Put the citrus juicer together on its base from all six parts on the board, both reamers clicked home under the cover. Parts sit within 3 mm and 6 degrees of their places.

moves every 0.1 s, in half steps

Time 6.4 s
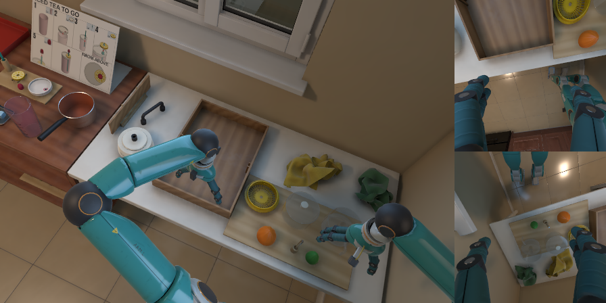C557 R611714313500600500420500560126t500425646i512574647m488574647e661674261 L512733366500600500580500440126t500575645i512426647m488426647e455667319

hold
hold
B501503501
B501506503
B502508504
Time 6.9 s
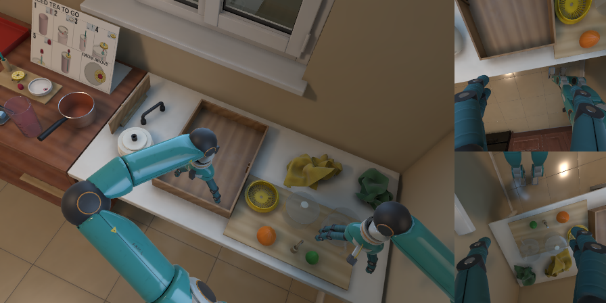C557 R610714315500600500420500559126t500425646i512574647m488574647e660674263 L511733367500600500580500441126t500575645i512426647m488426647e454667319

B503511506
B503514507
B503516508
B504518509
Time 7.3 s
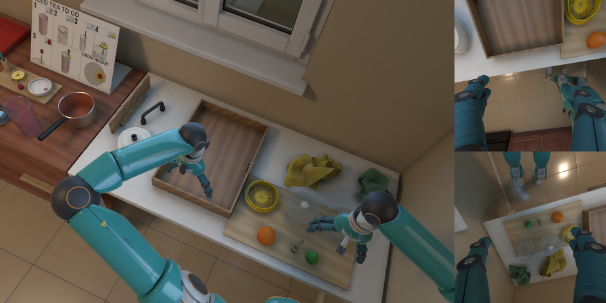C557 R603714321500600500418500558126t500425646i512574647m488574647e656674269 L503733371500600500582500442126t500575645i512426647m488426647e448667322

B505520510
B505523511
B506525513
B506527514
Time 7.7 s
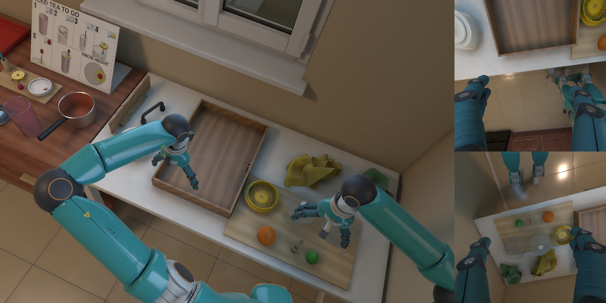C557 R594714331500600500416500555126t500425646i512574647m488574647e648674280 L492733377500600500584500445126t500575645i512426647m488426647e439667325

B507529515
B507531516
B507533517
B507534517
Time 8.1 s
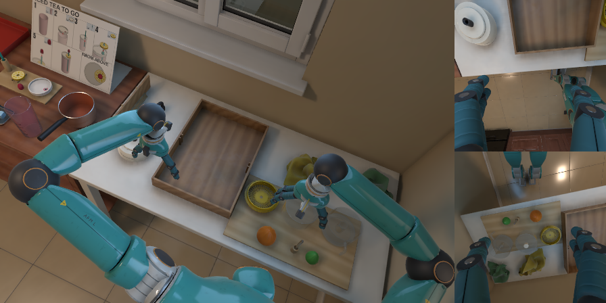C557 R580714343500600500414500550126t500425646i512574647m488574647e637674295 L476733384500600500586500450126t500575645i512426647m488426647e425667330

B508535517
B508537518
B508538519
B509538520
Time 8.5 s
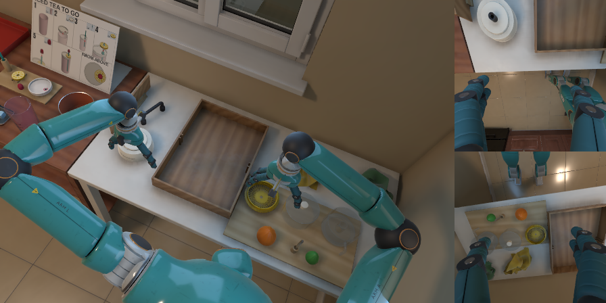C557 R562714357500600500411500545126t500425646i512574647m488574647e623674311 L456733391500600500589500455126t500575645i512426647m488426647e410667335

B509539520
B509539520
B509539520
B508539520
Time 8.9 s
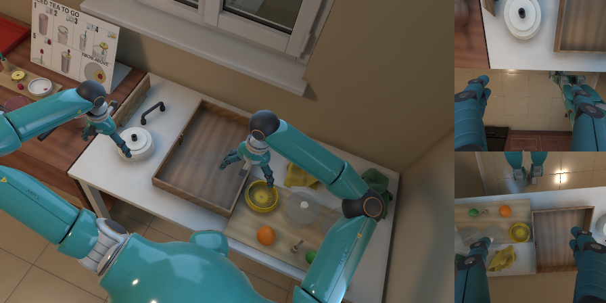C557 R546714368500600500409500541126t500425646i512574647m488574647e607674329 L438733398500600500591500460126t500575645i512426647m488426647e392667339

B508540520
B509540520
B509539519
B508538519
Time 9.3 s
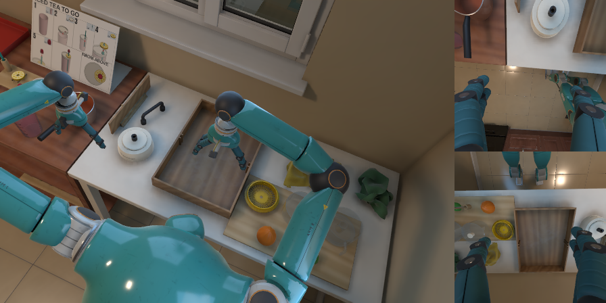C557 R526714381500600500406500535126t500425646i512574647m488574647e589674345 L416733403500600500594500465126t500575645i512426647m488426647e375667342

B508537519
B508537519
B508536518
B508534517
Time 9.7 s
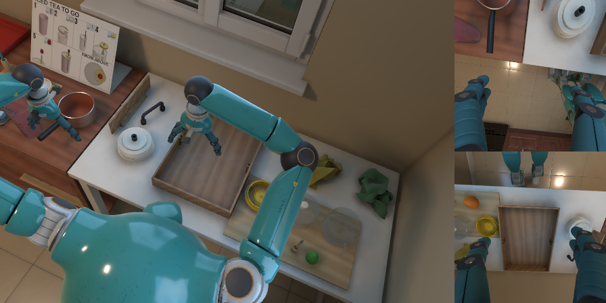C557 R504714392500600500404500529126t500425646i512574647m488574647e572674359 L394733408500600500596500471126t500575645i512426647m488426647e358667344

B507532516
B507531516
B507529515
B506527514
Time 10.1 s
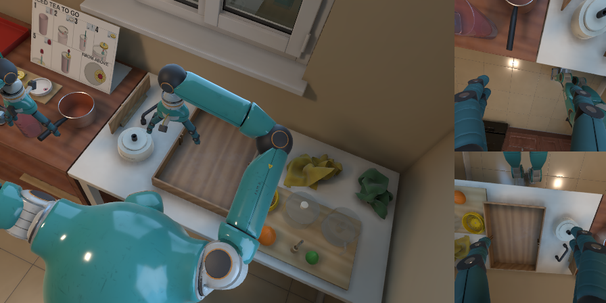C557 R488714400500600500403500524126t500425646i512574647m488574647e557674370 L377733410500600500597500476126t500575645i512426647m488426647e344667344

B506526512
B505524511
B505521511
B504518510
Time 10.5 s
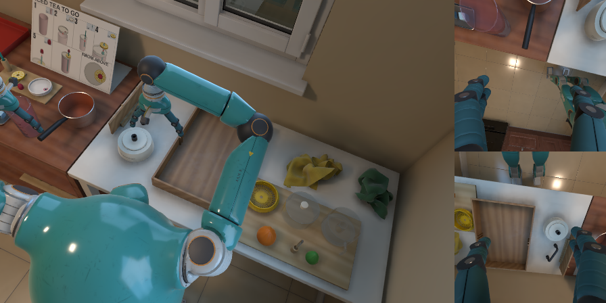C557 R476714405500600500402500521126t500425646i512574647m488574647e545674378 L364733412500600500598500479126t500575645i512426647m488426647e333667345

B504516508
B503513506
B502511505
B502508504
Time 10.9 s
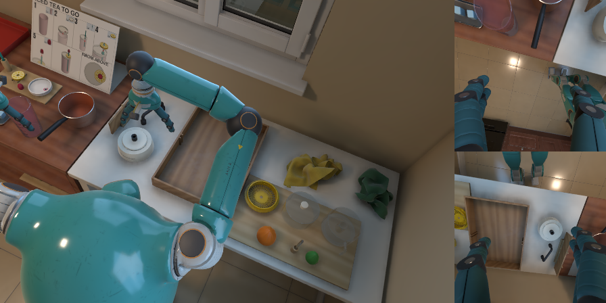C557 R469714408500600500402500519126t500425646i512574647m488574647e538674382 L358733412500600500598500481126t500575645i512426647m488426647e327667345

B502505503
B501503502
hold
hold
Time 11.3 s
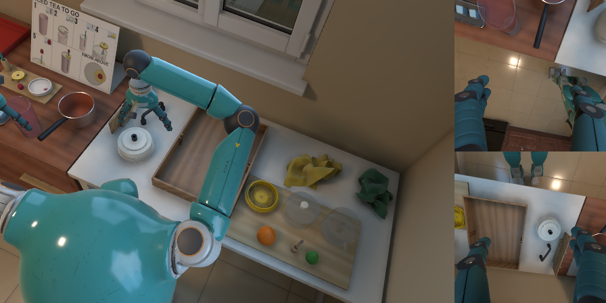C557 R468714408500600500402500519126t500425646i512574647m488574647e536674384 L356733412500600500598500481126t500575645i512426647m488426647e325667345

hold
hold
hold
hold
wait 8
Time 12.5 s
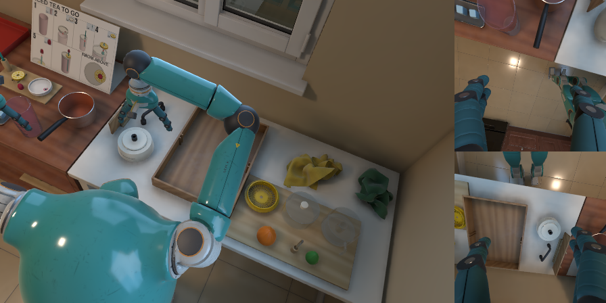C557 R468714408500600500402500519126t500425646i512574647m488574647e536674384 L356733412500600500598500481126t500575645i512426647m488426647e325667345

R509504495495500506500t500508500i500492500m500492500 L507502509500492500500
R521508488490502513500t500512500i500488500m500488500 L514504522500484500500
R533514484485504519500t500511500i500489500m500489500 L521506534500476500500
R542518480481504525500t500509499i500490499m500490499 L526508543500468500500
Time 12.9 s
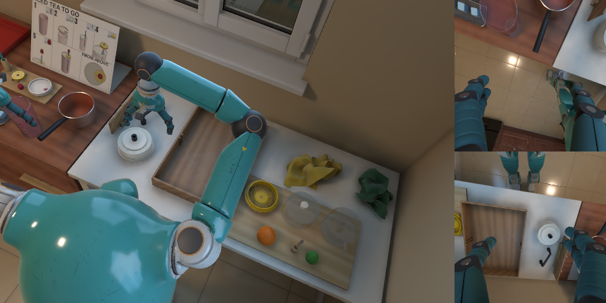C557 R472716406491599494402492520110t500436646i512563647m488563647e543678382 L359734416500600500600500492126t500575645i512426647m488426647e322676351

R548522478479504529500t500507500i500489500m500489500 L528510549500464500500
R550520476478504530500t500506500i500489500m500489500 L529510551500464500500
R550520474478506530500t500506500i500488500m500488500 L532510548498464501500
R549520475479508529500t500507500i500489497m500489497 L532510548500464503500e526530563
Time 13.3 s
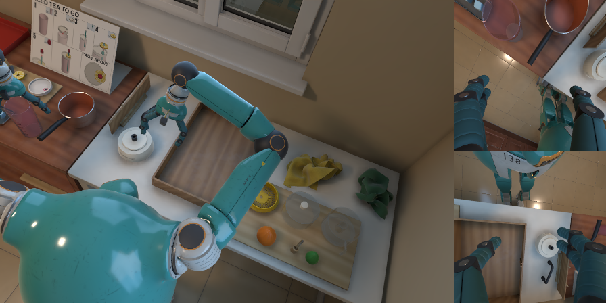C557 R482720400469593479407475526089t500444646i512550647m488550647e560690375 L366736427501600499598500520126t500575645i512426647m488426647e323698369

R549518475479510529500t500507500i500489493m500489493 L531510549501464502500e526504550
R549516475479510529500t500508499i500487486m500487486 L531508549502464499500e528502546
R549516475479510529500t500508498i500488487m500488487 L531508549500462500500e531504547
R549516475479512529500t500509494i500489491m500489491 L531510549500464500500e531506547
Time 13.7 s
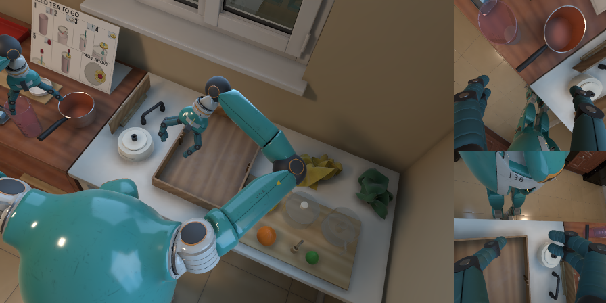C557 R492723394447580470417460538063t500453645i512533634m488533634e574699363 L373738438500600499589500546126t500575645i512426647m488426647e330699380

R550518474479512529500t500509490i500490496m500490496e552534434 L531512549500464500500e533506545
R552514472481512528500t500511487 L531510549501464502500e533500540
R552510472481514528500t500511489 L530504548503464500500e535498539
R552516472481516528500t500509494 L528512546500464500500
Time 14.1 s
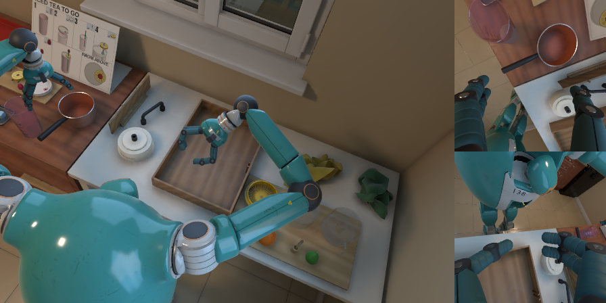C557 R503726388429561466431450553040t500467632i512524631m488524631e585706347 L379740449500600500573500569126t500575645i512426647m488426647e338699390

R552516472481518528500t500507498 L528512549500464500500
R552512469482518526500t500505500 L529508551503464500500
R551514468482518526500t500495503i500498500m500498500 L530510548501466502500
R551514468482518526500t500503500i500499500m500499500 L528508542500468500500
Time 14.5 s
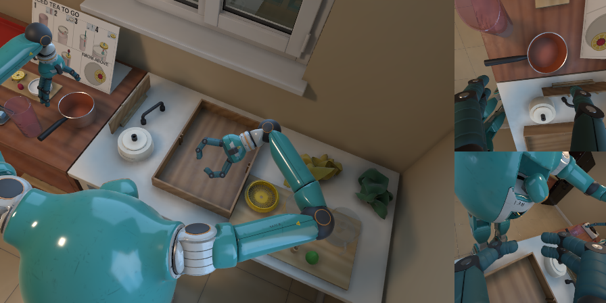C557 R514729381414541470451445568033t500473630i512523631m488523631e591708329 L386742459500600499552501586126t500575645i512426647m488426647e347702398

R551514471484518522500 L520506532500476500500
R546512472486518521500i500501500m500501500e510510434 L514504522503484500500
R542512472488518520500e505542435 L507502512
R541514471486516518500e501558436 L502502503500498500500
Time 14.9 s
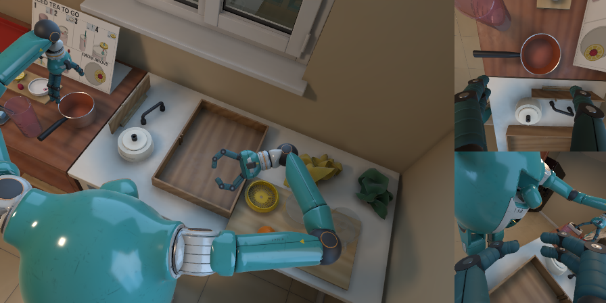C557 R523731376405524479469446578030t500476630i512523631m488523631e594711314 L389743464500600500539500592126t500575645i512426647m488426647e352703402

R541512468486516518500e496560432
R547516466486520521500e490564422
R552516462486524521500e484564414
R554516458485526519500e477560412
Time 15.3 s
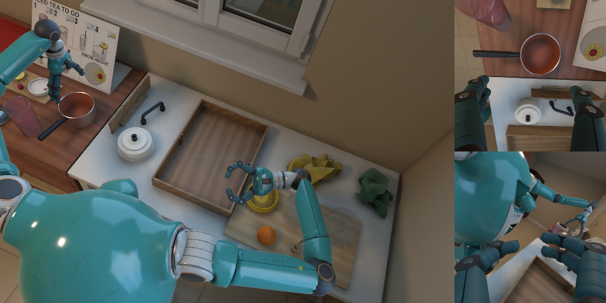C557 R534733368400507494492452587030t500476630i512523631m488523631e591724297 L389743465500600500539500592126t500575645i512426647m488426647e353702402

R554516458485526519500e471554414
R554516458485526519500e466548417
R554520455485528519500e461542417
R556522454486528518500e460532422
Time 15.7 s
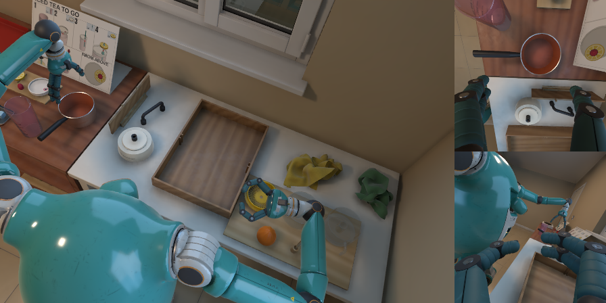C557 R546737359402493516518463591030t500476630i512523631m488523631e584735278 L389744464500600499539501592126t500575645i512426647m488426647e353703402

R556520454487528515500e459526428
R555526457485530514500e453528433
R555526457488530514500e453524440
R557528456487530513500e449530448
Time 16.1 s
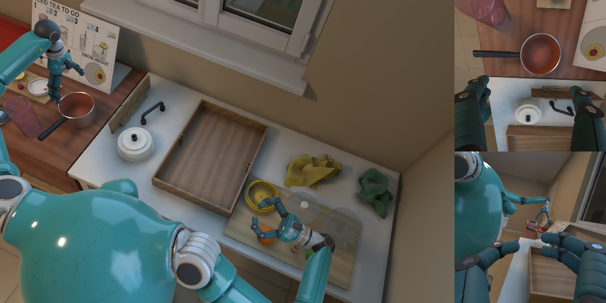C557 R558742349409484539542475587030t500476630i512523631m488523631e574740263 L389743465500600500539500592126t500575645i512426647m488426647e353702402

R559530459486532511500e447542461
R559534462487532510500e445544469
R559538462487532510500e447544478
R560542463488532507500e452542487
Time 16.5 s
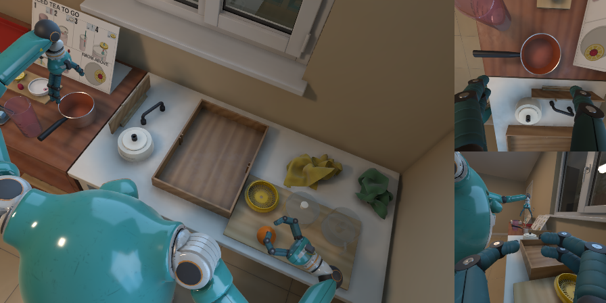C557 R572750341423483562564488576030t500476630i512523631m488523631e561749255 L389744464500600499539501592126t500575645i512426647m488426647e353703402

R561540468488534504500e461526485
R564546471487534503500e470520491
R566546471487534503500e476522498
R569552474486534501500
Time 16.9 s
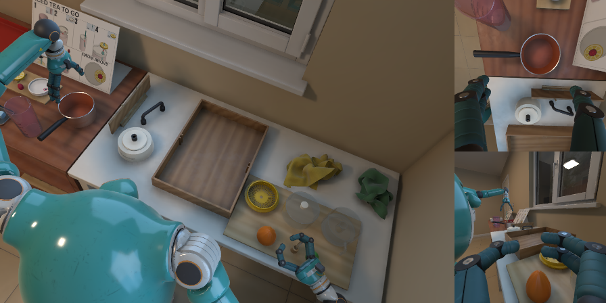C557 R586759334442488581581497558030t500476630i512523631m488523631e554755254 L389743464500600500539500592126t500575645i512426647m488426647e353702402

R570554479486534498500
R568552483488534497500
R563550487489530496500
R548538490490524497500
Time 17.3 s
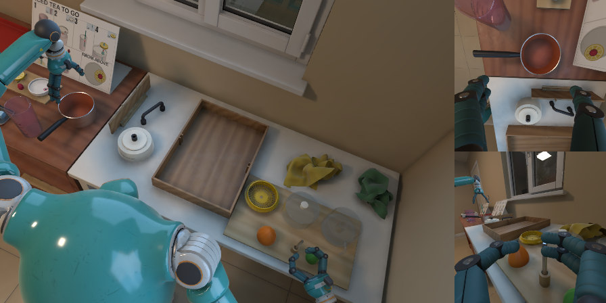C557 R601771330463497593593500537030t500476630i512523631m488523631e553756254 L389743464500600500539500592126t500575645i512426647m488426647e353702402

R534524494493516498500
R516512498496508498500
R506504501
R500500500
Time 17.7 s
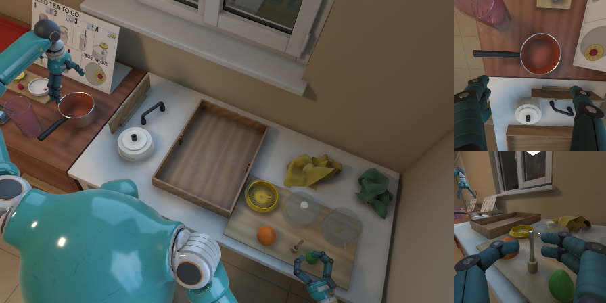C557 R606774329471500596596500529030t500476630i512523631m488523631e553757255 L389743464500600500539500592126t500575645i512426647m488426647e353702402

hold
R498502501
R494510518
R491520535
R490520543
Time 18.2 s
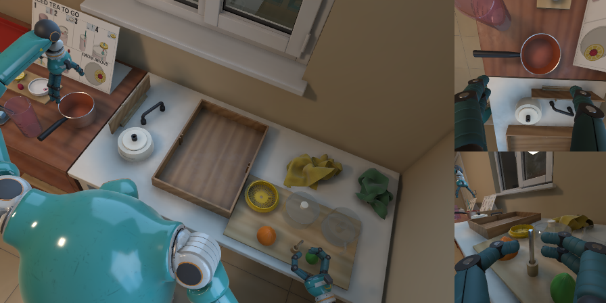C557 R605777334470500596596500530030t500476630i512523631m488523631e553759256 L389743464500600500539500592126t500575645i512426647m488426647e353702402

R489514541
R490508536
R491504530
R495502516
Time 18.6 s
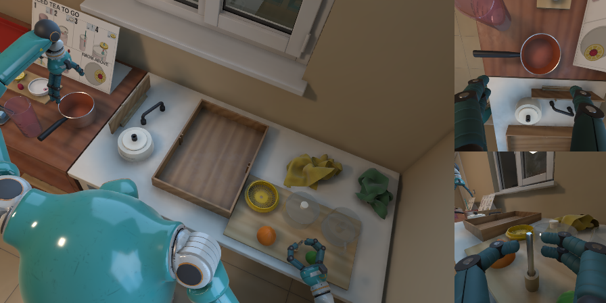C557 R603779342470500596596500530030t500476630i512523631m488523631e553761259 L389743464500600500539500592126t500575645i512426647m488426647e353702402

hold
R500500500
hold
Rt500503500i500496500m500496500
Rt500504500i500495500m500495500
Rt500504500i500495500m500495500
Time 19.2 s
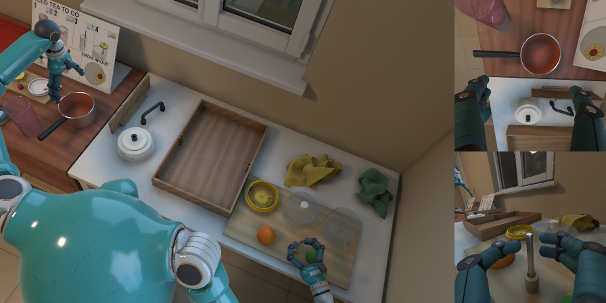C557 R603779342470500596596500530024t500479630i512520631m488520631e552762259 L389743464500600500539500592126t500575645i512426647m488426647e353702402

Rt500503500i500495500m500495500
Rt500503500i500495500m500495500
Rt500503500i500495500m500495500
Rt500504500i500495500m500495500
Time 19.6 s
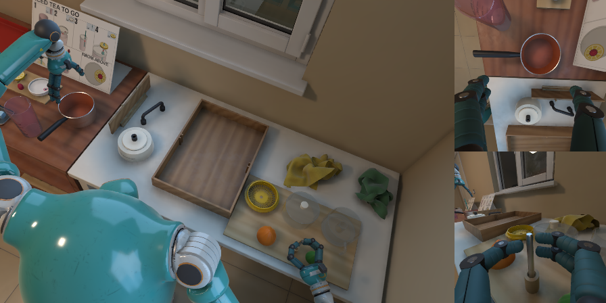C557 R603779342471500596596500529015t500482630i512514631m488514631e552762259 L389743464500600500539500592126t500575645i512426647m488426647e353702402

Rt500504499i500495500m500495500
Rt500504499i500495500m500495500
Rt500504500i500495500m500495500
Rt500499500i500495500m500495500
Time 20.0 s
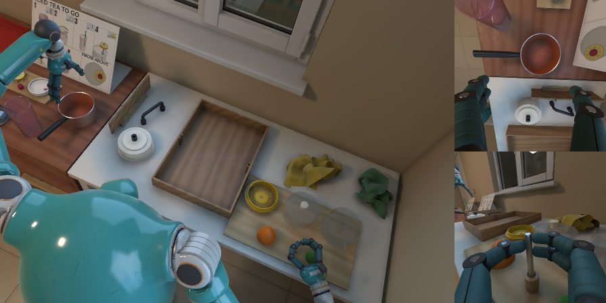C557 R603779342471500596596500529007t500486630i512509631m488510631e552762259 L389743464500600500539500592126t500575645i512426647m488426647e353702402

Rt500501499i500498499m500498499
Rt500506495i500496496m500496496
Rt500511493i500494495m500493495
Rt500511493i500493495m500492495
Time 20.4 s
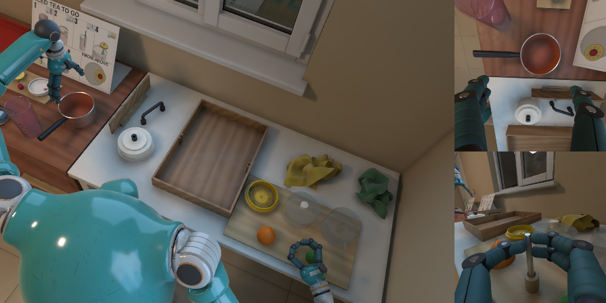C557 R603779342471500596596500529005t500487628i512508630m488509630e552762259 L389743464500600500539500592126t500575645i512426647m488426647e353702402

Rt500511494i500492496m500491495
Rt500510495
hold
hold
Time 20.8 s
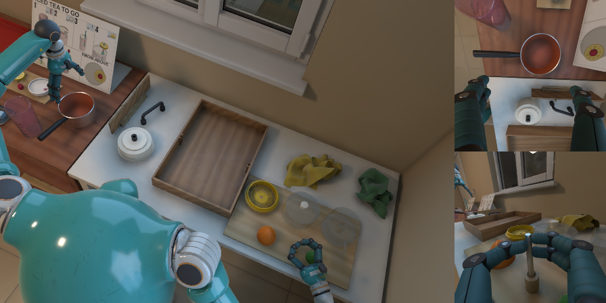C557 R603779342470500596596500530004t500487628i512508630m488509630e552762259 L389743464500600500539500592126t500575645i512426647m488426647e353702402

R500486500e503490490
R500470500
R500460500
R500458500
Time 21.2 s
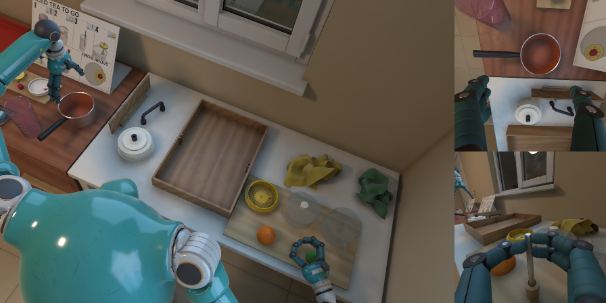C557 R603772342471500596596500529004t500487628i512508630m488509630e553759257 L389743464500600500539500592126t500575645i512426647m488426647e353702402

R500462500
R498472501
R500484500
hold
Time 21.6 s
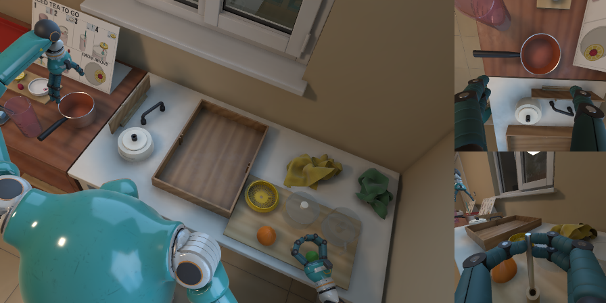C557 R603767342470500596596500530004t500487628i512508630m488509630e553757255 L389743464500600500539500592126t500575645i512426647m488426647e353702402

R500500500
hold
R498498501
R489484506
R477470513500498500500
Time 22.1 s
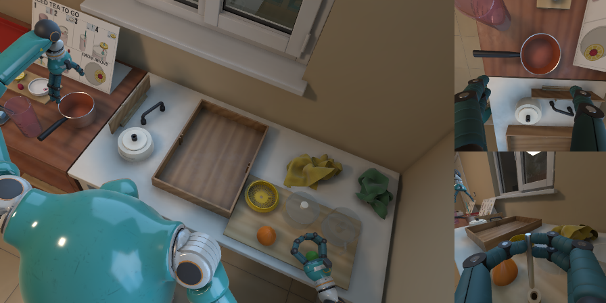C557 R601765343470500596596500530004t500487628i512508630m488509630e552757254 L390743464500600500539500592126t500575645i512426647m488426647e353702402

R452464530500494500500
R432466543500490500500e486496485
R418472551500488500500t500509496i500491495e487500490
R413478555501488502500e489504496
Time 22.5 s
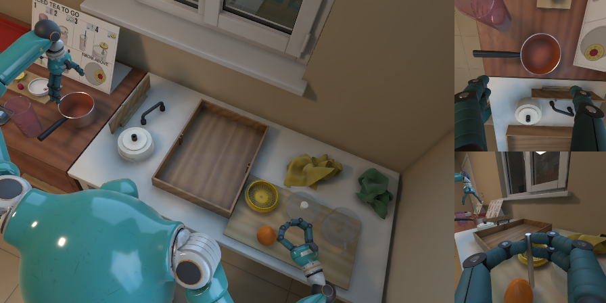C557 R586758353463500593593500537004t500487628i512508630m488509630e550756251 L389743464500600500539500592126t500575645i512426647m488426647e353702402

R412484556501488502500e490508500
R412492556500488500500e494510505
R409490558500488500500e497512510
R409492558500488500500e501514514
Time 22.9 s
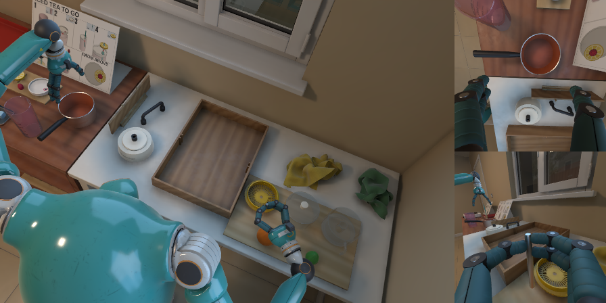C557 R569756364456500590590500544004t500487629i512508630m488508630e548758252 L389743464500600500539500592126t500575645i512426647m488426647e353702402

R410494560500488500500e509512518
R411494559500488500500e516510523
R412496556500488500500e519512531
R410496557500490500500e521512534
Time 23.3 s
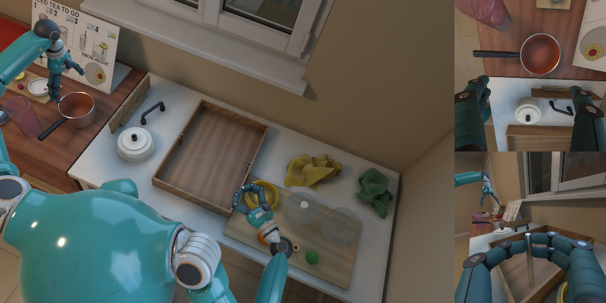C557 R546755379448499585585500552004t500487629i512508630m488508630e551761258 L389743465500600500539500592126t500575645i512426647m488426647e353702402

R412498556500490500500e526512540
R410498557500488500500
R410498557500488500500
R411494554500488500500
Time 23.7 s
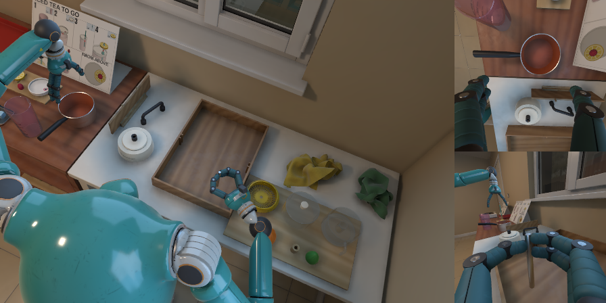C557 R529754390441499581581500559004t500487629i512508630m488508630e557765269 L389743465500600500539500592126t500575645i512426647m488426647e352702402

R409496556500488500500
R409496558500488500500
R410498557500488500500
R410500557497488500500
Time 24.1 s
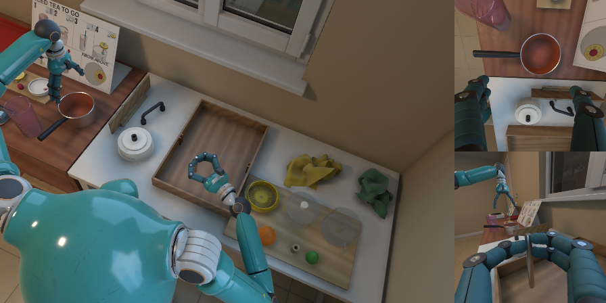C557 R508753402434498575575500566004t500487629i512508630m488508630e565767287 L389743465500600500539500592126t500575645i512426647m488426647e352702402

R410500560497490500500
R410496560500490500500
R410496557500488500500
R410498557499488498500
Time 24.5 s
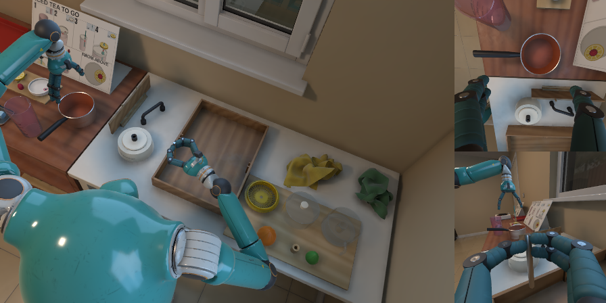C557 R488753415428498569569501572004t500487629i512508630m488508630e565770310 L389743465500600500539500592126t500575645i512426647m488426647e353702402

R411500559499488498500
R411500559500488500500
R409500558500488500500
R409500558499490498500
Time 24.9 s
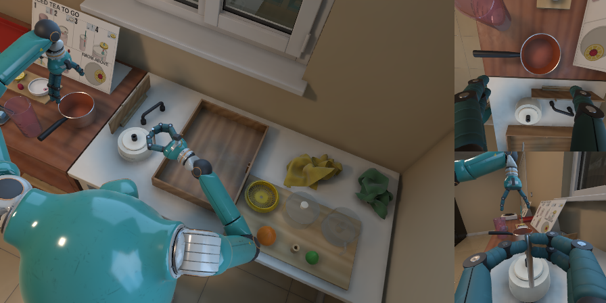C557 R468752428422498562562500578004t500487629i512508630m488508630e554774332 L389743464500600500539500592126t500575645i512426647m488426647e352702402

R410504557499490498500
R413506555500488500500
R429508545500490500500t500510494
R447512533500494500500
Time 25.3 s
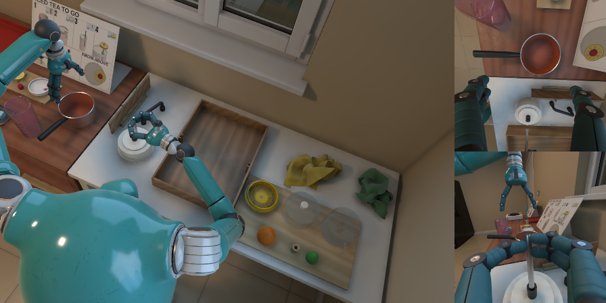C557 R448754441416498555555500584004t500487629i512508630m488508630e542772349 L389743465500600500539500592126t500575645i512426647m488426647e352702402

R472520519
R492526506
R501518502
hold
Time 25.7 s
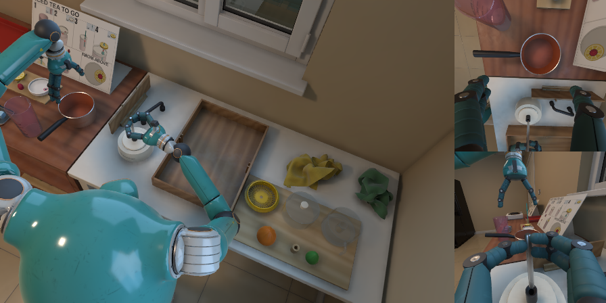C557 R446758442416498555555500584004t500487629i512508630m488508630e538773350 L389743464500600500539500592126t500575645i512426647m488426647e352702402

hold
hold
R500508497499500498500
R499514496
R500516497
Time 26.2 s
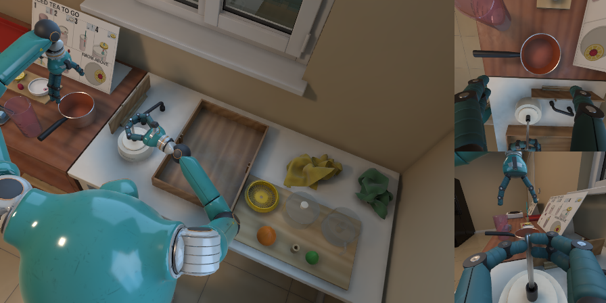C557 R446760442416499555555500584004t500487629i512508630m488508630e538773350 L389743464500600500539500592126t500575645i512426647m488426647e352702402

R499516498
R500520500
R500522500
R501522502
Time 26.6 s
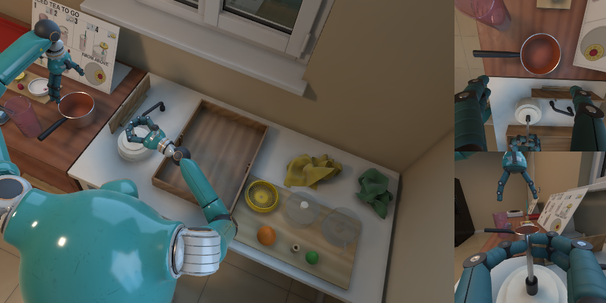C557 R446764442416499555555501584004t500487629i512508630m488508630e536775348 L389743464500600500539500592126t500575645i512426647m488426647e352702402

R498522501
R500520500
R500514500
R501508502
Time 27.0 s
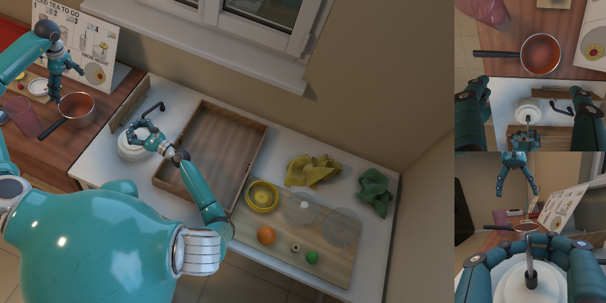C557 R446768442416499555555500584004t500487629i512508630m488508630e534776346 L389743464500600500539500592126t500575645i512426647m488426647e352702402

hold
R500502500
hold
Ri500492496m500493497
Rt500499503i500501503m500502503
Rt500469515i500531517m500531517
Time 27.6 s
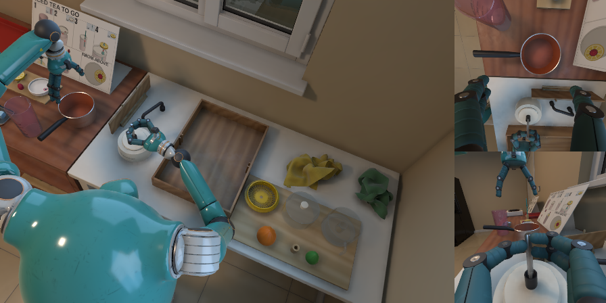C557 R446768442416499555555501584005t500487630i512508631m488508631e534776346 L389743464500600500539500592126t500575645i512426647m488426647e352702402

Rt500434509i500575510m500566514
Rt500421495i500586495m500587494
Rt500446488i500558488m500560487
Rt500471486i500526487
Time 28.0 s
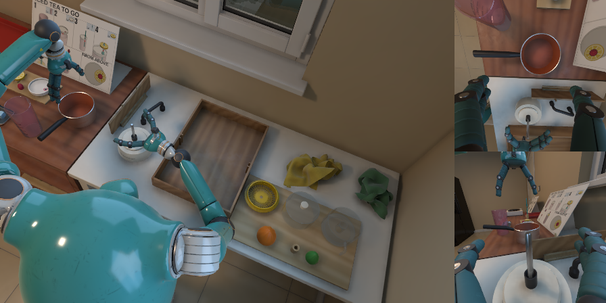C557 R446768442416499555555500584126t500412636i512589638m488588639e534776346 L389743464500600500539500592126t500575645i512426647m488426647e352702402

Rt500489492i500513490m500514490
Rt500494495
R502498499t500499500i500499500m500498500
R514488495499498496500t500510509i500487508m500489507
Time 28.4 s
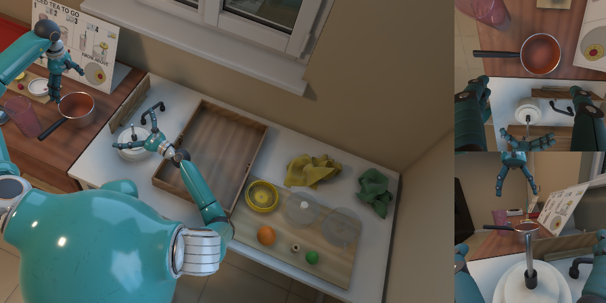C557 R446768442416499555555500584126t500401628i512600630m488600631e534776346 L389743465500600500539500592126t500575645i512426647m488426647e352702402

R533478487498496491500t500512509m500488507
R561476478499494486500t500503502i500499500m500499500
R584482468498490481500t500509506i500494503m500493504
R596486464497488480500t500501500i500498501m500498501
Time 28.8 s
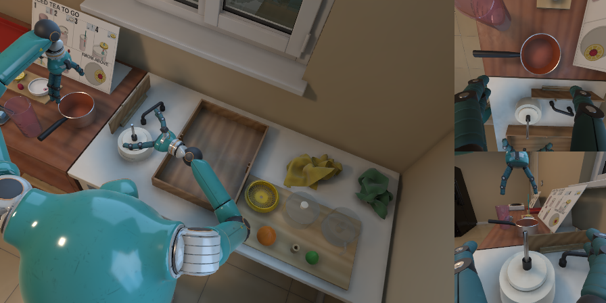C557 R458764437414508551551496586126t500409635i512590636m488591636e549771345 L389743465500600500539500592126t500575645i512426647m488426647e352702402

R602490461498488478500t500508505i500492505m500492505
R599494461498488478500t500513506i500487506m500488506
R600496463497488477500t500516508i500485507m500485507
R601498464499488476500t500497499i500503499m500502499
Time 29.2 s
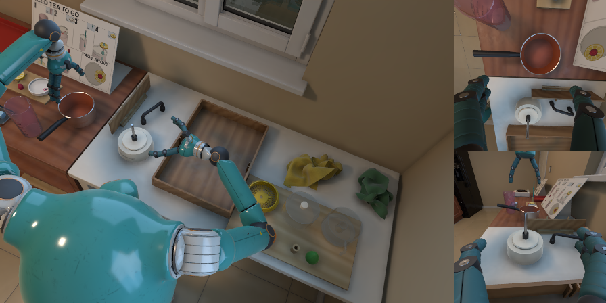C557 R480762428413524543542490590126t500423642i512577643m488578643e566762338 L389743464500600500539500592126t500575645i512426647m488426647e352702402

R600498463500488477500i500508497m500507497
R599500461498490478500
R599502461497490477500e552446462
R599502461497488477500e547444463
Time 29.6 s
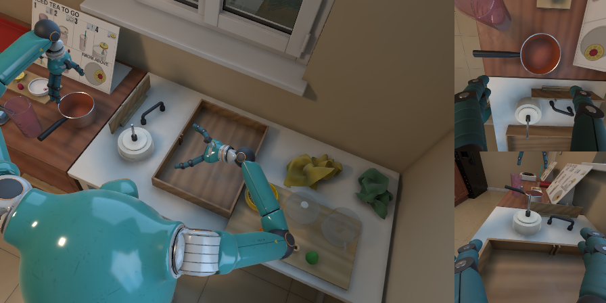C557 R502763419416540536533484593126t500414639i512585640m488585640e578751329 L389743464500600500539500592126t500575645i512426647m488426647e352702402

R600502463497488477500
R599504461497488477500
R600502463497488477500
R597500462497488477500
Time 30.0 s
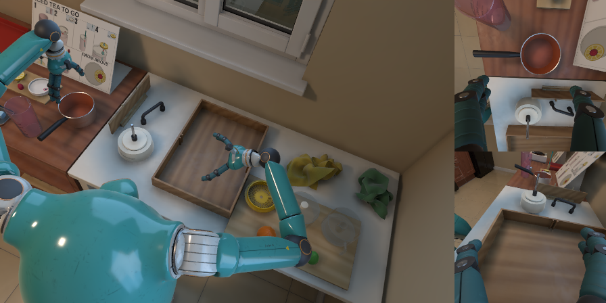C557 R524764410421555528521481596126t500414639i512585640m488585640e586740321 L389743464500600500539500592126t500575645i512426647m488426647e353702402

R599500461497490477500
R601502460499490476500
R599502461497488477500
R599502461497488477500
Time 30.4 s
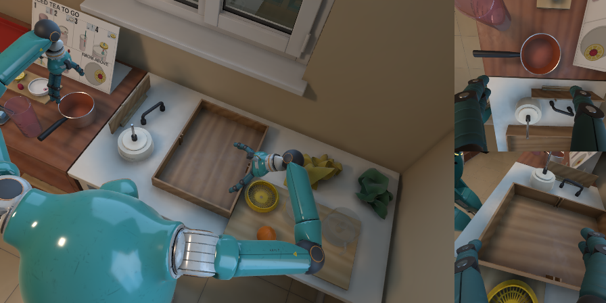C557 R547764401430568521510480597126t500414639i512585640m488585640e590730314 L389743464500600500539500592126t500575645i512426647m488426647e353702402

R597502462497490477500
R599504461497490477500e511452481
R600502463499488476500
R600502463499488476500
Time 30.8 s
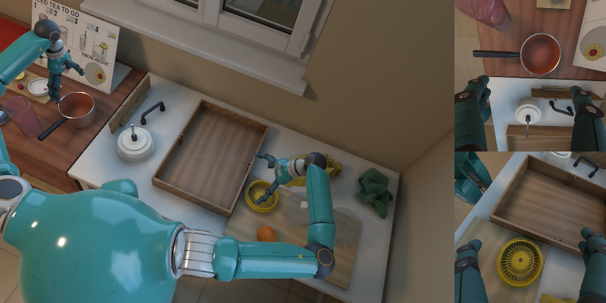C557 R568765392441580515499481598126t500414639i512585640m488585640e593720309 L389743464500600500539500592126t500575645i512426647m488426647e353702402

R599504461496490475500
R599502461496490475500
R597502462497488477500
R597504462497488477500
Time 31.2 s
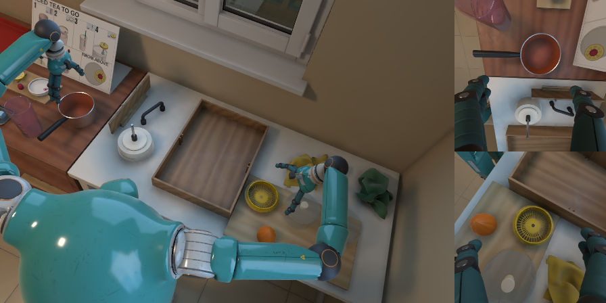C557 R591765383455589509487484598126t500414639i512585640m488585640e593714307 L389743464500600500539500592126t500575645i512426647m488426647e353702402

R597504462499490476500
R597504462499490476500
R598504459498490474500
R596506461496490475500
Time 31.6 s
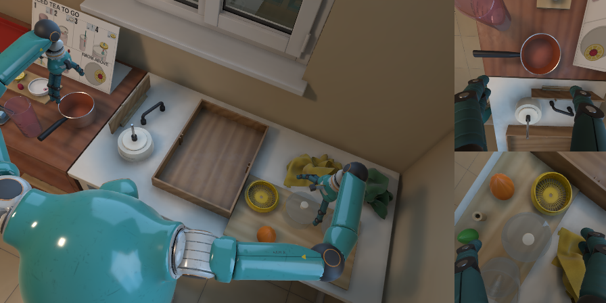C557 R610766375469595505478487597126t500414639i512585640m488585640e594710305 L389743464500600500539500592126t500575645i512426647m488426647e353702402

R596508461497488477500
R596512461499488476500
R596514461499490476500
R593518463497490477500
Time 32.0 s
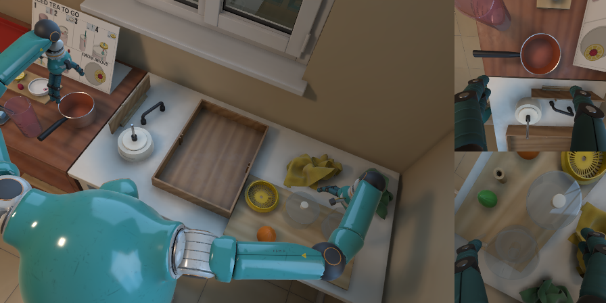C557 R634769365488599502468495594126t500414639i512585640m488585640e594709306 L389743464500600500539500592126t500575645i512426647m488426647e353702402

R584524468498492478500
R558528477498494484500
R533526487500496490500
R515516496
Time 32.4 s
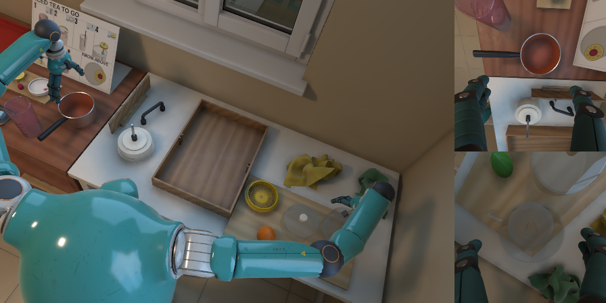C557 R648774359499600500463499593126t500414639i512585640m488585640e594712308 L389743464500600500539500592126t500575645i512426647m488426647e353702402

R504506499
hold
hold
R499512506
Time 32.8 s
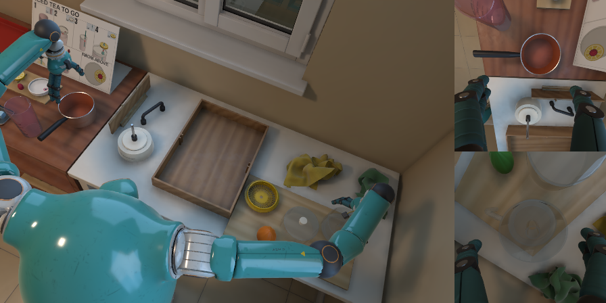C557 R648775359500600500462500593126t500414639i512585640m488585640e594712308 L389743464500600500539500592126t500575645i512426647m488426647e353702402

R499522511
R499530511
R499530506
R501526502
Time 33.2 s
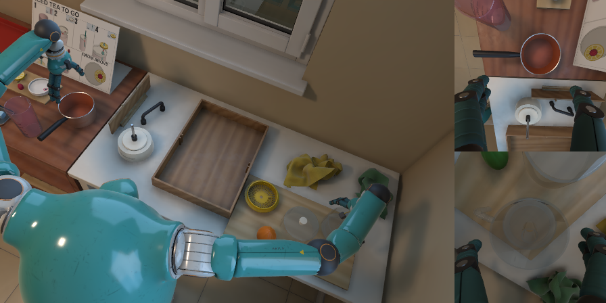C557 R648781361500600500463500593126t500414639i512585640m488585640e593716310 L389743465500600500539500592126t500575645i512426647m488426647e353702402

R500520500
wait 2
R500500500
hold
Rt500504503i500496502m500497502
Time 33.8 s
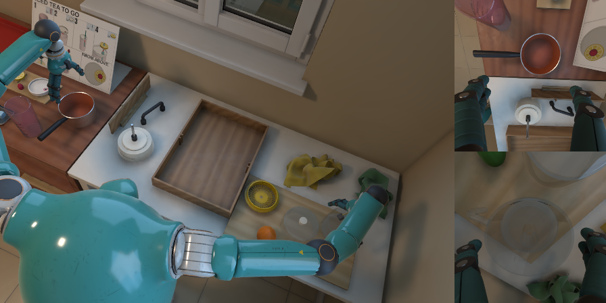C557 R648783361500600500463500593126t500414639i512585640m488585640e593717311 L389743464500600500539500592126t500575645i512426647m488426647e353702402

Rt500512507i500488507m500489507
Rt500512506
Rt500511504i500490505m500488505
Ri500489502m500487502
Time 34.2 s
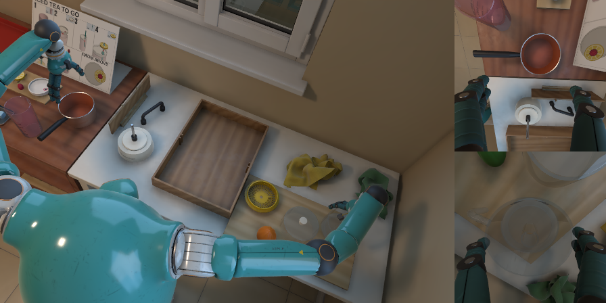C557 R648783361500600500463500593126t500425645i512574646m488575646e593717311 L389743464500600500539500592126t500575645i512426647m488426647e353702402

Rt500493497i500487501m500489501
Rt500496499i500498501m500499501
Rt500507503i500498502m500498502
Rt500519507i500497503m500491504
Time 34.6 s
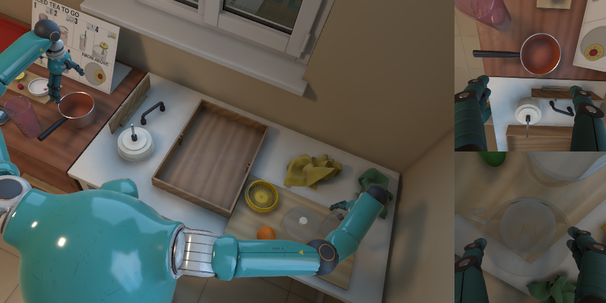C557 R648783361500600500463500593126t500421643i512569647m488570647e593717311 L389743464500600500539500592126t500575645i512426647m488426647e353702402

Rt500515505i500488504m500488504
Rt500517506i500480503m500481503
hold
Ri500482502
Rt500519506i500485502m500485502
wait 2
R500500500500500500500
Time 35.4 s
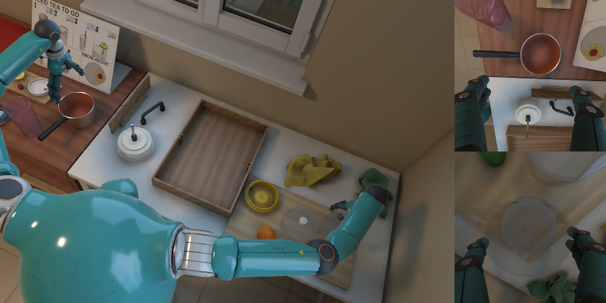C557 R648783361500600500463500593126t500423644i512567647m488567647e593717311 L389743464500600500539500592126t500575645i512426647m488426647e353702402

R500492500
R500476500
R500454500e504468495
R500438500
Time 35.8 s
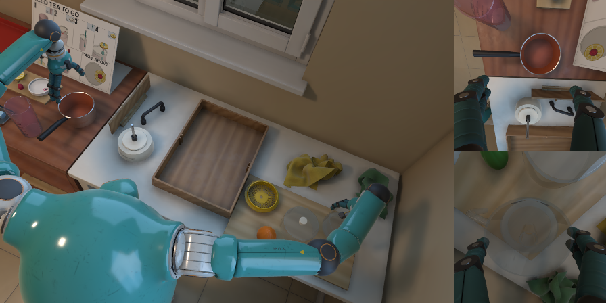C557 R648778361500600500463500593126t500423644i512567647m488567647e593714310 L390743465500600500539500592126t500575645i512426647m488426647e353702402

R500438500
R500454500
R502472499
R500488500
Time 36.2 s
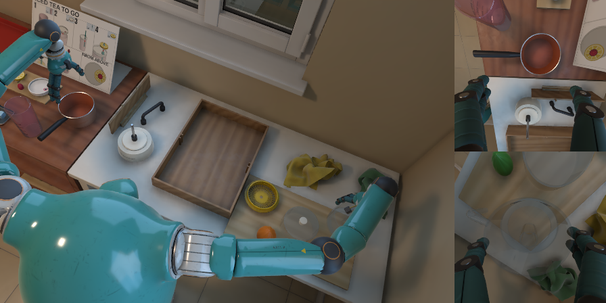C557 R648768361500600500463500593126t500423644i512567647m488567647e594709310 L389743465500600500539500592126t500575645i512426647m488426647e353702402

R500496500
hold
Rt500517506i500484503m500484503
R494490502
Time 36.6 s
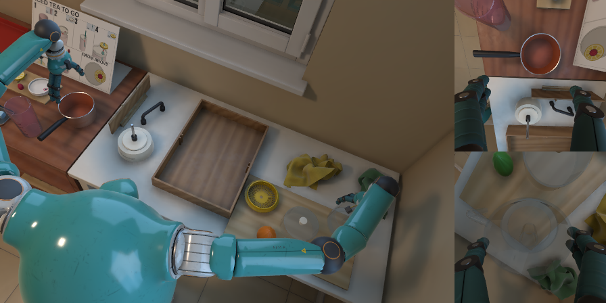C557 R648768361500600500463500593126t500423644i512567647m488567647e594709310 L389743464500600500539500592126t500575645i512426647m488426647e353702402

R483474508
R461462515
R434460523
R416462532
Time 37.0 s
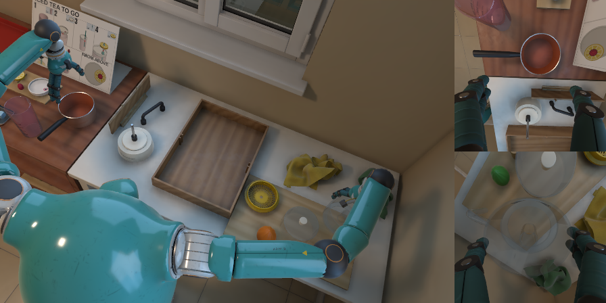C557 R642762363500600500463500593126t500422644i512567647m488567647e594703305 L390743465500600500539500592126t500575645i512426647m488426647e353702402

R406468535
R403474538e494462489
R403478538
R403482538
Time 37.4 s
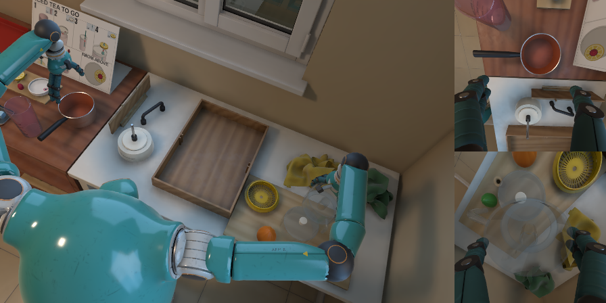C557 R619755373501600500463501593126t500423644i512567647m488567647e592695303 L389743464500600500539500592126t500575645i512426647m488426647e353702402

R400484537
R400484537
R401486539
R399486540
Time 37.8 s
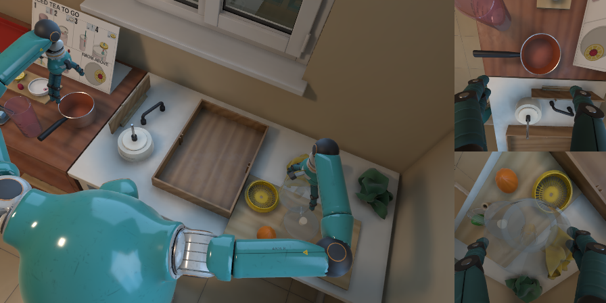C557 R597752381501600500463500593126t500423644i512567647m488567647e593698307 L389743464500600500539500592126t500575645i512426647m488426647e353702402

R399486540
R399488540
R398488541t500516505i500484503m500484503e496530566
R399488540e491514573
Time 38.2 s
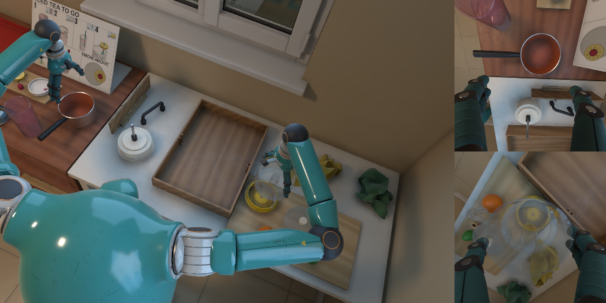C557 R575750390501600500463500593126t500423644i512567647m488567647e593706319 L390743464500600500539500592126t500575645i512426647m488426647e353702402

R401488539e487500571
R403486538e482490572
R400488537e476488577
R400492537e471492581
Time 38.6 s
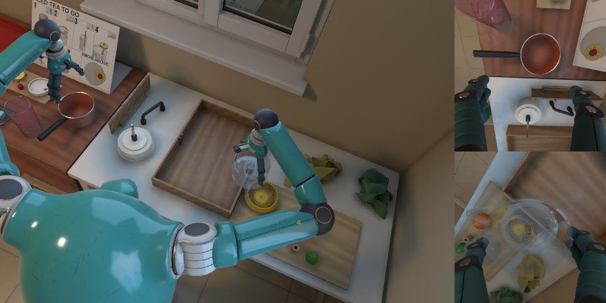C557 R553747399501600500463501593126t500422644i512567647m488567647e589705336 L389743464500600500539500592126t500575645i512426647m488426647e353702402

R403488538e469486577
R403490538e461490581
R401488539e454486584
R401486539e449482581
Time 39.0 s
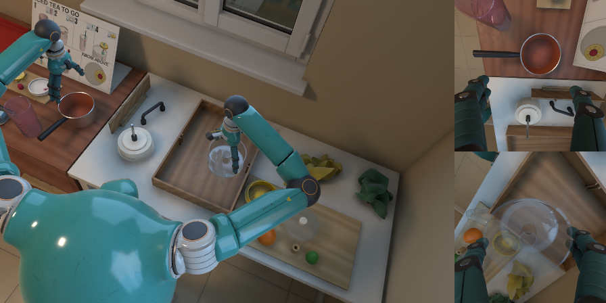C557 R532745407501600500463500593126t500422644i512567647m488567647e581703354 L389743465500600500539500592126t500575645i512426647m488426647e353702402

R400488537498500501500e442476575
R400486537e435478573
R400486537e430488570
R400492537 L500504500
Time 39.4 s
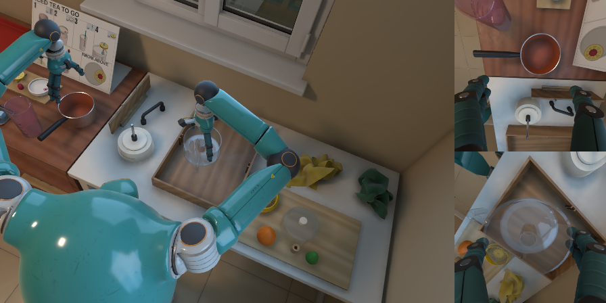C557 R510743416500600499463501593126t500422644i512567647m488567647e567699371 L389743464500600500539500592126t500575645i512426647m488426647e353702402

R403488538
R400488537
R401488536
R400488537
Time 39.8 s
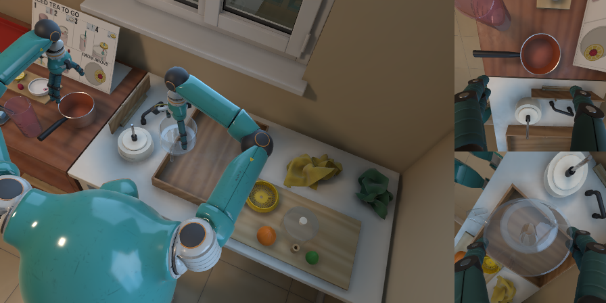C557 R488740425500600499463501593126t500422644i512567647m488567647e548698384 L389743465500600500539500592126t500575645i512426647m488426647e353702402

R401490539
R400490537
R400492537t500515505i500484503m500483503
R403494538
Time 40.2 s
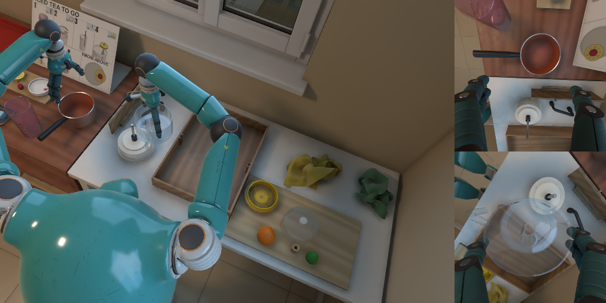C557 R466738433500600498463502593126t500422644i512567647m488567647e525695391 L389743465500600500539500592126t500575645i512426647m488426647e353702402

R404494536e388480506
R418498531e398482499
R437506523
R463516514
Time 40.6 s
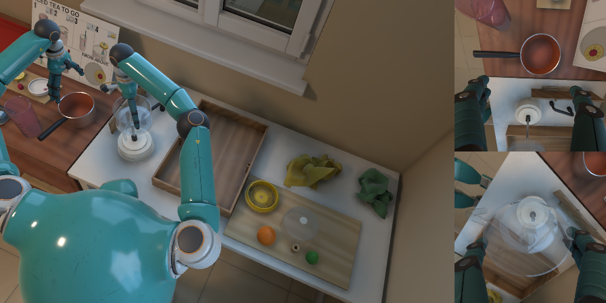C557 R448738440500600498463502593126t500422644i512566647m488566647e503692391 L389743465500600500539500592126t500575645i512426647m488426647e353702402

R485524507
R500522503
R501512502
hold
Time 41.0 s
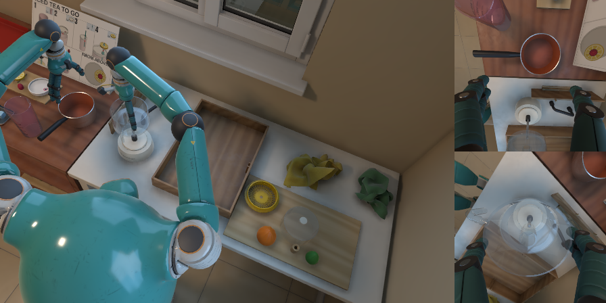C557 R447743441500600499463501593126t500422644i512566647m488566647e501695391 L390743465500600500539500592126t500575645i512426647m488426647e353702402

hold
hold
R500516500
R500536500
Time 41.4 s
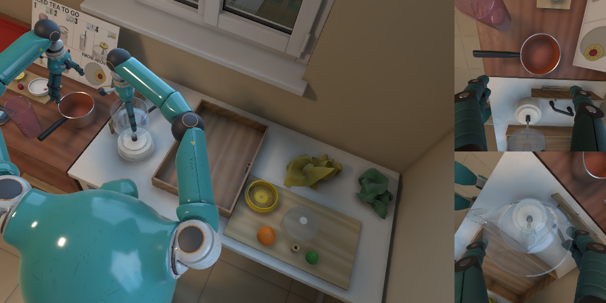C557 R447745441500600499463501593126t500422644i512566647m488566647e501696392 L389743465500600500539500592126t500575645i512426647m488426647e353702402

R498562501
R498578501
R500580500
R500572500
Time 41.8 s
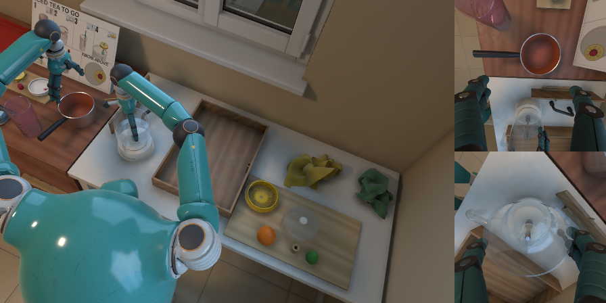C557 R446762441500600499463501593126t500422643i512566647m488566647e502705392 L389743465500600500539500592126t500575645i512426647m488426647e353702402

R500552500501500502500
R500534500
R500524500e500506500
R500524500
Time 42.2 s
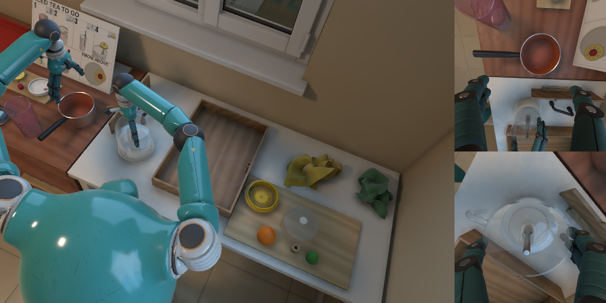C557 R446769441500600500463500593126t500422643i512566647m488566647e502709392 L389743465500600500539500592126t500575645i512426647m488426647e353702402

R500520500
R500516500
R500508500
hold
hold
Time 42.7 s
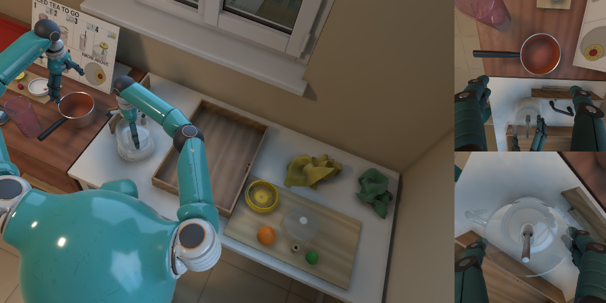C557 R446772441500600499463500593126t500422643i512566647m488566647e502711392 L389743465500600500539500592126t500575645i512426647m488426647e353702402

Rt500511505i500489503m500488503
R500500500t500504502i500496501m500496501
Rt500499500i500501500m500501500
R500500500t500499500i500502500m500502500
Rt500498499i500503500m500503500
R502496499t500497498i500504500m500504500
R508484497t500491493i500514494m500514494
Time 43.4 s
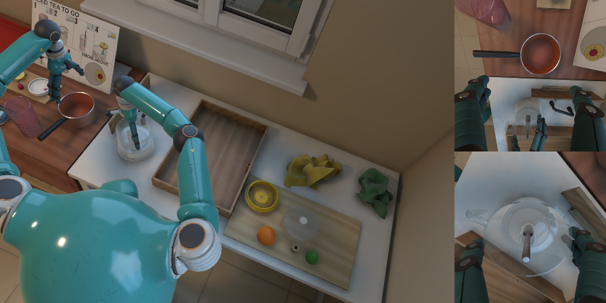C557 R446772441500600499463500593126t500418642i512570647m488570647e502711392 L389743465500600500539500592126t500575645i512426647m488426647e353702402

R518468494500504500500t500490492i500518491m500517491
R540462486500508500500t500494496m500515492
R563466477500512500500t500499499
R582478469500516500500
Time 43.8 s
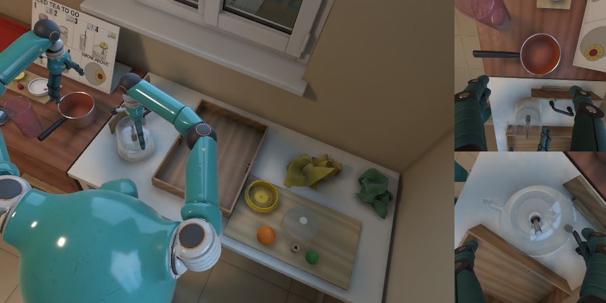C557 R455765438500600500468500595126t500410636i512587639m488587639e514708392 L389743465500600500539500592126t500575645i512426647m488426647e353702402

R593488463497518500500e608496489
R597498462497518500500e608498482
R600502463499518498500e606504473
R600508463499520498500e600506465
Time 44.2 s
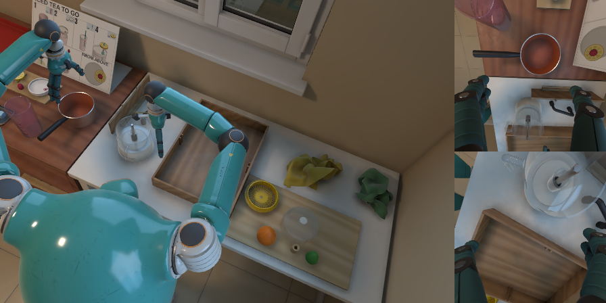C557 R476763430500600500481500598126t500411636i512588638m488588638e538708388 L389743465500600500539500592126t500575645i512426647m488426647e353702402

R600510463497520500500
R600510463498520501500
R600512463500520500500
R599514461499518498500
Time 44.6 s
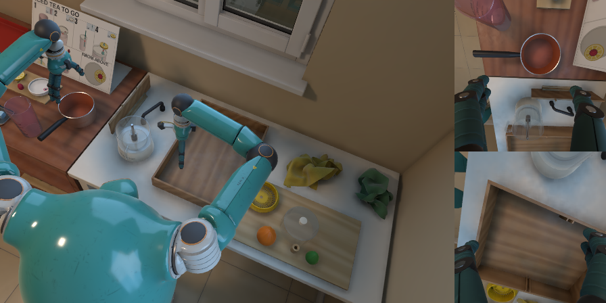C557 R498766421499600501497499600126t500411636i512588638m488588638e559710377 L389743465500600500539500592126t500575645i512426647m488426647e353702402

R596514461497518500500
R597514462497520500500
R600516463499520498500e569490429
R600516463500518500500e564486425
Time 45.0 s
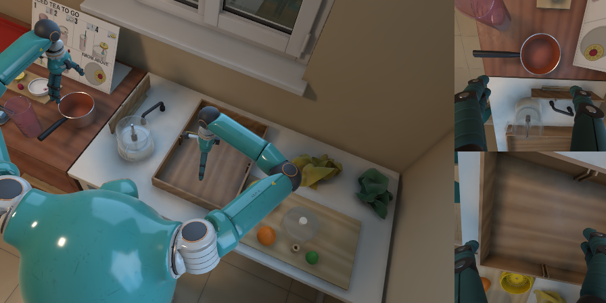C557 R519769413500600500511500599126t500411636i512588638m488588638e575709363 L389743465500600500539500592126t500575645i512426647m488426647e353702402

R597516462500518500500e557486423
R596516464500518500500
R596516464500518500500
R596518464499520498500
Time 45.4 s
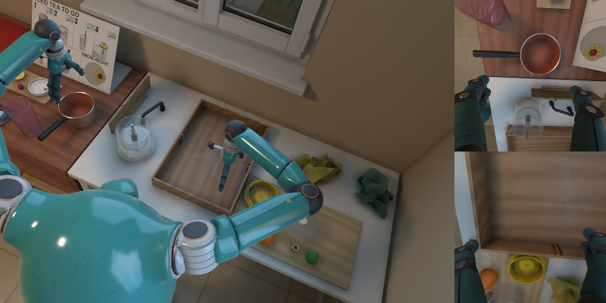C557 R540772404499600500525500597126t500411636i512588638m488588638e586706345 L389743465500600500539500592126t500575645i512426647m488426647e353702402

R597520462499520498500
R596522464500518500500
R596524464500518500500
R593530466500518500500
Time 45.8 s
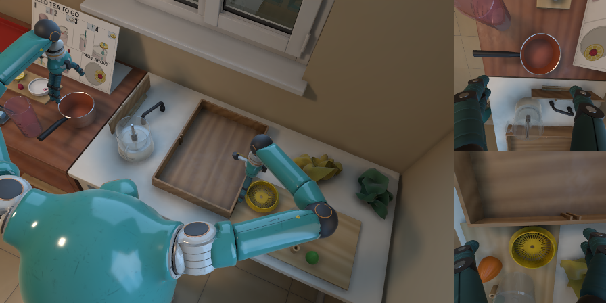C557 R562777396500600500539500592126t500411636i512588638m488588638e591702329 L389743465500600500539500592126t500575645i512426647m488426647e353702402

R585536469500516500500
R561536478500512500500
R536530487
R514516495499502498500
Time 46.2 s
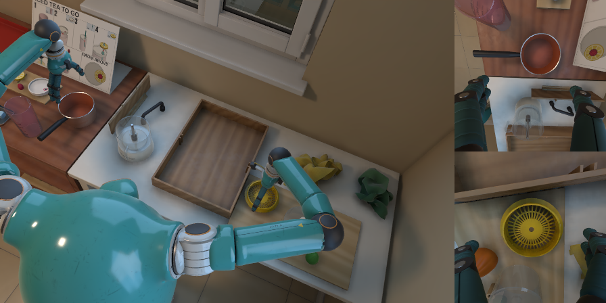C557 R575785391499600500546500589126t500411636i512588638m488588638e593701322 L389743465500600500539500592126t500575645i512426647m488426647e353702402

hold
R500500500
hold
R500504500
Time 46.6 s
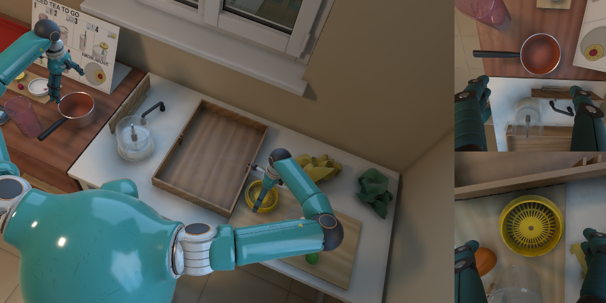C557 R576785390500600500547500588126t500411636i512588638m488588638e593702322 L389743465500600500539500592126t500575645i512426647m488426647e353702402

R500516503
R501530504
R500538503
R500540503e499514511
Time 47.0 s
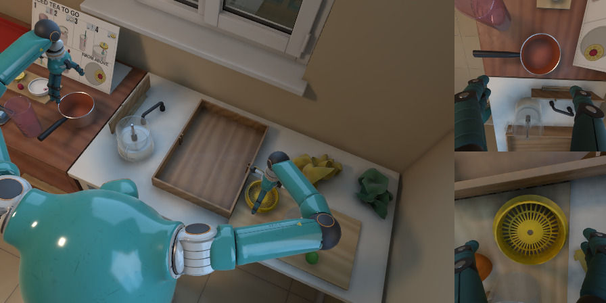C557 R576792391500600499547501588126t500411636i512588638m488588638e593705324 L389743465500600500539500592126t500575645i512426647m488426647e353702402

R498534501
R500524500
R500512500
hold
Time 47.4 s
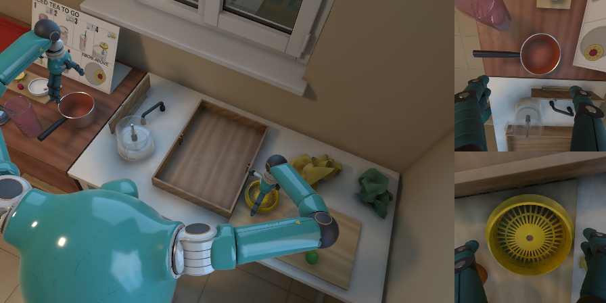C557 R576796391500600500547500588126t500411636i512588638m488588638e592707325 L389743465500600500539500592126t500575645i512426647m488426647e353702402

hold
Rt500503502i500495503m500495503
Rt500511508i500487508m500487508
hold
Rt500512507i500488506m500489506
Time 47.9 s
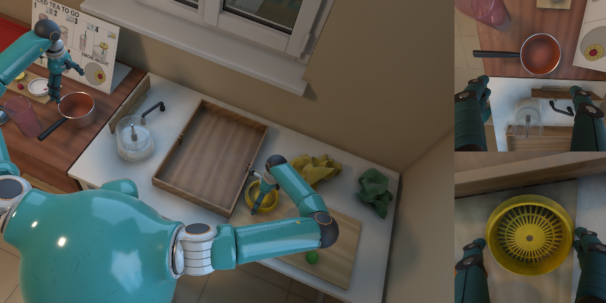C557 R576796391500600500547500588126t500420643i512577645m488577645e592707325 L389743465500600500539500592126t500575645i512426647m488426647e353702402

Rt500512504i500488503m500488503
Rt500510502i500489501m500489501
Rt500499499i500497501m500500501
Rt500506502i500495503m500498502
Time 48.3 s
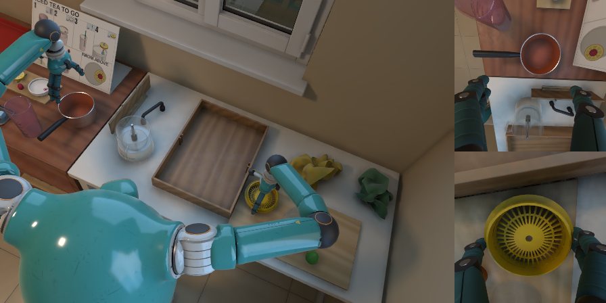C557 R576796391500600500547500588126t500422643i512572645m488573645e592707325 L389743465500600500539500592126t500575645i512426647m488426647e353702402

Rt500512505i500491505m500494504
Rt500513505i500489504m500491503
Rt500517507i500484503m500486504
hold
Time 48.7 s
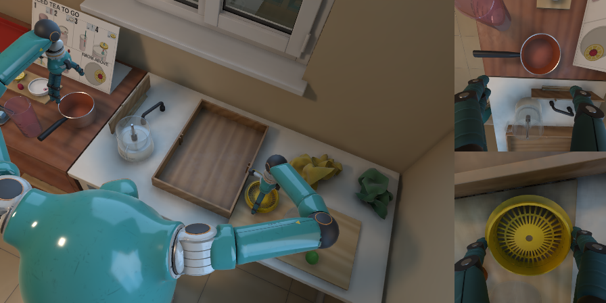C557 R576796391500600500547500588126t500423644i512572647m488573647e592707325 L389743465500600500539500592126t500575645i512426647m488426647e353702402

Rt500518506m500488503
Rt500518506i500487503m500489503
hold
R500500500
R500486500
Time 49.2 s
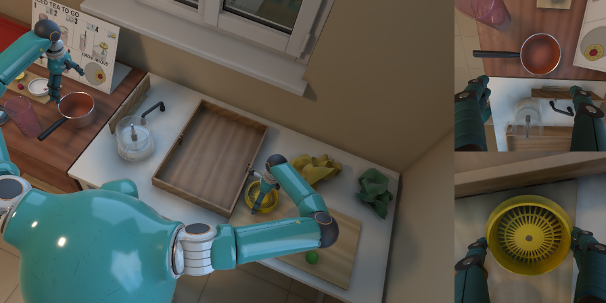C557 R576796391500600499547501588126t500423644i512571646m488572647e592707325 L389743465500600500539500592126t500575645i512426647m488426647e353702402

R500470500
R501452502
R500444500
R500452500
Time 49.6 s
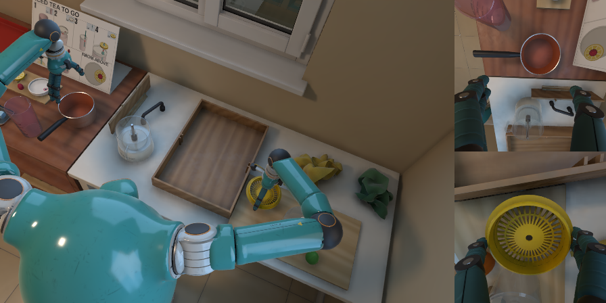C557 R576786391500600500547500588126t500423644i512571646m488572647e593702323 L389743465500600500539500592126t500575645i512426647m488426647e353702402

R500468500
R500484500
hold
hold
hold
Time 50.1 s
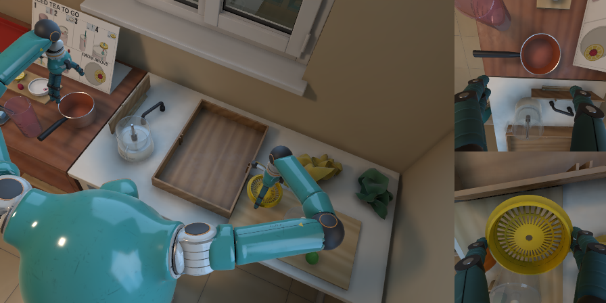C557 R576783391500600500547500588126t500423644i512571646m488572647e593700322 L389743465500600500539500592126t500575645i512426647m488426647e353702402

R485486507
R465472514
R438464525
R418464531
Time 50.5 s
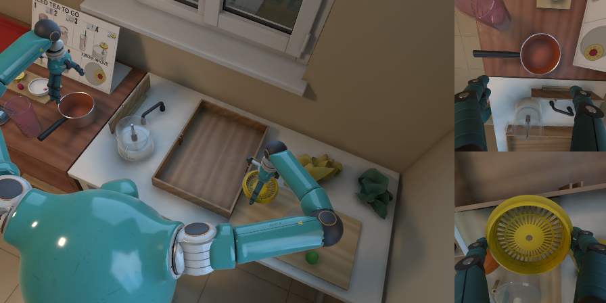C557 R568778394500600500547500588126t500423644i512571646m488572647e592700326 L389743465500600500539500592126t500575645i512426647m488426647e353702402

R403466535
R400472537i500486503m500490503e480514572
R398474539e472514578
R400474537e466516580
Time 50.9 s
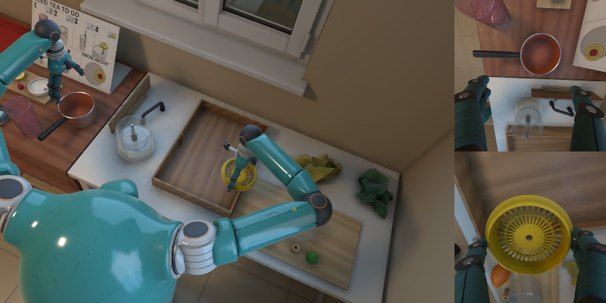C557 R547771402500600499547500588126t500423644i512571646m488572647e588704341 L389743465500600500539500592126t500575645i512426647m488426647e353702402

R400474537500500500500e460514582
R400480537e452514585
R400478537e445510583
R400478537500500500500e439506581
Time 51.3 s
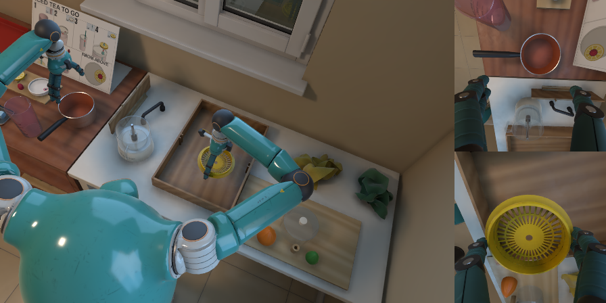C557 R525766411500600499547500588126t500423645i512571646m488572647e578707359 L389743465500600500539500592126t500575645i512426647m488426647e353702402

R401480536e432504576
R400478537e425500573
R401478539500500500500
R403482538
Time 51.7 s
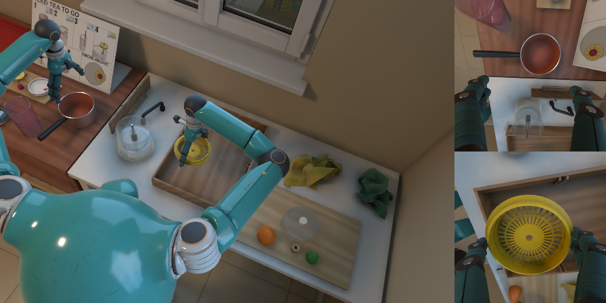C557 R503761419501600498547501588126t500423645i512571646m488572647e562707375 L389743465500600500539500592126t500575645i512426647m488426647e353702402

R403480538500500500500
R400478537
R398478539
R401480539500500500500
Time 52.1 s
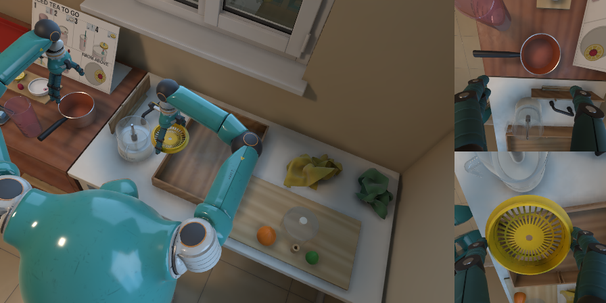C557 R481757428501600498547501588126t500423645i512571646m488572647e542705387 L389743465500600500539500592126t500575645i512426647m488426647e353702402

R398480539
R397480537e389478523
R400484537e384476514
R407488534i500485504m500491503
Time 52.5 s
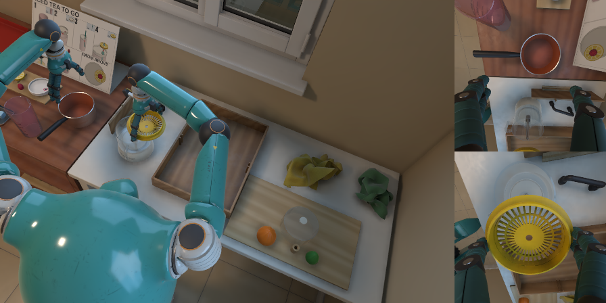C557 R459753437501600497547502588126t500423645i512571646m488572647e517701392 L389743465500600500539500592126t500575645i512426647m488426647e353702402

R425496528
R449506519500500500500
R475518510
R492526503
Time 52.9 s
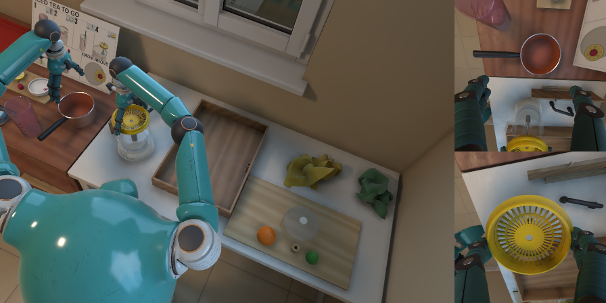C557 R447754441502600497547502588126t500423645i512571646m488572647e501701392 L389743465500600500539500592126t500575645i512426647m488426647e353702402

R501518502
hold
R500500500
hold
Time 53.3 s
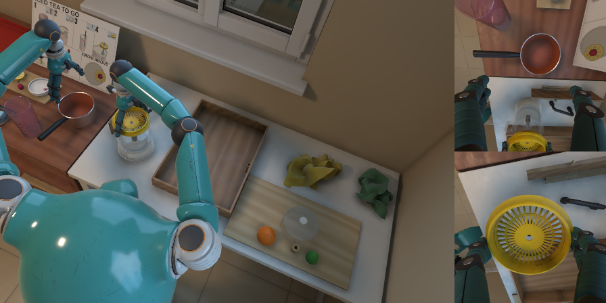C557 R447756441501600497547502588126t500423645i512571646m488572647e501702392 L389743465500600500539500592126t500575645i512426647m488426647e353702402

R500502500
R500508500
R500516500499500498500
R500520500
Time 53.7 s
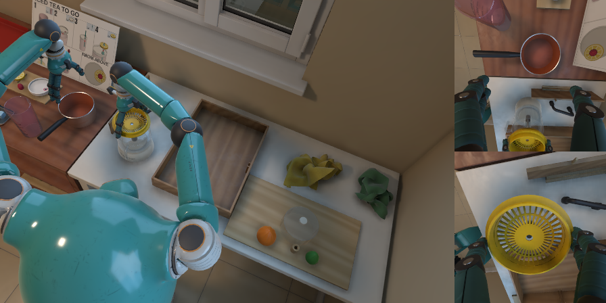C557 R447759441502600496547502588126t500423645i512571646m488572647e500703392 L389743465500600500539500592126t500575645i512426647m488426647e353702402

R500522500499500498500
R500530500
R500534500
R500532500
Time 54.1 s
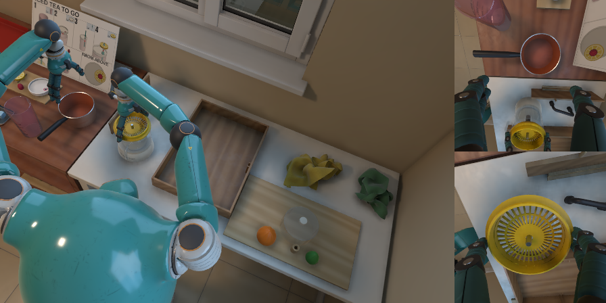C557 R447765441503600496547502588126t500423645i512571646m488572647e500707391 L389743465500600500539500592126t500575645i512426647m488426647e353702402

R500524500
R500520500i500484504m500492502
R500516500
R500510500
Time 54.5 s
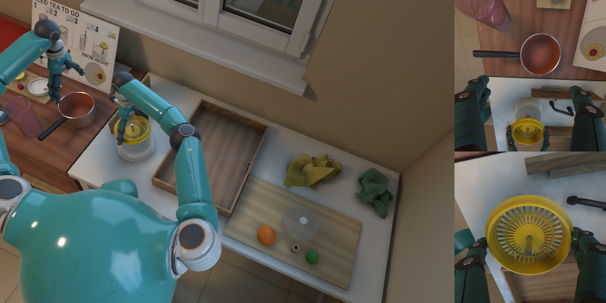C557 R447769441503600496547502588126t500423645i512571646m488572646e499709391 L389743465500600500539500592126t500575645i512426647m488426647e353702402

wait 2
R500502500t500513504i500487503m500494502
R500500500t500504502i500496502m500498501
Rt500499500i500501500m500501500
Rt500498499i500502500m500502500
Rt500497498i500503500m500503499
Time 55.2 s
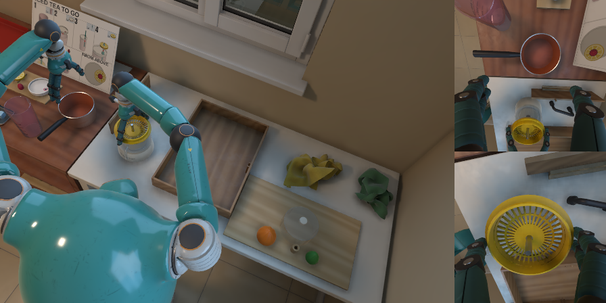C557 R447769441502600496547502588126t500421644i512574645m488575646e500709391 L389743465500600500539500592126t500575645i512426647m488426647e353702402

R500496500t500496498i500504500m500504499
R500478500t500491494i500511495m500509495
R500458500t500495496i500509495
R500452500t500498498i500506496
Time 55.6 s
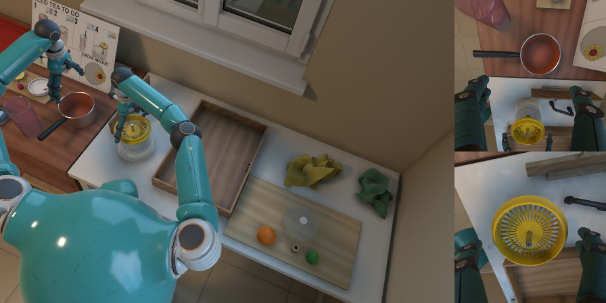C557 R447763441502600496547502588126t500414639i512583642m488583642e500707392 L389743465500600500539500592126t500575645i512426647m488426647e353702402

R500460500e501472502
R500478500
R500494500
hold
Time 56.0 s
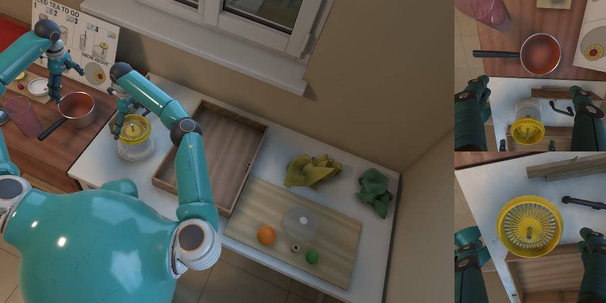C557 R447759441502600496547502588126t500415639i512584641m488584641e500703392 L389743465500600500539500592126t500575645i512426647m488426647e353702402

hold
R513490490t500505503i500495503m500495503
R531480481t500513506i500488506m500487506
R557480469500504500500i500488506
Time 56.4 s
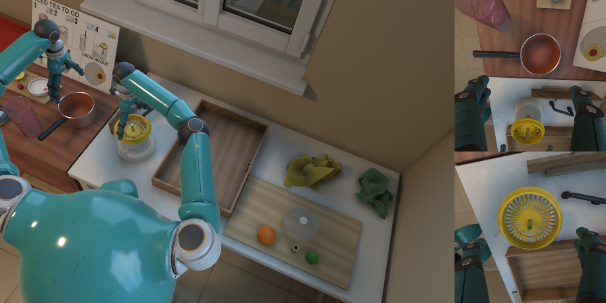C557 R450757439503600496547502588126t500419642i512580643m488580643e506703392 L389743465500600500539500592126t500575645i512426647m488426647e353702402

R577488455500506500500t500509503i500489503m500489503
R588496447500506500500t500505501i500490501m500490501
R590500443498504501500i500487500m500487500e618504482
R591504442498504501500t500503500i500488500m500488500
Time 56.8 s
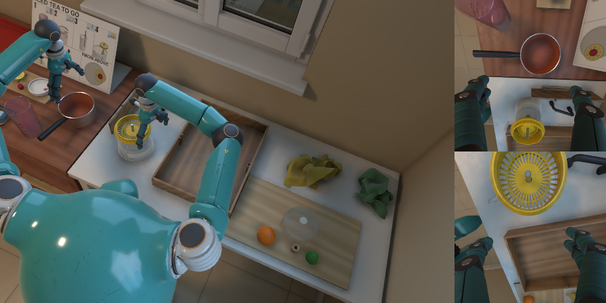C557 R468755428502600497551501586118t500429645i512565647m488564647e530704391 L389743465500600500539500592126t500575645i512426647m488426647e353702402

R593504440500506500500t500508500i500488500m500488500
R594506442497506500500t500511500i500488500m500488500
R594508442497506500500t500511500i500488500m500488500
R593510443500506500500t500509500i500488500m500488500
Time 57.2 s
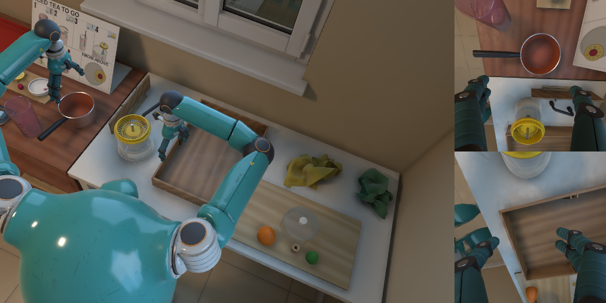C557 R491757413502600498555501584090t500441646i512548646m488548646e553705381 L389743465500600500539500592126t500575645i512426647m488426647e353702402

R593512443500506500500t500509500i500495500m500495500
R593510443t500509500i500495500m500495500
R591510444497504500500t500510500i500497500
R591510444500506500500t500510500i500497500e576486415
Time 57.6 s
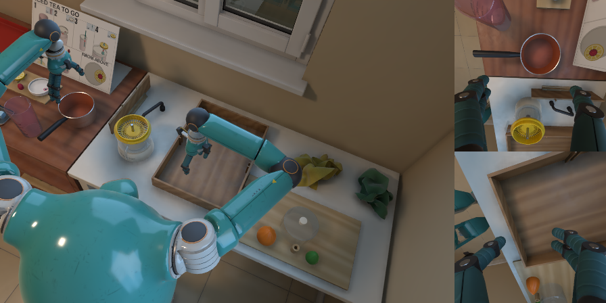C557 R511759401501600498558501582073t500452646i512542646m488542646e572706366 L389743465500600500539500592126t500575645i512426647m488426647e353702402

R593510443500506500500t500501500i500497500m500496500
R591508444500506500500t500500499i500499500m500499500
R591510444499506498500t500501500
R591510444499506498500t500507500i500496500m500497500
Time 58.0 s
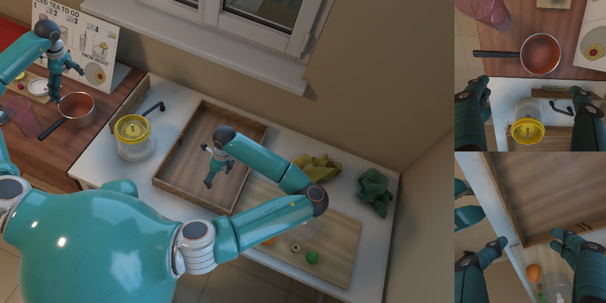C557 R531761388501600498561500579069t500455645i512541647m488540646e586701344 L389743465500600500539500592126t500575645i512426647m488426647e353702402

R591510444498504501500t500504500i500501500m500501500
R591510444500504500500t500503500i500498500m500498500
R591510444500506500500t500499500i500502500m500502500
R591510444500506500500t500499500i500501500
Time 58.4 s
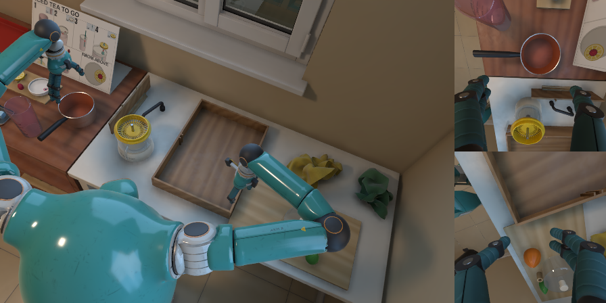C557 R551763375501600498564501577065t500458645i512540647m488540646e592692319 L389743465500600500539500592126t500575645i512426647m488426647e353702402

R593510443500506500500
R591510444500506500500
R591510444500506500500
R593510443500504500500
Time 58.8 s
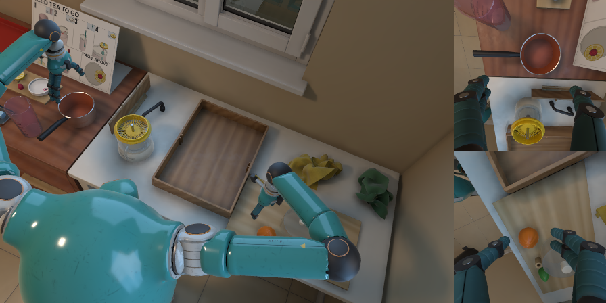C557 R571766363500600499568501574066t500458645i512541647m488541646e588678299 L389743465500600500539500592126t500575645i512426647m488426647e353702402

R591510442500504500500
R591512442502506499500e473466452
R593512443502506499500
R591516447500504500500
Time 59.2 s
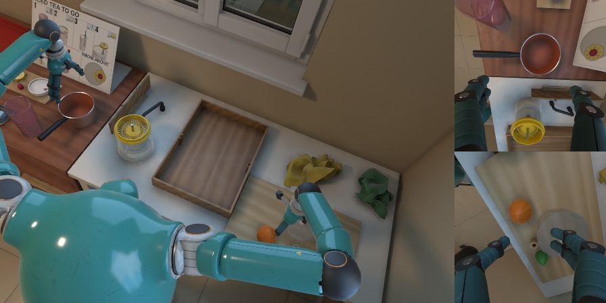C557 R591768350500600499570500571066t500458645i512541647m488541646e582670289 L389743465500600500539500592126t500575645i512426647m488426647e353702402

R589520446500506500500
R588524444500506500500
R587526445500504500500
R582534449500504500500
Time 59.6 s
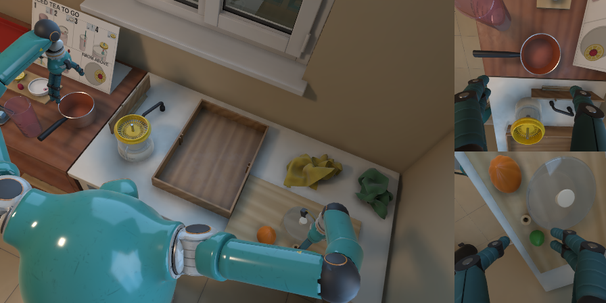C557 R610774338499600500573501568066t500458645i512541647m488541646e581669287 L389743465500600500539500592126t500575645i512426647m488426647e353702402

R571542458502504499500
R549542472
R526534485
R508520494
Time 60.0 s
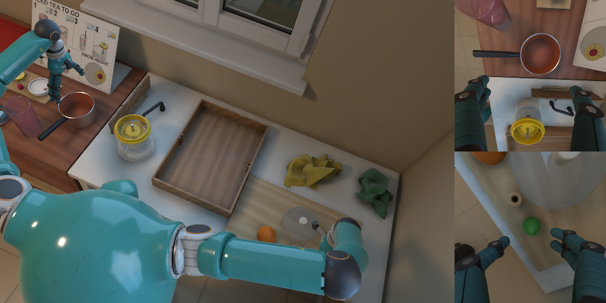C557 R619782332500600500574500567066t500458645i512541647m488541646e583673290 L389743465500600500539500592126t500575645i512426647m488426647e353702402

hold
hold
hold
R501518504
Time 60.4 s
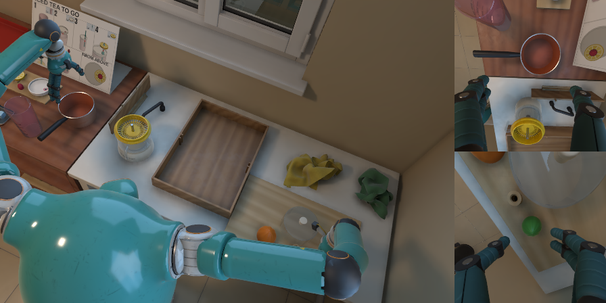C557 R619783332500600500574500567066t500458645i512541647m488541646e584673290 L389743465500600500539500592126t500575645i512426647m488426647e353702402

R501538507
R501550507
R502552506500502500500
R501544504
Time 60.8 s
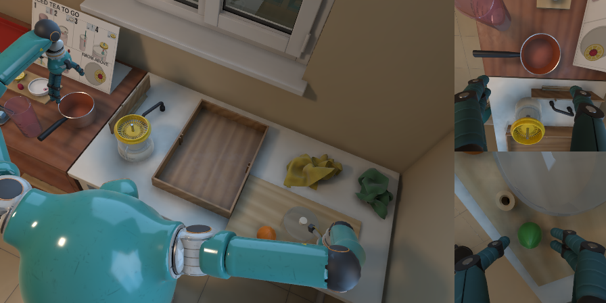C557 R619793334500600500574500567066t500458645i512541647m488541646e587679294 L389743465500600500539500592126t500575645i512426647m488426647e353702402

R500530500
R499514498
hold
hold
hold
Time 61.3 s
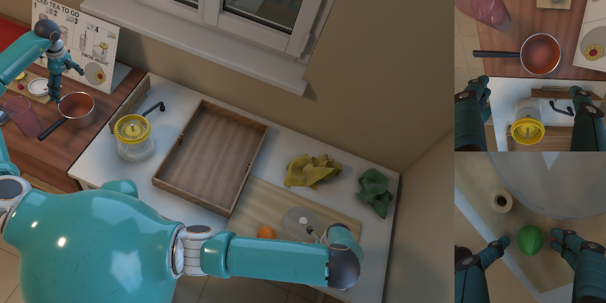C557 R619796334500600500575500567066t500458645i512541647m488541646e588681296 L389743465500600500539500592126t500575645i512426647m488426647e353702402

Rt500505500i500495500m500495500
hold
Rt500505500i500495500m500495500
Rt500505500i500495500m500495500
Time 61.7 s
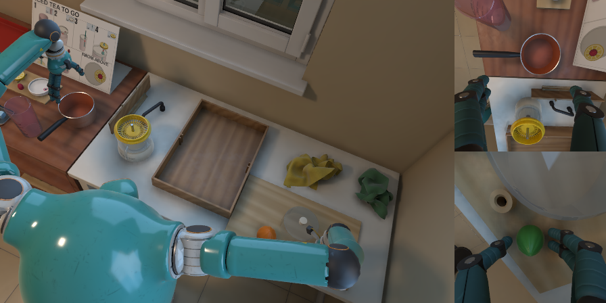C557 R619796334500600500575500567057t500462645i512536647m488536647e588681296 L389743465500600500539500592126t500575645i512426647m488426647e353702402

Rt500505500i500495500m500495500
Rt500505500i500495500m500495500
Rt500505500i500495500m500495500
Rt500505500i500495500m500495500
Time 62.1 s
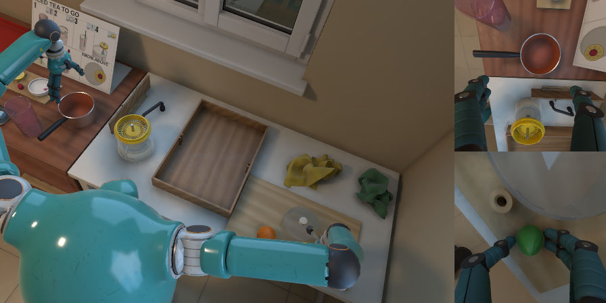C557 R619796334500600500575500567045t500468645i512530647m488531647e588681296 L389743465500600500539500592126t500575645i512426647m488426647e353702402

Rt500505500i500495500m500495500
Rt500505500i500495500m500495500
Rt500501500i500499500m500499500
Rt500508498i500494499m500494499
Rt500515495i500489497m500489497
Rt500520493i500485495m500485495
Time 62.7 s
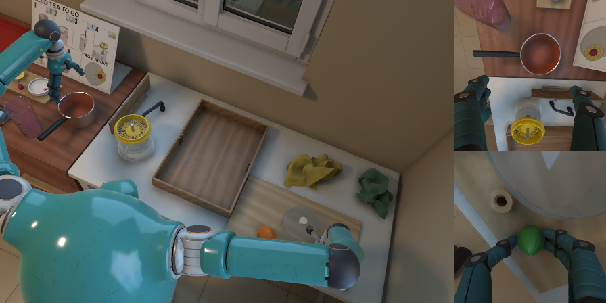C557 R619796334500600500574500567039t500472645i512527647m488528647e588681296 L389743465500600500539500592126t500575645i512426647m488426647e353702402

Rm500485496
Rt500519494i500484496m500484496
Ri500485496m500485496
hold
hold
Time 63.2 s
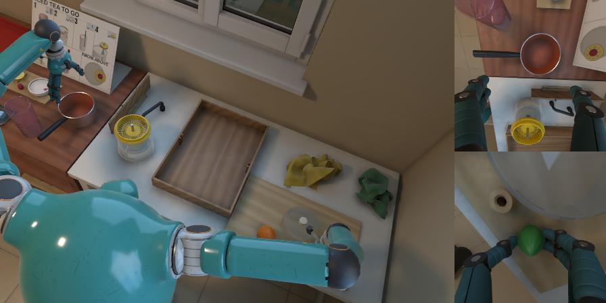C557 R619796334500600500574500567037t500472645i512526646m488527646e588681296 L389743465500600500539500592126t500575645i512426647m488426647e353702402

R500484500
R500464500
R502444499
R500436497
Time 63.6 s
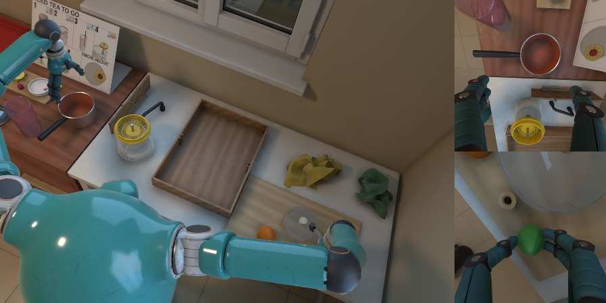C557 R619787334500600500574500567037t500472645i512526646m488527646e586677293 L389743465500600500539500592126t500575645i512426647m488426647e353702402

R502444499
R502462499
R500482500
hold
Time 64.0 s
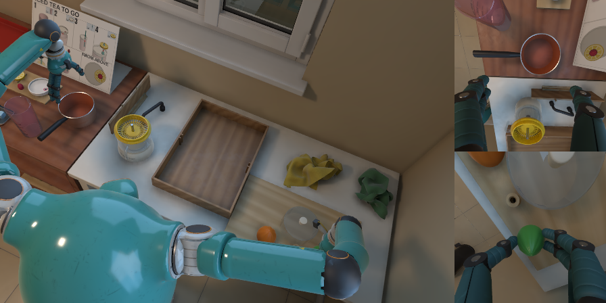C557 R619780333500600500574500567037t500472645i512526646m488527646e583673290 L389743465500600500539500592126t500575645i512426647m488426647e353702402

hold
R486488508
R466474521
R441468535
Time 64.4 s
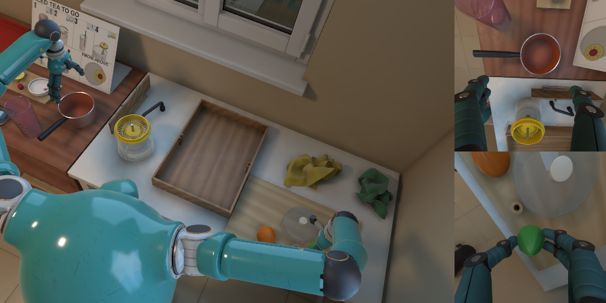C557 R614777337500600500575500567037t500472645i512526646m488527646e582671289 L390743465500600500539500592126t500575645i512426647m488426647e353702402

R420472547e493492491
R409476553
R406478558
R407480557
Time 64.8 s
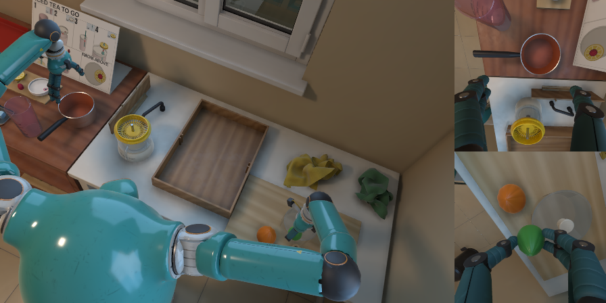C557 R595771349500600500574500567037t500473645i512526646m488527646e581670288 L389743465500600500539500592126t500575645i512426647m488426647e353702402

R407482560
R406484558
R408486554
R407486557
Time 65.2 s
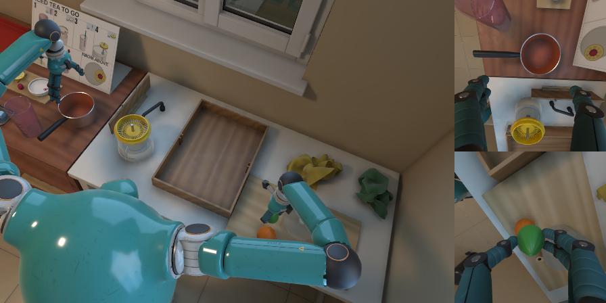C557 R574768361500600500574500567037t500473645i512526646m488527646e585674294 L389743465500600500539500592126t500575645i512426647m488426647e353702402

R407488560
R407488560
R404488559
R405488556e512560597
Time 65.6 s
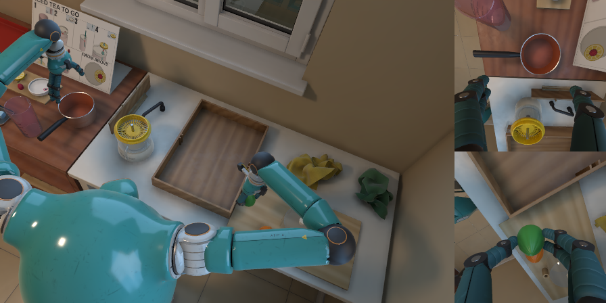C557 R554765375500600500574500567037t500473645i512526646m488527646e591687310 L389743465500600500539500592126t500575645i512426647m488426647e353702402

R405486556
R404486559
R406488558
R406486555
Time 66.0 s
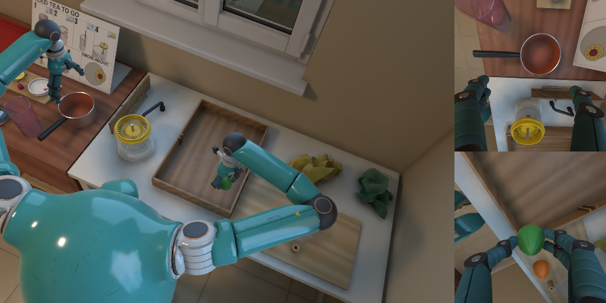C557 R533762388500600500575500567037t500473645i512526646m488527646e590699335 L389743465500600500539500592126t500575645i512426647m488426647e353702402

R406486555
R405488556
R405486556e436512603
R407486557
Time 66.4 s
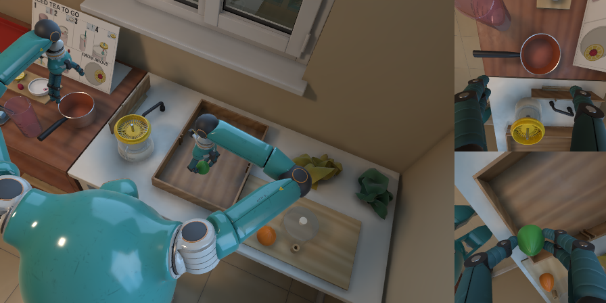C557 R512759400500600500575500567037t500473645i512526646m488527646e578705359 L389743465500600500539500592126t500575645i512426647m488426647e353702402

R407486557
R406488555
R406488555
R405486556
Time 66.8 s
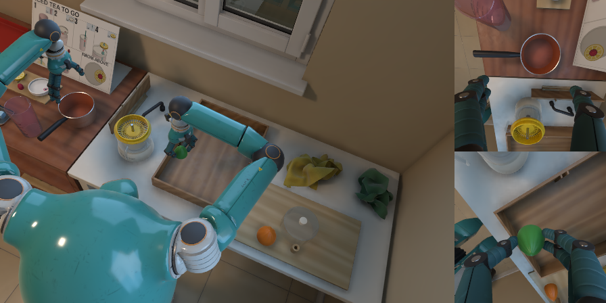C557 R492756413500600500575500567037t500473645i512526646m488527646e560706377 L389743465500600500539500592126t500575645i512426647m488426647e353702402

R403484558
R403486558
R405488556
R406490555
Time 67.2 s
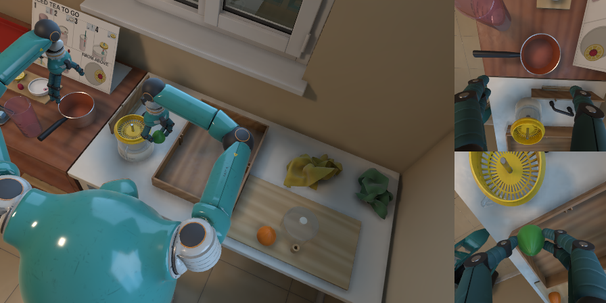C557 R471753426500600499575500567037t500473645i512526646m488527646e538704388 L389743465500600500539500592126t500575645i512426647m488426647e353702402

R406490558e393482525
R407492557e387480517
R411494554
R428502544
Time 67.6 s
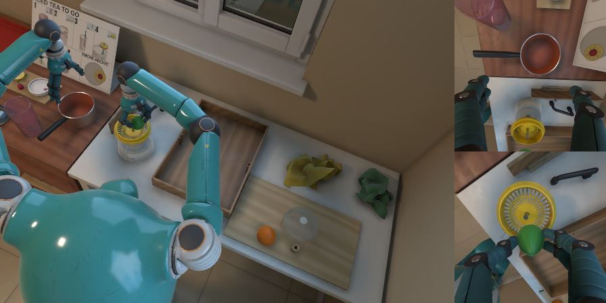C557 R451752438500600499575500567037t500473645i512526646m488527646e513701392 L389743465500600500539500592126t500575645i512426647m488426647e353702402

R450508534
R476520518
R494526505
R503520500
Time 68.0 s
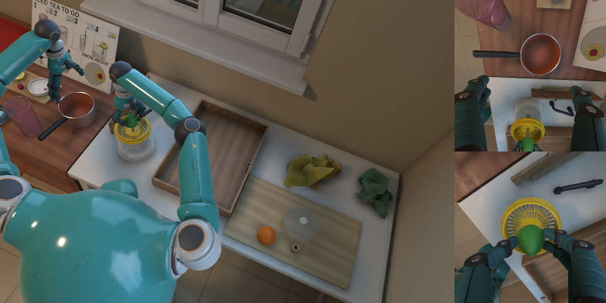C557 R447756441500600500575500567037t500473645i512526646m488527646e503702392 L389743465500600500539500592126t500575645i512426647m488426647e353702402

R501506502
hold
hold
R500508497
R500516497
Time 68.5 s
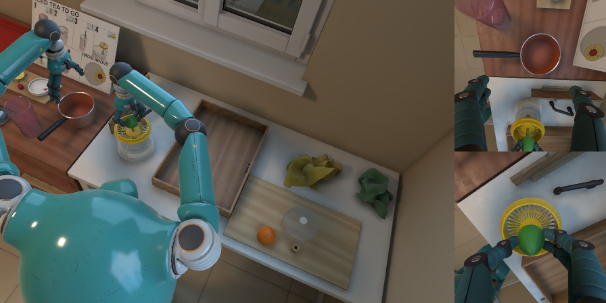C557 R447757441500600500574500567037t500473645i512526646m488527646e504703392 L389743465500600500539500592126t500575645i512426647m488426647e353702402

R502520499
R502522499
R500530500
R500536500
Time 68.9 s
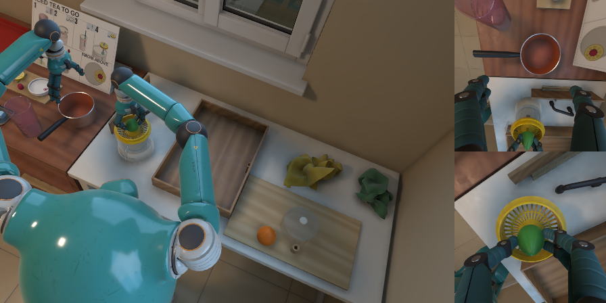C557 R447761440500600500574500567037t500473645i512526646m488527646e504706392 L389743465500600500539500592126t500575645i512426647m488426647e353702402

R500530500
R500522500
R500518500
R500516500
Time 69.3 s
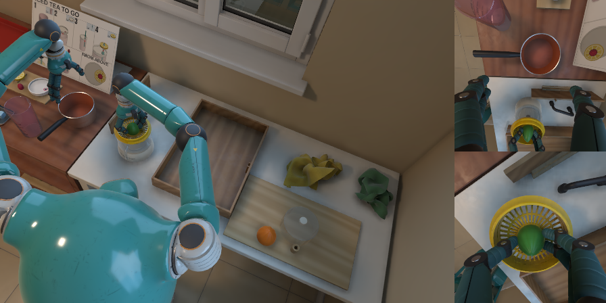C557 R447768441500600500575500567037t500473645i512526646m488527646e504709392 L389743465500600500539500592126t500575645i512426647m488426647e353702402

R500514500
R499512498
R499506498
R499502498
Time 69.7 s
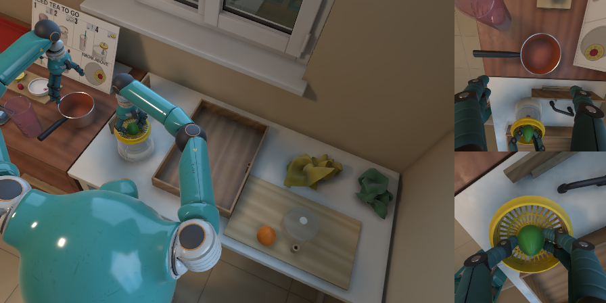C557 R447768441500600501575500567037t500473645i512526646m488526646e504709392 L389743464500600499539500592126t500575645i512426647m488426647e353702402

hold
R500502500
hold
hold
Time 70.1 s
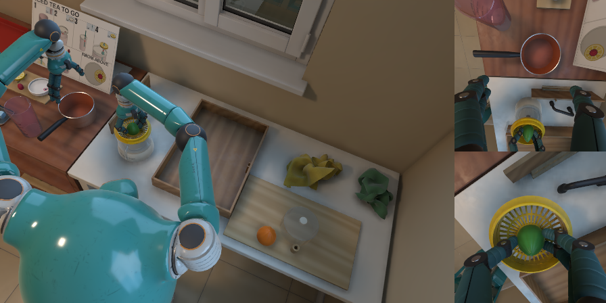C557 R447768441500600500575500567037t500473645i512526646m488526646e504709392 L389743465500600500539500592126t500575645i512426647m488426647e353702402

R499500498t500514496i500489497m500489497
Rt500505499i500496499m500496499
Rt500499500i500501500m500501500
Rt500498500i500502500m500502500
R500500500t500497500i500503500m500503500
R500496500t500496500i500504500m500504500
R500482500t500488500i500513500m500513500
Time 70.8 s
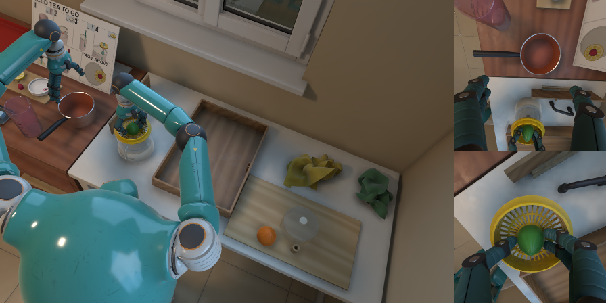C557 R447767440500600500574500567043t500470645i512529646m488529646e504709392 L389743465500600500539500592126t500575645i512426647m488426647e353702402

R503464500t500488500e501474502
R511460494500498500500e515472503
R523466484500496500500m500504500
R548480468498492501500
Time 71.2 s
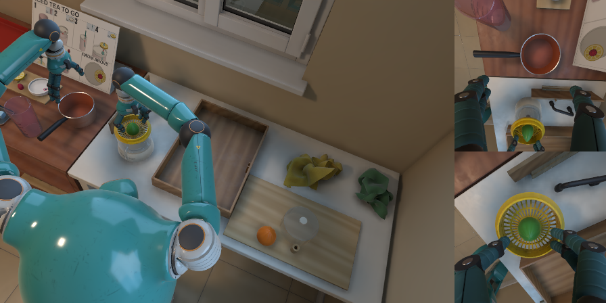C557 R449760439500600501573500568067t500458645i512541646m488541646e508704392 L389743465500600500539500592126t500575645i512426647m488426647e353702402

R573488454498488501500
R588496444499486498500
R590500440499484498500
R591504437497484500500e609504474
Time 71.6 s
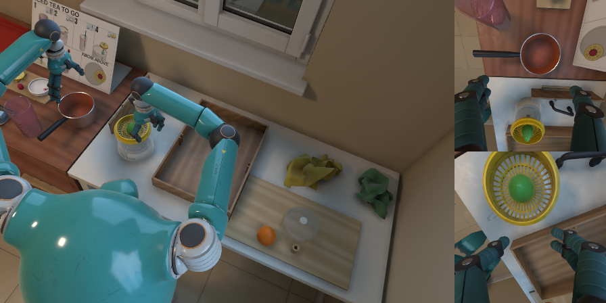C557 R467758427500600501566499575067t500457645i512541646m488542646e531706390 L390743465500600500539500592126t500575645i512426647m488426647e353702402

R592508439497484500500e605502466
R592510439499484498500
R590510440498484501500
R592512439498484501500
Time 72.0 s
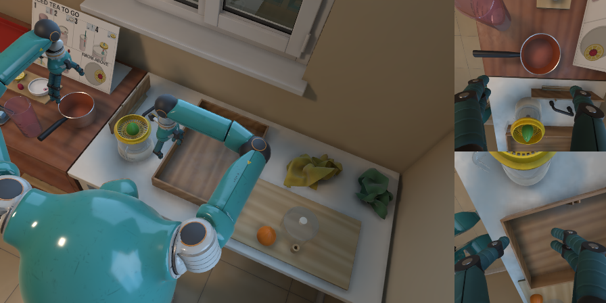C557 R486760414500600501557500582067t500457645i512541646m488542646e554707381 L389743465500600500539500592126t500575645i512426647m488426647e353702402

R592512439497484500500
R591512442499484498500
R591512442499484498500
R590512440499484498500
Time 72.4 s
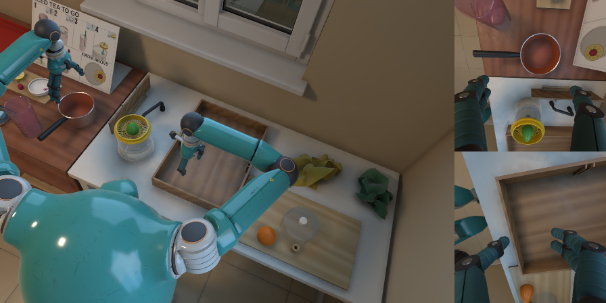C557 R506762400500600501546499589067t500457645i512541646m488542646e573707365 L389743465500600500539500592126t500575645i512426647m488426647e353702402

R590512440497486500500
R590514440497486500500e564474400
R590514440500484500500
R590512440500484500500
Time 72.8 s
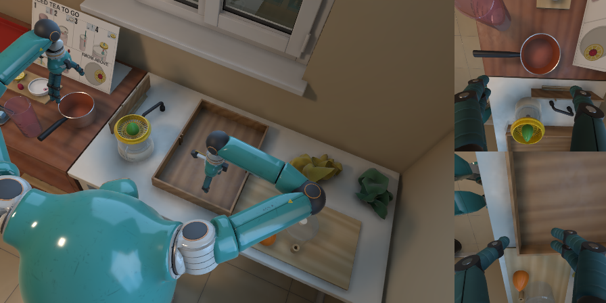C557 R526765387500600501536499593067t500457645i512541646m488542646e587702343 L389743465500600500539500592126t500575645i512426647m488426647e353702402

R590514440497484500500
R590514440499484498500
R591514442500486500500
R590516440500486500500
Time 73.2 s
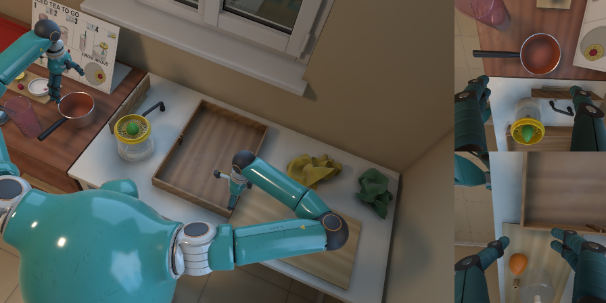C557 R543768375500600500525500597067t500457645i512541646m488542646e592692317 L389743465500600500539500592126t500575645i512426647m488426647e353702402

R589516438500484500500
R590518440500484500500
R590520443499484498500
R587526445499486498500
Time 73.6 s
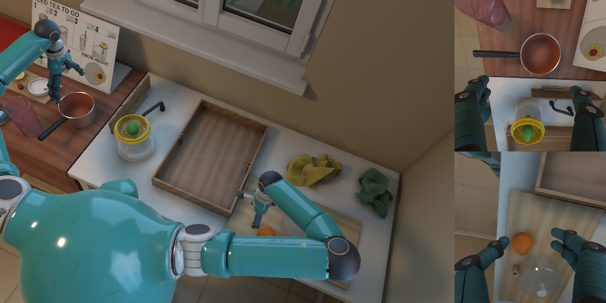C557 R565772360500600500513500599067t500457645i512541646m488542646e588678298 L389743465500600500539500592126t500575645i512426647m488426647e353702402

R576532448500486500500
R555532463500490500500
R532526480
R514516492500498500500
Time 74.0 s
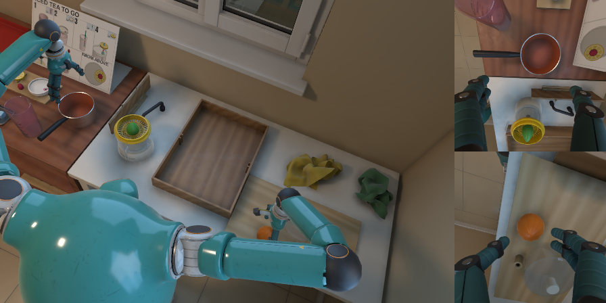C557 R578779351500600500506500600067t500457645i512541646m488542646e585674293 L389743464500600500539500592126t500575645i512426647m488426647e353702402

hold
R500500500
hold
R500502500t500496500i500504500m500504500
R500522503t500489500i500512500m500511500
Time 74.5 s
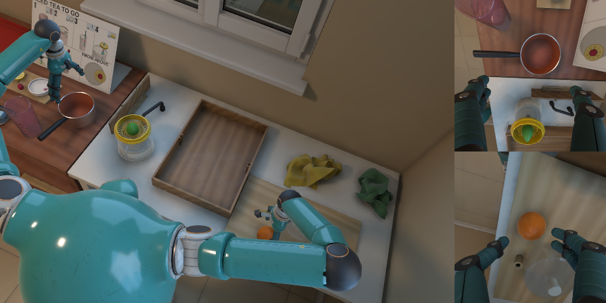C557 R578780351500600500505500600071t500455645i512543646m488543646e585674293 L389743465500600500539500592126t500575645i512426647m488426647e353702402

R501544504m500511500
R501560504
R501566502t500497500i500503500
R500554500
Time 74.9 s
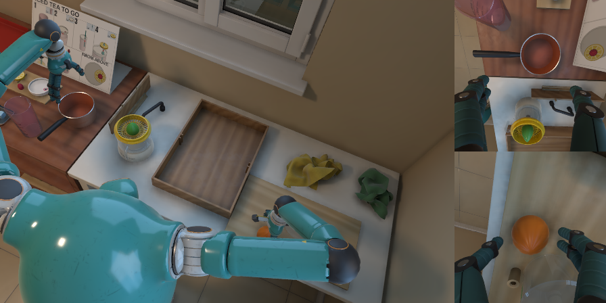C557 R578793352499600500505500600090t500446645i512553646m488553646e589681299 L389743465500600500539500592126t500575645i512426647m488426647e353702402

R500534500
R499516498
hold
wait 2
Rt500507500i500494500m500494500
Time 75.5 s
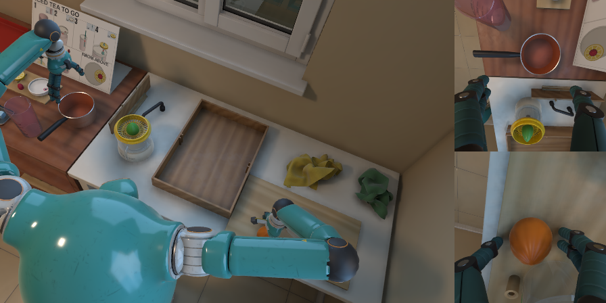C557 R578796352500600500505500600090t500446645i512553646m488553646e590685300 L389743465500600500539500592126t500575645i512426647m488426647e353702402

hold
hold
Rt500502500i500495500m500495500
Ri500495500m500495500
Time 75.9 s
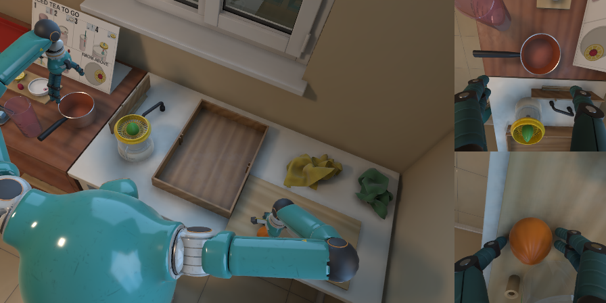C557 R578796352500600500505500600078t500453645i512547646m488547646e590685300 L389743465500600500539500592126t500575645i512426647m488426647e353702402

Rt500501500i500495500m500495500
Rt500502500i500495500m500495500
Rt500503500i500495500m500495500
Rt500504500i500495500m500495500
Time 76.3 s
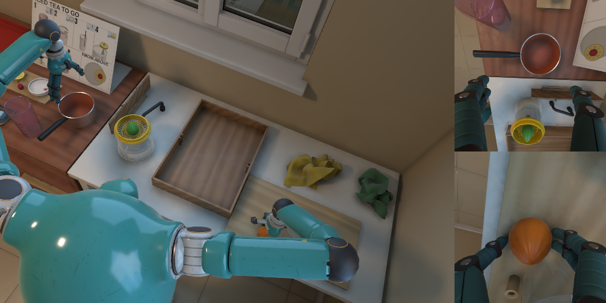C557 R578796352500600500505500600070t500454645i512541646m488541646e590685300 L389743465500600500539500592126t500575645i512426647m488426647e353702402

Rt500505500i500495500m500495500
Rt500505500i500495500m500495500
Rt500501500i500499500m500499500
Rt500508500i500494500m500494500
Rt500516498i500489499m500489499
Rt500522496i500484497m500484497
hold
Rt500522496i500483497m500483497
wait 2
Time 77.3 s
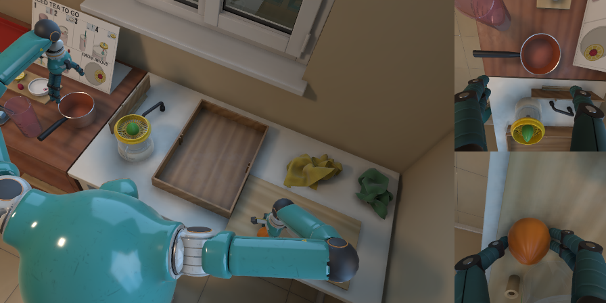C557 R578796352500600500505500600062t500459645i512537646m488537646e590685300 L389743465500600500539500592126t500575645i512426647m488426647e353702402

R501482502
R501466502
R500462500
R499468498
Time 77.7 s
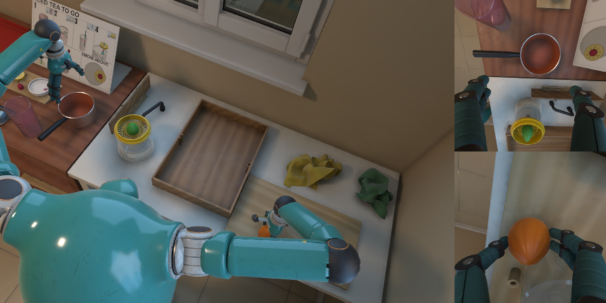C557 R578791352500600500505500600062t500459645i512537646m488537646e589681298 L389743465500600500539500592126t500575645i512426647m488426647e353702402

R498480501
hold
R500500500
hold
R498498501
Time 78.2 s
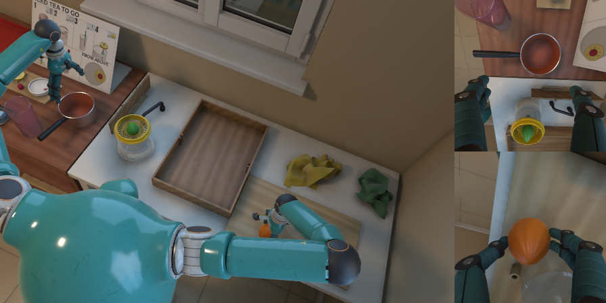C557 R578788352500600500505500600062t500459645i512537646m488537646e588679297 L389743465500600500539500592126t500575645i512426647m488426647e353702402

R485488509
R468478520
R445472537
R427470549
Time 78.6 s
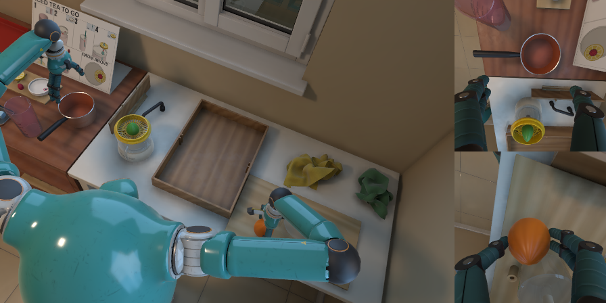C557 R571784356500600500505500600061t500459645i512537646m488537646e589681299 L389743465500600500539500592126t500575645i512426647m488426647e353702402

R419470555
R414470559e516546563
R414472559
R411472559
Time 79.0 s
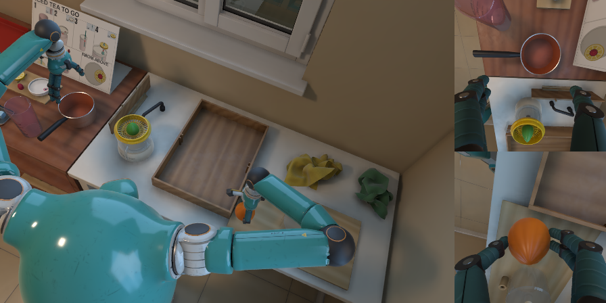C557 R553777369500600500505500600061t500459645i512537646m488537646e592690312 L389743465500600500539500592126t500575645i512426647m488426647e353702402

R410474557
R412474556
R411474559
R414476559
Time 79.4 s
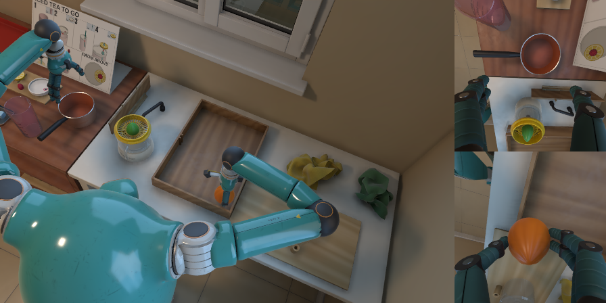C557 R536772380500600500505500600061t500459645i512537646m488537646e590702334 L389743465500600500539500592126t500575645i512426647m488426647e353702402

R411476559
R410476557
R412476556
R415476556e433504593
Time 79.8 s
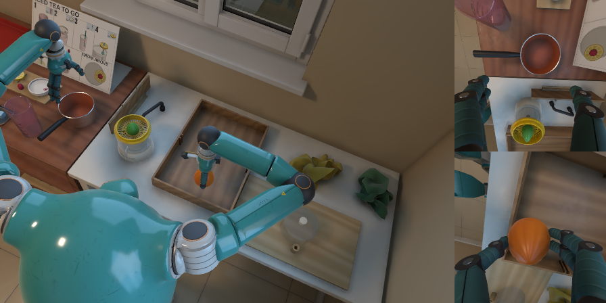C557 R514766395500600500505500600061t500459645i512537646m488537646e579708357 L389743465500600500539500592126t500575645i512426647m488426647e353702402

R413476558e428498586
R413476558e422498579
R411474559e418494571
R413474558
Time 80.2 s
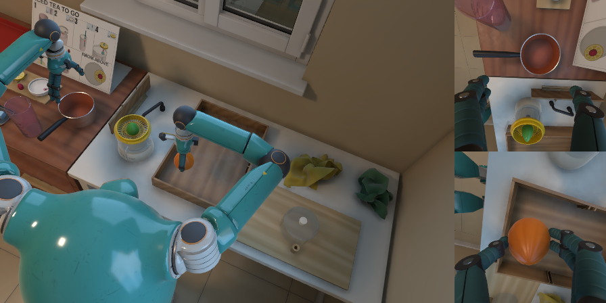C557 R496761408500600500505500600061t500459645i512537646m488537646e562707375 L389743465500600500539500592126t500575645i512426647m488426647e353702402

R413476558
R415476556
R413476558
R411478559
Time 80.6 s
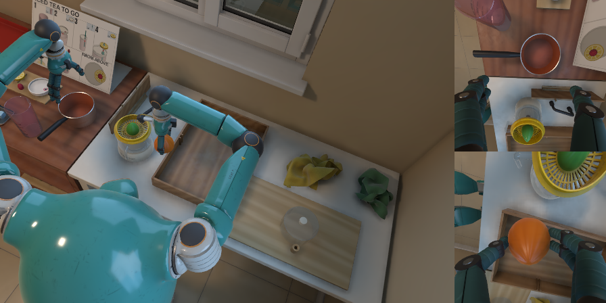C557 R477755421500600499505501600061t500459645i512537646m488537646e543705387 L389743465500600500539500592126t500575645i512426647m488426647e353702402

R410478560
R410480560
R411482559
R418486554
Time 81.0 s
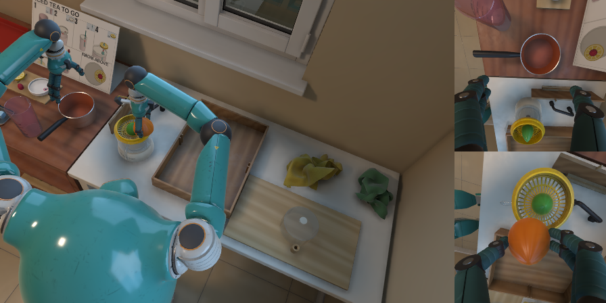C557 R457751434500600499505501600061t500459645i512537646m488537646e518701392 L389743465500600500539500592126t500575645i512426647m488426647e353702402

R436494542
R458502530
R479516519
R495526506
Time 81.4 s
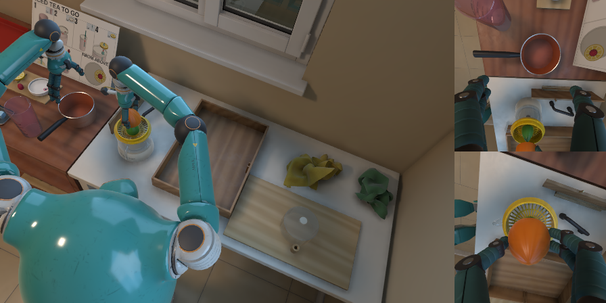C557 R447752441500600499505501600061t500459645i512537646m488537646e503700392 L389743465500600500539500592126t500575645i512426647m488426647e353702402

R501520502
hold
hold
hold
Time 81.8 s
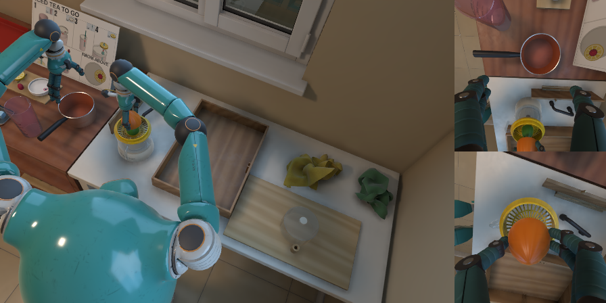C557 R447754441500600500505500600061t500459645i512537646m488537646e503702392 L389743465500600500539500592126t500575645i512426647m488426647e353702402

R499514498
R499530498
R499542498e500516500
R500546500
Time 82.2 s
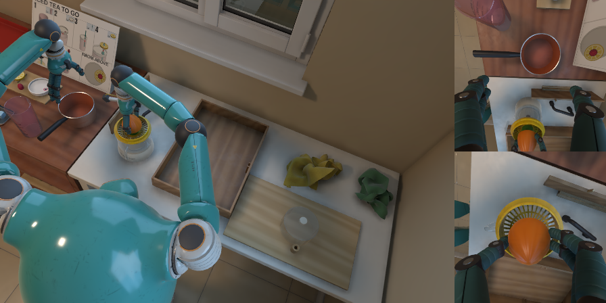C557 R447760441500600500505500600061t500459645i512537646m488537646e503704392 L389743465500600500539500592126t500575645i512426647m488426647e353702402

R500536500
R500526500
R500518500
R499516498
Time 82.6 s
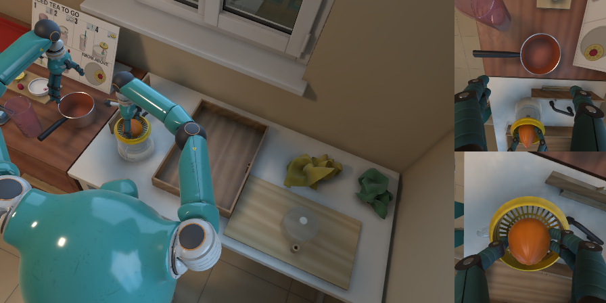C557 R447766441500600500505500600061t500459645i512537646m488537646e503708392 L389743465500600500539500592126t500575645i512426647m488426647e353702402

R499514498
R500514500
hold
hold
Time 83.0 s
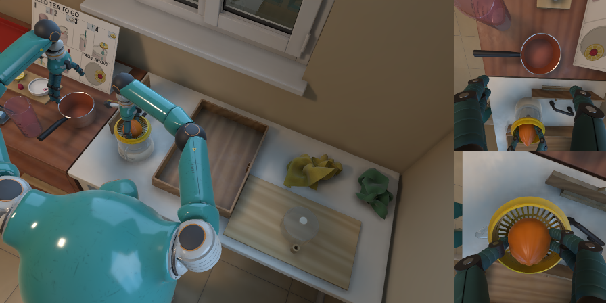C557 R447768441499600501505499600061t500459645i512537646m488537646e503709392 L389743464500600500539500592126t500575645i512426647m488426647e353702402

R500506500
R501502502
hold
R500502500
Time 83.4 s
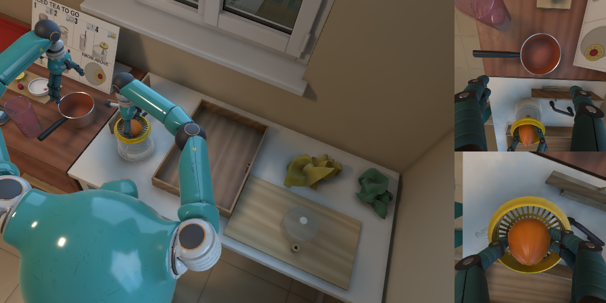C557 R447768441499600500505500600061t500459645i512536646m488537646e503709392 L389743465500600500539500592126t500575645i512426647m488426647e353702402

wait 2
R500500500t500516498i500488498m500487498
Rt500505500i500496500m500496500
Rt500499500i500501500m500501500
Rt500498500i500502500m500502500
R500500500t500497500i500503500m500503500
R500496500t500496500i500504500m500504500
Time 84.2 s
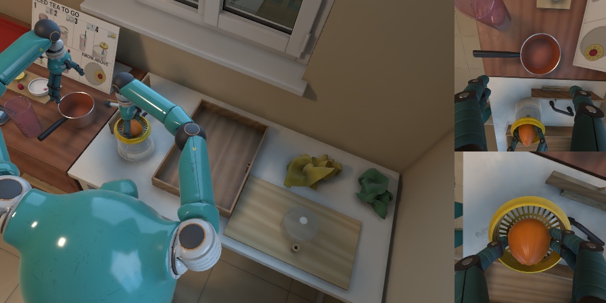C557 R447767441500600500505500600066t500456645i512538647m488539647e503708392 L389743465500600500539500592126t500575645i512426647m488426647e353702402

R500480500i500507500m500506500
R502460499t500499500m500504500
R509446495i500503500
R521444488t500501500
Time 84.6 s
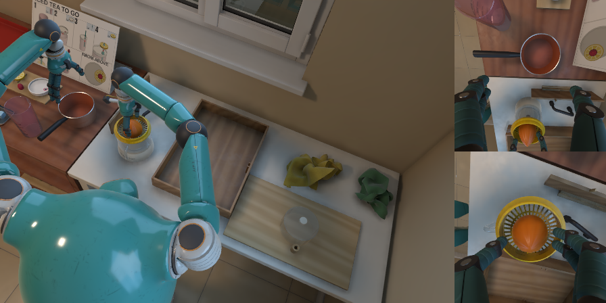C557 R447760440500600500505500600074t500454645i512544647m488544647e505705392 L389743465500600500539500592126t500575645i512426647m488426647e353702402

R546456477e561474503
R568466467e590482501
R588480460
R596490454
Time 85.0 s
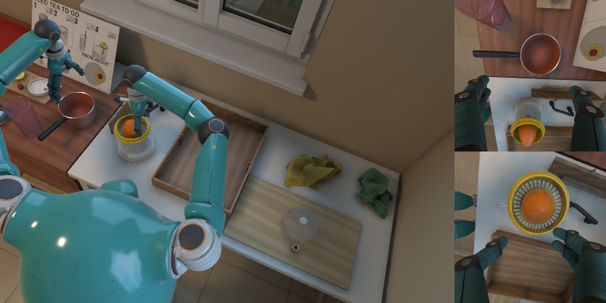C557 R458752435499600501505499600073t500454645i512544647m488544647e523701392 L389743465500600500539500592126t500575645i512426647m488426647e353702402

R600496453
R600500453
R597504452
R597506452e595500456
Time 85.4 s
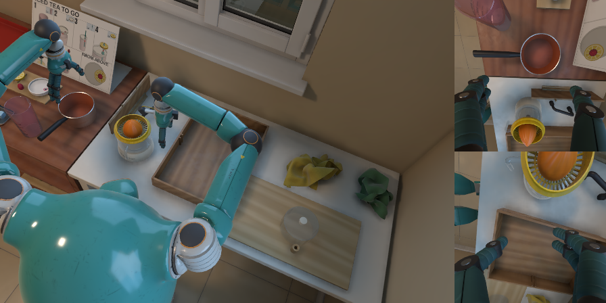C557 R482752423499600501505499600073t500454645i512544647m488544647e547703385 L389743465500600500539500592126t500575645i512426647m488426647e353702402

R599508451e592498449
R599508451e589500441
R596508451
R597512452
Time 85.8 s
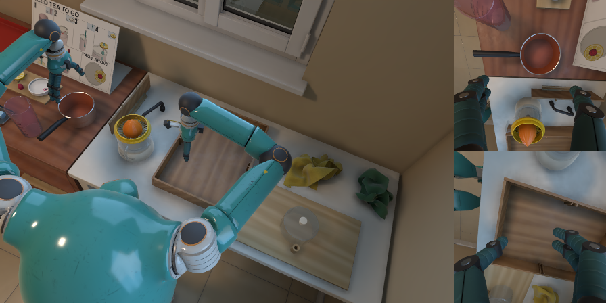C557 R504753412499600501505499600073t500454645i512544647m488544647e567703371 L389743465500600500539500592126t500575645i512426647m488426647e353702402

R596512454
R598510454
R598510454
R599510451
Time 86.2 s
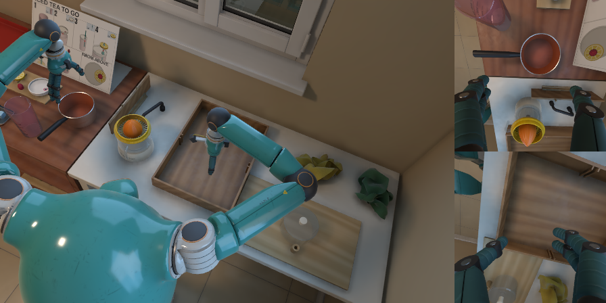C557 R525756401499600501505499600073t500454645i512544647m488544647e582702352 L389743465500600500539500592126t500575645i512426647m488426647e353702402

R596512451499500498500
R594512452
R597512452
R599510451
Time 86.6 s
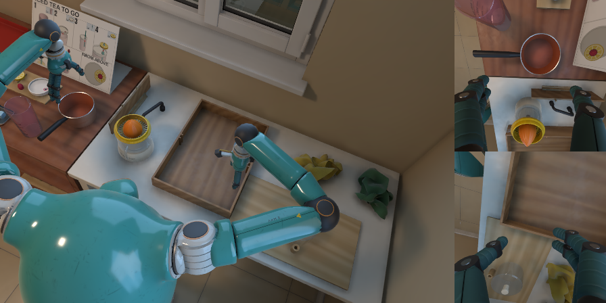C557 R546758390500600500505500600073t500454645i512544647m488544647e591696330 L389743465500600500539500592126t500575645i512426647m488426647e353702402

R598510454
R597512455
R598514454
R596512454
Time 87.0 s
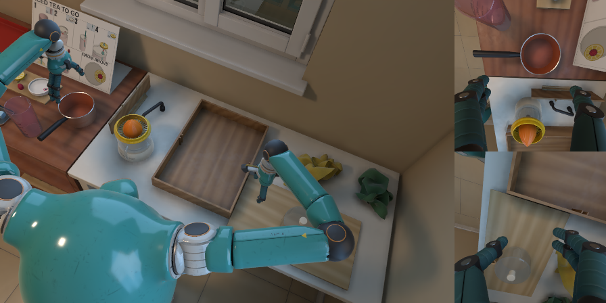C557 R568761380500600500505500600073t500454645i512544647m488544647e591687310 L389743465500600500539500592126t500575645i512426647m488426647e353702402

R597514452
R597516452
R598516454
R597518455
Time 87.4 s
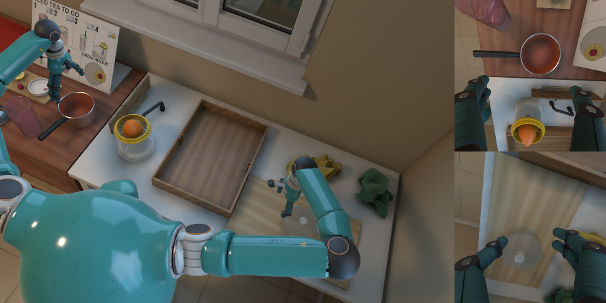C557 R589764369500600500505500600073t500454645i512544647m488544647e588679299 L389743465500600500539500592126t500575645i512426647m488426647e353702402

R591524457
R582528459
R561530471
R535528483
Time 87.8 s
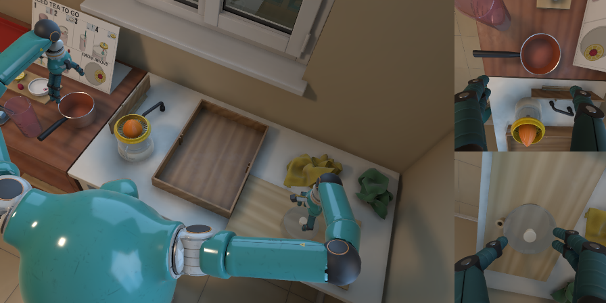C557 R606770361500600500505500600073t500454645i512544647m488544647e587677297 L389743465500600500539500592126t500575645i512426647m488426647e353702402

R514516495
R503504498
R500500500
hold
R500502500t500504500i500496500m500496500
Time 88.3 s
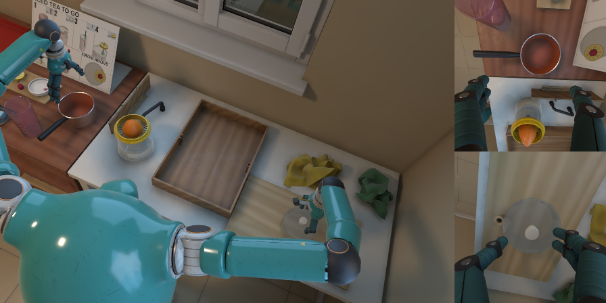C557 R608772360500600500505500600073t500454645i512544647m488544647e587678297 L389743465500600500539500592126t500575645i512426647m488426647e353702402

R500512503t500512500i500488500m500488500
R499524506t500512500i500488500m500488500
R499532506t500502500i500499500m500499500
R500532503t500508499i500494499m500494499
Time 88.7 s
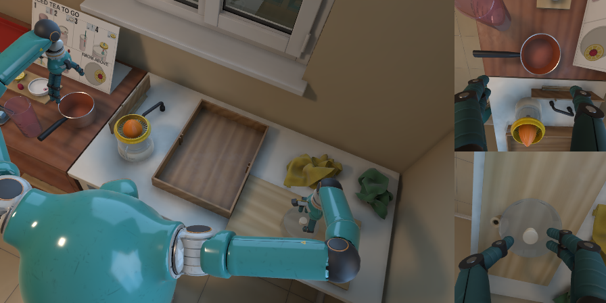C557 R608776361500600500505500600053t500464646i512535647m488534647e588680299 L389743465500600500539500592126t500575645i512426647m488426647e353702402

R501526502t500502500i500498500m500498500
R500520500t500510498i500491499m500491499
R500510500t500501500i500498500m500498500
Rt500505500i500496500m500496500
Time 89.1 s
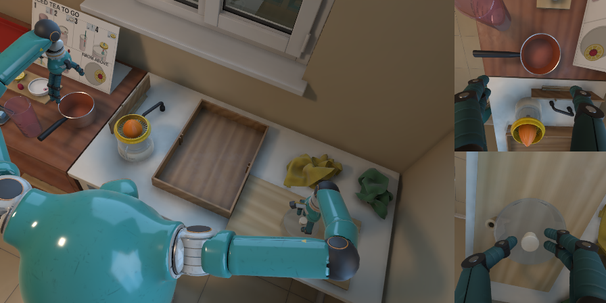C557 R608781361500600500505500600042t500471644i512530646m488529646e589682300 L389743465500600500539500592126t500575645i512426647m488426647e353702402

Rt500497501i500501501m500502501
hold
Rt500503500i500496500m500496500
Ri500495500m500495500
Ri500495500
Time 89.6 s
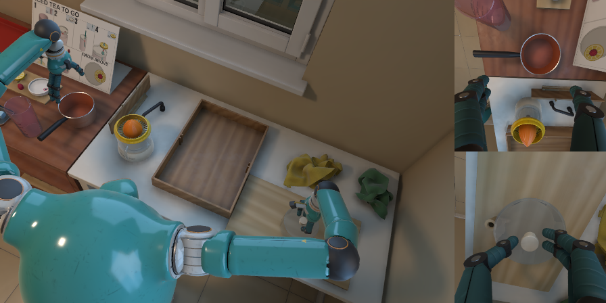C557 R608781361500600500505500600037t500473645i512526647m488526647e589682300 L389743465500600500539500592126t500575645i512426647m488426647e353702402

Rt500504500i500495500m500495500
Rt500504500i500495500m500495500
Rt500504500i500495500m500495500
Rt500504500i500495500m500495500
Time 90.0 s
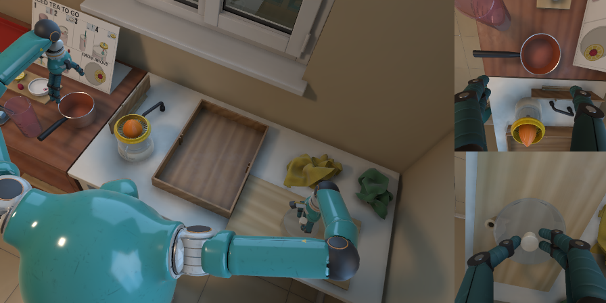C557 R608781361500600500505500600027t500477645i512521647m488521647e589682300 L389743465500600500539500592126t500575645i512426647m488426647e353702402

Rt500504500i500495500m500495500
Rt500504500i500495500m500495500
Rt500499500i500495500m500495500
Ri500495500m500495500
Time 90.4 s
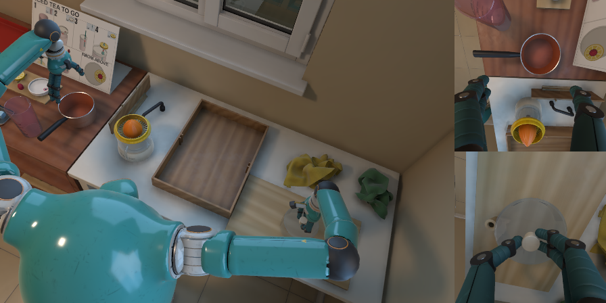C557 R608781361500600500505500600019t500479645i512515647m488515647e589682300 L389743465500600500539500592126t500575645i512426647m488426647e353702402

Ri500495500m500495500
Ri500495500m500494500
Ri500494500m500499500
Ri500494499
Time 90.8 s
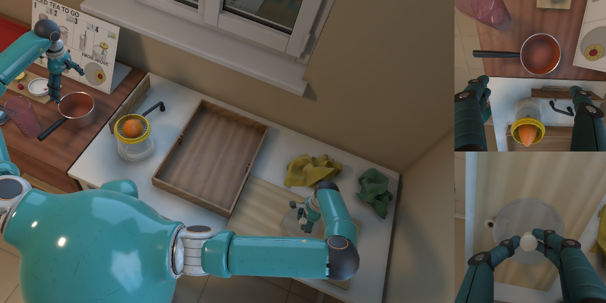C557 R608781361500600500505500600018t500477645i512511647m488512647e589682300 L389743465500600500539500592126t500575645i512426647m488426647e353702402

Rt500502500i500498499m500497499
Rt500506498i500497498m500495498
R500498500
R500484500t500505499i500498499
R501466502t500505499i500497499
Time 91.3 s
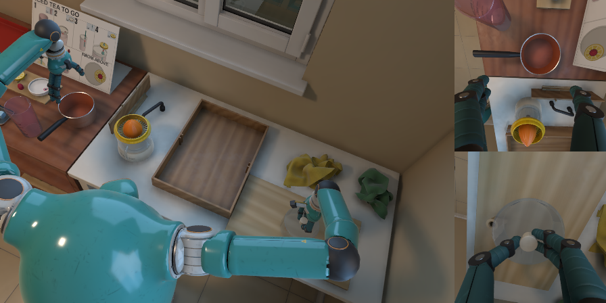C557 R608778361500600500505500600016t500478645i512510647m488511647e589682300 L390743465500600500539500592126t500575645i512426647m488426647e353702402

R500462500i500496498m500495498
R500466500t500506498
R502480499t500507498i500495498m500494498
Ri500495498
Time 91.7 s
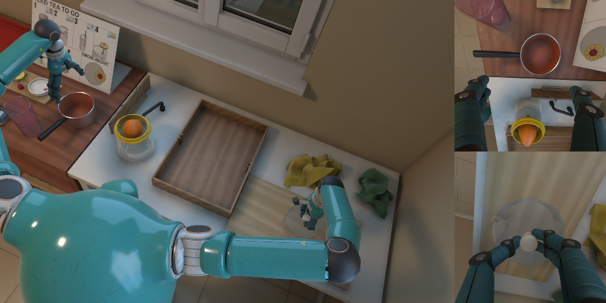C557 R608773361500600500505500600015t500479645i512510646m488511646e588679298 L389743465500600500539500592126t500575645i512426647m488426647e353702402

Rt500508498i500494498m500493498
R498500501
R497498502
R491486505
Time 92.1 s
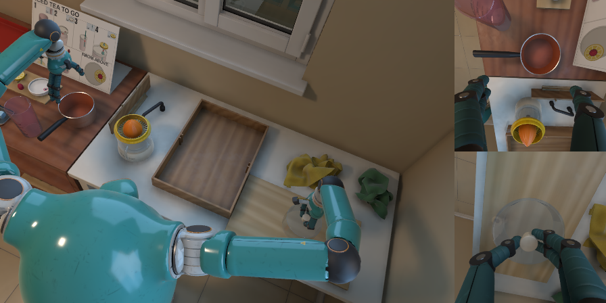C557 R608772361500600500505500600015t500479645i512510646m488511647e588679298 L389743465500600500539500592126t500575645i512426647m488426647e353702402

R477476510
R453468521
R430468534
R416468542
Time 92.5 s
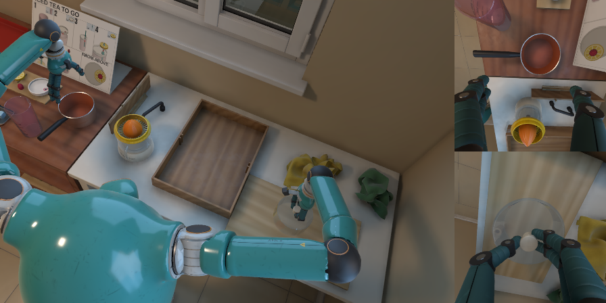C557 R596766367500600500505500600015t500479645i512510646m488511647e587678298 L389743465500600500539500592126t500575645i512426647m488426647e353702402

R409472546
R406474545
R406474545
R404474546e514532550
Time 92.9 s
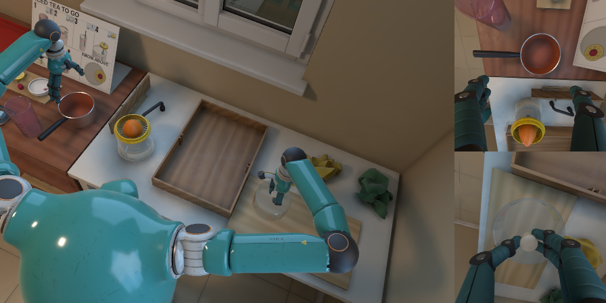C557 R576760377500600500505500600015t500479645i512510646m488511647e590683304 L389743465500600500539500592126t500575645i512426647m488426647e353702402

R403476548
R404476549
R406478545
R406476545
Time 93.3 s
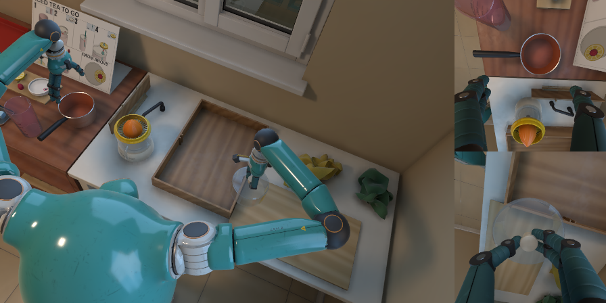C557 R555754388500600500505500600015t500479645i512510646m488511647e592691320 L389743465500600500539500592126t500575645i512426647m488426647e353702402

R403478545
R403478545
R404478546e468516599
R403478548501500502500
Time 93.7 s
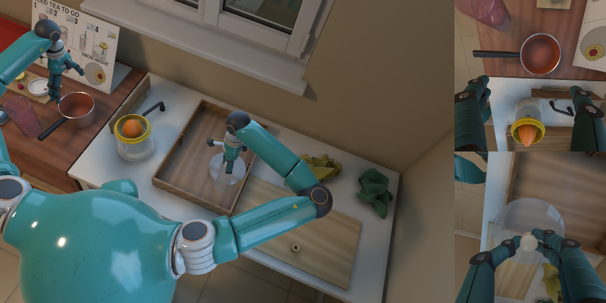C557 R534750398500600500505500600014t500479645i512510646m488511647e587697342 L389743465500600500539500592126t500575645i512426647m488426647e353702402

R404476546
R404476546
R406476548
R404476546
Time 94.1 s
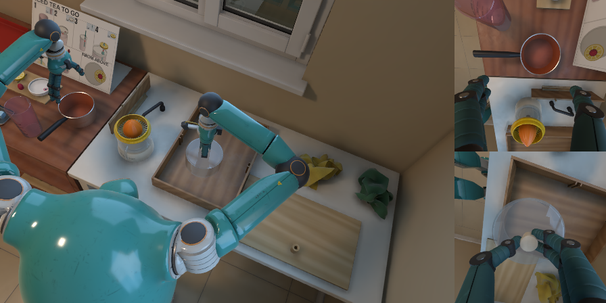C557 R513744409500600500505500600014t500479645i512510646m488511647e575699362 L389743465500600500539500592126t500575645i512426647m488426647e353702402

R403476545
R405476544
R405478544503500500500
R403478545
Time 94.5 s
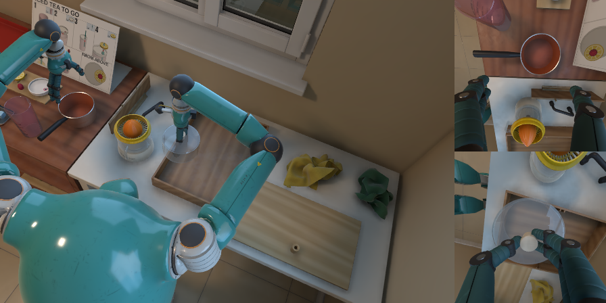C557 R492740419500600501506499600014t500479645i512510646m488511647e557697378 L389743465500600500539500592126t500575645i512426647m488426647e353702402

R404476546
R407476547e405474541
R406478545
R406478545
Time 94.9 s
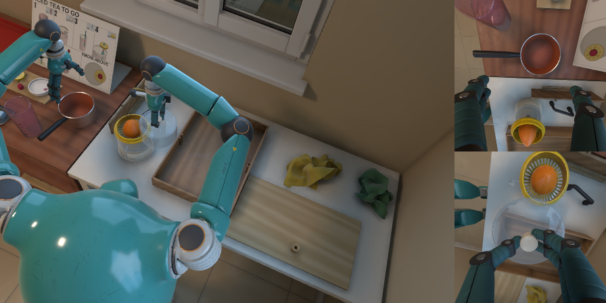C557 R471735429500600501506499600014t500479645i512510646m488511647e536692388 L389743465500600500539500592126t500575645i512426647m488426647e353702402

R406478545
R406482545
R412488543
R432496533
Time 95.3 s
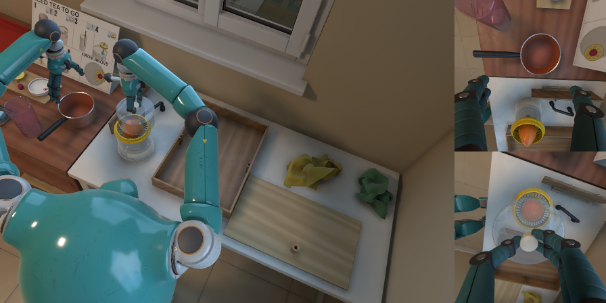C557 R452731439500600500506500600014t500479645i512510646m488511647e510689391 L389743465500600500539500592126t500575645i512426647m488426647e353702402

R453504524
R478518514
R494526505i500495498m500492496
R501518502
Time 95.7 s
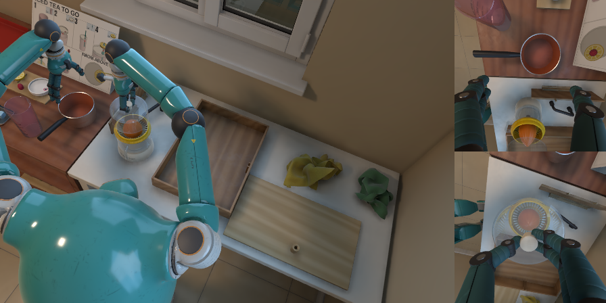C557 R447735441500600501505499600014t500479645i512510646m488510647e501690391 L389743465500600500539500592126t500575645i512426647m488426647e353702402

hold
hold
hold
R499516498
R499532498
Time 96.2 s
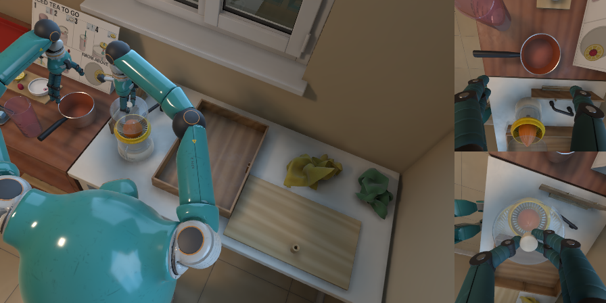C557 R447737441500600501505499600014t500479645i512510646m488510646e502691391 L389743465500600500539500592126t500575645i512426647m488426647e353702402

R499542498
R500544500
R500540500e504514502
R500530500e501508502
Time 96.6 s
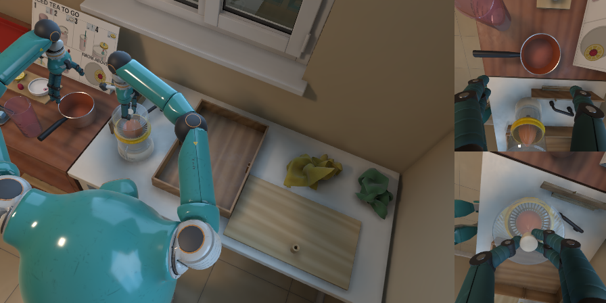C557 R447746441500600501506499600014t500479645i512510646m488510646e503696392 L389743465500600500539500592126t500575645i512426647m488426647e353702402

R500520500e501508502
R500518500t500508497m500493497e501512502
R500510500e501506502
Re500502500
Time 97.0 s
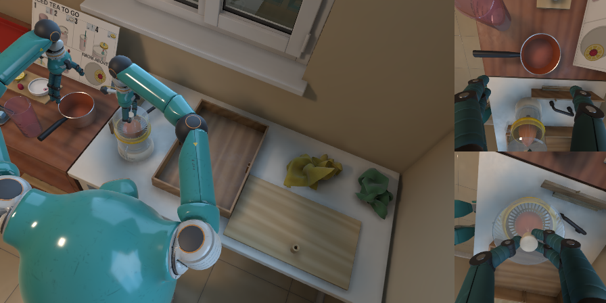C557 R447750441500600501505499600014t500479645i512510646m488510646e504698392 L389743465500600500539500592126t500575645i512426647m488426647e353702402

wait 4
Rt500504499i500497499m500496499
R500500500t500500501i500500501m500500501
Rt500498500i500502500m500502500
R500500500t500497500i500503500m500503500
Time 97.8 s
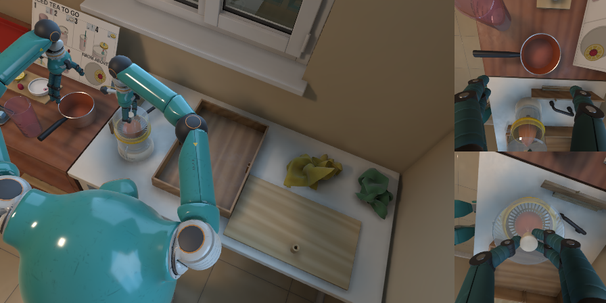C557 R447750441500600501505499600016t500478646i512511647m488511647e504698392 L389743465500600500539500592126t500575645i512426647m488426647e353702402

Rt500496499i500504499m500504499
R500498500t500491500i500513500m500513500
R500484500t500482500i500521500m500521500
R499466498t500488500i500518500m500517500
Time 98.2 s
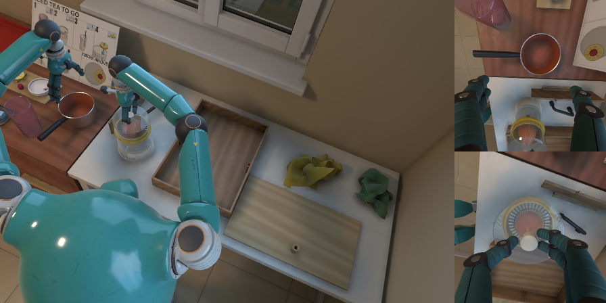C557 R447748441500600501505499600037t500469645i512522647m488523647e504697392 L389743465500600500539500592126t500575645i512426647m488426647e353702402

R501450489t500496500i500511500
R504440476t500503500
R508442461
R509452453
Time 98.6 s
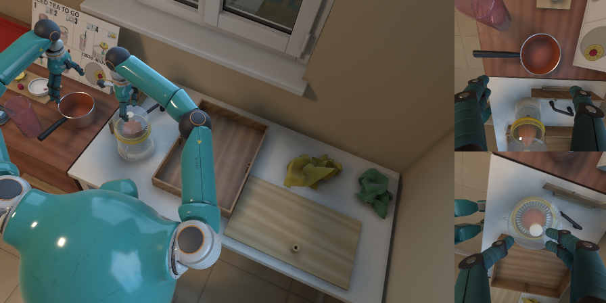C557 R448736436500600502505498600051t500465645i512533647m488533646e507691392 L389743465500600500539500592126t500575645i512426647m488426647e353702402

R506466459
R505478474499500498500
R503490488
hold
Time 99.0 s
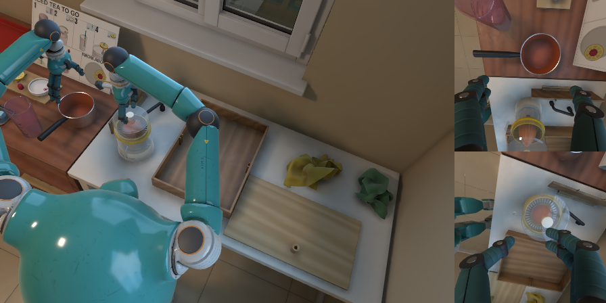C557 R449731430500600502505498600050t500466645i512533647m488533646e511689391 L389743465500600500539500592126t500575645i512426647m488426647e353702402

hold
hold
hold
hold
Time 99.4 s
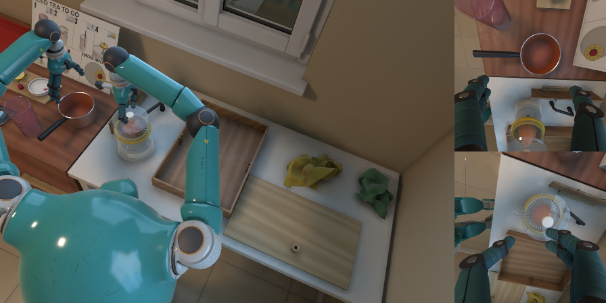C557 R449731430500600501505499600050t500466645i512533647m488533646e511689391 L389743465500600500539500592126t500575645i512426647m488426647e353702402

hold
hold
hold
hold
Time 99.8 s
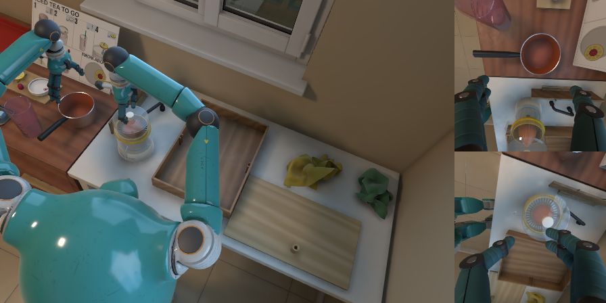C557 R449731430500600501505499600050t500466645i512533647m488533646e511689391 L389743465500600500539500592126t500575645i512426647m488426647e353702402

done
